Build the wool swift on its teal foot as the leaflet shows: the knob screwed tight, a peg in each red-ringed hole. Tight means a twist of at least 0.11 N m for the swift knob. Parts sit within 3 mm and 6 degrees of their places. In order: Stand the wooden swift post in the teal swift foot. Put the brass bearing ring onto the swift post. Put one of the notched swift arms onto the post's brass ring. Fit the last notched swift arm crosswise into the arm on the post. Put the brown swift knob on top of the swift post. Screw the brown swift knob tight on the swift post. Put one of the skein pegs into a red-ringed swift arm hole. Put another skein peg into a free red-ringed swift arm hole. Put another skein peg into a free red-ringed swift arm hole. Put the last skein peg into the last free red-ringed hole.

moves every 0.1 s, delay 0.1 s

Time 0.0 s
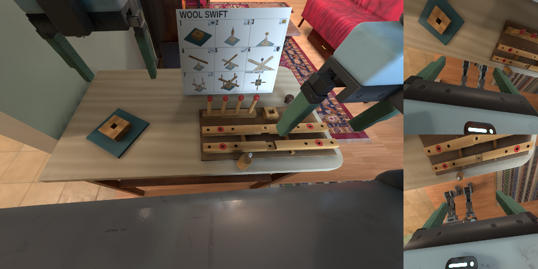C559 R546544282500600500600500507110e613525291 L461541309500600500600500507110e396521286

hold
R500498500 L500497500
R500492500e501491498 L500491500e500491499
R500483499e501482496 L500483499e501483498
R500477499501500500500e501476495 L500476499501500500500e501477497
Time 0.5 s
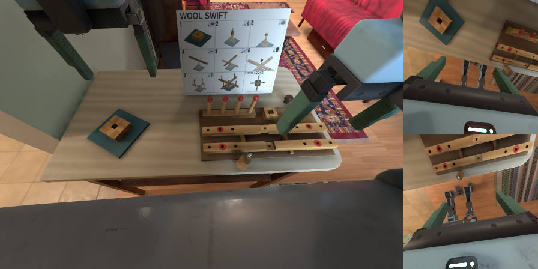C559 R546544282500600500600500507110e613525292 L461540310500600500600500507110e396521287

R500473499e500474496 L500473499e502475497
R500471500e500473496 L500471500e502473496
R500476500e500477496 L500476500e502477497
R500479500e501478495 L500478500e501479497
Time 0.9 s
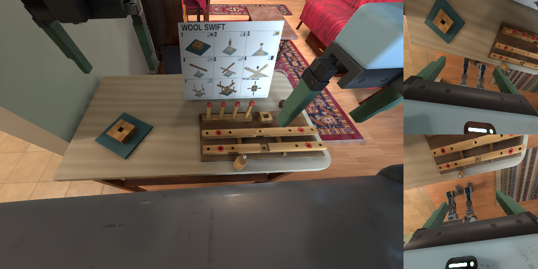C559 R545542285500600501600500507110e613524293 L461539313500600501600500507110e397520288

R500478500e501476494 L500477500e501477496
R500478500e502477494 L500478500e501477496
R500480500e501479494 L500481500e501480496
R500484501e502482494 L500485501e501483496
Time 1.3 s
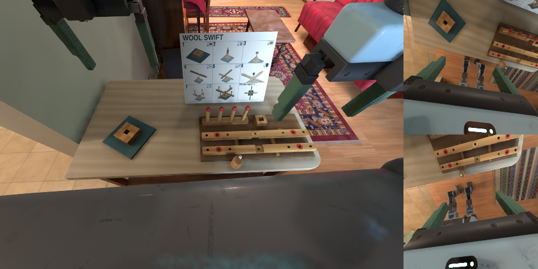C559 R545543289500600501600500507110e613524294 L461540317500600501600500508110e397521290

R500490501e502487494 L500491501e500486495
R500498501499500500500 L500500501499500500500
hold
hold
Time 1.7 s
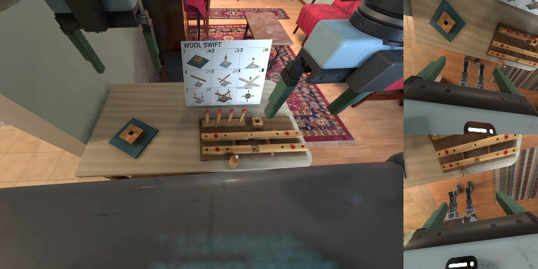C559 R545548293500600500600500507110e613528296 L460545320500600500600500507110e397524292

hold
hold
R501504504e504498496 L506504498501501500500e500495500
R502511509e510497492 L513511496502502500500e500490498
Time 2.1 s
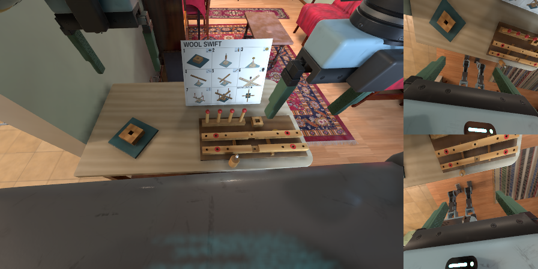C559 R545548293500600500600500508110e614527295 L461545320500600500600500507110e397523292

R505522516e515498487 L523521492504503500500e501486498
R508531524e518498484 L532530488507503500460e508485500
R510541530e518503484 L540540483508504500460e516496508
R511544534e513512490 L545542480508505500460e524505513
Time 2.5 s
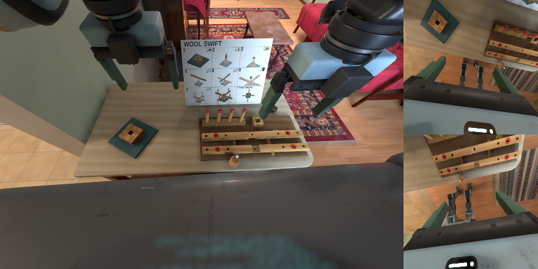C559 R548560302500600500600500507110e621527289 L474557315500600509600500502095e401518293

R510544532e509521495 L546544481508506500463
R508540528e505521498 L546544482508506499500
R505528520e503514499 L545541482508506499500
R503516512e502507499 L545540481508505499500
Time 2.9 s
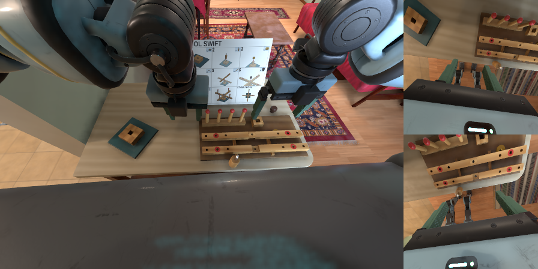C559 R551577314500600499600500508110e623534288 L494576306501598521600501494058e416524300

R501507506 L546541481508505499500
L546542480508506498500
L547542481508506498500
L545541482508505498500
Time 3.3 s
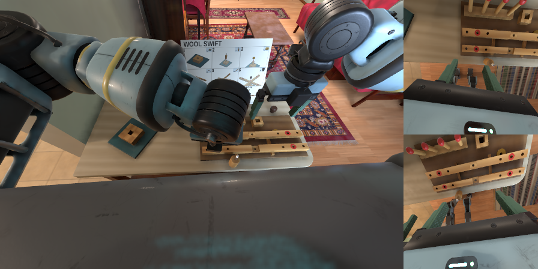C559 R552579315500600500600500507110e623535288 L511592299504595531599500487058e432530303

L543540483508505498500
L538536485507505499500
L528526489505503499500
L517515493503502499500
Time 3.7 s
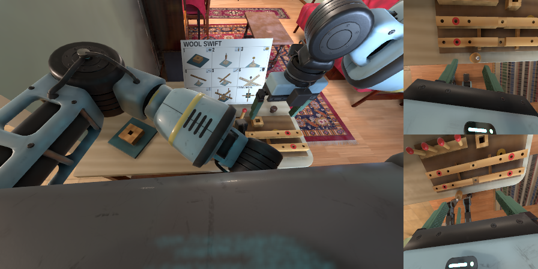C559 R552579315500600500600500507110e622535288 L529609292508591541598501480058e457540302

L507507497
L502502500
hold
hold
L500505502
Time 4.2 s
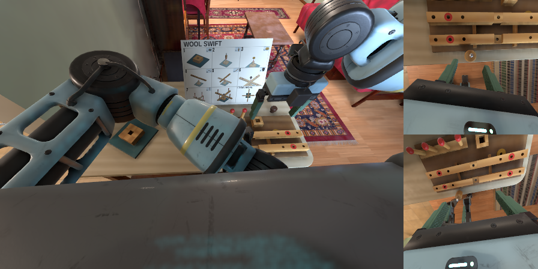C559 R552579315500600500600500508110e623535288 L531611291509591542598500479058e460541301

L501512504
L501523509
L502531512
L503532513
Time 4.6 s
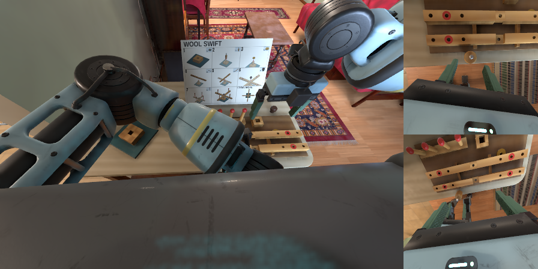C559 R552579315500600500600500507110e623535288 L532618294509591542598500479058e460546301

L503529512
L502524511
L501519509
L500513506
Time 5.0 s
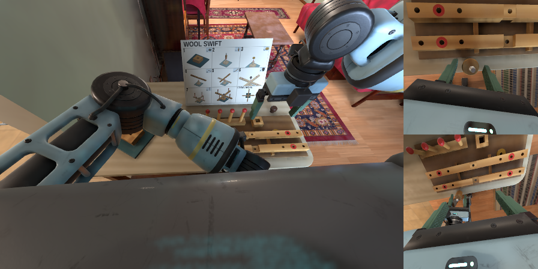C559 R552579315500600500600500507110e623535288 L533630299509591541598500479058e461552300

L500507504
hold
hold
L500500500500500499460
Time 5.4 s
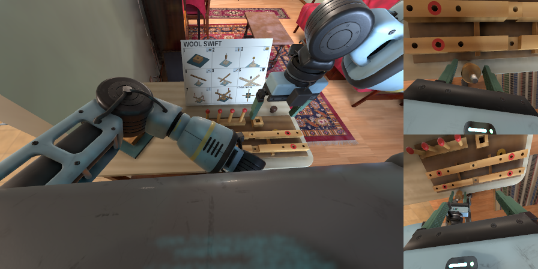C559 R552579315500600500600500507110e623535288 L533633300509591542598500478058e460553300

L500500500500500500460
L500500500500500500460
L500500500500500500464
L500499500
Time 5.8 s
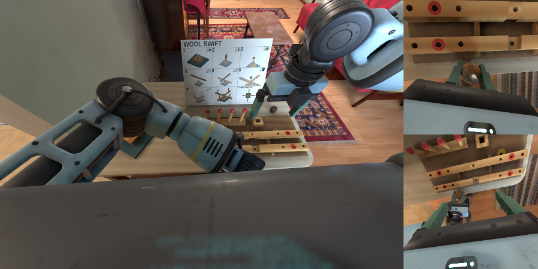C559 R552579315500600500600500507110e623535288 L533633300509590542598500478035e460553300

L500492500
L500485500
L500483500
L500484499
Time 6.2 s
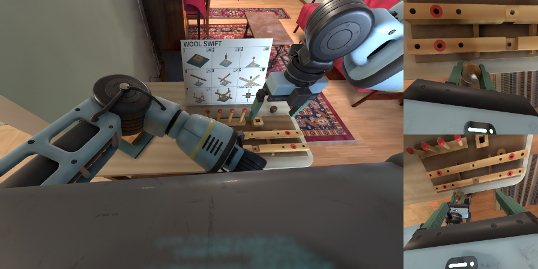C559 R552579315500600500600500507110e623535288 L533629300509591541598500478035e460550300

L500490499
hold
hold
hold
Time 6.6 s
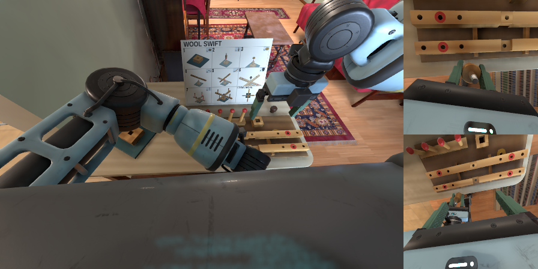C559 R552579315500600500600500507110e623535288 L533625300509591541598500479035e459549301

L495495502
L488490504500499500500
L475485508500498500500
L462482511500497500500
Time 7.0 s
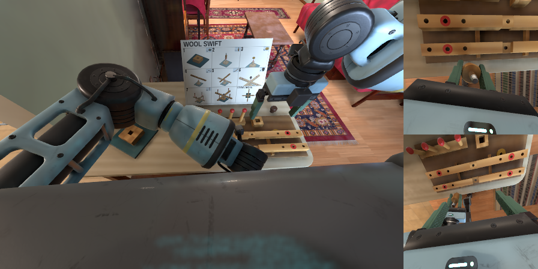C559 R552579315500600500600500507110e623535288 L527622302509590542598500480035e454546302

L451483515500496500500
L444488517499496500500
L441494518499496501500
L439498519500495501500
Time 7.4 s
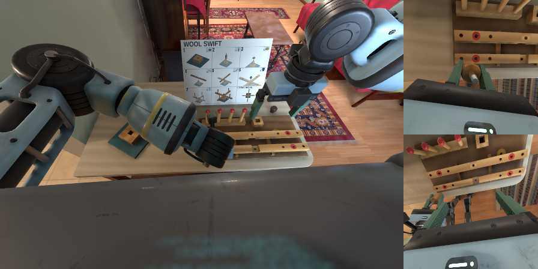C559 R552579315500600500600500507110e623535288 L505616309507591542599500485035e431539304

L439500519500495500500
L441499519500496500500
L442500518500496500500
L441500519500496501500
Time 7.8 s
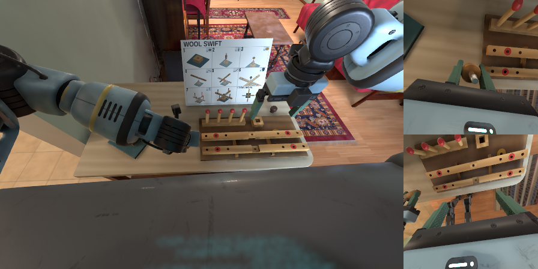C559 R552579315500600500600500507110e623535288 L482616316504591542600500491035e412537300

L440503518500495501500
L439504519500495500500
L439504518500496500500e456495468
L439503516500496500500e461493467
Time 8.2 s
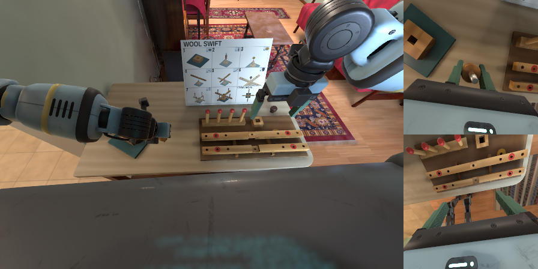C559 R552579315500600500600500507110e623535288 L456617324501591542600500498035e389535289

L440503516500496501500
L441504516500496500500
L446503516500496500500e473509468
L452503514500496500500
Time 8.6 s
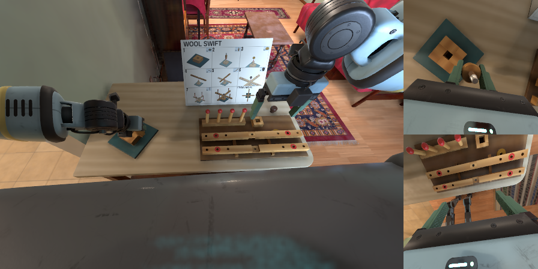C559 R552578315500600500600500507110e623535288 L428619331499591542600500504035e371535271

L466502511500497501500
L479501507
L491501504500499500500
hold
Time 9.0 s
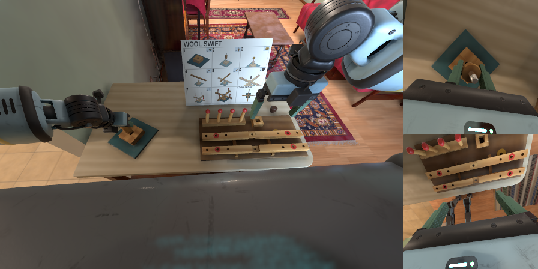C559 R552579315500600500600500507110e623535288 L417620335497591542600500507035e367536266

L500500500
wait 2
L500503502500501500500
L499507503
L498509503
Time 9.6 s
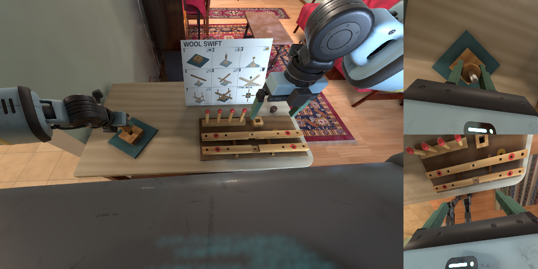C559 R552579315500600500600500507110e623535288 L417620335497591542600500506035e367536266

L498507502
L499506501
L500507500
L500509500
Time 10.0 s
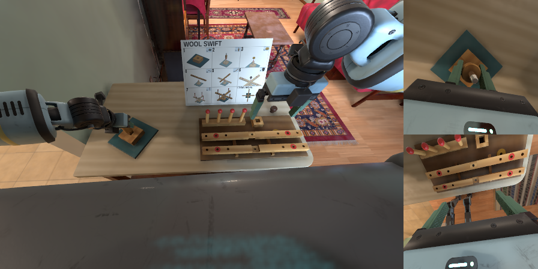C559 R552579315500600500600500507110e623535288 L417624336498591542600500506035e368538267

L499511500
L499516500
L499519500
L499512501
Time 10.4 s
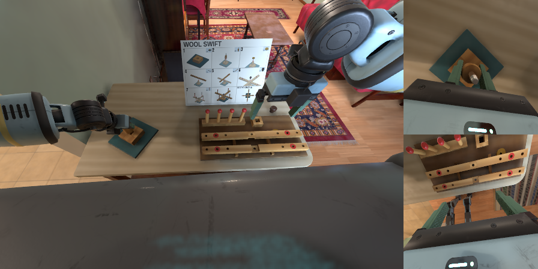C559 R552579315500600500600500508110e623535288 L417628336497591542600500506035e369540268

hold
hold
hold
L499500501500500500521
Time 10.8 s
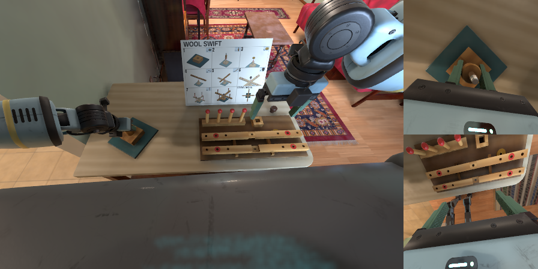C559 R552579315500600500600500507110e623535288 L417630336498591542600500506035e369540268

hold
hold
hold
L501500499
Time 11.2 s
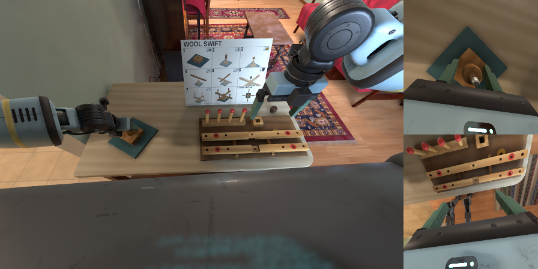C559 R552579315500600500600500507110e623535288 L416630336498591542600500506056e369540268

hold
hold
hold
R504505503 L500494500
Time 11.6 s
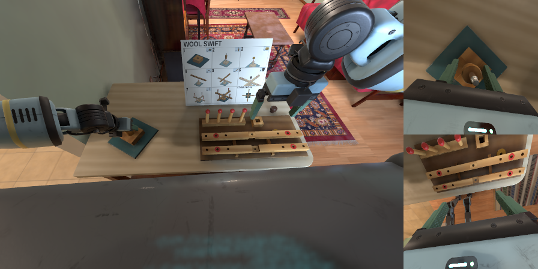C559 R552579315500600500600500507110e623535288 L417630336498591542600500506056e369540268

R510511506 L500485500
R517521512500501500500 L500470501
R523530518501501500460 L498457500e494480489
R530537522501501500460 L492449499500495500500e493476486
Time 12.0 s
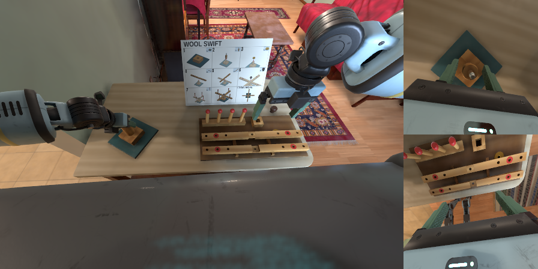C559 R558587320500600500600500507101e626539285 L416618336498591542600500506056e367535265

R534541524500501500460 L488445497500489500500
R535544525500501500468 L483444495499485500500
R534543526 L479443496500484500500
R535544526 L479447496500484501500
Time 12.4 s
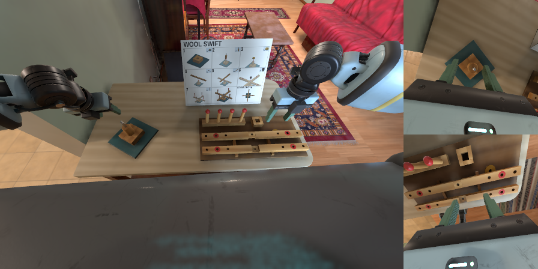C559 R573606331500600500600500506054e630546280 L409594335490591541597499525056e363527257

R535542524 L482455495500486501500
R532539522 L488468496500490500500e500487493
R528534521501501500500e498508502 L493481498500494500500e500491496
R520525516e497504503 L497491500
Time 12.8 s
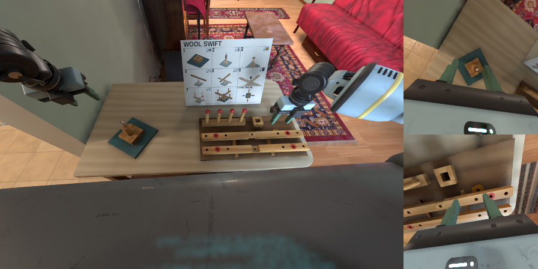C559 R587622340500600500600500505054e630550279 L404579333484591539592500539056e362522253

R512514511 L498497500
R505507504 L499500500500499500500
hold
hold
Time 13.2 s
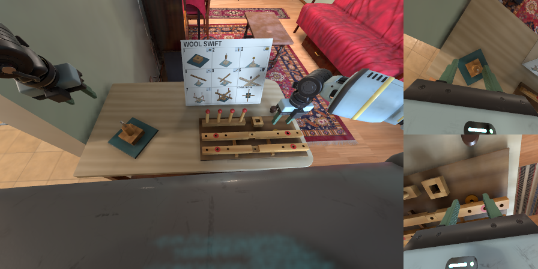C559 R590627343500600500600500505054e629552279 L404579333483591539591500541056e362522253

hold
R498508497
R497518493
R498526490
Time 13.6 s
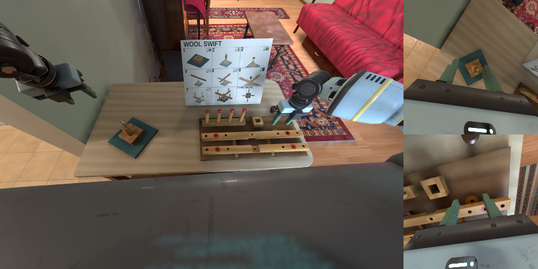C559 R589630342500600500600500505054e629553279 L404579333483591539591500541056e362522253

R499527490
R499521492
R500512495
R500506497
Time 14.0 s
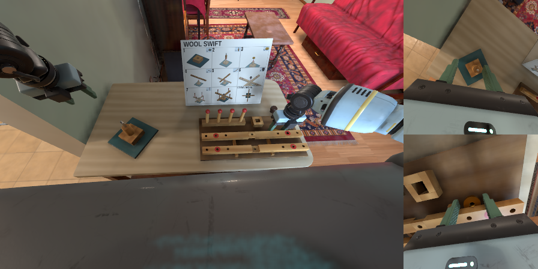C559 R589639338500600501600500505054e629556278 L404579333483591539591500541056e362522253

hold
R500500500
R500500500500500500460
R500500500500500500460
R500500500500500500460
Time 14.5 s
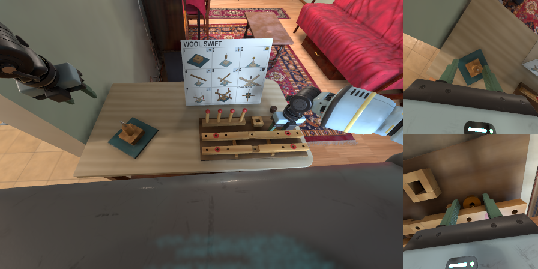C559 R589639338500600501600500505042e629556278 L404579333483591539591500541056e362522253

R500500500500500500461
R500500501
R500499505
R500497510
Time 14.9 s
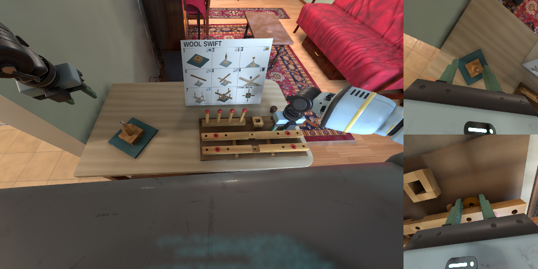C559 R589639338500600501600500505038e629557278 L404579333483591539591500541056e362522253

R499495514
R499493515
R499486511
R500478506
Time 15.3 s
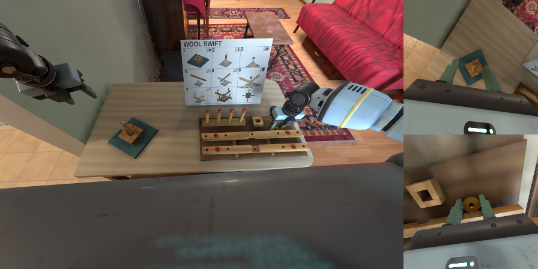C559 R589638343500600501600500505038e627557281 L404579333483591539591500541056e362522253

R500477502
R500482501
R500491501e500493502
hold
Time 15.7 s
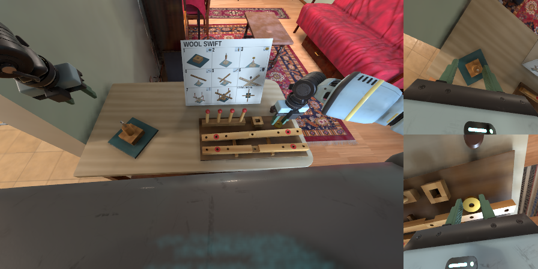C559 R589629345500600501600500505038e627553281 L404579333483591539591500541056e362522253

hold
hold
R500494499
R500486499
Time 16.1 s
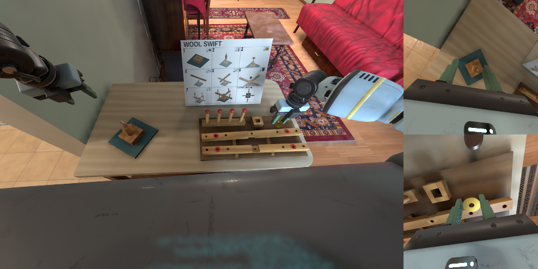C559 R589629345500600501600500505038e627553281 L404579333483591539591500541056e362522253

R500472500
R500462501499500500500
R501457501
R500459500
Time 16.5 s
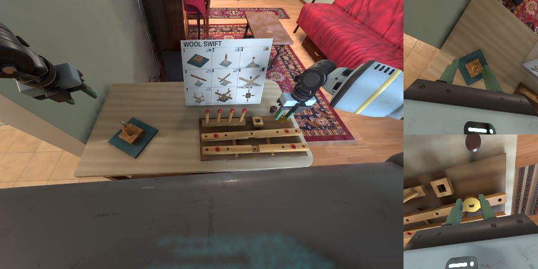C559 R589616345500600500600500505038e629548280 L404579333483591539591500541056e362522253

R500468500
R501480500
R501491500
hold
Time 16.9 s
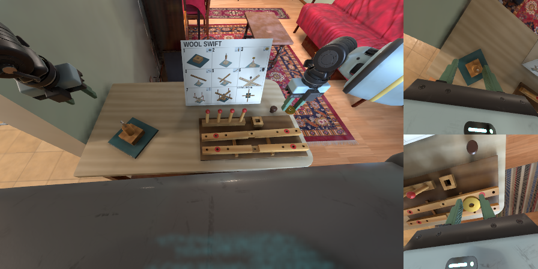C559 R589604345500600500600500505038e630545280 L404579333483591539591500541056e362522253

hold
hold
B500504506
B501510517
B502517529
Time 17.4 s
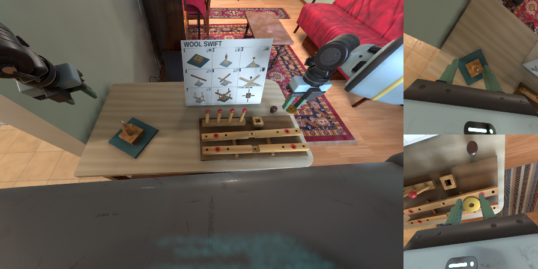C559 R589604345500600500600500505038e628545281 L403579333483591539591500541056e361522252

B502524540
B502529548
R499499499 B502533554
B502534556
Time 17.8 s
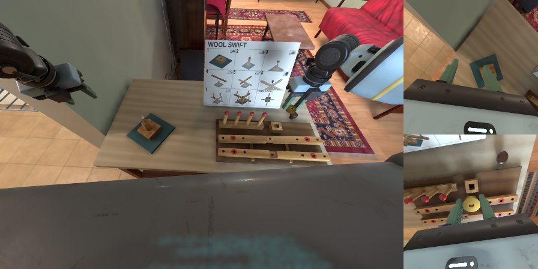C559 R589604345500600500600500505038e626545282 L403579333483591539591500541056e360522250

B502534556
B502532554
B502528548
B501524541
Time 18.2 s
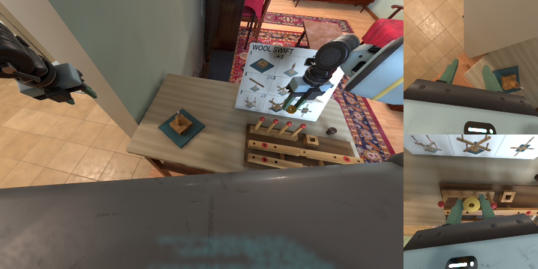C559 R589604345500600500600500505038e628545282 L404579333483591539591499541056e361522251

B501518531
B501511519
B501504507
hold
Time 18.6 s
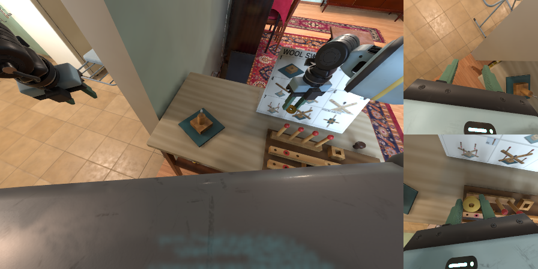C559 R589604345500600500600500505038e630545280 L404579333483591539591499541056e363522253

hold
hold
hold
hold
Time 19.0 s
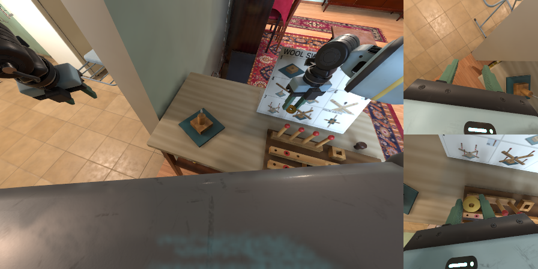C559 R589604345500600500600500505038e630545280 L403579333483591539591500541056e362522253

hold
hold
R492499501
R481499502499499500500
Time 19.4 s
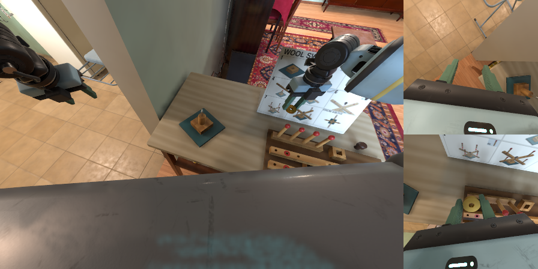C559 R589604345500600500600500505038e630545280 L403579333483591539591500541056e362522253

R463500505499498500500
R448500508499498500500
R438500509498497500500e465501535
R433500508498497500500
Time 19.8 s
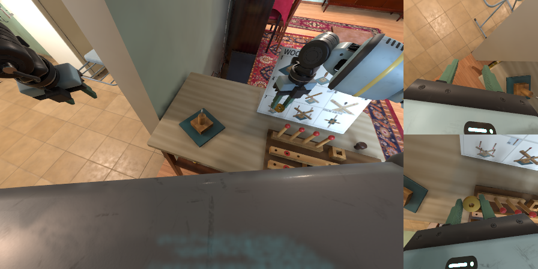C559 R571604347500600498600500507038e619546292 L403579333483591539591500541056e362522253

R432500508498497500500
R432500508498497500500
R432501509498497500500
R431502509498497500500e442501525
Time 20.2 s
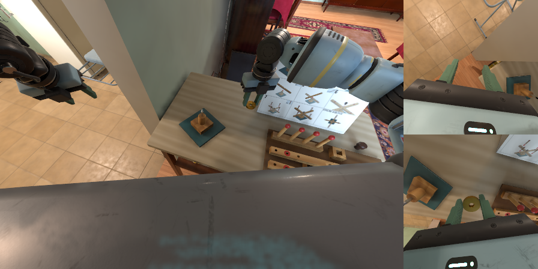C559 R546604351500600495599500511038e603548302 L404579333483591539591500541056e362522253

R432503509499497500500e439499521
R434504508499497500500e437499516
R439506508499497500500
R445506507499497500500
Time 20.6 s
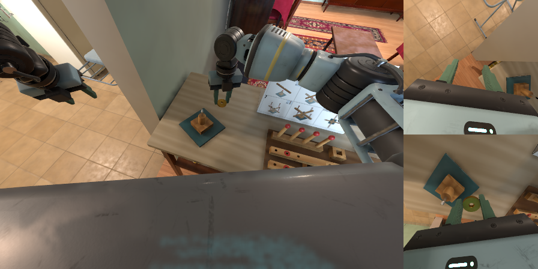C559 R513606355501600492599500516038e570548312 L404579333483591539591500541056e363522253

R460505506499498500500
R475503504
R490502502
R498500501
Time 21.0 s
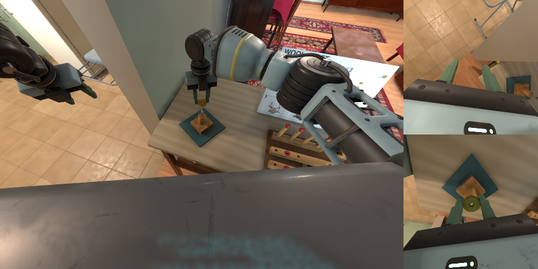C559 R498608356502600490598500519038e556549312 L404579333483591539591500541056e363522253

hold
hold
R502502493
R504504487
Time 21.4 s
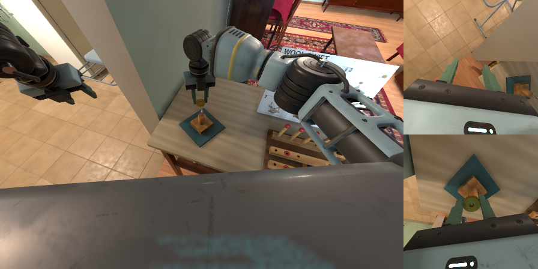C559 R498608356502600491598500519038e557549312 L404579333483591539591500541056e362522253

R505504486
R504504488
R502504492
R501505497
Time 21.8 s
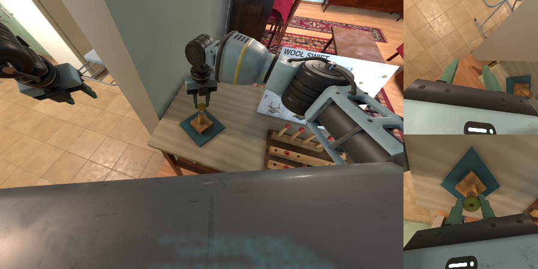C559 R500610351502600491598500519038e562551312 L403579333483591539591500541056e362522253

R500506500
R500508500
R500510500
R500513500
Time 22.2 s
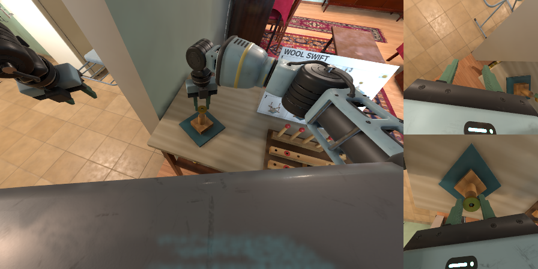C559 R500612351502600491598500519038e562553312 L404579333483591539591500541056e362522253

R500515500
R500516500
R500513501e498503499
R501511501
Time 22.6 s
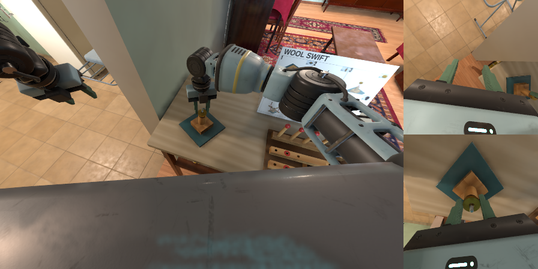C559 R500619351502600490598500519038e561556311 L404579333483591539591500541056e362522253

hold
R500502499
hold
hold
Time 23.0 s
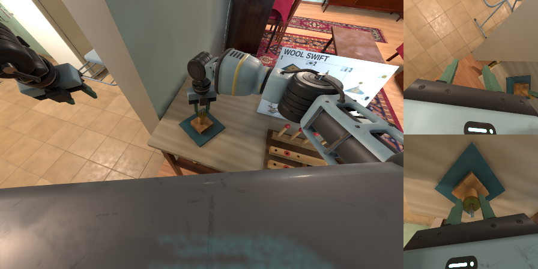C559 R500621351502600491598500518038e561556311 L404579333483591539591500541056e362522253

R500502500500500500516
hold
hold
R500499500
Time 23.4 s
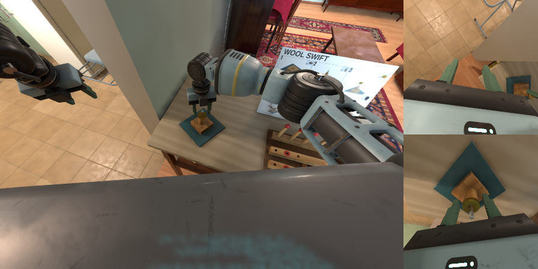C559 R500621351502600491598500518054e561557311 L404579333483591539591500541056e362522253

hold
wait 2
R500493497 L499500492497500499500
R501486491 L499500481493500497500
R502487477 L498500465488500495500
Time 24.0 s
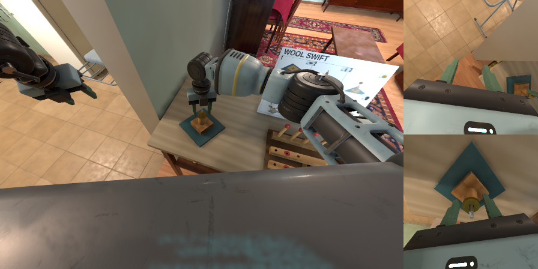C559 R500619350502600491598500519054e563555311 L403579330484592536591500541056e362522251

R503493466 L497501452483500493500
R502497468 L496501445480500491500
R501498477e511499500 L497500445480500491500
R500500488 L498500459485500493500
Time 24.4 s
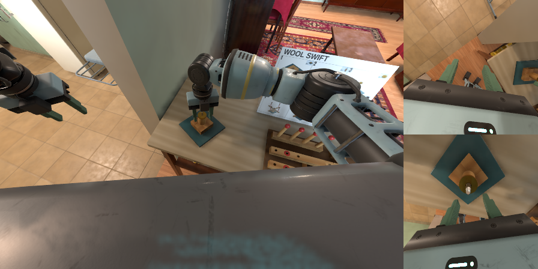C559 R501616339502600491598500519054e569556311 L402579313493598516591500541056e358526244

L499500474490500496500
L499500487
hold
R500500500 L500500500499500500500
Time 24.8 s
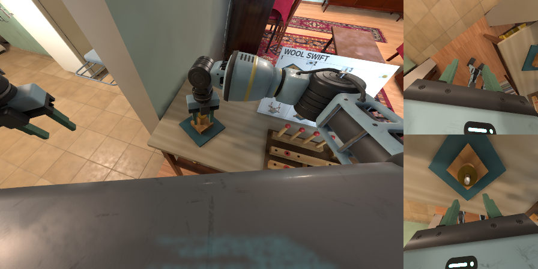C559 R501616336502600491598500518054e571555311 L402579300500600501591500541056e356529237

hold
hold
B500500499
B500503491
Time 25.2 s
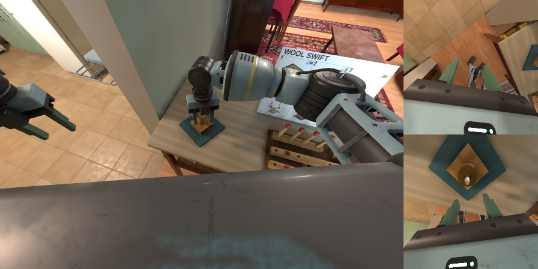C559 R501616336502600491598500518054e571555311 L402579300500600500591500541056e356528238

B501507477
B503512461
B504516447
B504519437
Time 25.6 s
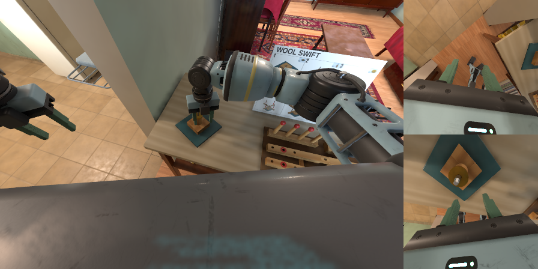C559 R501616336502600491598500518054e572555310 L402579300500600500591500541056e356528242

B504521432
L500500499 B504521431
B504520435
B504518442
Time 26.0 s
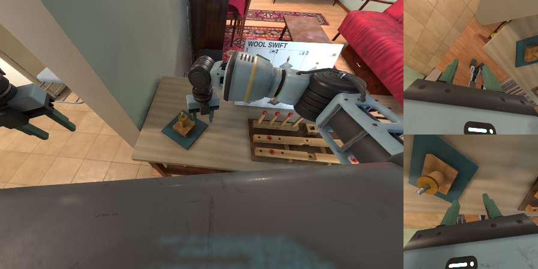C559 R501616336502600491598500518054e572555310 L402579300500600500591500541056e356528241

B503514454
B502509469
B501504485
hold
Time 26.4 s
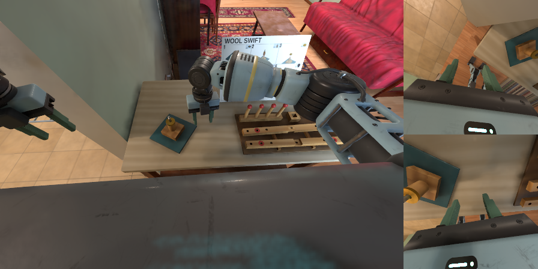C559 R501616336502600491598500518054e571555311 L402579300500600500591500541056e357528238

hold
hold
hold
R507501499500497500500
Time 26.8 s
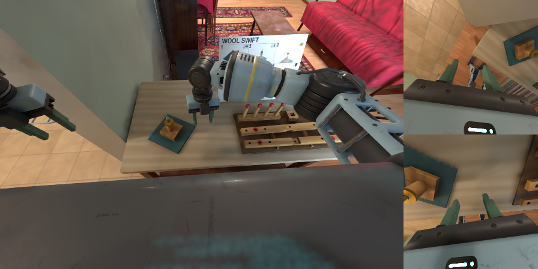C559 R501616336502600491598500518054e571555311 L402579300500600500591500541056e356528238

R517501498500493500500
R533502496501487500500
R546503494501481500494
R556504493501476501500
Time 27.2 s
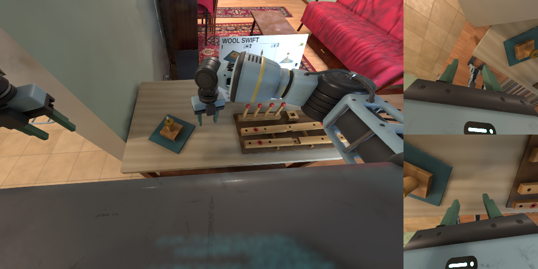C559 R508616335503600492596500529054e578555310 L402579300500600500591500541056e357528238

R560505493501473501500e555494482
R563505493502473501500e555492478
R563504492501473501500e553492473
R563505490501473501500e551494468
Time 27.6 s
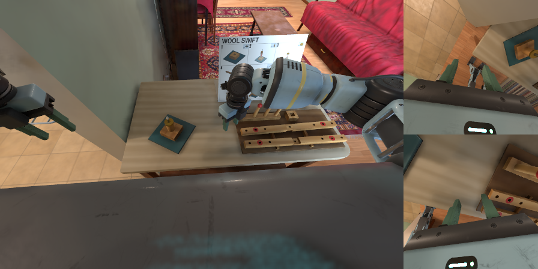C559 R537618332503600496575500566048e607553300 L402579300500600500591500541056e356528238

R562506490501473501500e548493465
R561506489501473501500
R561504490501472501500
R562504490500472501500
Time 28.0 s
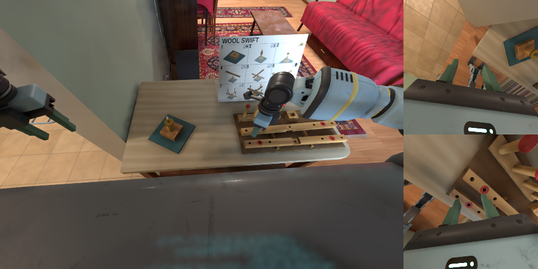C559 R563621327503600499543500590048e627550283 L402579300500600500591500541056e356528238

R561504490500473501500
R557503491500475501500
R550503492500478501500
R536502494500484501500
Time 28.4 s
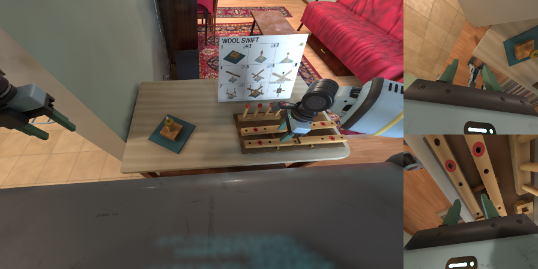C559 R588622323501600500506500600048e638547266 L402579300500600500591500541056e356528238

R522501497500490501500
R509500499500495500500
hold
R500500500
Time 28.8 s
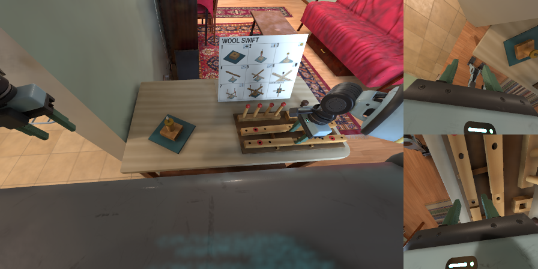C559 R597623322500600500492500600048e640546262 L402579300500600500591500541056e356528238

hold
R500502500
R499508500
R497516500
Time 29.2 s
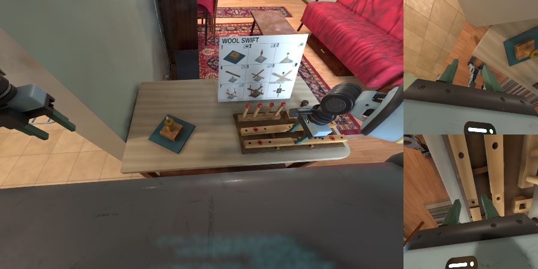C559 R597623322500600500493500600048e640546262 L402579300500600500591500541056e356528238

R497525500e496504508
R499529500
R500521501
R500513500
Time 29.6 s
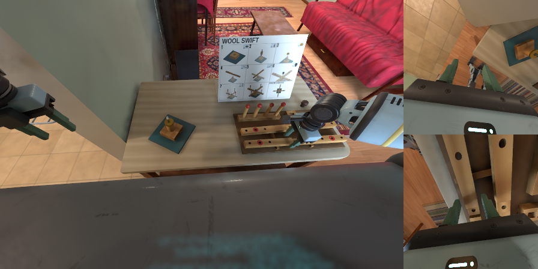C559 R596634322500600500493500600048e638548265 L402579300500600500591500541056e356528238

R500505501
hold
R500500500
R500500500500500500460
R500500500500500500460
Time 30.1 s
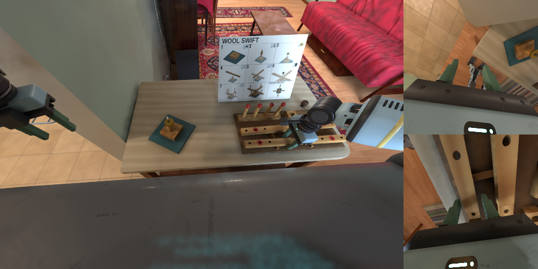C559 R596636322500600500493500600048e638550266 L402579300500600500591500541056e356528238

R500500500500500500460
R500500500500500500470
R500499500
R500493500
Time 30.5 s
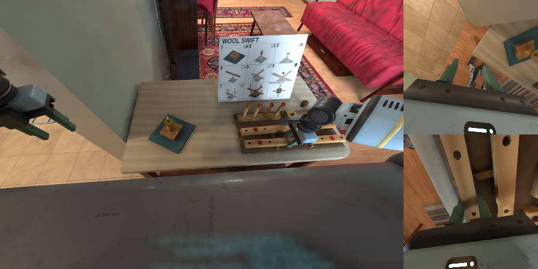C559 R596636322500600500493500600030e638550265 L402579300500600500591500541056e356528238

R500487500
R500484500
R500484500
R500490500
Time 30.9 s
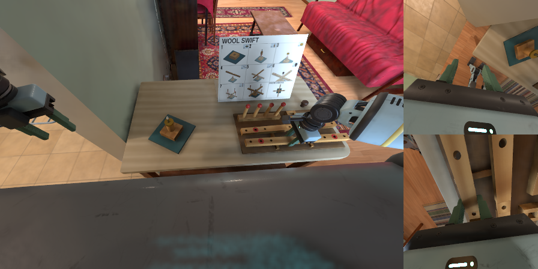C559 R596632322500600500493500600030e639548264 L402579300500600500591500541056e356528238

hold
hold
hold
R500499500 B500505500
B500513500
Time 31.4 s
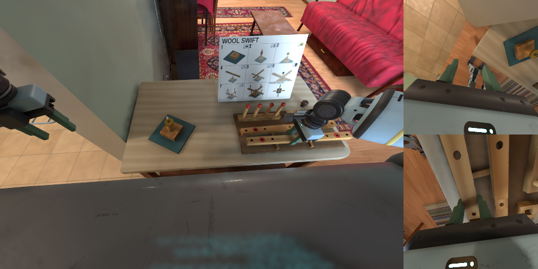C559 R596629322500600500493500600030e638548264 L402579300500600500591500541056e356528238

B501521500
B501527500
B501529499
B501527499
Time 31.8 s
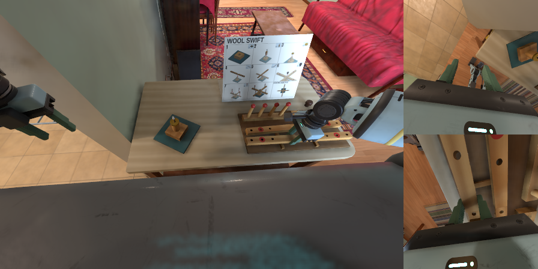C559 R596629322500600500493500600030e639548264 L402579300500600500591500541056e356528238

B500522500
B500515500
B500507500
hold
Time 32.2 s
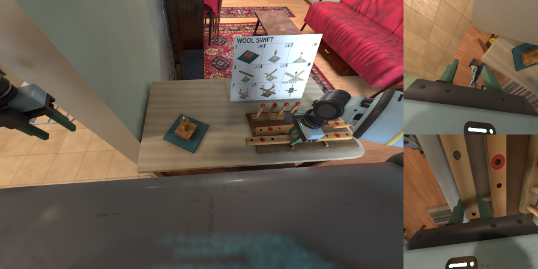C559 R596629322500600500493500600030e639548264 L402579300500600500591500541056e357528238

hold
hold
hold
hold
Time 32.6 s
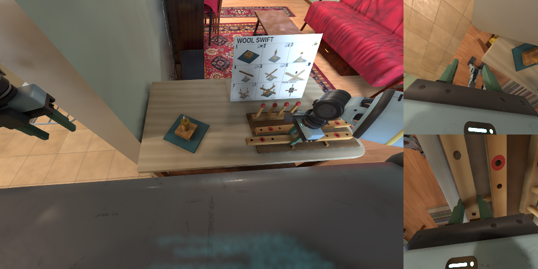C559 R596629322500600500493500600030e639548264 L402579300500600500591500541056e356528238

hold
hold
R494496501500498500500 L505500496
R485490501500496500500 L510500491
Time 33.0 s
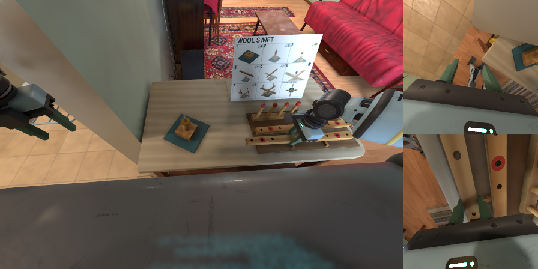C559 R596629322500600500492500600030e639548264 L402579300500600500591500541056e356528238

R470482503500492500500 L517500483
R458475504500488500500 L521501478
R449471505500486499500 L519502481
R445470506500485500500e479495535 L513502487
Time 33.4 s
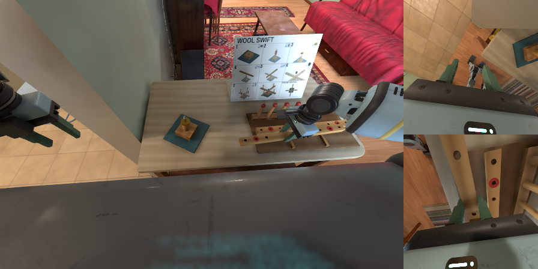C559 R584622323500600500481500598030e636548269 L408579294500600500591500541056e356529237

R441472506500484500500 L506501494
R438474506500484500500 L502500498
R436479506499484500500
R437485507500484500500e455497541
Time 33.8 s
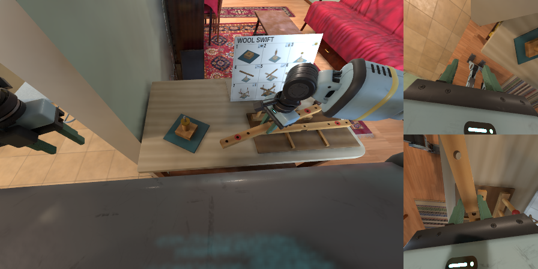C559 R556609326500600500456500590030e620546290 L412579290500600500591500541056e356529237

R437491507500484500500e453497537
R436494507500484500500e449499534
R436498507500484500500e445502530
R437500506501484501500e445502524
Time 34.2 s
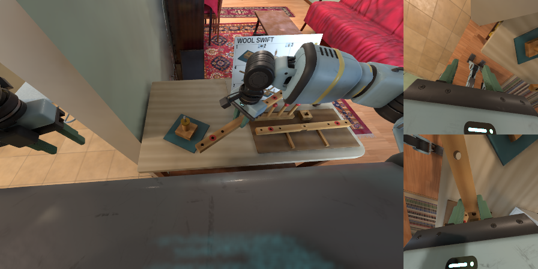C559 R528606329501600499436501577030e598546305 L412580290500600500591500541056e356529237

R436501506501484501500e442502520
R434500506500485500500e438501516 L500500500
R432500506500485500500e434501511
R433499506501484500500e435500505
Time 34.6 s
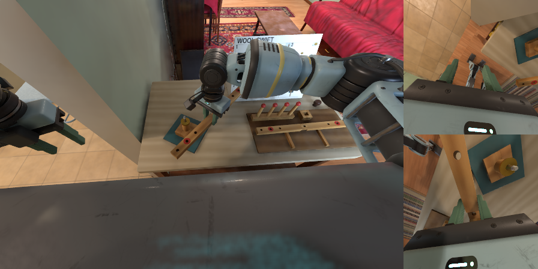C559 R500606331501600499420501560030e571546312 L412580290500600500591500541056e356528237

R439500505501485500500e439500500
R447499505501487501500e445499497
R462498505501491501500
R477500504501495500500
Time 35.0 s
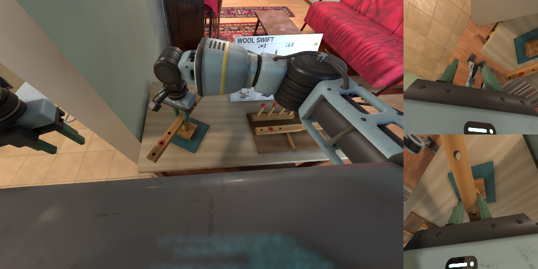C559 R475606333501600499409501541030e548546311 L412579290500600500591500541056e356529237

R491500503
R498500501
hold
hold
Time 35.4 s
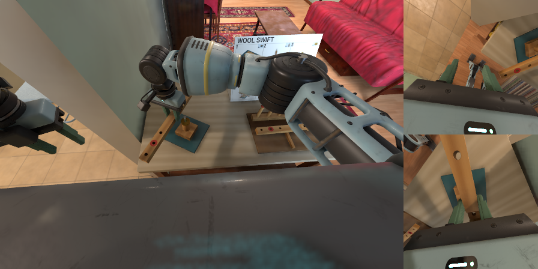C559 R471606334501600500408501539030e544546311 L412579290500600500591500541056e356529237

R507501498
R514503496500499501500
R517504495
R514505496
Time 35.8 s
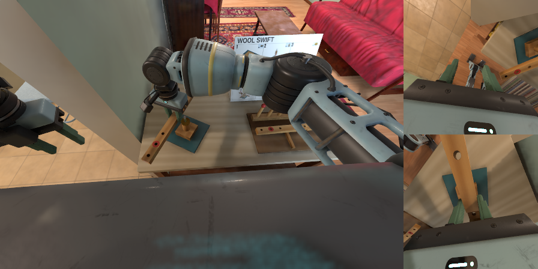C559 R475607333500600500408500538030e550547312 L412579290500600500591500541056e356529237

R508505498
R503506499
R501507499
R501509500
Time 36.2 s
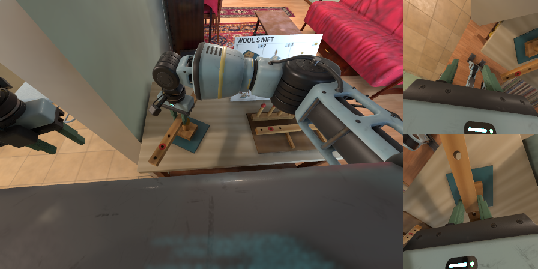C559 R478610332500600499408500538030e553549312 L412579290500600500591500541056e356529237

R500509501
R499508500
R499504500
R500503500
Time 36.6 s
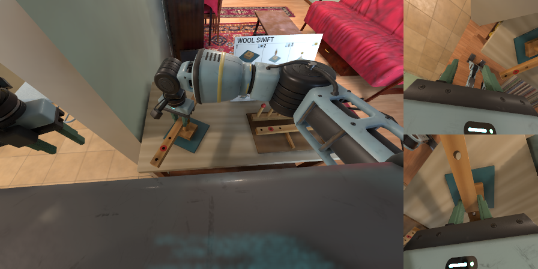C559 R478613332500600500408500538030e552550312 L412579290500600500591500541056e356529237

R500503500500500500500
hold
R500501500
R500496501
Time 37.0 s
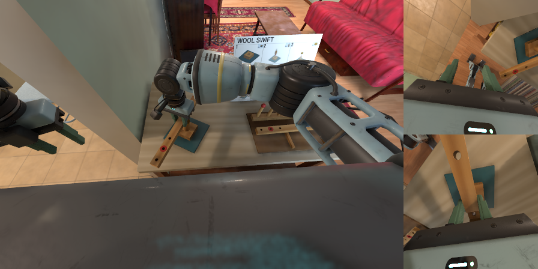C559 R478613332500600500408500538030e552550312 L412579290500600500591500541056e356529237

R499489501
R494483503
R489482504
R485488506e483490498
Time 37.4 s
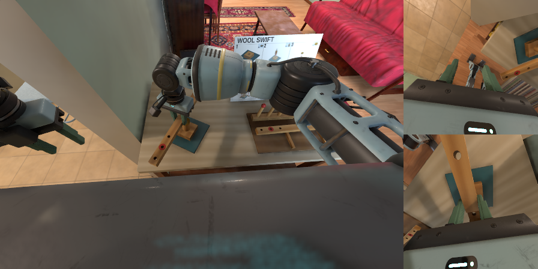C559 R476608332500600500408500538030e550548312 L412579290500600500591500541056e356529237

R484494506
R490498504
hold
R500499500
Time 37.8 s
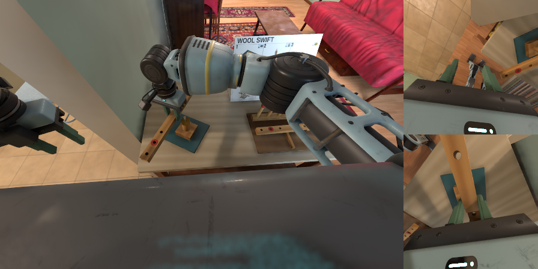C559 R471606334500600500408500538030e545546311 L412579290500600500591500541056e356529237

R500499500
R501500500
R507502497
R514504494
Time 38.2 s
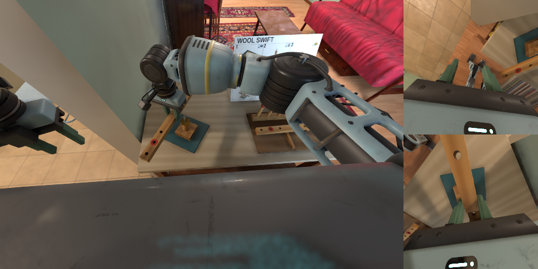C559 R472606334500600500408500538030e546547311 L412579290500600500591500541056e356529237

R516505493
R513506494
R508506496
R504506498
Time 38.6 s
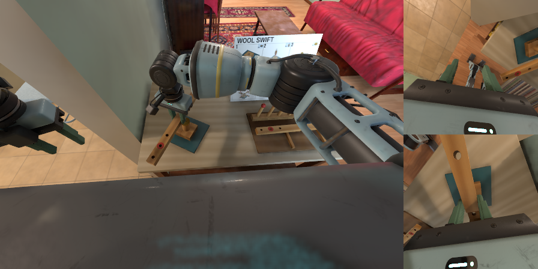C559 R477608332500600500408500538030e552548312 L412579290500600500591500541056e356529237

R501507499
R501509499
R500509500
R499508501
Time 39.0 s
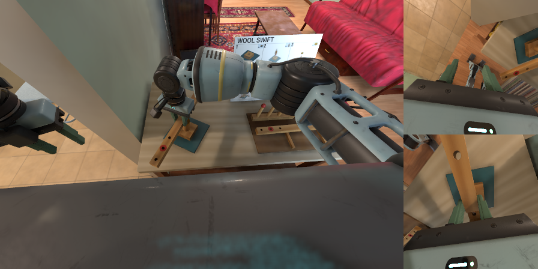C559 R478612331500600500408500538030e553550312 L412579290500600500591500541056e356529237

R499504500
hold
R500500500
hold
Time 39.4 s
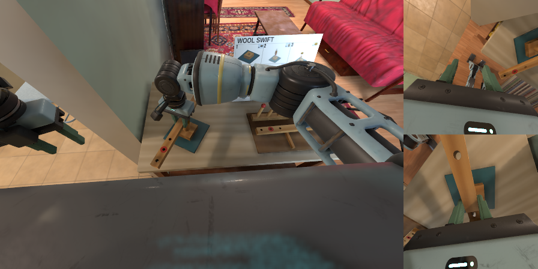C559 R478614331500600500408500538030e552551312 L412579290500600500591500541056e356529237

hold
R500503500
R499507500
R500509500
R500509500500500500516
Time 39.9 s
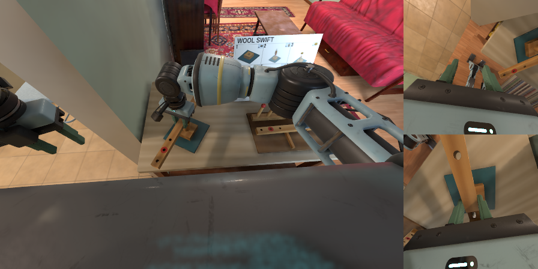C559 R478616331500600500408500538030e552553311 L412579290500600500591500541056e356529237

hold
R500502500
hold
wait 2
R501493500
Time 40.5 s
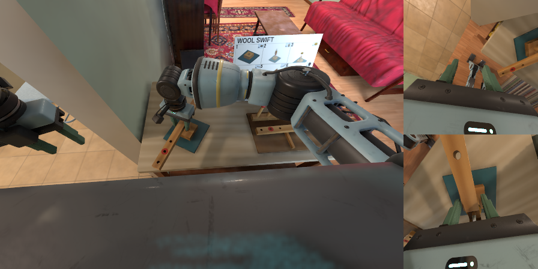C559 R478618331500600500408500538046e552553311 L412579290500600500591500541056e356529237

R502485500500501500500e503489502
R507476501500502500500e508483503
R515471501500503500505
R532475503500507500500
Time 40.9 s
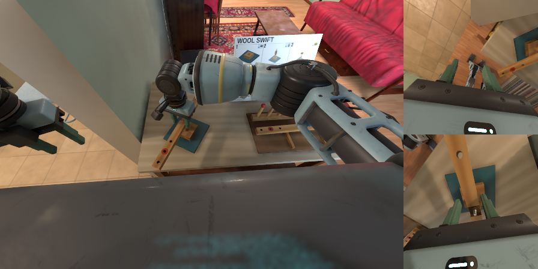C559 R480611332500600500408500540047e556548312 L412580291500600500591500541056e356529237

R548483503500511500497
R558491504500513500500
R561496504499514500500e557496494
R563500503499514500500e557497489
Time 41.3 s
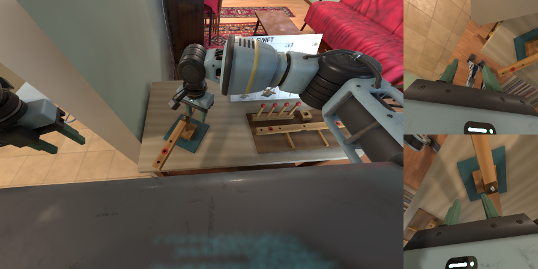C559 R501604333500600500416499554048e578545312 L412580291500600500591500541056e356529237

R564501503500514499500e557498484
R563500505500514499500e553498481
R563502505499513500500e550499478
R562501505499513500500e547499475
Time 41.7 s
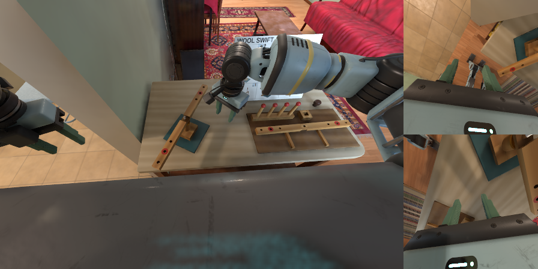C559 R528604335500600500429500571048e602544303 L412579290500600500591500541056e356529237

R561501504500514500500e544498472
R561503503500514499500e541498470
R563505503500514499500
R563507503499514500500
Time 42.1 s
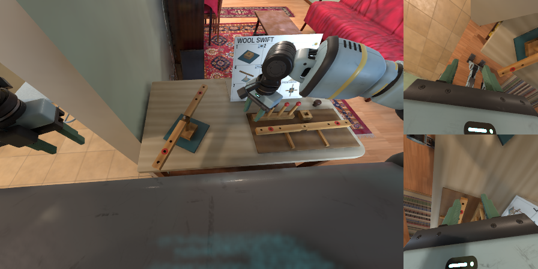C559 R555605337500600500445500584048e620544291 L412579291500600500591500541056e356529237

R564509503500514500500
R563513504500514500500
R560516504500514499500e520500474
R559519504500514499500e516500477
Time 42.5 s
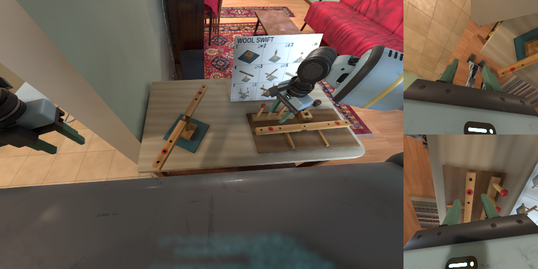C559 R582610338499600500464500593048e631545278 L412579290500600500591500541056e356529237

R558522503500514500500e513502479
R554522503500513500500
R548520503500511500500
R533516502500507499500
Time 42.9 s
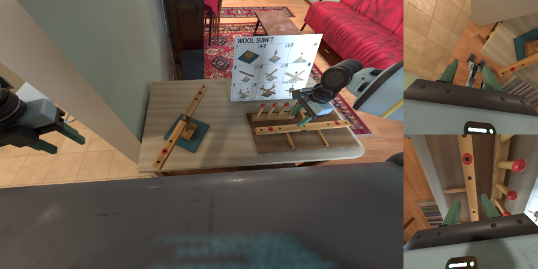C559 R606619340499600499483500599048e636547270 L412580291500600500591500541056e356529237

R520510502501505499500
R509504502
hold
hold
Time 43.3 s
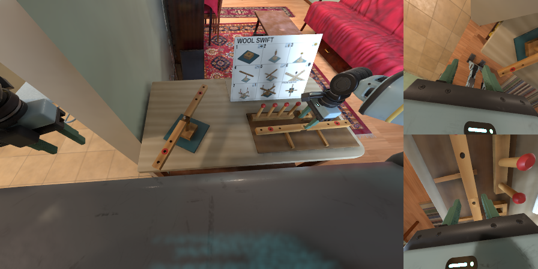C559 R614623341500600500489500599048e636547269 L412580291500600500591500541056e356529237

hold
R498509500499500500491
R496519501
R496527501
R498529501
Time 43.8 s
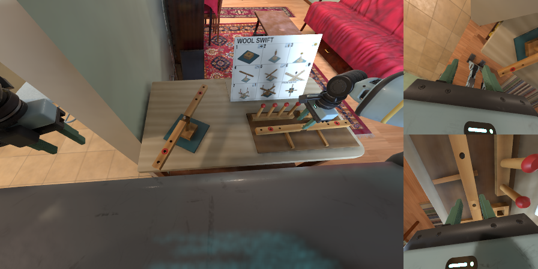C559 R613627341500600499489501599039e635549271 L412580291500600500591500541056e356529237

R499523500
R500513500
R499505500
hold
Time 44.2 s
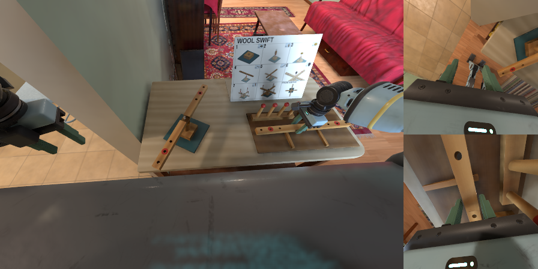C559 R612636341500600499489501599039e633553273 L412580291500600500591500541056e356529237

hold
R501499500500500500461
hold
R500500501
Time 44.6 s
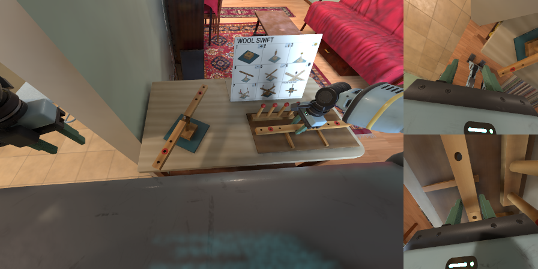C559 R612636341500600499489501599030e634552273 L412580291500600500591500541056e356529237

hold
R500499500
R500494500
R499489500
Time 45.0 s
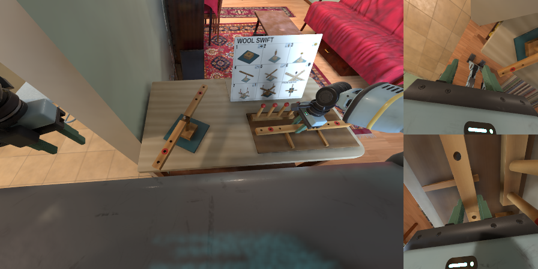C559 R612636341500600499489501599030e634552272 L412580291500600500591500541056e356529237

R499485500
R500485499e503491498
R501490500
hold
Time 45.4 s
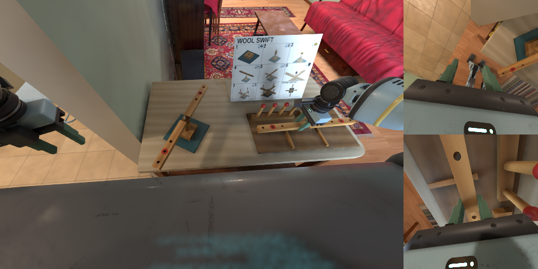C559 R612630341500600500489500599030e635550272 L412580291500600500591500541056e356528237

hold
hold
R500493500
R500485500
R500472501
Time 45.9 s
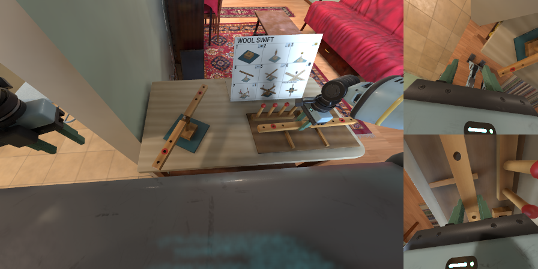C559 R612628341500600499489501599030e635548271 L412579290500600500591500541056e356529237

R500462501
R500457500
R500459498
R499468499
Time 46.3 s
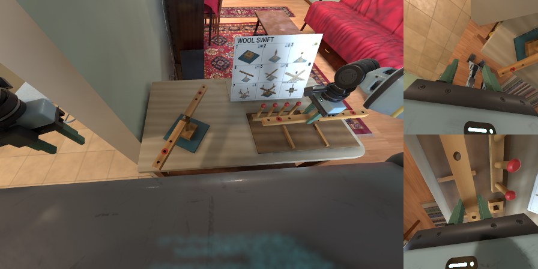C559 R612612341500600500489500599030e637544268 L412579290500600500591500541056e356529237

R500480500
R500491500
hold
hold
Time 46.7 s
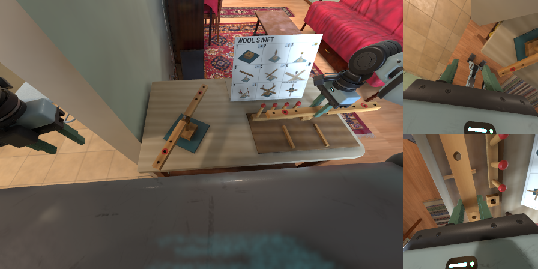C559 R612605341500600499489501599030e637543268 L412579290500600500591500541056e356529237

B501499501
B505495507
B513488517
B523481529
R501502503500500500500 B531475539
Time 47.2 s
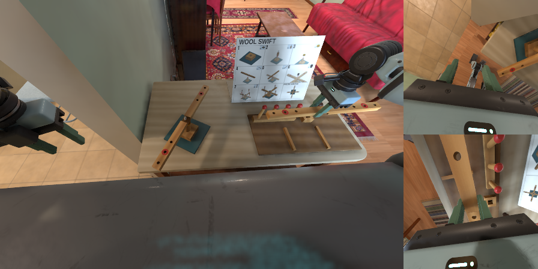C558 R612604341500600500489500599030e638543269 L412580291500600501591500541056e357529238

B535471544
B534471543
B530474539
B524480532
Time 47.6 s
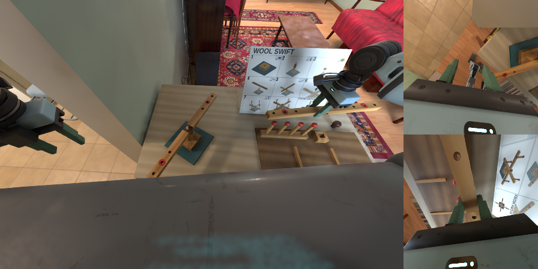C559 R612605340500600499489501599030e637543268 L412579290500600500591500541056e356529236

B516487521
hold
hold
hold
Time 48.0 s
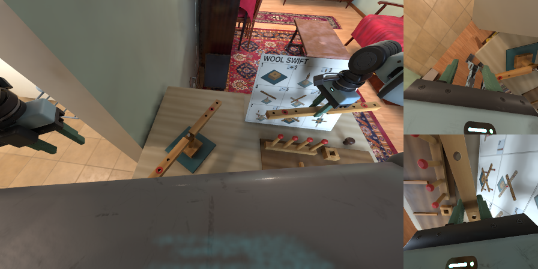C559 R612605340500600499489501599030e637543267 L412579290500600500591500541056e356528236

hold
hold
hold
hold
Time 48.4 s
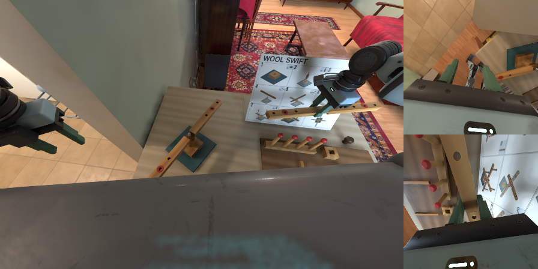C559 R612605340500600500489500599030e637543268 L412579290500600500591500541056e356529237

hold
hold
hold
R492500499500501500500
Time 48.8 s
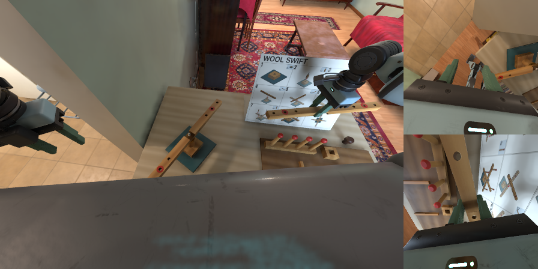C559 R612605341500600500489500599030e637543268 L412579291500600500591500541056e356529237

R482499498500503500500
R467500497500505500500
R453501496500507500500
R443501496500509499500
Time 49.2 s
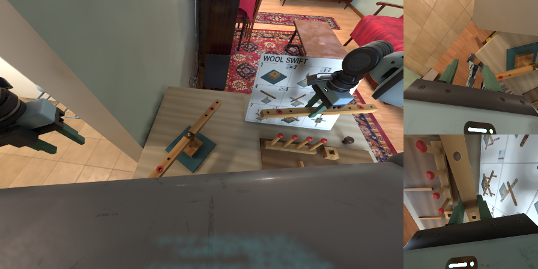C559 R602605340500600500495500600030e635544272 L412579291500600500591500541056e356529237

R439500496500510500500e483502526
R436500496500510500500e480500529
R436500496500509500500
R435501495500509500500
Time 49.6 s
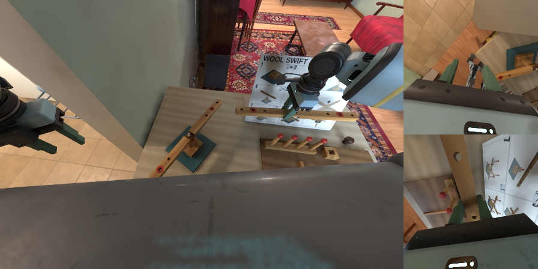C559 R575605338500600500510500599030e627545284 L412579290500600500591500541056e356529237

R435501495500510501500
R435501494500510501500
R435499494500510500500e459502532
R435499495500510500500e455501531
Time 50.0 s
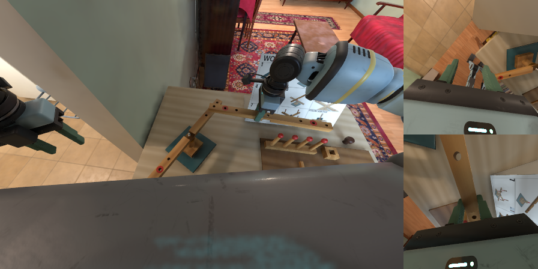C559 R547606335500600500525500597030e611547297 L412579290500600500591500541056e356528237

R436499495500510500500e452502528
R436500494500510500500e449504525
R435499494500510500500e446503521
R435500494500510500500e444503517
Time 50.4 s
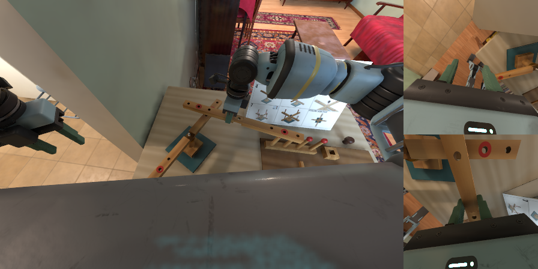C559 R523606333500600500538500592030e595548306 L412579290500600500591500541056e356528237

R437499494500510500500e444503513
R442499493500509500500e447502508
R448499494500508500500e452501504
R461499496501506501500e464500501
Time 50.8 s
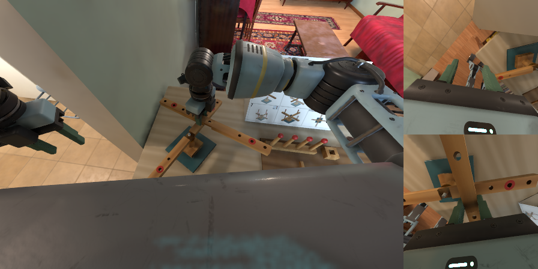C559 R493606330501600499553500585030e565549312 L412579290500600500591500541056e356528237

R476500498500504501500
R489499500
R497500500500500500500
hold
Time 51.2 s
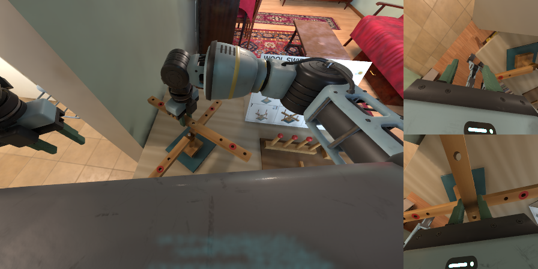C559 R484606329500600500557501582030e559550312 L412580291500600500591500541056e356529237

hold
R496502494501500500500
R492504489502500500500
R490506487503499501500
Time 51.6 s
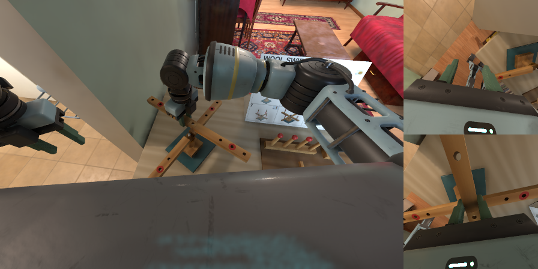C559 R483606329499600501557500582030e559550312 L412580291500600500591500541056e356529237

R492506489503499502500
R495508493503500501500
R498510497
R500510499501500500500
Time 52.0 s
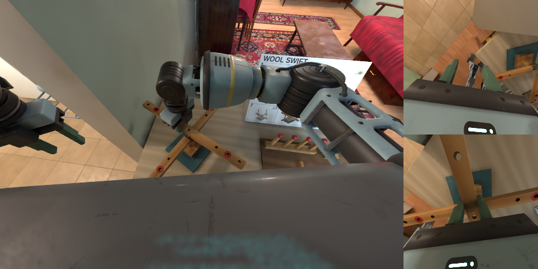C559 R480610324498600506557497582030e557553312 L412580291500600500591500541056e356529237

R500509500
R500506500
R499503500
R500502500
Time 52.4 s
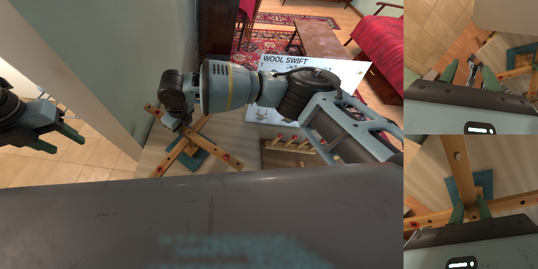C559 R480613324498600506557496582030e558554312 L412580291500600500591500541056e356529237

R501504500
R501504500
R500502501
R499501500
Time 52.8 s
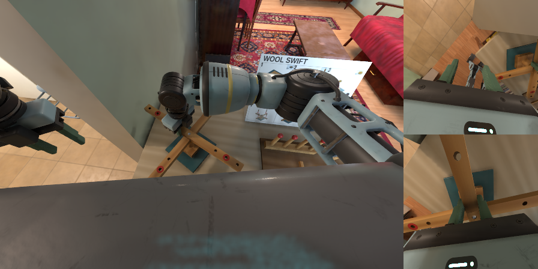C559 R480615324497600506557496582030e558555311 L412580291500600500591500541056e356529237

R498501499
R499502499497500499500
R501503500495500498500
R501502500
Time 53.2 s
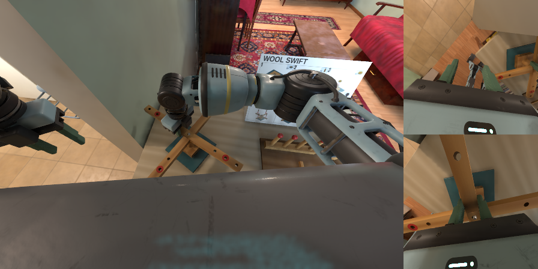C559 R480616324499600503557498582030e556556311 L412580291500600500591500541056e356529237

hold
hold
R500503500499500500500
R501506500498500499516
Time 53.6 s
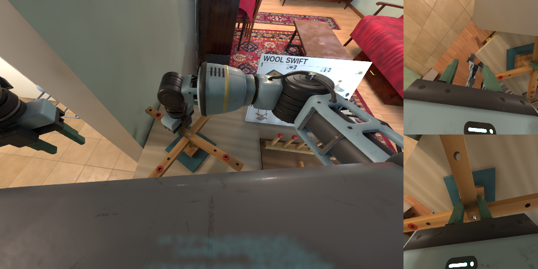C559 R480617324499600502557499582030e556556311 L412580291500600500591500541056e356529237

R501505500
R500502500
hold
hold
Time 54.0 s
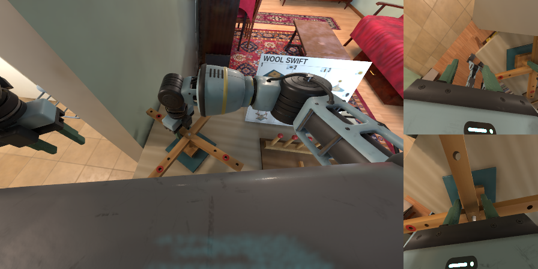C559 R480618324500600500557500582046e556557311 L412580291500600500591500541056e356529237

hold
R500493500
R501484501e502489503
R507476503e508484504
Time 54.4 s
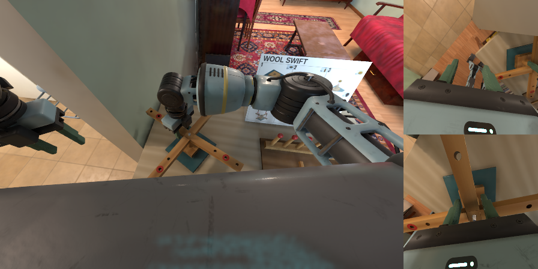C559 R480615324500600500557500582046e556555311 L412579290500600500591500541056e356529237

R517474505
R534477509500499500500
R550484513499498500504
R560489515499498500500
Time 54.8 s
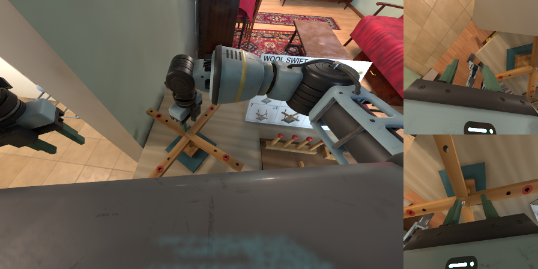C559 R494606328500600500555500583046e569550312 L412579290500600500591500541056e356529237

R562491515500498500500e556491492
R563491515500498500500e555490488
R563491515e553492484
R564494513500498499500e550495481
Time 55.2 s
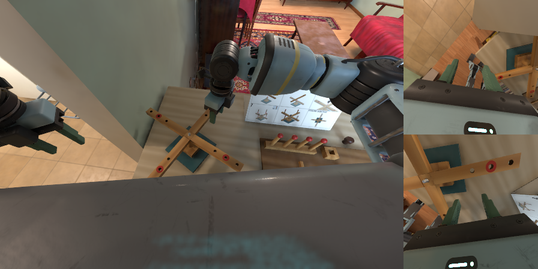C559 R517602334499600500553500585050e587547309 L412579291500600500591500541056e356529237

R563494512e547494478
R564495510499498500500e545495475
R564495509499498500500e543495472
R566497506500498499500e540496470
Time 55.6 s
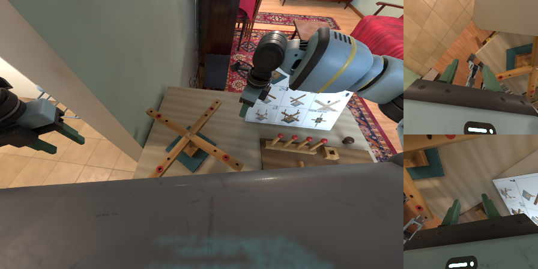C559 R548600339499600500550501586050e613545297 L412579290500600500591500541056e356529237

R566498503500498499500e537497468
R564501501500498500500e534497467
R563502500500498500500
R563502500
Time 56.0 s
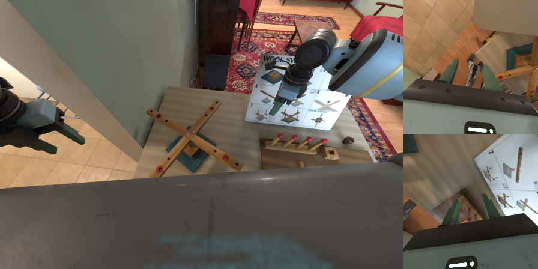C559 R572599340499600500548500588050e625543286 L412580291500600500591500541056e356529237

R565502499500499499500
R564505498500498499500
R564508497500498500500
R563511495500498500500
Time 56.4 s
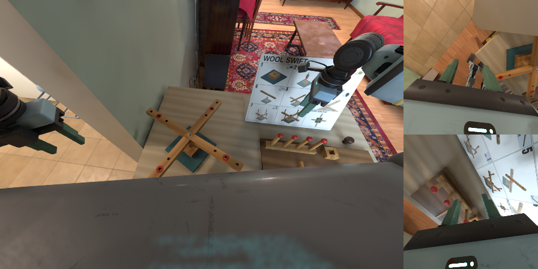C559 R603601339500600500545500589050e637543269 L412579291500600500591500541056e356529237

R563514493500498500500
R562518491500498499500e510497478
R562521489500498499500
R559523487501498500500
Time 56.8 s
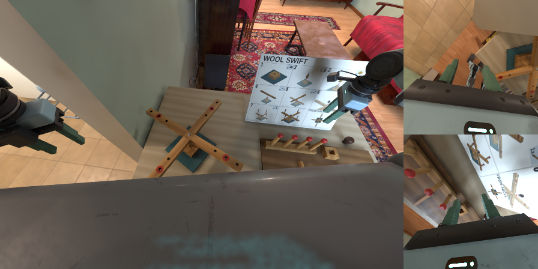C559 R627608336500600499543501590050e640543262 L412579290500600500591500541056e356529237

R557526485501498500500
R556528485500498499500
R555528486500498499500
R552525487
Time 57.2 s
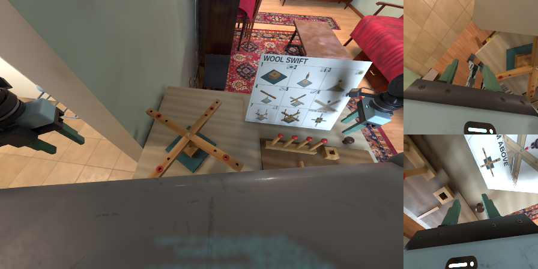C559 R655620329500600500540500592050e642545256 L412579290500600500591500541056e356529237

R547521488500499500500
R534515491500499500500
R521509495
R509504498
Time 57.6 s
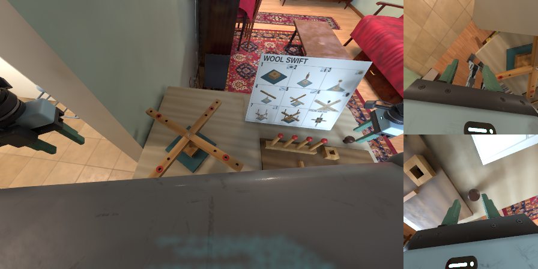C559 R670627325499600500539501592050e641548258 L412579290500600500591500541056e356529237

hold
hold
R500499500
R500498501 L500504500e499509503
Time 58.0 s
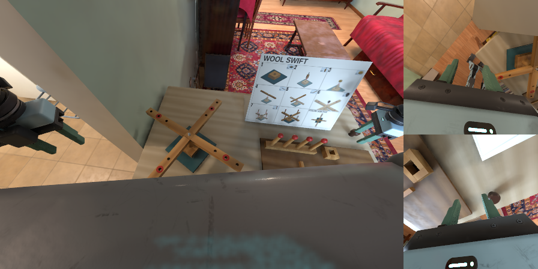C559 R671628325500600500539500592050e641548258 L412579290500600500591500541056e356529237

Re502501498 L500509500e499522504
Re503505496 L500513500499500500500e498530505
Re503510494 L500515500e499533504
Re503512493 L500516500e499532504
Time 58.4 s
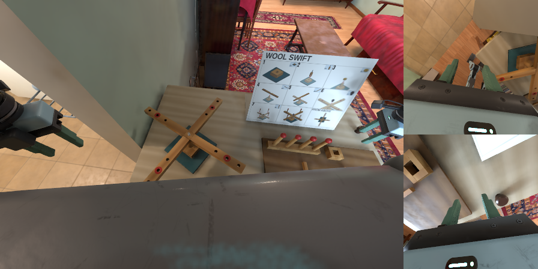C559 R671622322500600500539500592050e643545254 L412579288500600499591500541056e356534236

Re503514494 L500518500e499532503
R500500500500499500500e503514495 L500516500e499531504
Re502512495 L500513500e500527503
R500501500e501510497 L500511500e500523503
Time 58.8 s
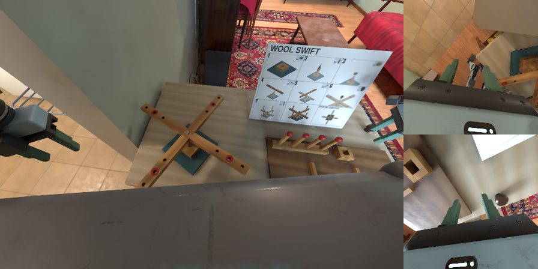C559 R671613319500600500538500592050e644541248 L412577284500600499591500541056e356538235

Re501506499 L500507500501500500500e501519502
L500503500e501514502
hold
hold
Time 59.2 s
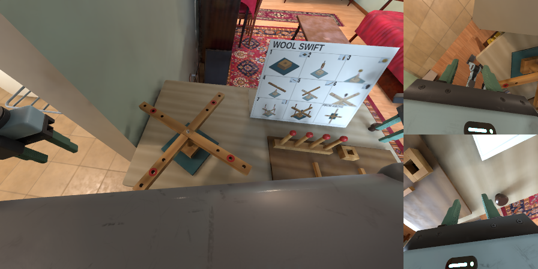C559 R671611318500600500538500592050e644541247 L412577284500600500591500541056e356542235

hold
hold
R502500502500495500500
R505500505500488500500
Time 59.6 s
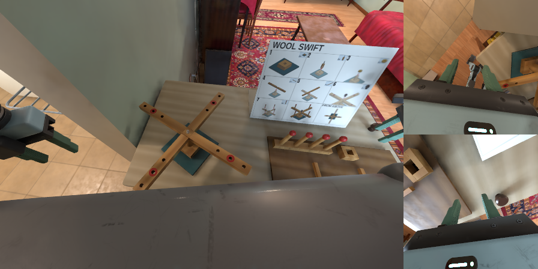C559 R671612318500600500537500593050e644541248 L412577284500600500591500541056e356542235

R510500511500476500500
R515500515500466500500
R516501517500462500500
R516501516500463500500
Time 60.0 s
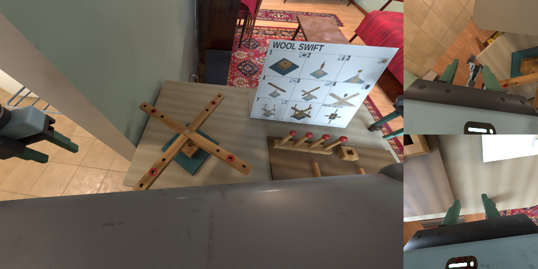C559 R677612324499600500492500600050e641544257 L412577284500600500591500541056e356542235

R512500511500471499500
R507500507500482499500
R504500503500491499500
hold
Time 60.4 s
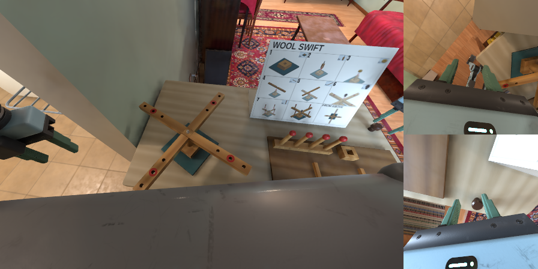C559 R680612328500600499462500593050e637546265 L412577284500600500591500541056e356542235

hold
hold
B500498501
B499491505
B498482509
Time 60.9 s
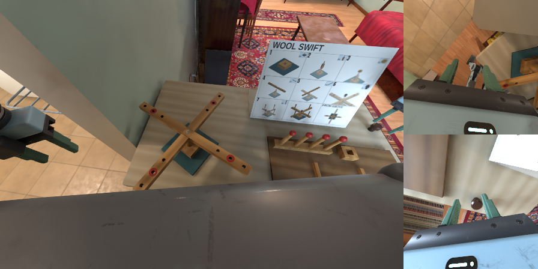C559 R681611328500600500462501593050e638545265 L412577284500600500591500541056e357542234

B497476513
B497475513
B497479511
B498486507
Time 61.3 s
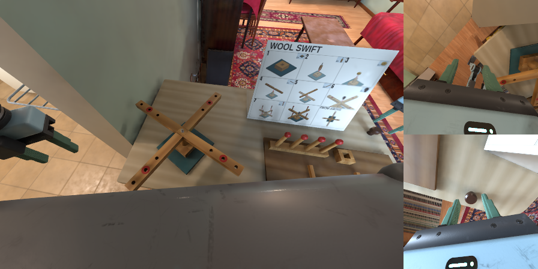C559 R680612328500600500462500593050e637545265 L412577284500600500591500541056e356542235

hold
hold
hold
hold
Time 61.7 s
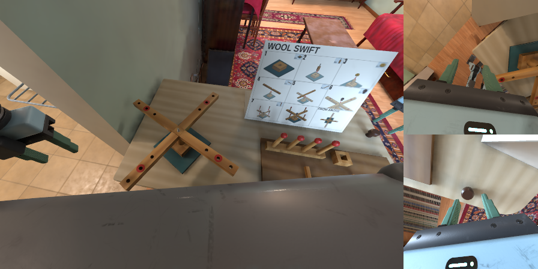C559 R681612328500600500462501593050e637545265 L412577284500600500591500541056e356542235

hold
hold
hold
hold
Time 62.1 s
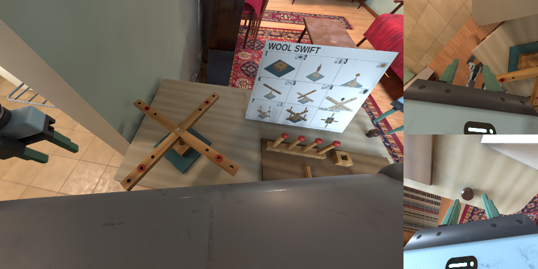C559 R681612328500600500462500593050e637545265 L412577284500600500591500541056e356542235

R500507496
R500516492
R501524494
R500527499
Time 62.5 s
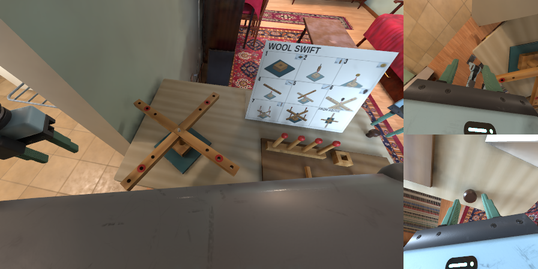C559 R681618326500600500462500593050e638547264 L412577284500600500591500541056e356542235

R500521501
R501512500
R501505500
hold
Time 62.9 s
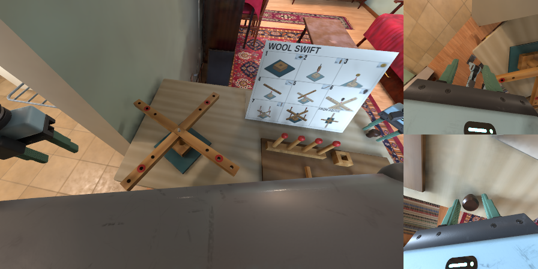C559 R681624326500600500462500593050e636551266 L412577284500600500591500541056e356542235

hold
R500500500500500500460
R500500500500500500460
R500500499500500500460
R500500499500500500466
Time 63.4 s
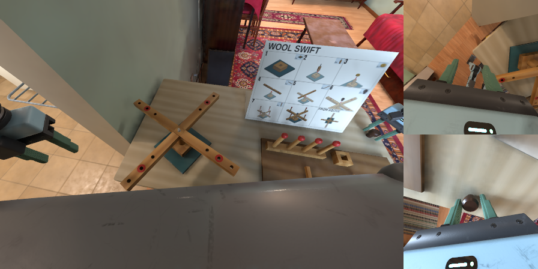C559 R681624326500600500462500593033e636551266 L412577284500600500591500541056e356542235

R500499500
R500494500
R500488500
R500485500
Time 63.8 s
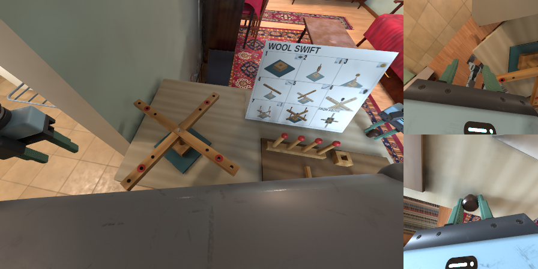C559 R681622325500600500462501593032e637549264 L412577284500600500591500541056e356542235

R499486500
R499492500
R500497500
hold
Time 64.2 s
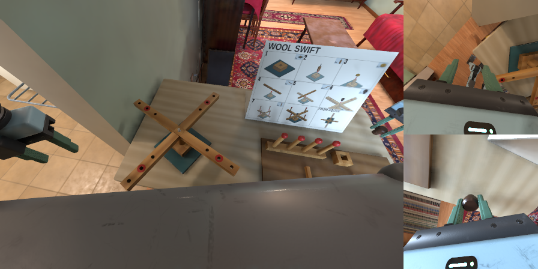C559 R681618326500600500462500593032e638548263 L412577284500600500591500541056e356542235

hold
R499497501 L500497500
R499489501501500500500e499498498 L500489500501500500500e502499502
R500479501e497494498 L500480500e503496502
R500475500e495490500 L500475500e504491503
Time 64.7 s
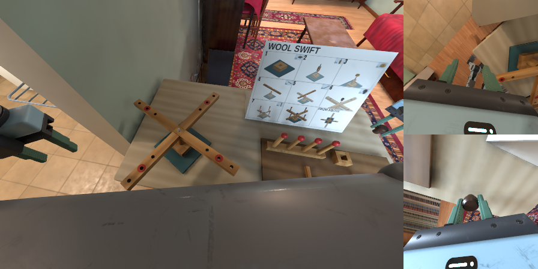C559 R680617327500600500462500593032e638549263 L412576284500600501591500541056e356544236

R500475500500500500500e494489502 L500475500e504490504
R500477500e493488503 L500477500e505490503
R500485499e490489507 L500485500e504490500
R500496498499500500500e490496508 L500495500499500500500e504498500
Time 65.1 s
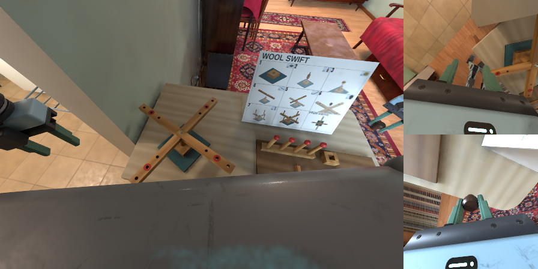C559 R680617331500600501462499593032e635555268 L412577289500600501591500541056e358551241

R500503498e495502505
Re500505501 L500502500
hold
hold
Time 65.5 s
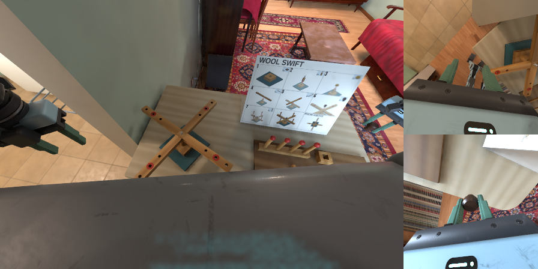C559 R680620332500600500462500593032e632559272 L412580291500600500591500541056e359555243

R492497500500499500500
R483495500500497500500
R473493498500494500500
R465490497500492500500
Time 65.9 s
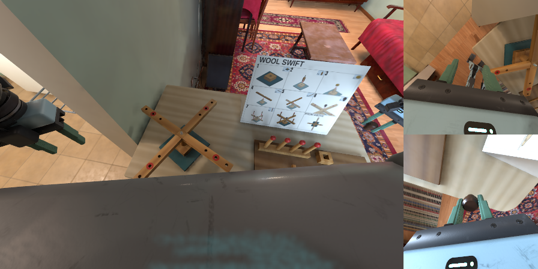C559 R677619332500600500460500592032e635560268 L412580291500600500591500541056e359555243

R456489496500490501500
R446486496500487501500e513485475
R438485495499486501500
R434485494499486501500
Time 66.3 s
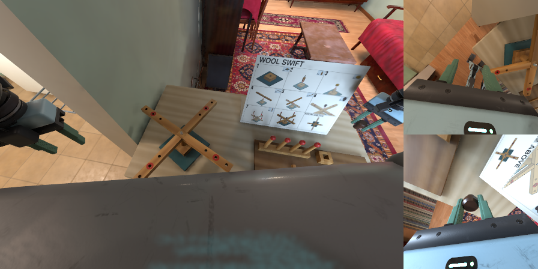C559 R655614331501600500445501583032e641555254 L412580291500600500591500541056e359555243

R433487494500485501500
R434488495500485501500
R435490495499486501500
R436491495499486501500
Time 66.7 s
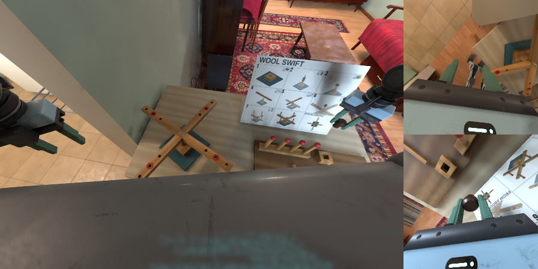C559 R627608328501600500428501569032e642554253 L412580291500600500591500541056e359555243

R436493495500485501500
R436495495500485501500
R435498495500486501500
R435499495500486500500
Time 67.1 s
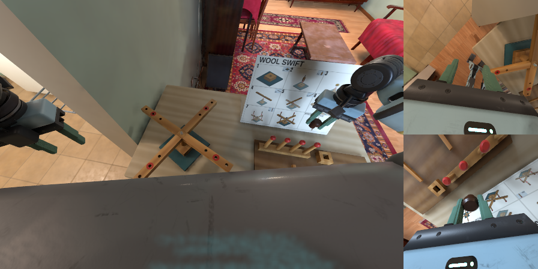C559 R600606325501600500415501552032e637563261 L412580291500600500591500541056e359555243

R434500495500486500500e477519533
R431501496500486501500e476507538
R431500496500485501500e474498541
R433499494500485501500e471495541
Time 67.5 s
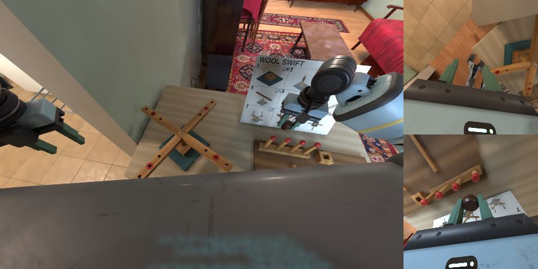C559 R571606323501600500406501533032e626567277 L412579291500600500591500541056e359555243

R435499493499486500500e467494540
R436500494499486500500e461496540
R436499495500486501500e458493538
R435501495500486501500e454495535
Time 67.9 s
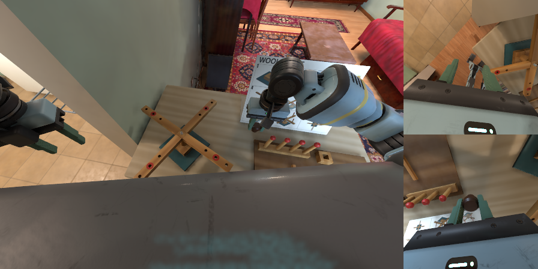C559 R546606321501600499401501515032e615566290 L412580291500600500591500541056e359555243

R434499495500486501500e449490534
R434501494500486500500e445492530
R433500495501486500500
R433499495500485501500
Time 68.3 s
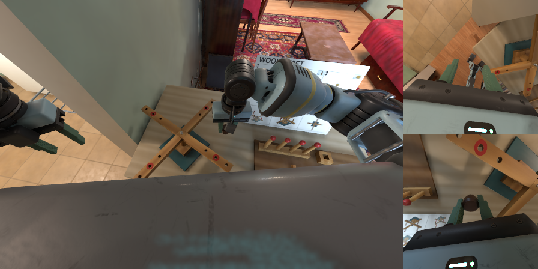C559 R514606318501600499400501491032e586562307 L412580291500600500591500541056e359555243

R436499495500486501500
R441500495500487501500
R452500496500489500500
R467500497501493500500
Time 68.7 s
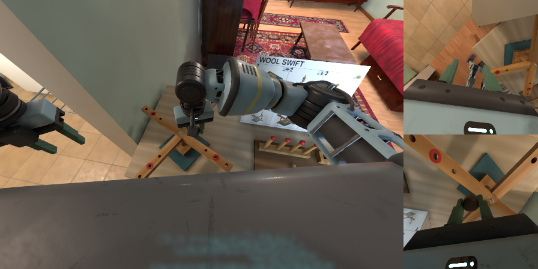C559 R488606316501600499404501471032e562561310 L412580291500600500591500541056e359555243

R482500499501496501500
hold
R499500500
hold
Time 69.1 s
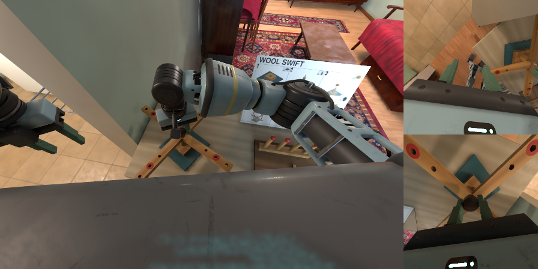C559 R481606315501600500406501466032e557561310 L412580291500600500591500541056e359555243

hold
R498500505
R496501510
R495503512
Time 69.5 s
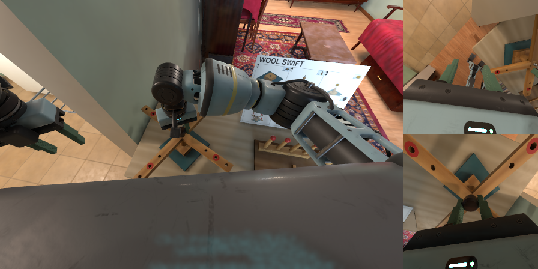C559 R480606317501600500406500466032e556561310 L412580291500600500591500541056e359555243

R496504510
R498504506
R499504503
R500505501
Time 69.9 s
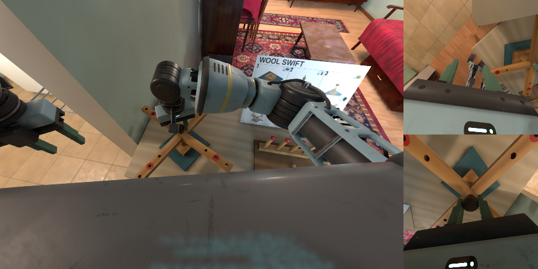C559 R479608320501600500406500466032e555561310 L412580291500600500591500541056e359555243

R500506500
R500506500
R500505500
hold
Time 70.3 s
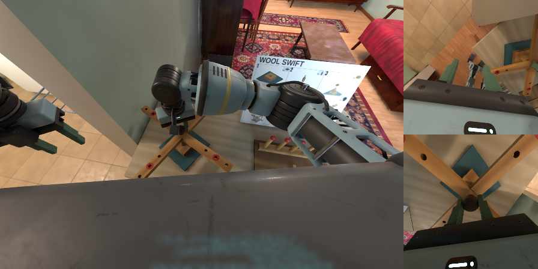C559 R479610320501600500406501466032e555562309 L412580291500600500591500541056e359555243

hold
R500501500500522500500
R500501500500545500500
R500501500500554500500
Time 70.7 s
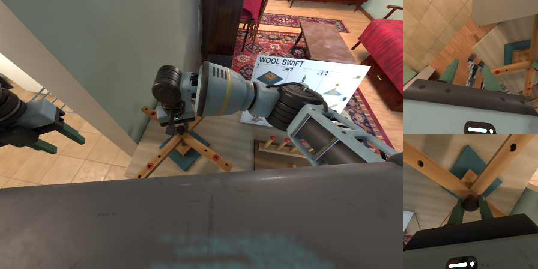C559 R479610321501600500400501497032e555564309 L412580291500600500591500541056e359555243

R500501500500555500500e499508497
R500501500500555500500
R499501500500555500500
R499501500500554500500
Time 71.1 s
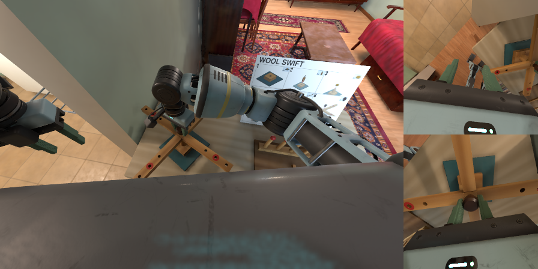C559 R479611321501600500429501570032e554568307 L412580291500600500591500541056e359555243

R500501501500555500500
R500501501500555501500
R500501500501555500500
R499501500501554500500
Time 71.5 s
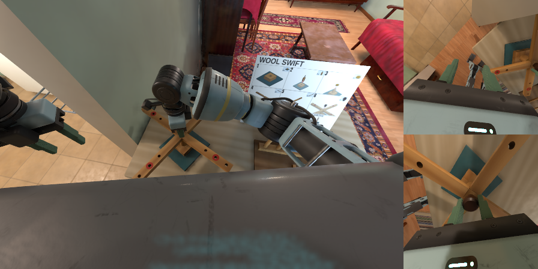C559 R479611321500600499501501600032e552574305 L412580291500600500591500541056e359555243

R499501501501554500500
R499501501500554500500e495511493
R499501501501555500500
R499501501501554500500
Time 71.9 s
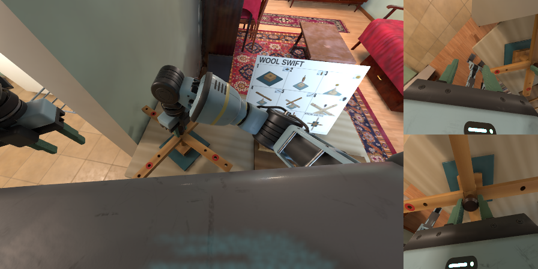C559 R479611321500600499573500568032e550579302 L412580291500600500591500541056e359555243

R500501501501554500500
R500501501500555500500e494513491
R500501501501555500500e497507495
R500501500501554500500e500502499
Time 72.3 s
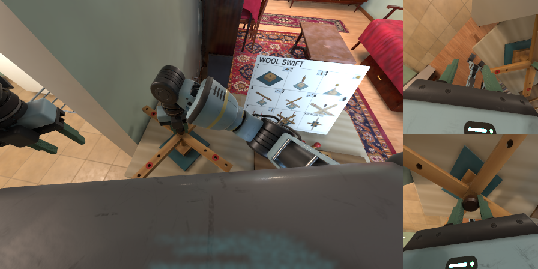C559 R479611321500600499600500505032e547583299 L412580291500600500591500541056e359555243

R500501500500554500500e501501500
R500501501500554500500e500500500
R500501501500555500500e500500500
R500501500500554500500e500500500
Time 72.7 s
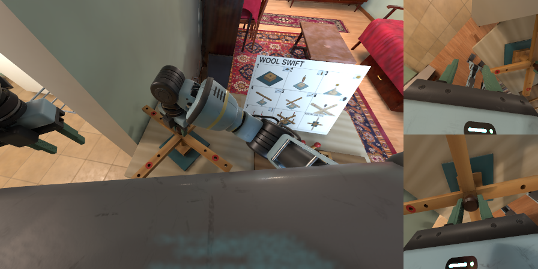C559 R479611320500600500573500432032e547584298 L412580291500600500591500541056e359555243

R500501500500550500500e500501500
R500501500500532500500
R500501500500512500500
hold
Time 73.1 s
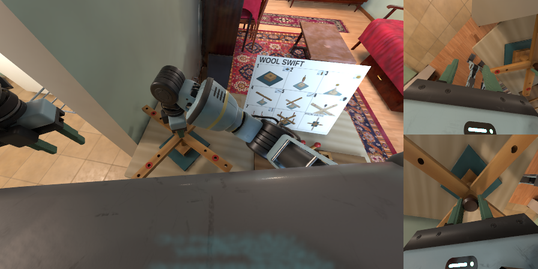C559 R479611320500600500523500403032e547584298 L412580291500600500591500541056e359555243

hold
R500501500500500500514
R500501500500500500512
hold
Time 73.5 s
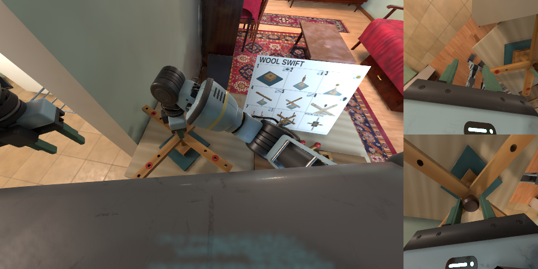C559 R479611320500600500522500402044e547584298 L412580291500600500591500541056e359555243

hold
R500499500500488500500e507487509
R500499500500467500500e517467522
R501500501500452500500e521454527
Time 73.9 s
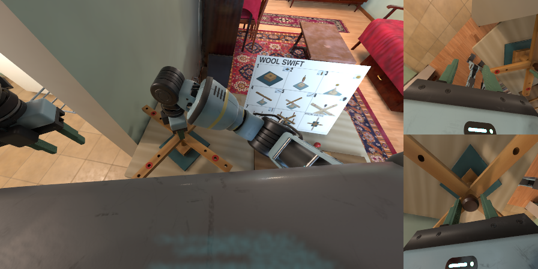C559 R479611320500600501543500410044e550578302 L412580291500600500591500541056e359555243

R501501501499448500500e515462520
R500500500499447500500
R500500499499447500500
R500499500499448500500
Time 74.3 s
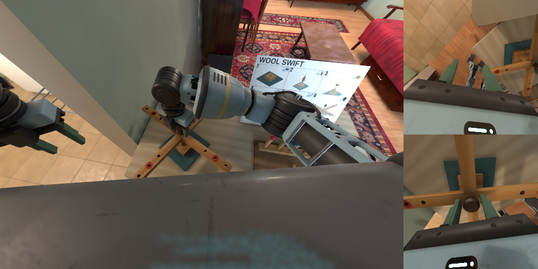C559 R479611320500600500594500466044e554567308 L412580291500600500591500541056e359555243

R500499501499448500500e503487505
R500500500500447500500
R500500500500447501500
R500499500500447501500
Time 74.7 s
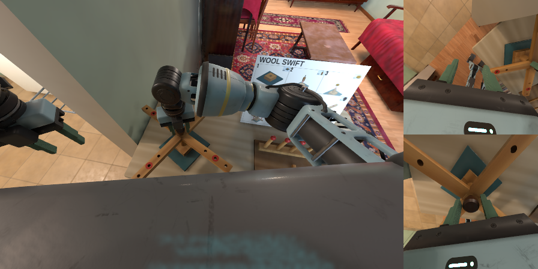C559 R479611321500600500591500542044e555562309 L412579291500600500591500541056e359555243

R501500500500448500500
R500500500500448500500e500489503
R500500500500448500500
R500500500500447500500
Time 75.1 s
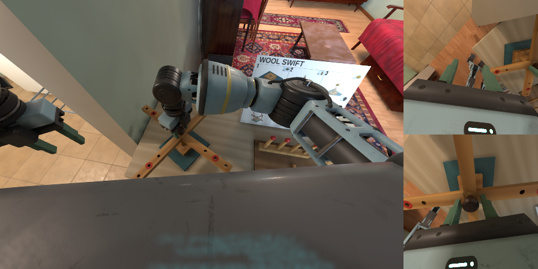C559 R479611321500600500536500593044e556559310 L412579291500600500591500541056e359555243

R500500500500447500500
R500500500500448500500
R500500500500448500500e500491502
R500500500500448500500
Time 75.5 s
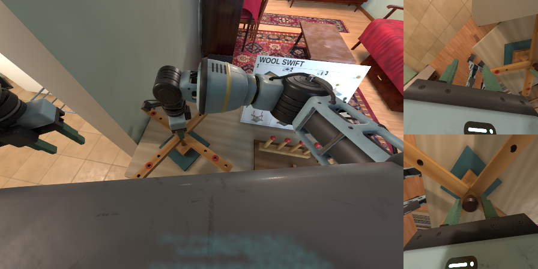C559 R479611320500600500460500592044e556556311 L412580291500600500591500541056e359555243

R500499501500448500500
R500500500500447500500
R500500500500447500500
R500500499500447500500
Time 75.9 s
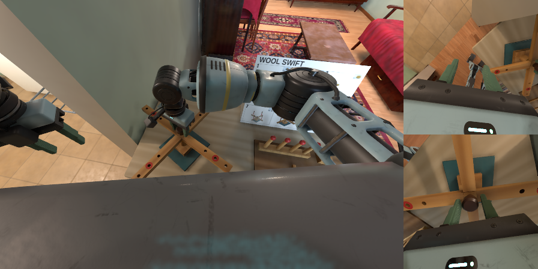C559 R479611321500600500407500537044e556554312 L412580291500600500591500541056e359555243

R500500500500447500500
R500500500500448500500
R500500500500448500500
R500500500500459500500
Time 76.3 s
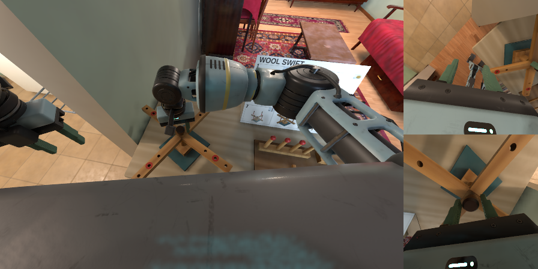C559 R479611320501600500408500461044e556552312 L412580291500600500591500541056e359555243

R500500500500479500500
hold
hold
R500500500500500500460
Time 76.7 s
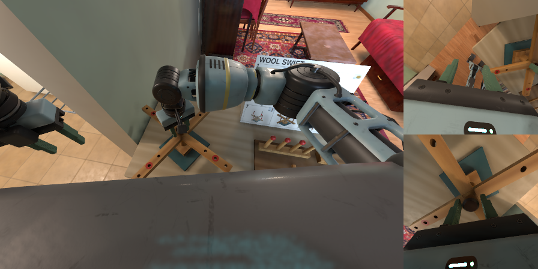C559 R479611320501600500417501445044e556552312 L412580291500600500591500541056e359555243

R500500500500500500460
R500500500500501500461
hold
R500500500500512500500
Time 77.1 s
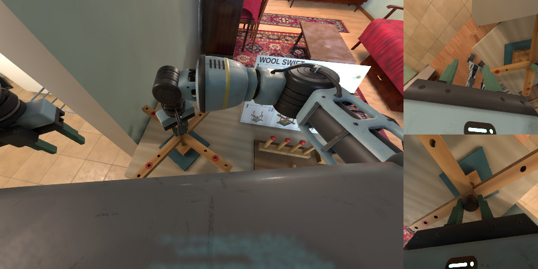C559 R479611320501600500416501445033e556552312 L412580291500600500591500541056e359555243

R500501500500533500500
R500501500500549500500e500504499
R500500500500554500500
R500500500500555500500
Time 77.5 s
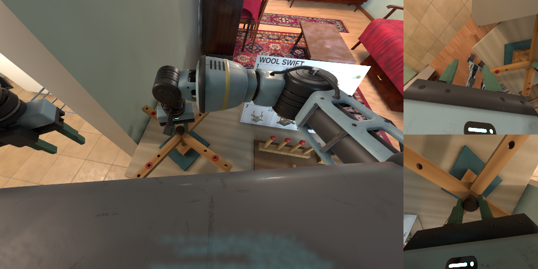C559 R479611321501600500400501504033e556554312 L412580291500600500591500541056e359555243

R499501500500555500500
R499501500500554500500e500505499
R499500500501554500500
R500500500501555500500
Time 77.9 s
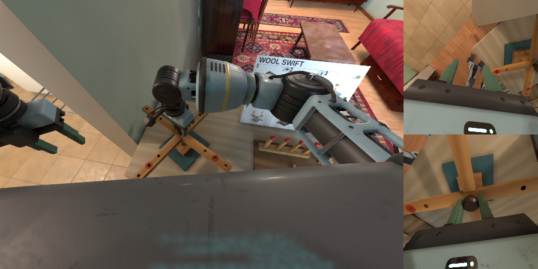C559 R479611321501600499434501575033e555557311 L412580291500600500591500541056e359555243

R500500500500555500500
R500500501500554500500
R500500500501554500500e500505499
R500500500501555500500
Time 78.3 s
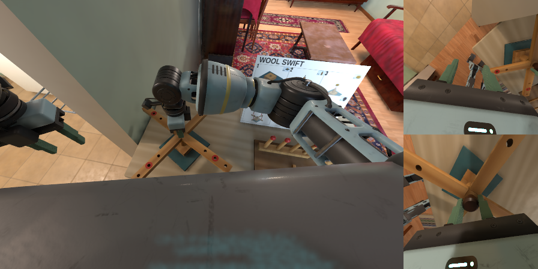C559 R479611321500600499498501600033e555560310 L412580291500600500591500541056e359555243

R500500501501555500500
R500500501500555500500
R500501501500555500500
R500501500501555500500e498507497
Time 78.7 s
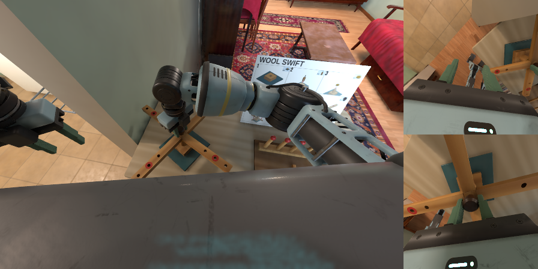C559 R479611320500600499572501570033e555563309 L412579291500600500591500541056e359555243

R500501500501554499500
R500501501500554500500
R500500501500555500500
R500500501500555500500
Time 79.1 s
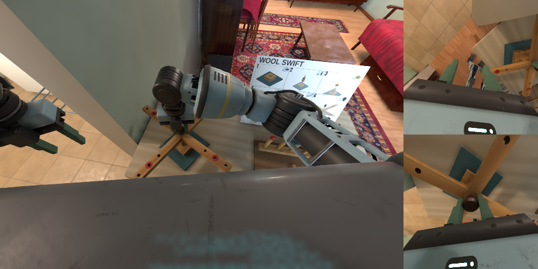C559 R479611321500600500599500487033e554569307 L412580291500600500591500541056e359555243

R500500500500554499500e497510496
R500501500501554499500
R500501500501555500500
R500501500500555500500e496512494
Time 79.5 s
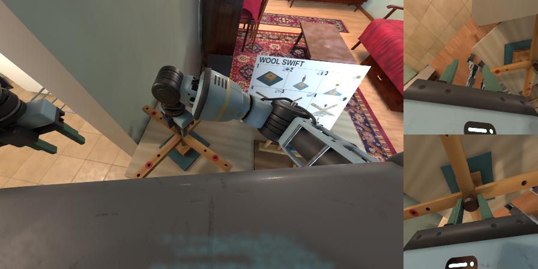C559 R479611320500600500559500419033e553574305 L412580291500600500591500541056e359555243

R500500500500554500500
R500500500500542500500
R500500500500521500500
hold
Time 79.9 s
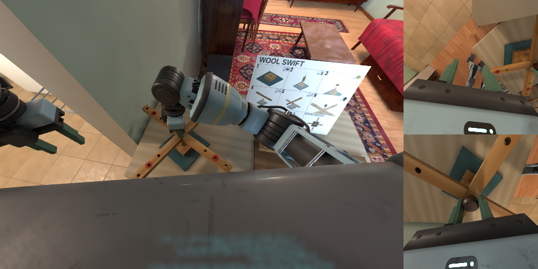C559 R479611320500600500504500400033e551578303 L412580291500600500591500541056e359555243

hold
R500500500500500500514
R500500500500500500511
hold
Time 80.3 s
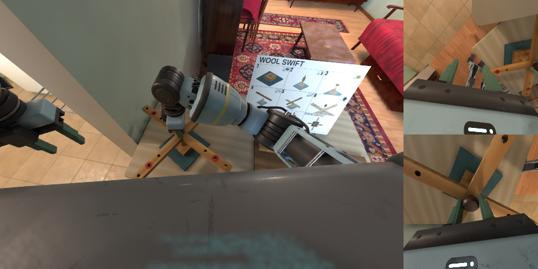C559 R479611320500600500504500400044e551578302 L412580291500600500591500541056e359555243

hold
R500500500500496500500
R500500500500477500500
R499500500500456500500e507481510
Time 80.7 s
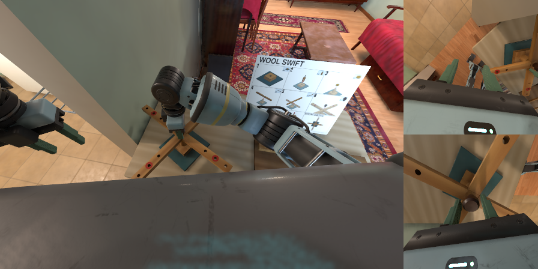C559 R479611320500600500517500402044e551577303 L412580291500600500591500541056e359555243

R500500500500446500500e509474513
R501500501500445500500
R501500500499445500500
R500500500499445500500e503487505
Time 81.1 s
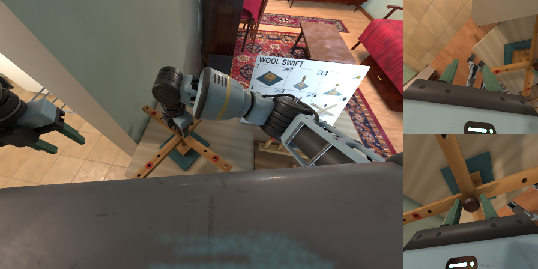C559 R479611321500600500583500444044e554569307 L412580291500600500591500541056e359555243

R500500500500445500500
R500499500500445501500
R500500500500444500500
R500499500500444500500
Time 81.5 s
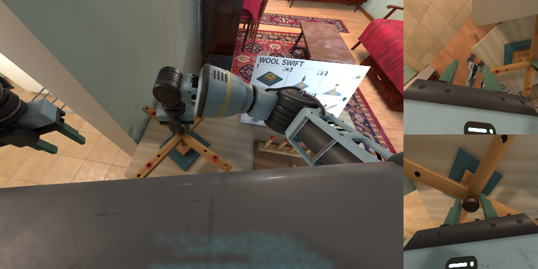C559 R479611321500600500597500523044e555564309 L412580291500600500591500541056e359555243

R500500499499445500500e501488504
R500500500500445500500
R500500500500445500500
R500500499500444500500
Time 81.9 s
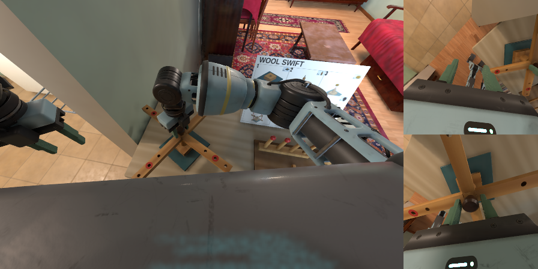C559 R479611321500600500550500587044e556560310 L412580291500600500591500541056e359555243

R500500500500445500500
R500500500500445500500e501490503
R500500501500445500500
R500500501500444500500
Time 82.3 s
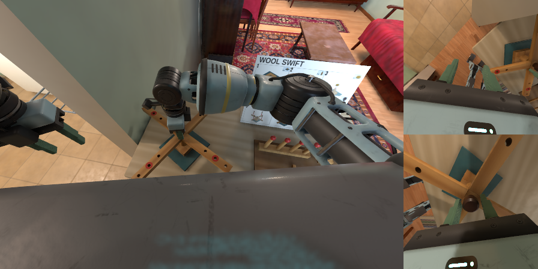C559 R479611320500600500480500598044e556557311 L412580291500600500591500541056e359554243

R500500500500445500500
R500500499500445500500
R500500500500445500500
R500500501500445500500
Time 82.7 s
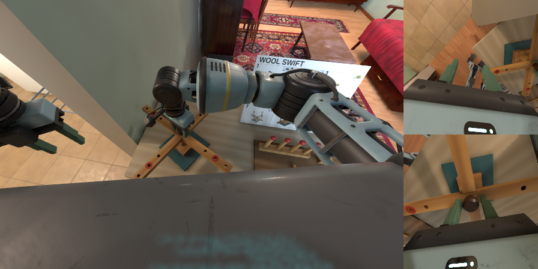C559 R479611320500600500415500552044e556555311 L412579291500600500591500541056e359555243

R500500500500445500500
R500500500500444500500
R500500500500444500500
R500500500500449500500
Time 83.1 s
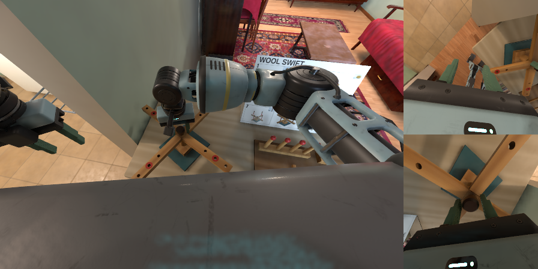C559 R479611320500600500407500463044e556553312 L412579291500600500591500541056e359555243

R500500500500468500500
R500499500500488500500
hold
R500500500500500500460
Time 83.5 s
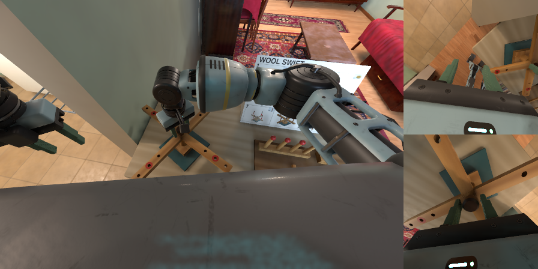C559 R479611320500600500421500438044e556552312 L412579291500600500591500541056e359555243

R500500500500500500460
R500500500500500500465
hold
R500500500500504500500
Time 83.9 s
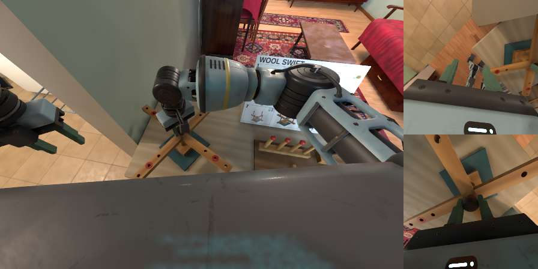C559 R479611320500600500421500438032e556552312 L412579291500600500591500541056e359555243

R500501500500523500500
R500501500500543500500e500502499
R500501500500553500500
R500501500500554500500
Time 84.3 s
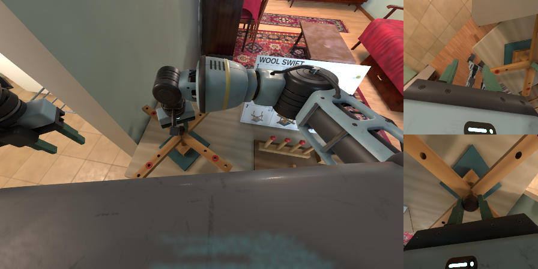C559 R479611321501600500403501476032e556553312 L412580291500600500591500541056e359555243

R499501500500554500500
R499501500500554500500e500505499
R499501500500555500500
R499501500500555500500
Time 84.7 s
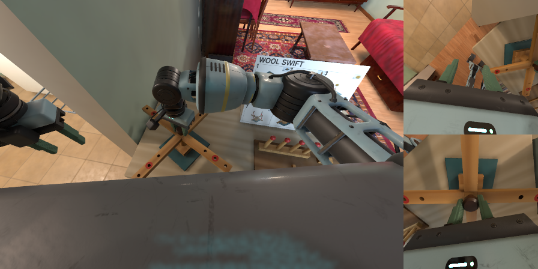C559 R479611321501600499422501562032e555556311 L412580291500600500591500541056e359555243

R499501500501554500500
R499501500501554500500
R499501501500555501500e501507499
R500501501500554501500
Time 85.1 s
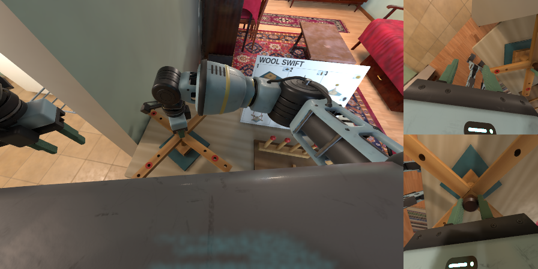C559 R479611321501600500480501598032e555559310 L412580291500600500591500541056e359555243

R500501500501554500500
R499501500501555500500
R500501501500555500500
R500501501500555500500e499508497
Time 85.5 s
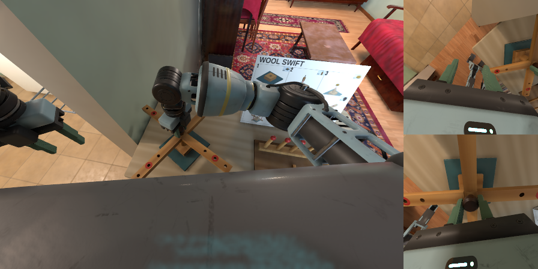C559 R479611320500600499565500576032e555564309 L412579291500600500591500541056e359555243

R500501501500554500500
R500501500501555500500
R500501500501555500500
R500501500500554500500e497510496
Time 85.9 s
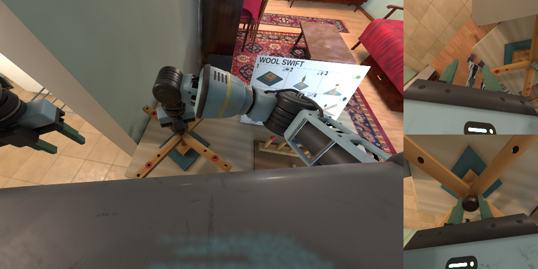C559 R479611320500600500600500505032e554568307 L412580291500600500591500541056e359555243

R500501501500554500500
R500501500500555500500
R500501500500554500500
R500501500500554500500e496511494
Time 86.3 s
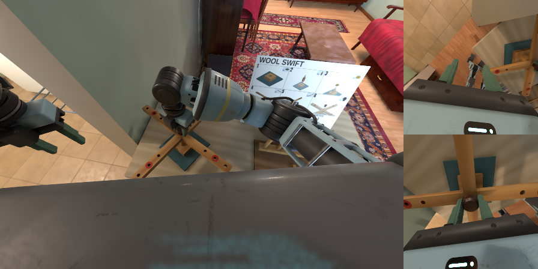C559 R479611320500600500573500432032e553573305 L412580291500600500591500541056e359555243

R500501500500555500500
R500501500500551500500
R500501500500532500500
hold
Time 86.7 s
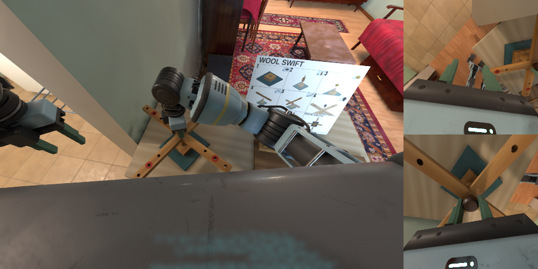C559 R479611321500600500514500401032e551578303 L412580291500600500591500541056e359555243

hold
hold
R500501500499500500514
R500501500499500500512
hold
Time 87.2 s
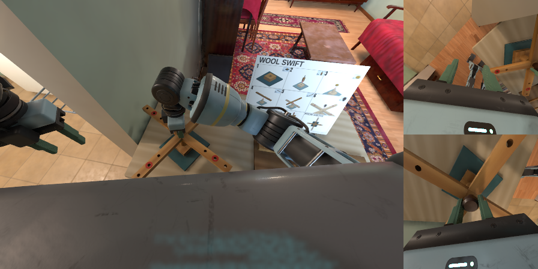C559 R479612321500600500512500401039e551578302 L412580291500600500591500541056e359555243

hold
R500499500500488500500
R500499500500466500500e507482511
R500500500500451500500e511470516
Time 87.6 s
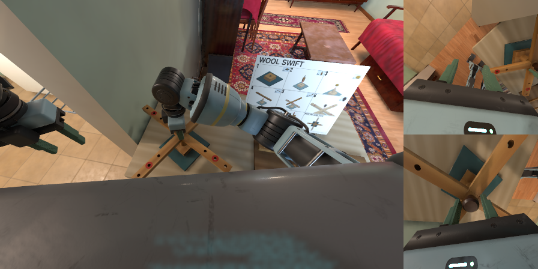C559 R479612320500600500518500402044e551578303 L412580291500600500591500541056e359555243

R500500501500446500500e510469515
R500499500500445501500
R501500500499446500500
R500500500499446500500e502487504
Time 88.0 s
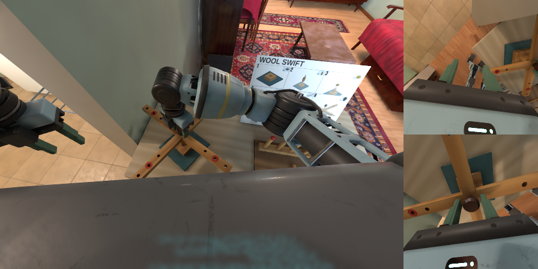C559 R479611320500600500587500450044e555566308 L412579291500600500591500541056e359555243

R499500500500445500500
R500500500500446500500
R500500499500446500500
R500499500500446500500
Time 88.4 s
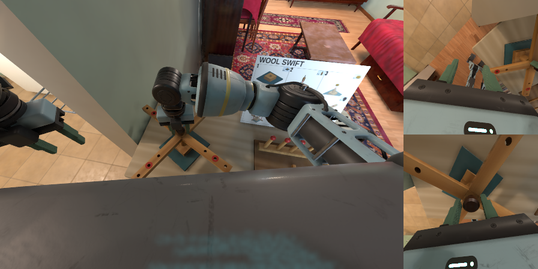C559 R479611320500600500596500528044e555561310 L412580291500600500591500541056e359555243

R500499500500445500500e502489503
R501500500499445500500
R501500500499446500500
R500500500500446500500
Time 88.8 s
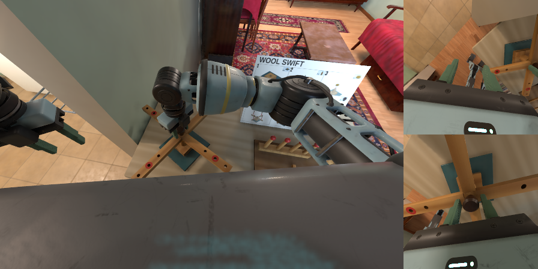C559 R479611320500600500546500589044e556558311 L412580291500600500591500541056e359555243

R500500501500445500500e500491502
R500501501500445500500
R500500501500446500500
R500500500500446500500
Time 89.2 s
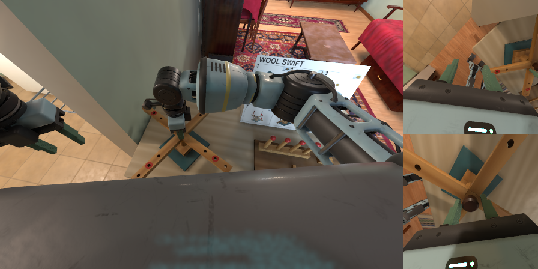C559 R479611321500600500467500595044e556555311 L412580291500600500591500541056e359555243

R499499500500446500500
R499500500500446500500
R500500500500445500500
R500500500499445500500
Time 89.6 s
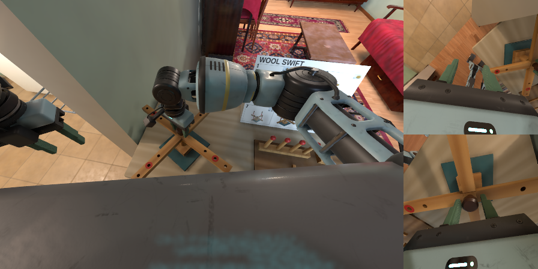C559 R479611321500600500409500542044e556553312 L412580291500600500591500541056e359555243

R500500500499446500500
R500500499500446500500
R500500499500445501500
R500500500500457501500e501494501
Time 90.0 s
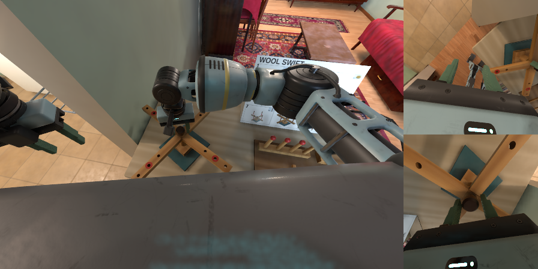C559 R479611320501600500404501474044e555552312 L412580291500600500591500541056e359555243

R500500500500479500500
hold
hold
R500500500500501500460
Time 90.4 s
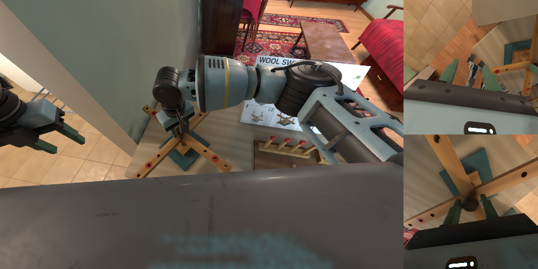C559 R479611320500600500421500438044e555551312 L412580291500600500591500541056e359555243

R500500500500500500460
R500500500500500500460
hold
R500500500500512500500
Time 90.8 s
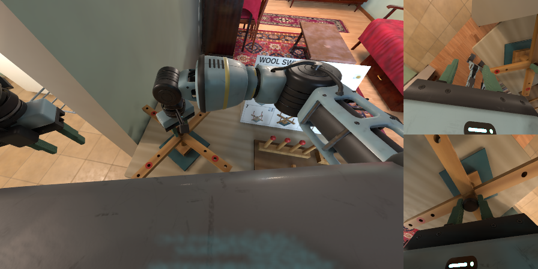C559 R479611320500600500421500439032e555551312 L412580291500600500591500541056e359555243

R500500500500534500500
R500500500500549500500
R500500500500554500500
R500500500500554500500e500503499
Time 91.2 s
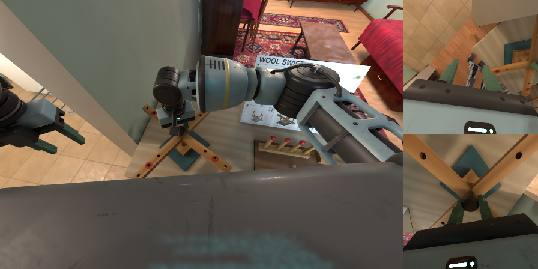C559 R479611320500600500403500477032e556553312 L412580291500600500591500541056e359555243

R500500500500554500500
R500500500500555500500
R500500500500555500500
R499500500500555500500e499505500
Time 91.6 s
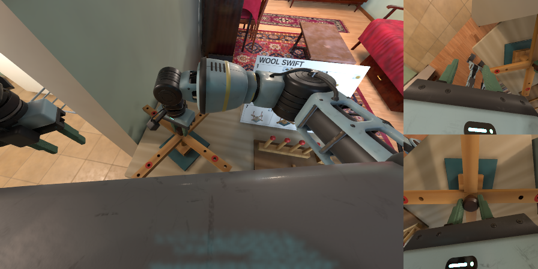C559 R479612321500600500422500562032e556556311 L412580291500600500591500541056e359555243

R500500500500554500500
R500500500500554500500
R500500500500555500500
R500500500500555500500e498505498
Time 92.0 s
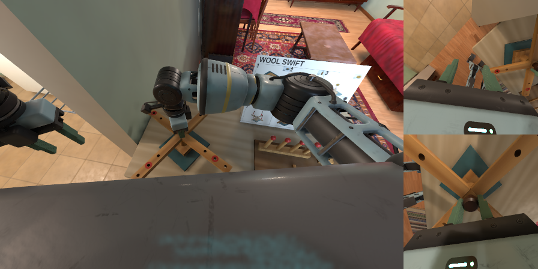C559 R479611320500600500491500600032e556558310 L412579291500600500591500541056e359555243

R500500501500555500500
R499500501500554500500
R499500500500554500500
R500500500500555500500
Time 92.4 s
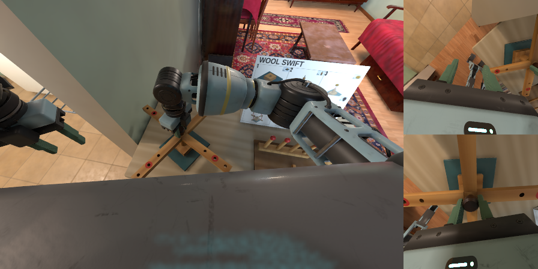C559 R479612321500600500566500575032e555562310 L412580291500600500591500541056e359555243

R500500500500555500500e500507498
R500500500500554500500
R500500500500554500500
R500500500500555500500
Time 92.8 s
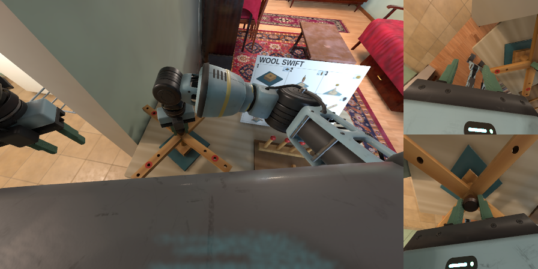C559 R479612321500600500600500505032e555566308 L412580291500600500591500541056e359555243

R500500500500554500500
R500500500500554500500e498509496
R500500500501554500500
R500500500501555500500
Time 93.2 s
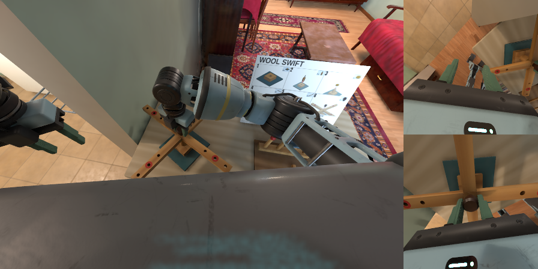C559 R479612320500600500579500439032e554570307 L412580291500600500591500541056e359555243

R500500501500555500500
R500500501500542500500e497508496
R500500500500521500500
hold
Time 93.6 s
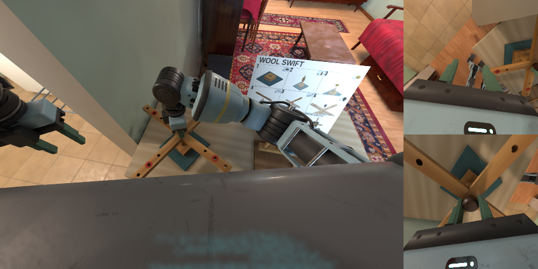C559 R479612321500600499514499401032e552575304 L412580291500600500591500541056e359555243

hold
R500500500501499500514
R500500500500500500512
R500500500500500500500
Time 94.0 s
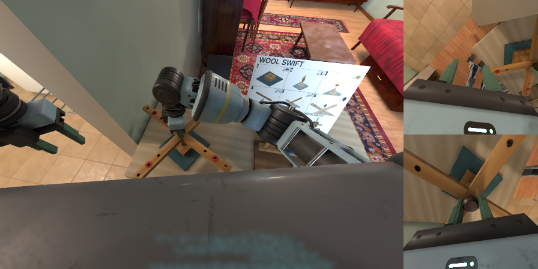C559 R479612320500600500512500401044e553575304 L412580291500600500591500541056e359555243

hold
R500500500500496500500
R500500500500477500500
R500500500500457500500
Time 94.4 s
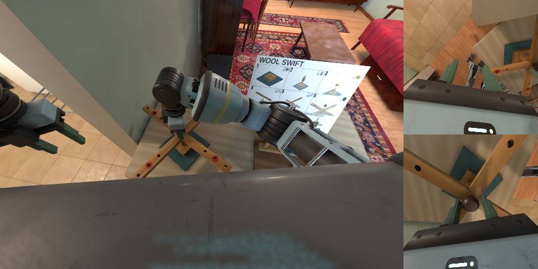C559 R479612321500600500518500402044e553574305 L412580291500600500591500541056e359555243

R500500500500447500500e504486507
R500500500500446500500
R500500500500446500500
R500500500500445500500
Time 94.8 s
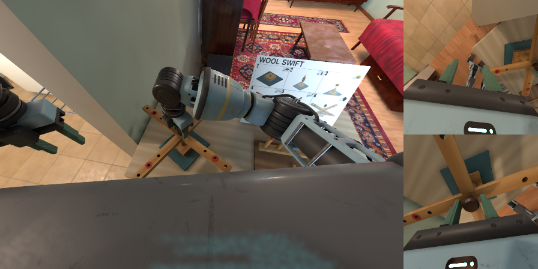C559 R479612320500600500575500434044e554570307 L412580291500600500591500541056e359555243

R500500500499445500500
R500499500499445500500e502487505
R500500500500445500500
R500499500500445500500
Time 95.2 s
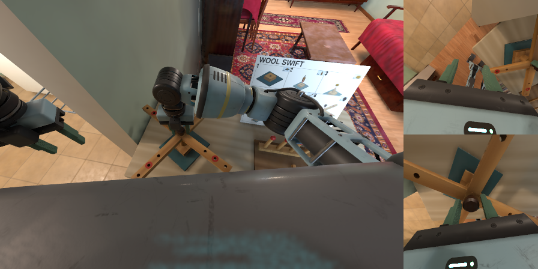C559 R479612320500600500598500519044e555564309 L412580291500600500591500541056e359555243

R499500500500445500500
R499500500500445500500e501489503
R500500500500446500500
R500500500500445500500
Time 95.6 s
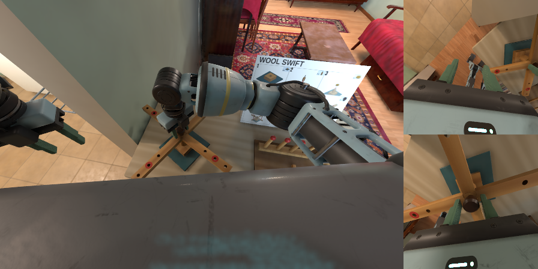C559 R479612321500600500554500584044e555560310 L412580291500600500591500541056e359555243

R500501500499445500500
R500500500499445500500
R500500500500446500500e501490502
R500500500500445500500
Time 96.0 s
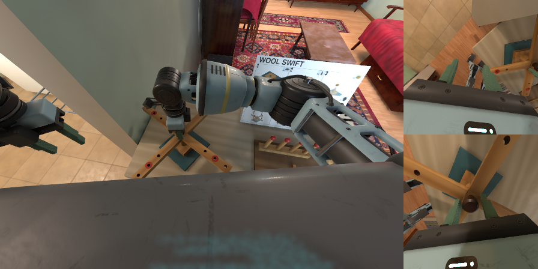C559 R479612321500600499476501597044e555557311 L412580291500600500591500541056e359555243

R500500500500445500500
R500500500500445500500
R500500500500446500500
R500499500500446501500e501492502
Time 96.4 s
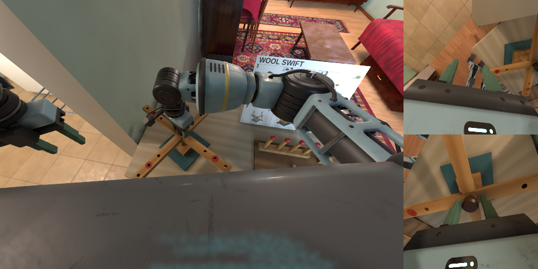C559 R479612321501600500413501549044e555555311 L412580291500600500591500541056e359555243

R500499500500445501500
R500500500500445500500
R500500500500445500500
R500500500500449500500
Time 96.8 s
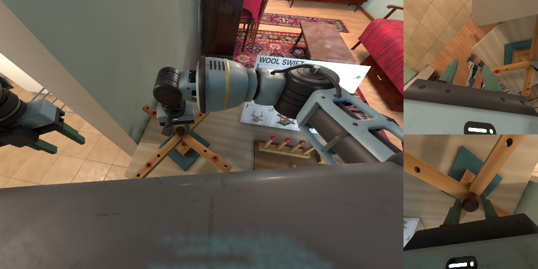C559 R479612320500600500405500470044e556552312 L412580291500600500591500541056e359555243

R500500500500468500500
R500500500500488500500
hold
R500500500500500500495
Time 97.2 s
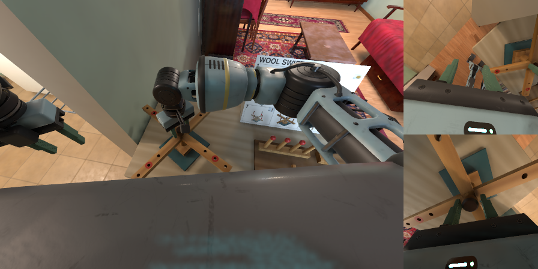C559 R479612320500600500423500436044e556552312 L412580291500600500591500541056e359555243

hold
R500500500500500500495
Re500496501
R500500500500500500495
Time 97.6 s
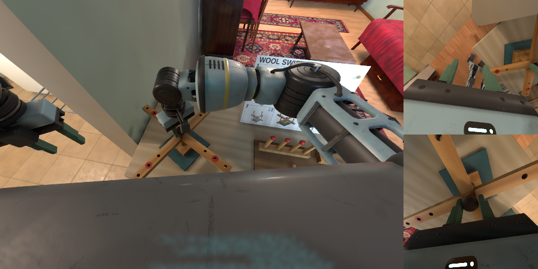C559 R479612320500600500423500436036e556551312 L412580291500600500591500541056e359555243

hold
R500500500500500500495
hold
R500500500500504500500
R500500500500523500500
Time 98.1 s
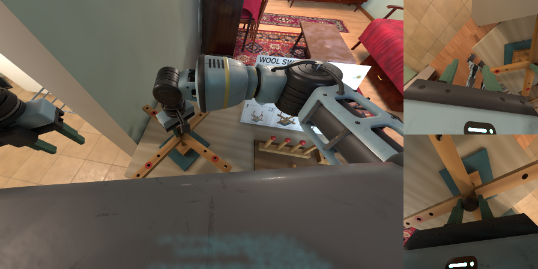C559 R479611320500600500423500436033e556550312 L412579291500600500591500541056e359555243

R500500500500543500500
R500500500500552500500
R500500500500554500500e500504499
R500500500500555500500
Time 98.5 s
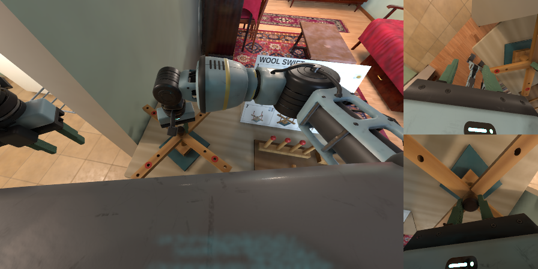C559 R479611320500600500400500493033e556553312 L412579291500600500591500541056e359555243

R500500500500555500500
R500500500500554500500
R500500500500554500500e500504499
R499500500500555500500
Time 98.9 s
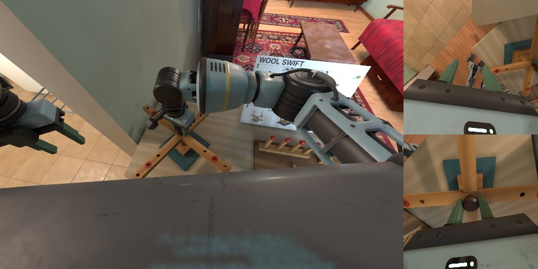C559 R479612321500600500426500567033e556555311 L412580291500600500591500541056e359555243

R499501500500555500500
R500501500500554500500
R500501500500554500500e500506499
R500501500500555500500
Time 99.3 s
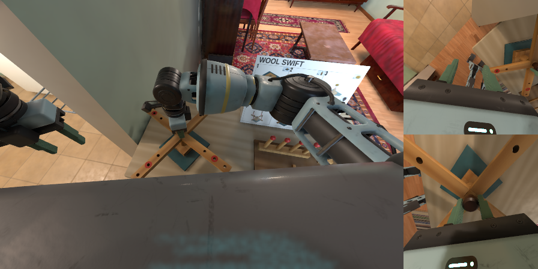C559 R479612321500600500497500600033e556558311 L412580291500600500591500541056e359555243

R500501501500555500500
R500500500500554500500
R500500500500554500500e499507498
R499500500500555500500
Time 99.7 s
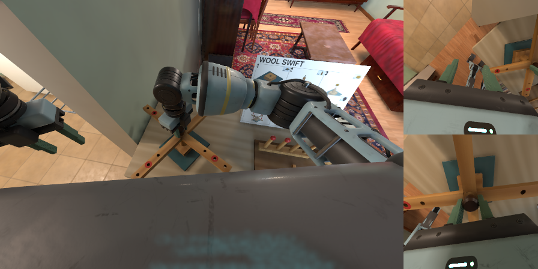C559 R479612321500600500570500571033e556562310 L412580291500600500591500541056e359555243

R499500500500555500500
R499500500501555500500
R499500500501554500500e499508497
R500500501500554500500
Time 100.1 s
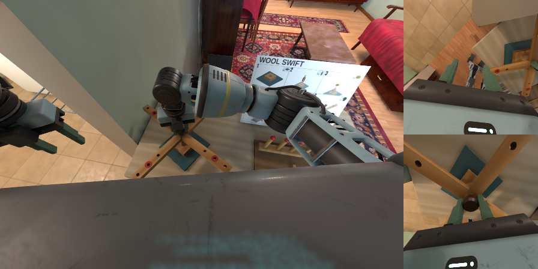C559 R479612320501600500600499498033e554566308 L412580291500600500591500541056e359555243

R500500501500555501500
R500500501500555501500
R499500500501554500500e498510496
R500500500500555500500
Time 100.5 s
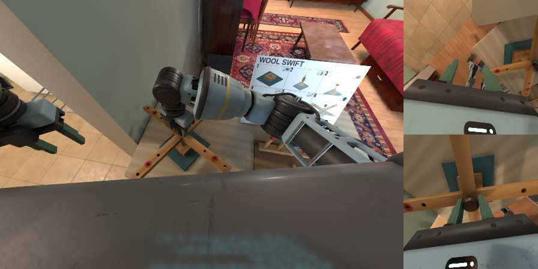C559 R479612321500600500575500434033e554570307 L412580291500600500591500541056e359555243

R499501500500551500500
R499501500500532500500
R499501501501512500500
hold
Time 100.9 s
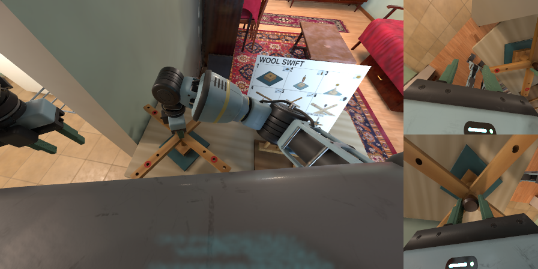C559 R479612320500600500516500401033e552574305 L412579291500600500591500541056e359555243

R500501501500501500500
hold
R500501500500500500515
hold
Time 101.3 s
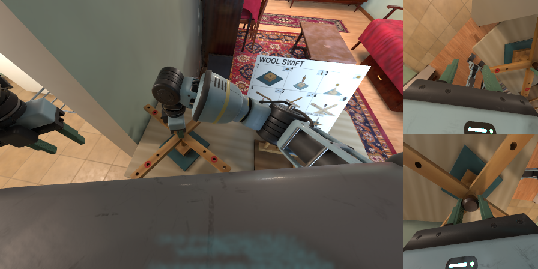C559 R479612320500600500515500401033e552574305 L412579291500600500591500541056e359555243

hold
hold
hold
hold
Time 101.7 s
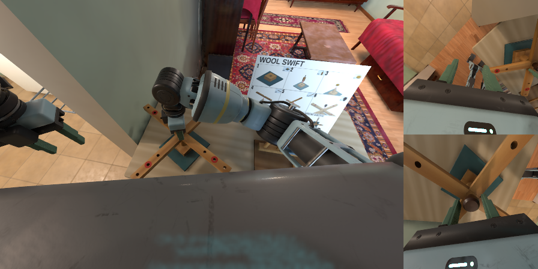C559 R479612320500600500515500401048e552574304 L412579291500600500591500541056e359555243

R500495500500494500500
R500488500500487500500
R502479500500475500500e504478509
R505472499500464500500e511459516
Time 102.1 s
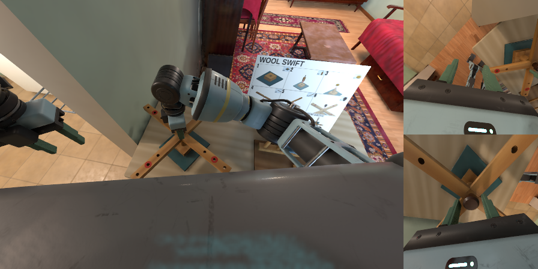C559 R479609320500600500524500403048e552573305 L412579291500600500591500541056e359555243

R510470499500456500500e518448518
R516473499499453500488e521456513
R523478499499451500500e525473507
R528484499499450500500e529486503
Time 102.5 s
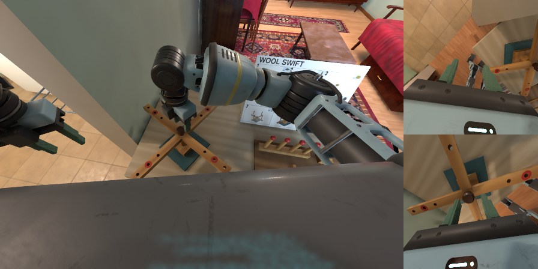C559 R485597320500600500581500442036e562552312 L412580291500600500591500541056e359555243

R535491499500450500500e534493500
R540494498500450500500e539495497
R542497497499450500500e541497495
R542499497499450500500e541498492
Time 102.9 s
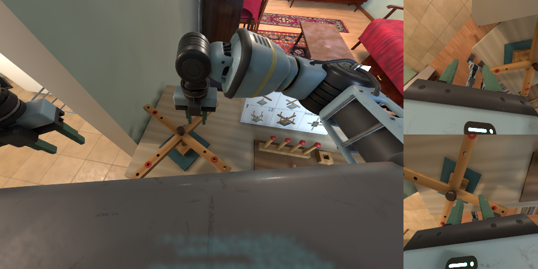C559 R500593319500600500599500512036e578550311 L412580291500600500591500541056e359555243

R544500498500450500500e543498489
R544500498500450499500e542496487
R545502498500450499500
R544501499500450500500
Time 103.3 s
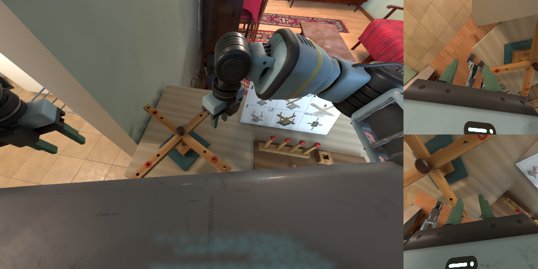C559 R519593319500600500565500576036e596549306 L412580291500600500591500541056e359555243

R544501498500450500500
R543500497500450499500
R543500497500450499500
R542500498499452499500
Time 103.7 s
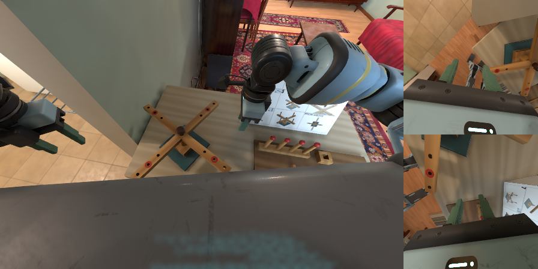C559 R537593318500600500497500600036e613549296 L412580291500600500591500541056e359555243

R542501498499452500500e532493473
R541501498500452500500e531492471
R539502499501452500500
R537505499500452500500
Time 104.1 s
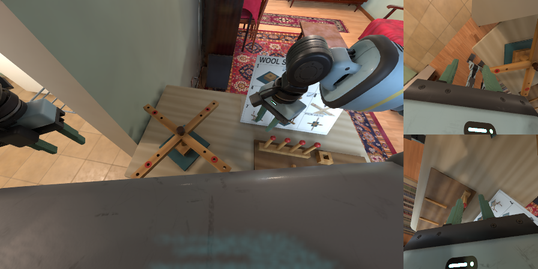C559 R555593317500600500433500574036e627546284 L412580291500600500591500541056e359555243

R532511499500451500500
R526517499500451500500
R518523499500453499500
R511527500500456499500
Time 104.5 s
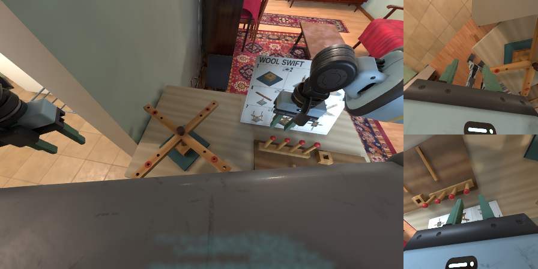C559 R568599316500600500401500511036e633548274 L412580291500600500591500541056e359555243

R505524500500466500500e503503495
R502517500500478500500
R501509500501488500500
hold
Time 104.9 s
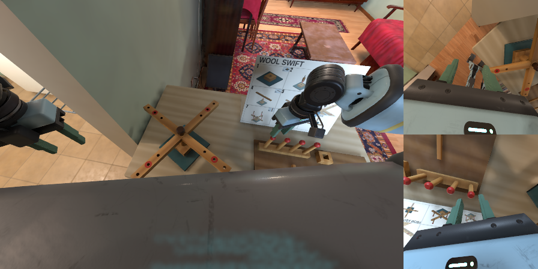C559 R570608316501600500405500468036e634549273 L412580291500600500591500541056e359555243

hold
hold
R499507501
R499515502
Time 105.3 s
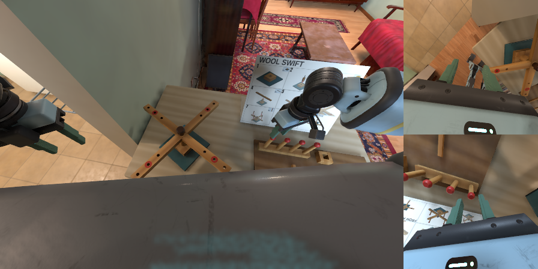C559 R570609316500600500406500466036e634549273 L412580291500600500591500541056e359555243

R500521501499500500500
R500522501
R500518501
R500511501
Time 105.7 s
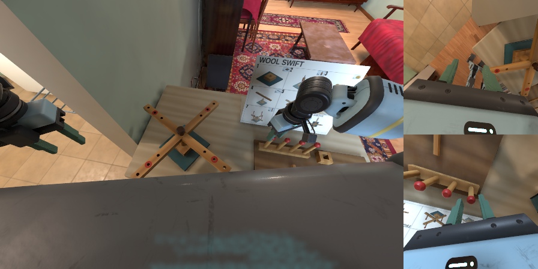C559 R570617317500600499406500466036e633553274 L412580291500600500591500541056e359555243

R500505500
hold
hold
R500500500500500500464
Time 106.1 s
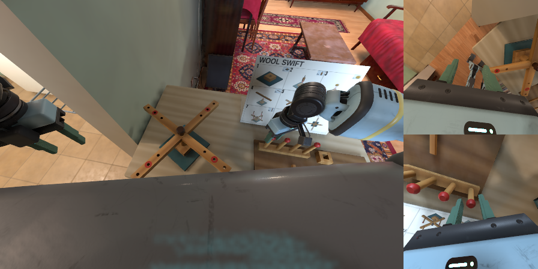C559 R570619317500600499406500466036e633553274 L412580291500600500591500541056e359555243

hold
hold
hold
R500499500
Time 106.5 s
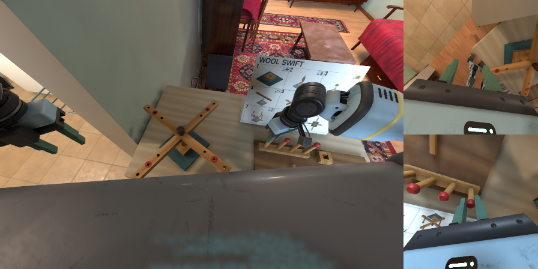C559 R570619317500600499406500466019e633553274 L412580291500600500591500541056e359555243

R500493500
R499487501
R500484500
R500485499
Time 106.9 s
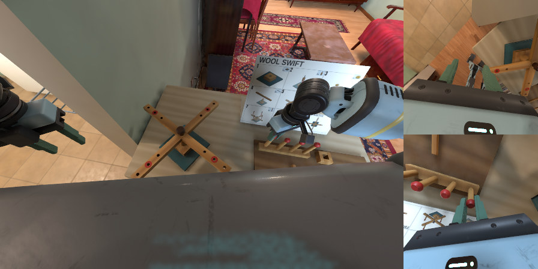C559 R570615317500600499406500466019e633552274 L412580291500600500591500541056e359555243

R500491500
R500497500
R500500500
hold
R499500500
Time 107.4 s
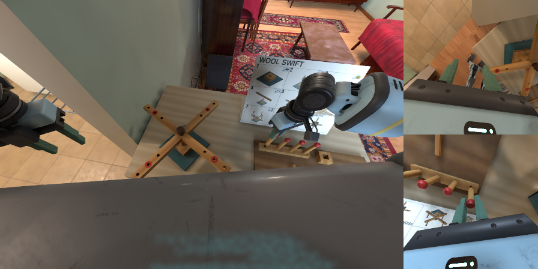C559 R570613317500600499406500466019e633551274 L412580291500600500591500541056e359555243

R494498498
R487495495
R474490490
R463486486e484500523
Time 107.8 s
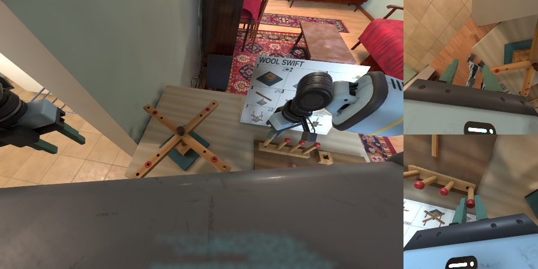C559 R566611315500600499406500466019e632551275 L412580291500600500591500541056e359555243

R453481482e477498531
R447478479500500500500
R444478479
R444478480
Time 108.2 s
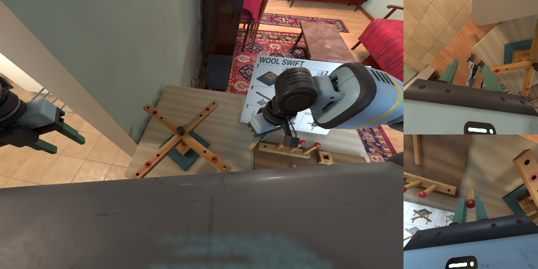C559 R542601306501600500406501466019e618551292 L412580291500600500591500541056e359555243

R446478481
R448478481
R451479480
R457481482e453488522
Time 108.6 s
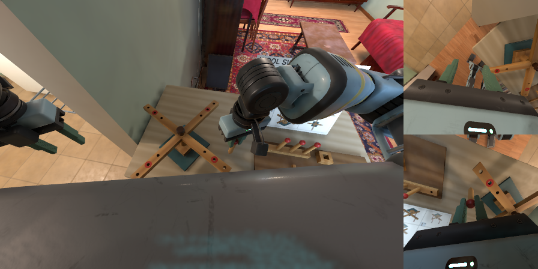C559 R520592298501600500406501466019e595549306 L412580291500600500591500541056e359555243

R470487487
R482492492
R492496497500500501500
hold
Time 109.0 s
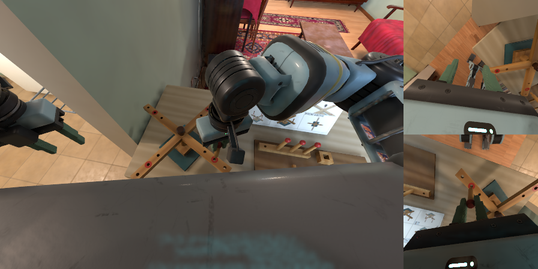C559 R511588294500600500406500466019e585546310 L412579291500600500591500541056e359555243

hold
hold
R500506500
R501512500501500500500
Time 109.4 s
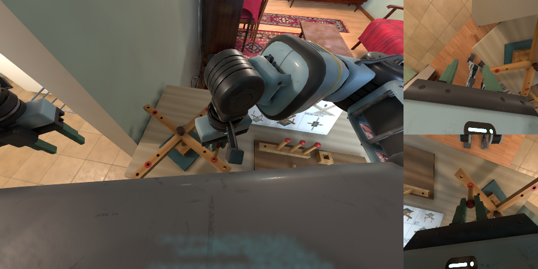C559 R511588294500600500406500466019e585547310 L412579291500600500591500541056e359555243

R501513499
R501511499
R500509499
R500507500
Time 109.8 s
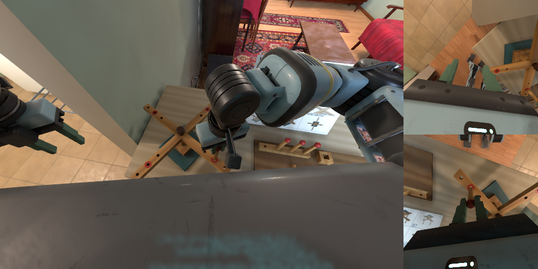C559 R511593293500600501406500466019e586550309 L412579291500600500591500541056e359555243

R501505500
R501503500
R500503500
R498503501
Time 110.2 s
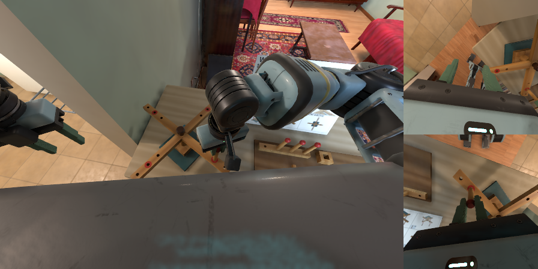C559 R511595293500600501406500466019e586551309 L412579291500600500591500541056e359555243

R499504501
R500505500
R500505499
R499504498
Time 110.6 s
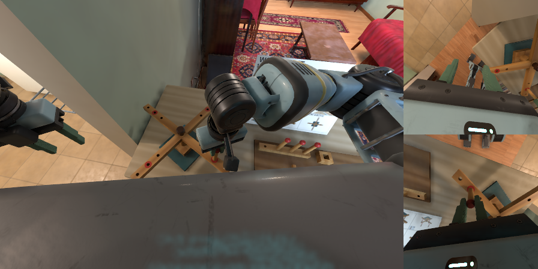C559 R511597294500600501406500466019e586552309 L412579291500600500591500541056e359555243

R498503498
R499502498
R499501499
hold
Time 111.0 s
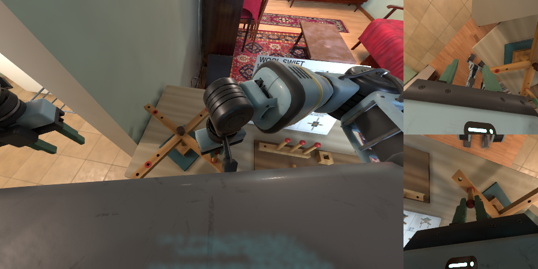C559 R510598293500600501406500466019e585552309 L412579291500600500591500541056e359555243

R500500500
hold
R500500500500500500515
hold
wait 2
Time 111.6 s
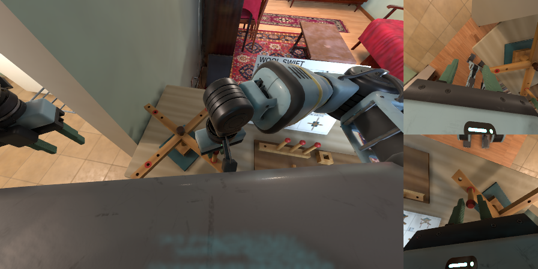C559 R510598293500600501406500466034e585552309 L412579291500600500591500541056e359555243

hold
hold
R500493500
R500484500
R503473500
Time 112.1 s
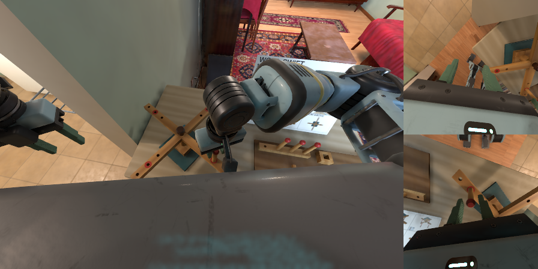C559 R510595293500600501406500466034e585551309 L412579291500600500591500541056e359555243

R507469502e506472501
R518477505e521470496
R531491509e535485488
R546507513e550502478
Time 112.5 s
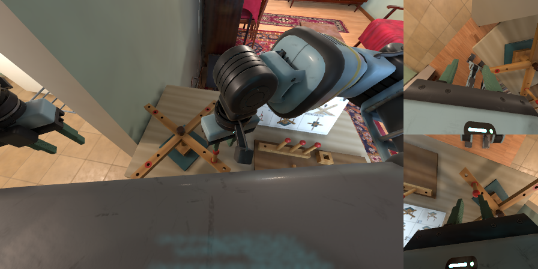C559 R518586295500600501406500466034e594541308 L412580291500600500591500541056e359555243

R555517516499500500505e559510469
R559521517e560510462
R559520517
R559520516
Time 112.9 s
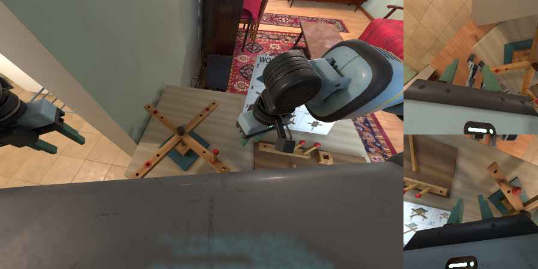C559 R542594302500600500406500466034e618545292 L412580291500600500591500541056e359555243

R559520515500500499505
R559520516500500499505
R558519516
R554518515
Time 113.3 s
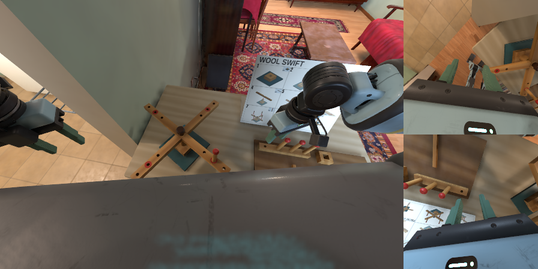C559 R564601308500600500406500466039e632546277 L412579291500600500591500541056e359555243

R547517514
R535513510
R521507506500500500503
R510503503
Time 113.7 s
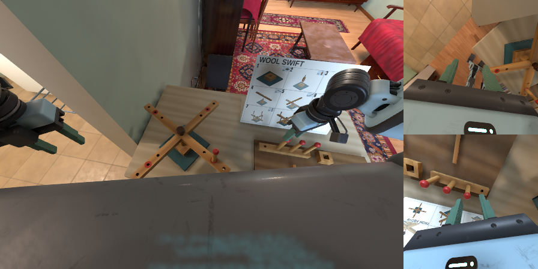C559 R582608313500600500406500466040e639546263 L412580291500600500591500541056e359555243

R503501501500500500494
hold
hold
hold
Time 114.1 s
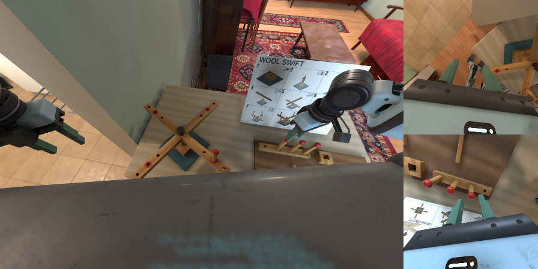C559 R584608314500600499406500466036e640545262 L412580291500600500591500541056e359555243

hold
R499507500
R499516501
R500523502e498503504
R500524502
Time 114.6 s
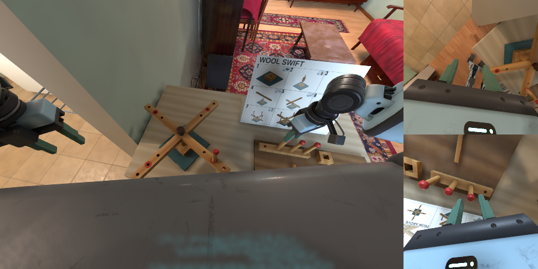C559 R584614314500600499406500466036e640547263 L412580291500600500591500541056e359555243

R499518502
R499512500
hold
hold
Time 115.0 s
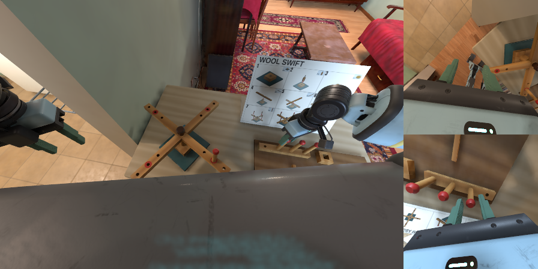C559 R583619314500600499406500466036e639548264 L412580291500600500591500541056e359555243

R500500500
R500500500501500500464
hold
hold
hold
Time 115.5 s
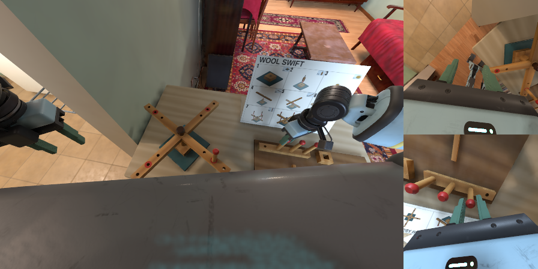C559 R583619314500600500406500466019e639548263 L412580291500600500591500541056e359555243

hold
hold
R501497500
R501491500
R500486500
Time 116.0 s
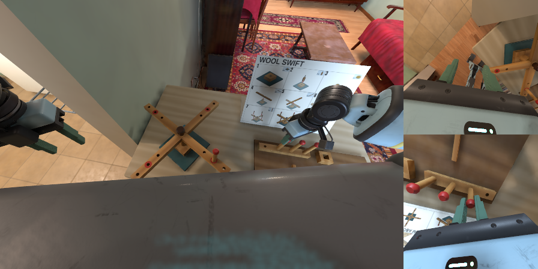C559 R584618314500600500406500466019e639548263 L412580291500600500591500541056e359555243

R500484500
R500488500
R500494500
hold
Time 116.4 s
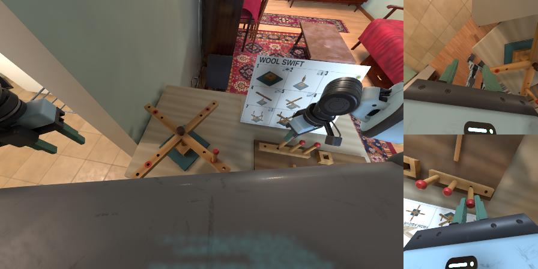C559 R584613314500600500406500466019e640546262 L412580291500600500591500541056e359555243

hold
hold
R493498503
R484495508
R471490515
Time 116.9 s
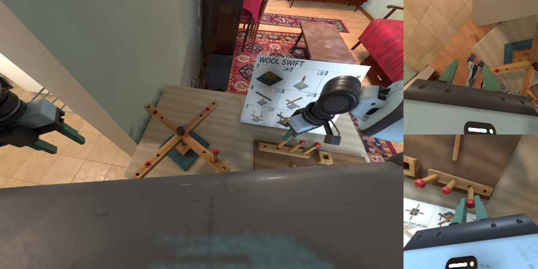C559 R581612315500600500406500466019e639547263 L412580291500600500591500541056e359555243

R459486520
R449483524e470501547
R445483526
R443481527
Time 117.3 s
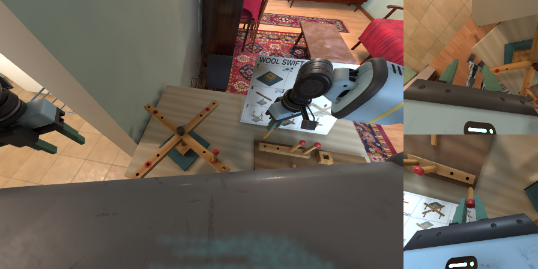C559 R560605326500600500406500466019e626548285 L412580291500600500591500541056e359555243

R443481526
R443480527
R442482526501500500500
R441481528e444490532
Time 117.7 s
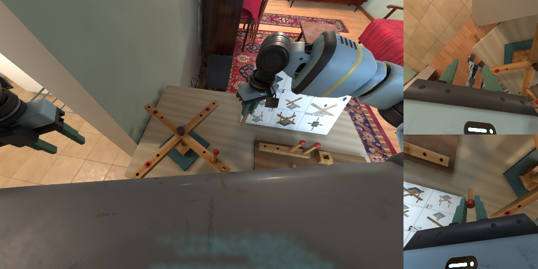C559 R536597337500600500406500466019e604547302 L412580291500600500591500541056e359555243

R442482529e443488527
R445482527501500501500e444488521
R451485523
R465488517
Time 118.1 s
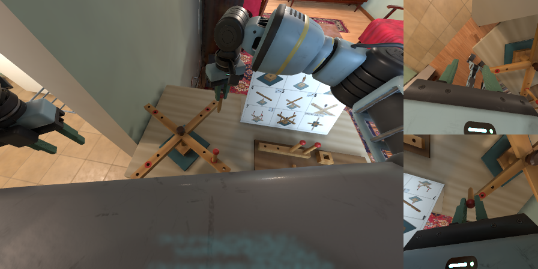C559 R512589348500600500406500466019e580542311 L412579291500600500591500541056e359555243

R479493511
R491497506
R498499502501500500500
hold
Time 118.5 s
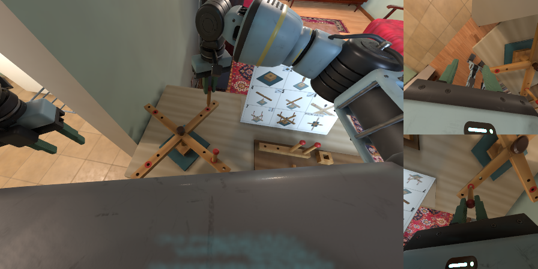C559 R506588351500600501406500466019e573541313 L412580291500600500591500541056e359555243

hold
R500507501
R500513502
R500514502
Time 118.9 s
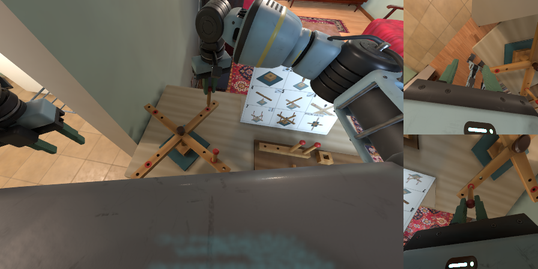C559 R506590351500600502406500466019e573542313 L412580291500600500591500541056e359555243

R499512502
R499509501
R500507501
R501505501
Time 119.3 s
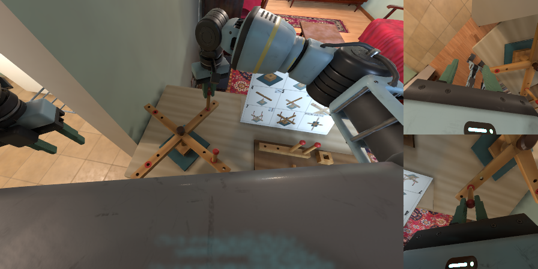C559 R506594352500600502406500466019e573545313 L412580291500600500591500541056e359555243

R501504501
R500503500
R499504499
R499504499
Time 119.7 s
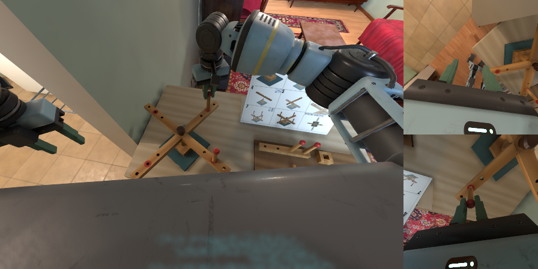C559 R506596352500600502406500466019e573545312 L412580291500600500591500541056e359555243

R501505500
R502505500
R502505499
R501503499
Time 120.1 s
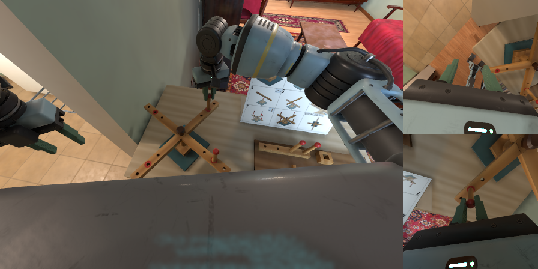C559 R506598352500600502406500466019e573547312 L412580291500600500591500541056e359555243

R501502499
R501501499
hold
hold
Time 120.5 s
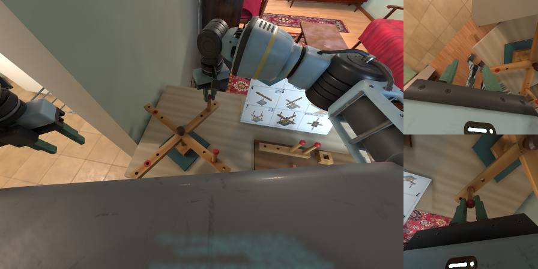C559 R507599351500600502406500466019e574547312 L412580291500600500591500541056e359555243

R500500500500500500515
hold
hold
hold
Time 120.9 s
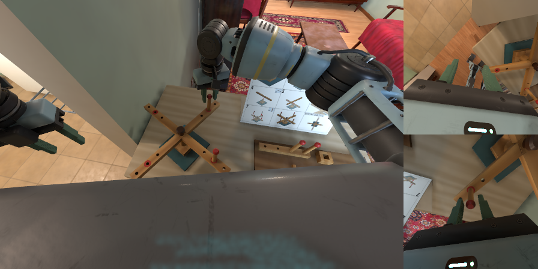C559 R507599351500600502406500466034e574547312 L412580291500600500591500541056e359555243

hold
hold
R502500493499500500500
R505500483498500499500
R514500468495500498500e520500496
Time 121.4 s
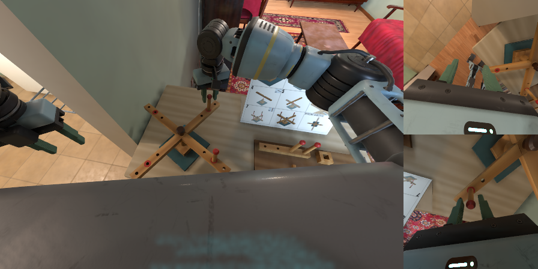C559 R507599349500600501406500466034e576547312 L412580291500600500591500541056e359555243

R524501456492500498505e530501494
R538500456491500497500e540502490
R550500460490500496497e544503486
R558498468490500497500e548500481
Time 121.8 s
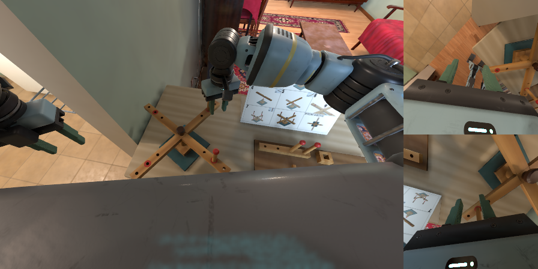C559 R520599332504599490406500466039e592548308 L412579291500600500591500541056e359554243

R561499474490500497500
R564502479490500496500
R566504481489500496500
R566507485489500496500
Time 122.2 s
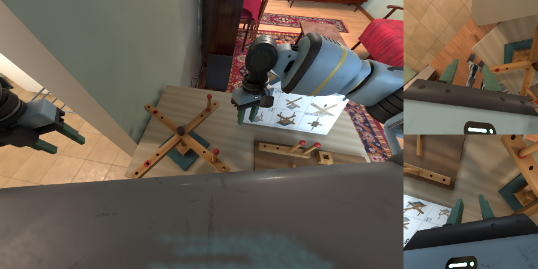C559 R546599322509597477406500466036e612549297 L412580291500600500591500541056e359555243

R565511489490500496500e535498471
R565515493490500496500
R563516498490500497500
R559519501491500497500
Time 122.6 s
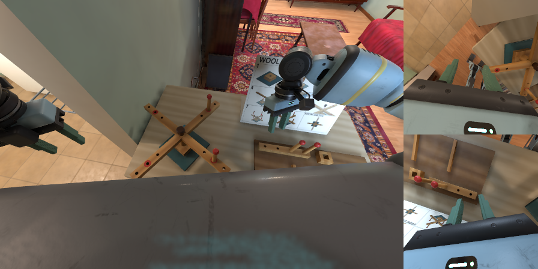C559 R574604318513592463406500466036e625549285 L412580291500600500591500541056e359555243

R551519503493500497500
R537514503495500497500
R522507502497500498500
R510503502
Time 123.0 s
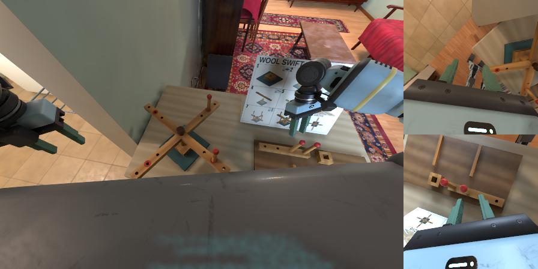C559 R592611318516587454406500467036e627550282 L412580291500600500591500541056e359555243

hold
R500500500500500500500
hold
R500501499
R501506497
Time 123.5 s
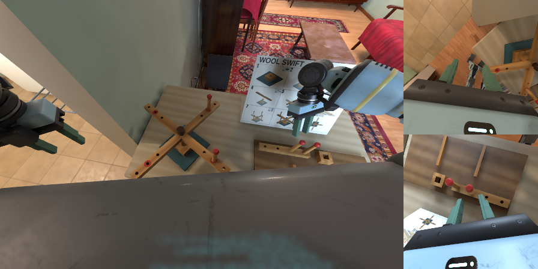C559 R595611319517587453406500466036e628550281 L412580291500600500591500541056e359555243

R503514493
R504524487e504504494
R505530483
R505528484
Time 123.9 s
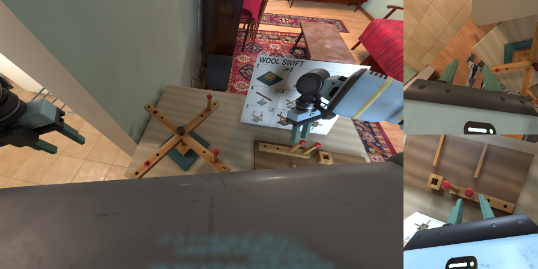C559 R596621314517587453406500466036e630552279 L412580291500600500591500541056e359555243

R505523486
R504516491500500500500
R502510495
hold
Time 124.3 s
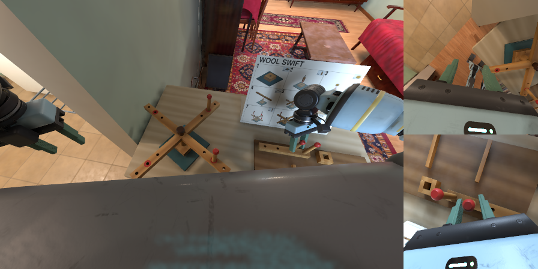C559 R598628309517587453406500466036e631555276 L412580291500600500591500541056e359555243

hold
R500500500500500500464
hold
hold
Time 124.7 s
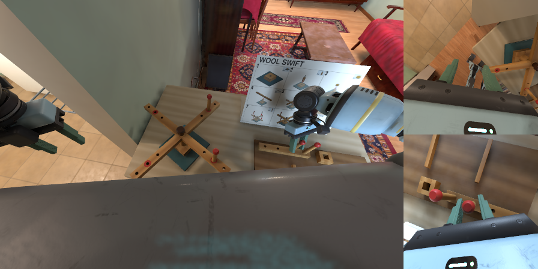C559 R598628309517587453406500466019e631555276 L412580291500600500591500541056e359555243

hold
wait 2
R500499500
R500493500
R500486500
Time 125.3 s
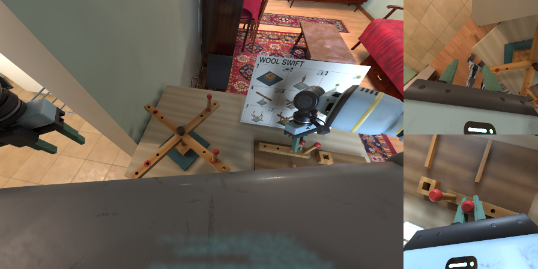C559 R598628309517587453406500466014e631554276 L412580291500600500591500541056e359555243

R500483500
R500485500
R500491500
R500497500
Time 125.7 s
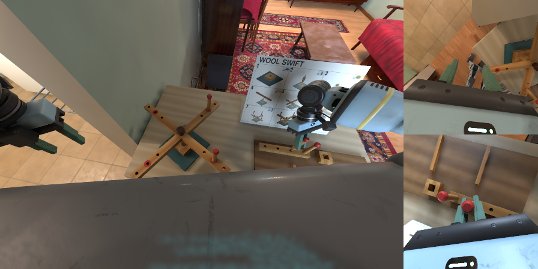C559 R598622309517587453406500466014e632553275 L412580291500600500591500541056e359555243

hold
hold
R494496501500501500500
R485492502500503500500
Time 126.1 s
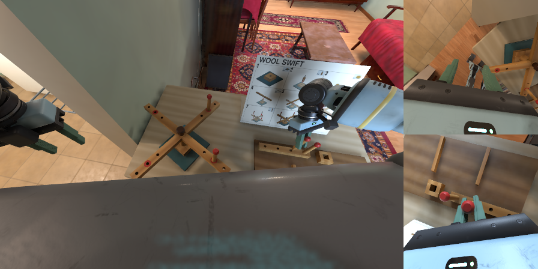C559 R597621309516587453406500467014e632552275 L412580291500600500591500541056e359555243

R471486506500506500500
R459480509499509500500e485497521
R448474509499511500500e480496526
R443471508500512500500e478497526
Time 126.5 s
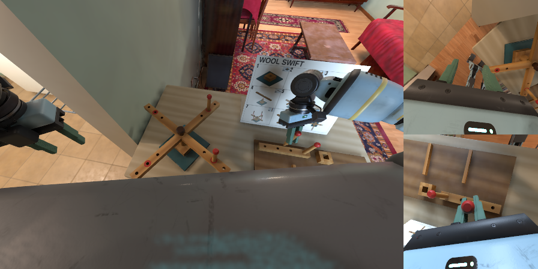C559 R584614312512586451403500477014e628552281 L412580291500600500591500541056e359555243

R441473506500512500500e475498527
R441475506499513500500e473497527
R440478504499513500500e472497525
R439481502500513501500e470499523
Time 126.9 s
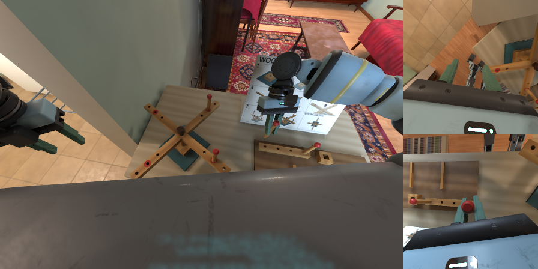C559 R555601315502586449400501497014e614550295 L412580291500600500591500541056e359555243

R437488498500513501500e468501522
R436492496500513500500e466502521
R435496494500513500500e464504520
R434498492500513501500e462504518
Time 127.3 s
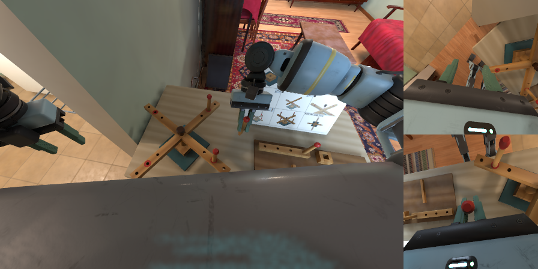C559 R528597313492586450401501516014e600551304 L412580291500600500591500541056e359555243

R434500489499513501500e461505515
R434499487500513501500e460504513
R435499484500513500500e459504511
R437499481500513500500e459503509
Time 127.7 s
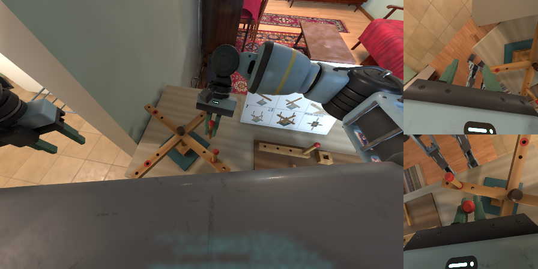C559 R503597309484586451405500532014e587552309 L412580291500600500591500541056e359555243

R438499479500512501500e459502507
R439499478500512501500e458502505
R439500476500513501500e457501502
R440501474501513500500
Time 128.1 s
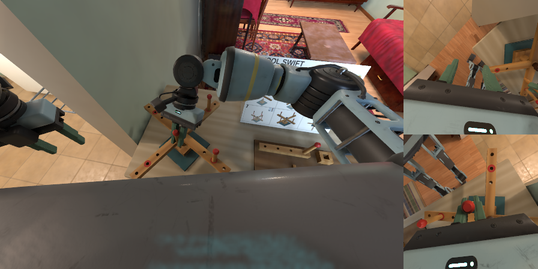C559 R473596298474585455414501551014e563553312 L412580291500600500591500541056e359555243

R446502474500512500500
R454503477500510501500
R467501484500507501500
R479500491501505501500
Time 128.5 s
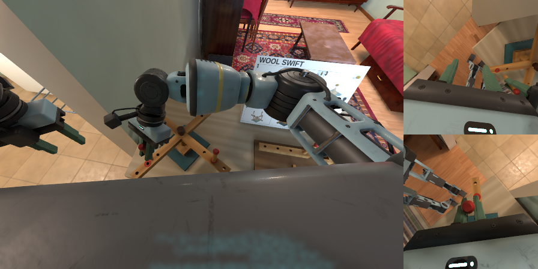C559 R453597288468585459422501563014e548554310 L412580291500600500591500541056e359555243

R490500496
hold
hold
hold
R501506502e501500501
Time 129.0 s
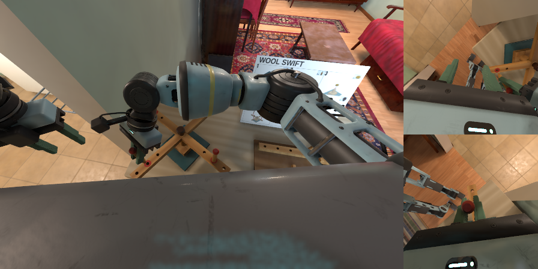C559 R450597287466585460424500565014e546554310 L412580291500600500591500541056e359555243

R501511503e502503500
R501512503e502505499
R501509503
R500509502
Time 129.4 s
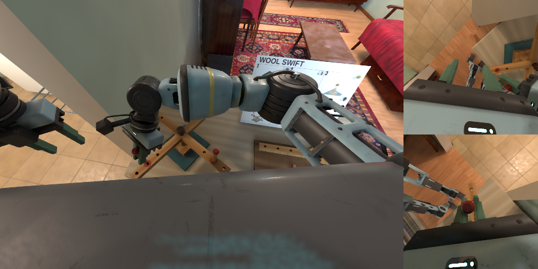C559 R451600288466585460424500564014e546555310 L412580291500600500591500541056e359555243

R500507501
R500505499
R500503499
R501503501
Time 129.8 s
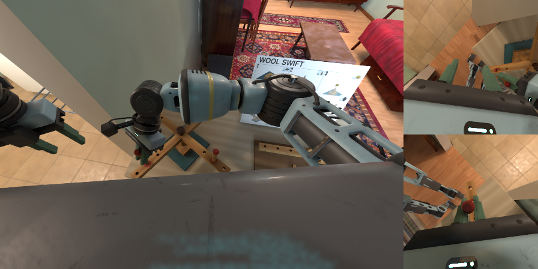C559 R451604288466585460424500565014e546557310 L412580291500600500591500541056e359555243

R501503502
R501504501
R500505499
R500507499
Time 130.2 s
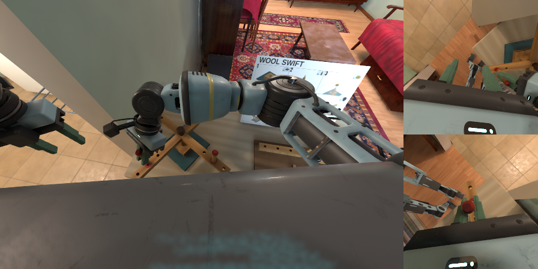C559 R451605289466585460424500564014e547558309 L412580291500600500591500541056e359555243

R500507499
R500505500
hold
hold
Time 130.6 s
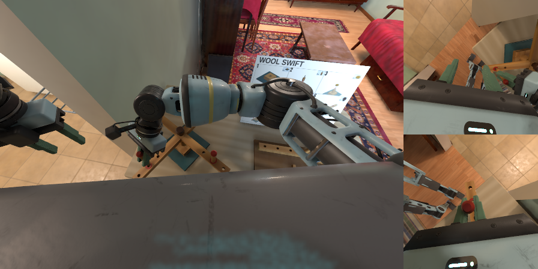C559 R451607288466585460424500564014e547559309 L412580291500600500591500541056e359555243

hold
hold
R500496501
R500489501
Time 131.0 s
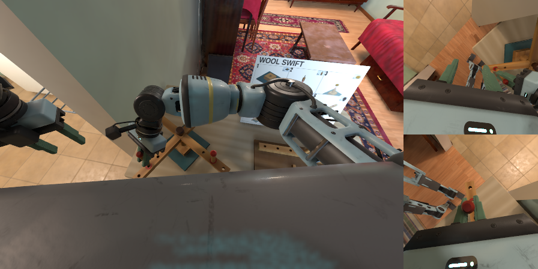C559 R451607288466585460424500564014e547559309 L412580291500600500591500541056e359555243

R500483501500500500500
R500480500
R500481500
R500485500
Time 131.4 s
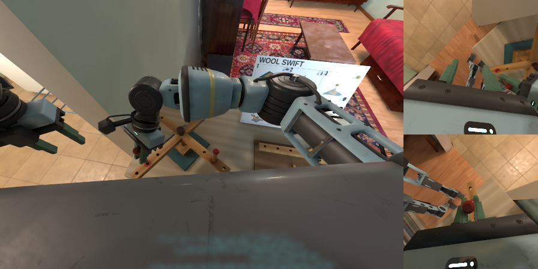C559 R451598289466585460424500565014e547555310 L412580291500600500591500541056e359555243

R501493500
R500497500e500495501
hold
hold
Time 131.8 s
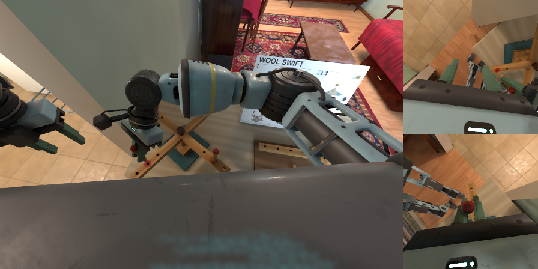C559 R451596289466585460424500564014e547553310 L412580291500600500591500541056e359555243

R499508499
R499514499
R499515499
R499511499
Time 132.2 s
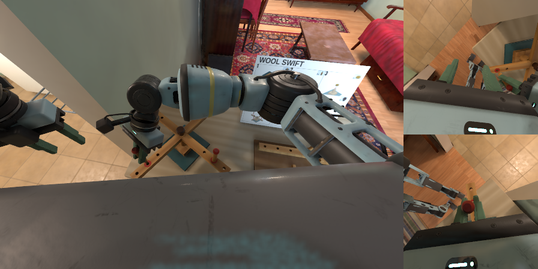C559 R450601288466585460424500564014e546556310 L412580291500600500591500541056e359555243

R500509499
R500507500
R500505500
R499504499
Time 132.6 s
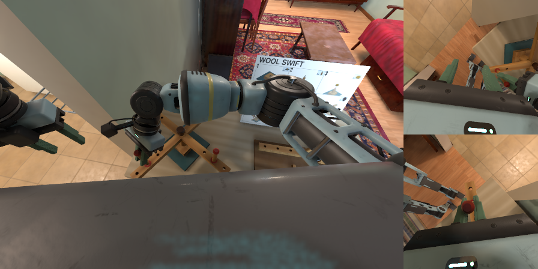C559 R450604288466585460424500565014e546558309 L412580291500600500591500541056e359555243

R500503500
R502503502
R501504501
R500505500
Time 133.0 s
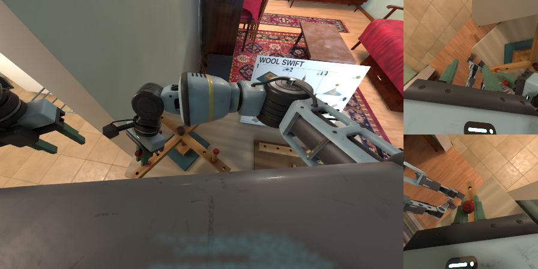C559 R450605288466585460424500564014e546559309 L412580291500600500591500541056e359555243

R500506500
R499506500
hold
hold
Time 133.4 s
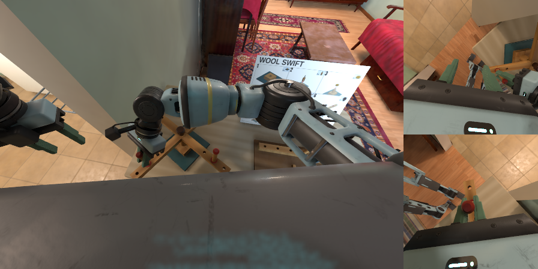C559 R450608288466585460424500564014e546560309 L412580291500600500591500541056e359555243

R500500500
hold
R500500500500500500520
hold
hold
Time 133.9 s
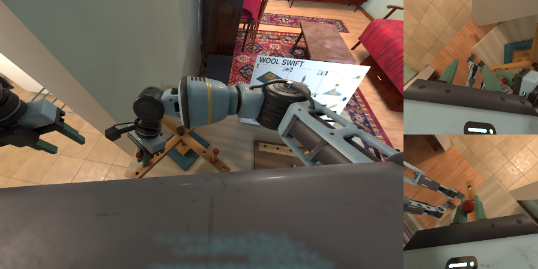C559 R450608288466585460424500564031e546560309 L412580291500600500591500541056e359555243

hold
hold
hold
R503494503
R507489506
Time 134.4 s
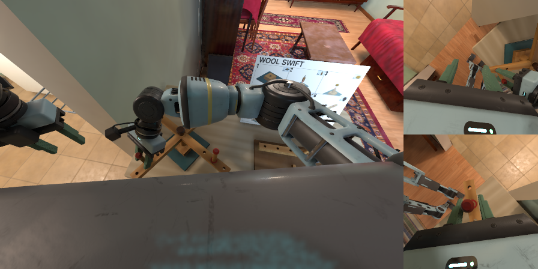C559 R451607288466585460424500564034e546559309 L412580291500600500591500541056e359555243

R519490510500499500500e517492505
R531495513500497500500e528494506
R546500517500496500500
R556503519500495500505
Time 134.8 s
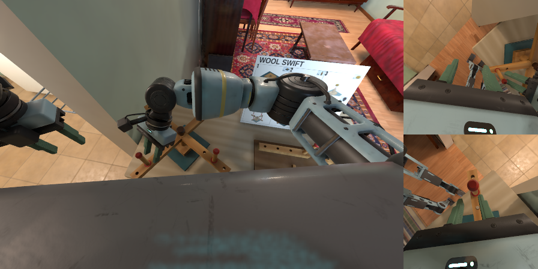C559 R463604294468585459421500562034e558557311 L412580291500600500591500541056e359555243

R561504521500494499500
R562504522500493499500e551498496
R561503522500493500497e549496493
R561503523500494500500e547496490
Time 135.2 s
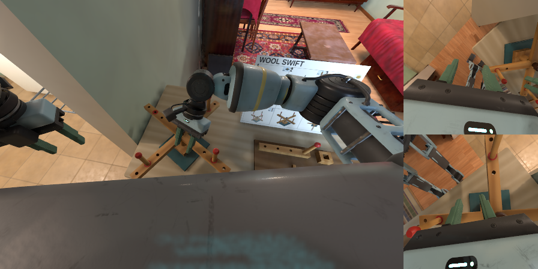C559 R486605302471586457417500555039e575557310 L412580291500600500591500541056e359555243

R562503522500494499500e544497488
R563504522500494499500e541497486
R563503520500494499500e540496484
R564502517500494499500e538494482
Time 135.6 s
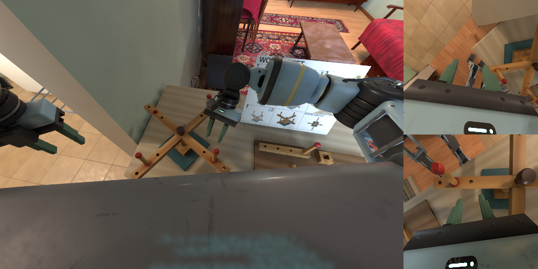C559 R516607313476586455412500547036e599555303 L412580291500600500591500541056e359555243

R565502514500493499500e537494480
R565501511500493500500e535494479
R566503506500494500500e535494476
R567503503500494499500e533494474
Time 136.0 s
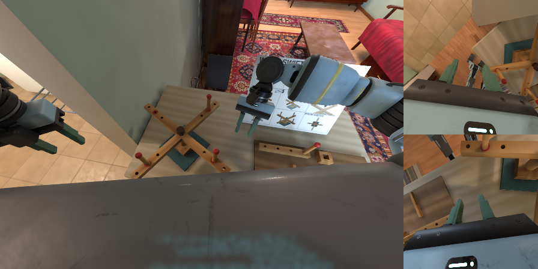C559 R545607317480586453408499539036e615553294 L412580291500600500591500541056e359555243

R566504501500494499500e529494474
R564506500500494499500e526495475
R566505500500494499500e524494475
R567503501500494500500e521494476
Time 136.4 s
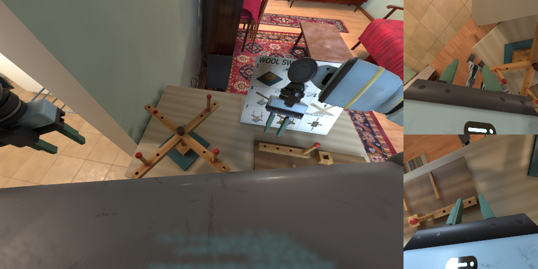C559 R573610317485586451405500530036e627551283 L412580291500600500591500541056e359555243

R565502500501494500500e519493476
R564503497501494499500
R560502497500494499500
R553501498500494500500
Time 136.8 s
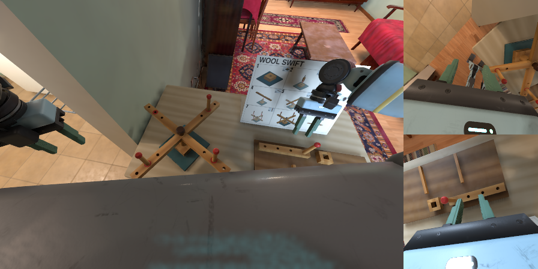C559 R600610317489586451402500522036e634548273 L412580291500600500591500541056e359555243

R538501499500496500500
R524501500500498499500
R511501501
hold
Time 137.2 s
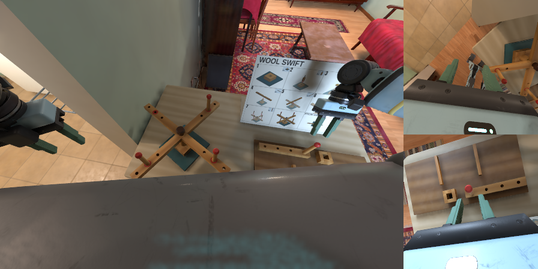C559 R612611317491586451402500518036e635548271 L412580291500600500591500541056e359555243

R500500500
hold
R500501499
R498507496
R497515492
R496525487
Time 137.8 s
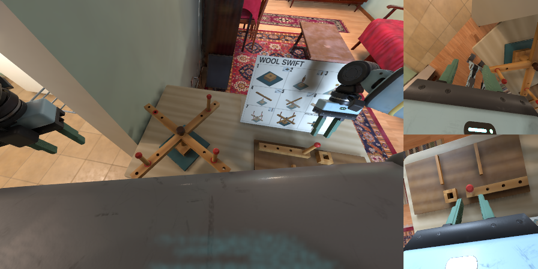C559 R612613316491586451402500518036e636549270 L412580291500600500591500541056e359555243

R496532484
R496531484e502505495
R498524487e502502496
R498516491
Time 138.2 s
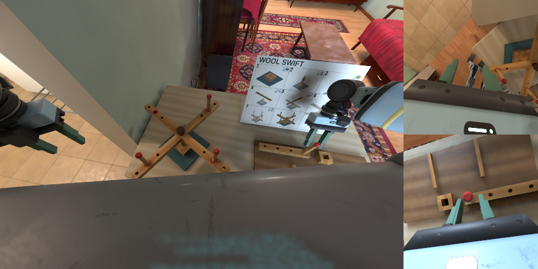C559 R610625309491586450402500518036e637551267 L412580291500600500591500541056e359555243

R499509494
R500504497
hold
hold
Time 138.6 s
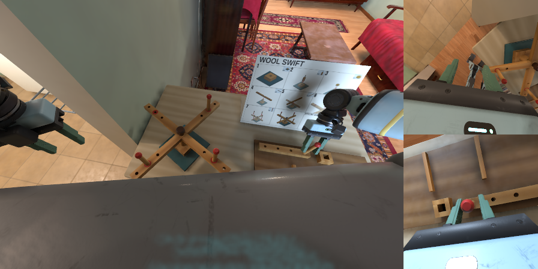C559 R610629307491586451402500518036e637551266 L412579291500600500591500541056e359555243

R500499501500500500464
hold
hold
hold
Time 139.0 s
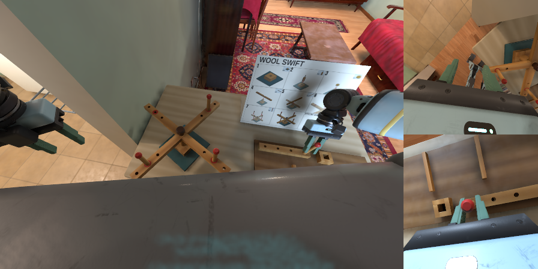C559 R610628307491586451402500518014e637551266 L412579291500600500591500541056e359555243

R500499500
R500494500
R500488500
R499485500
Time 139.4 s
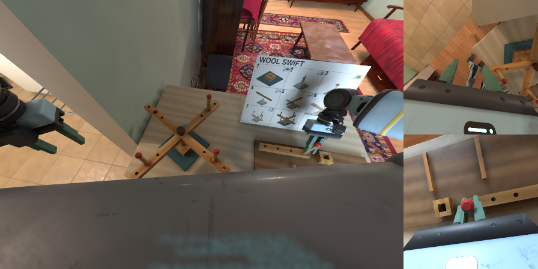C559 R610627307491587451402500518014e638550266 L412579291500600500591500541056e359555243

R500486499
R500491499
hold
hold
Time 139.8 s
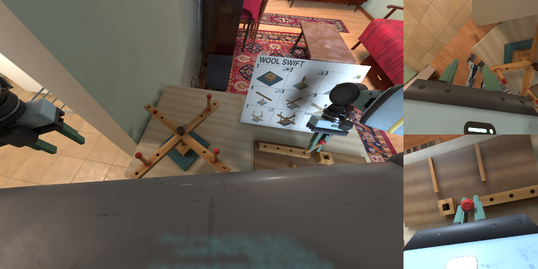C559 R610622307491587451402500518014e638549265 L412579291500600500591500541056e359555243

hold
R494497502500502500500
R485492504500504500500
R470484507500508500500
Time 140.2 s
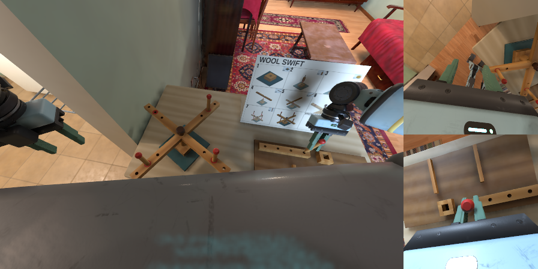C559 R607620308490587451402500521014e638549266 L412579291500600500591500541056e359555243

R457477510500512500500
R448473512500515500500
R444472512500517501500e491495517
R441473514500517501500
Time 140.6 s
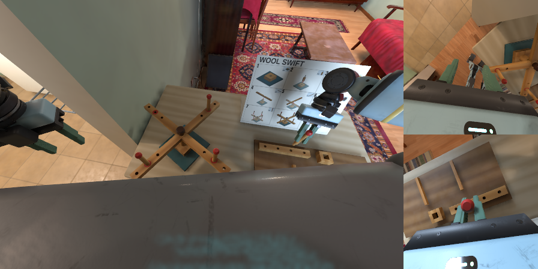C559 R586610312480587455409500541014e635548271 L412580291500600500591500541056e359555243

R441475516500517500500
R440479516500518500500
R439480516500518500500e481498526
R438484515500518501500e479499526
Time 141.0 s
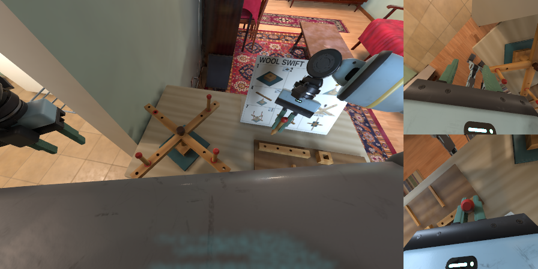C559 R560600319469587461422501563014e628548282 L412580291500600500591500541056e359555243

R437489515500518501500e476500527
R436494515500518500500e472501528
R436498515500517500500e468502528
R436500516501517500500e466502526
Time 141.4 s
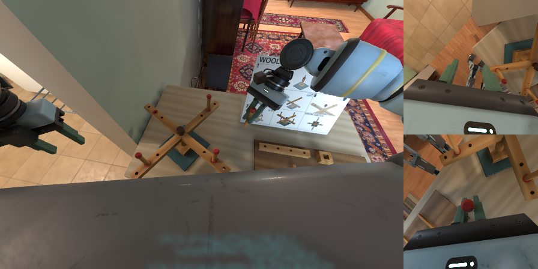C559 R533597326460587470441501581014e615548294 L412580291500600500591500541056e359555243

R437501516501518500500e464502525
R436501517501518500500e460502525
R436501518501517500500e456501524
R436499518501517500500e453498521
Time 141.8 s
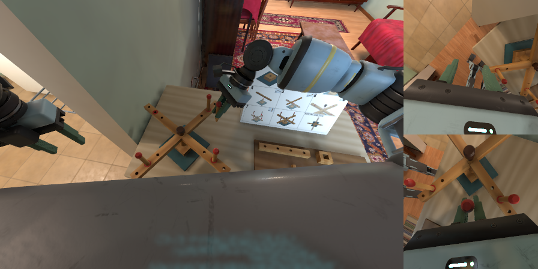C559 R505597332454587481463501593014e598549305 L412580291500600500591500541056e359555243

R437498518500518500500e451496518
R437499518501518500500e449496515
R438502516501518500500e447497512
R438501516501517500500e444496508
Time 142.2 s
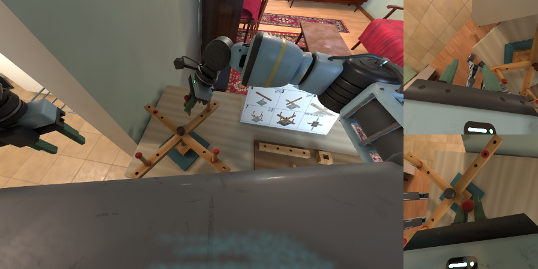C559 R478596339451587494488501599014e575547312 L412580291500600500591500541056e359555243

R439500517501517500500e442495504
R442500517501516500500e442495500
R449501516501515500500
R463501513501511500500
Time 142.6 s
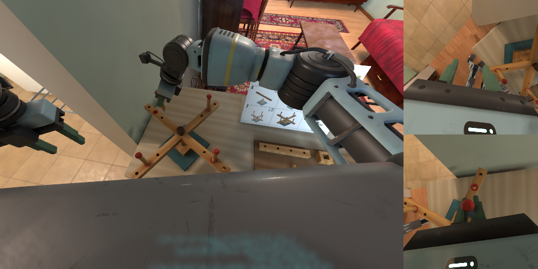C559 R453596346451587505511501599014e551545312 L412579291500600500591500541056e359555243

R478501509501507500500
R491501505
hold
R501501501
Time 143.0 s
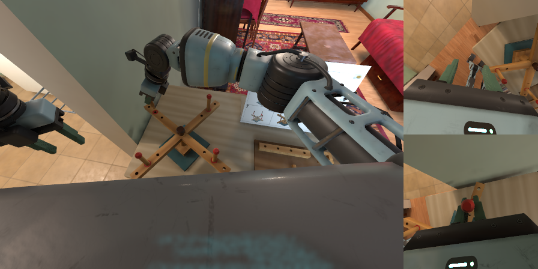C559 R447596348452587508518500598014e543545311 L412579291500600500591500541056e359555243

hold
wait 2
R499506500
R498512500
R499514500
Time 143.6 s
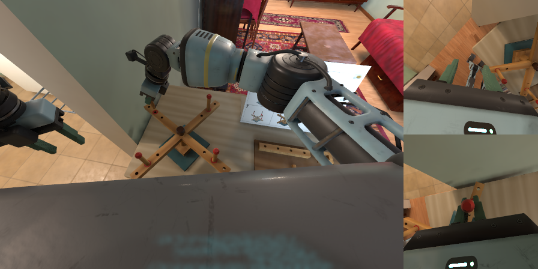C559 R447598348452587508517500598014e543547310 L412579291500600500591500541056e359555243

R500512501
R500509501
R499507501
R499504501
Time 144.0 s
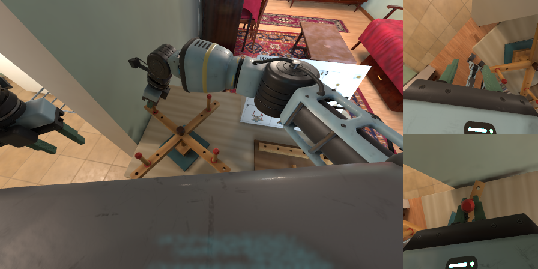C559 R447603348452587508517500598014e542549310 L412579291500600500591500541056e359555243

R499503500
R500503499
R501503499
R501504500
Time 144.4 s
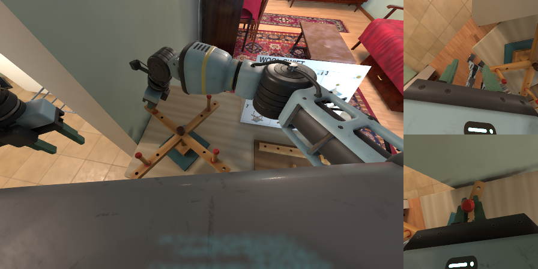C559 R446604348452587509518500598014e542550310 L412579291500600500591500541056e359555243

R500505500
R499507500
R499506500
R500504500
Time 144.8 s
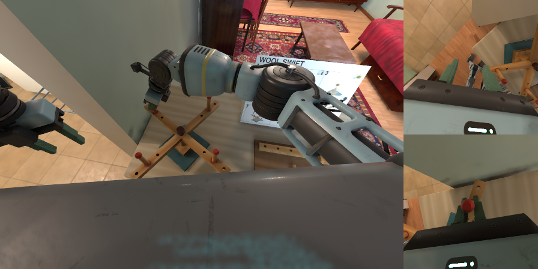C559 R446607348452587508517500598014e542552309 L412579291500600500591500541056e359555243

R500501501
hold
hold
R500500500500500500520
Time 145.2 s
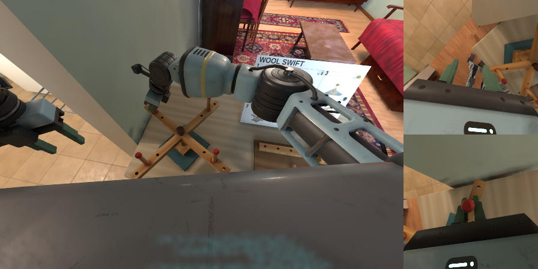C559 R446607348452587508517500598014e541552309 L412579291500600500591500541056e359555243

hold
hold
hold
hold
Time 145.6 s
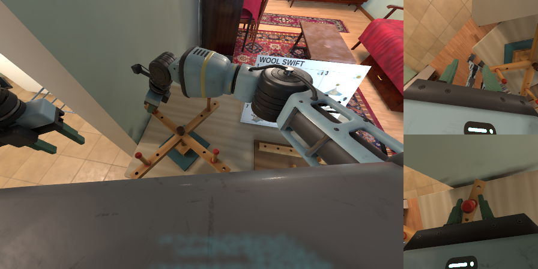C559 R446607348452587508517500598034e541552309 L412579291500600500591500541056e359555243

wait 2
R503495500
R507488500e510490503
R514477500e517484506
R519468500e524481506
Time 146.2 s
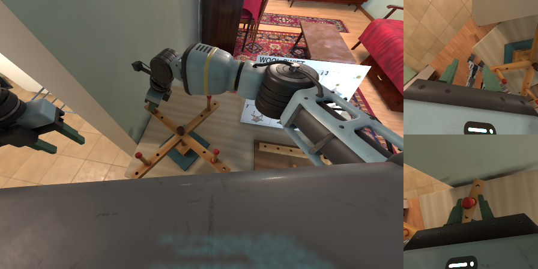C559 R449602348452587509517500598034e546548311 L412580291500600500591500541056e359555243

R525460500e530478506
R527454499e531475505
R526456500e527477503
R522463501e521481501
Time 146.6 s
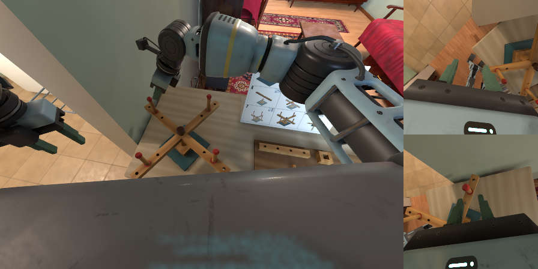C559 R460584348451587509518500598034e558539313 L412580291500600500591500541056e359555243

R516474501
R509483500
R504493499
hold
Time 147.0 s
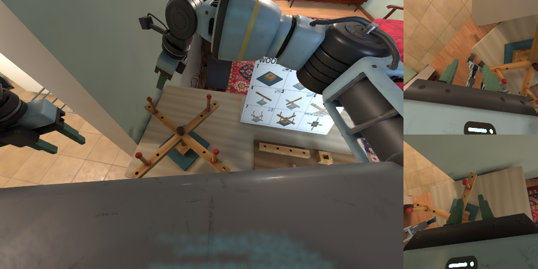C559 R465576349452587509517500598034e562535313 L412580291500600500591500541056e359555243

R500500500
hold
hold
hold
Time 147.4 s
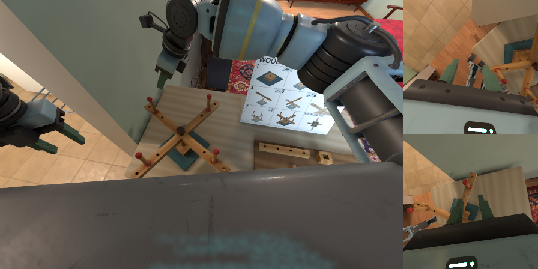C559 R465576349452587508517500598034e562535313 L412580291500600500591500541056e359555243

hold
hold
hold
hold
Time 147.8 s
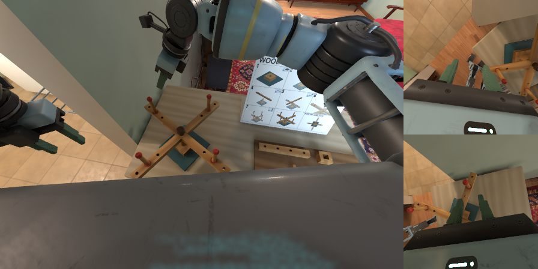C559 R465576349452587508517500598034e562535313 L412580291500600500591500541056e359555243

done
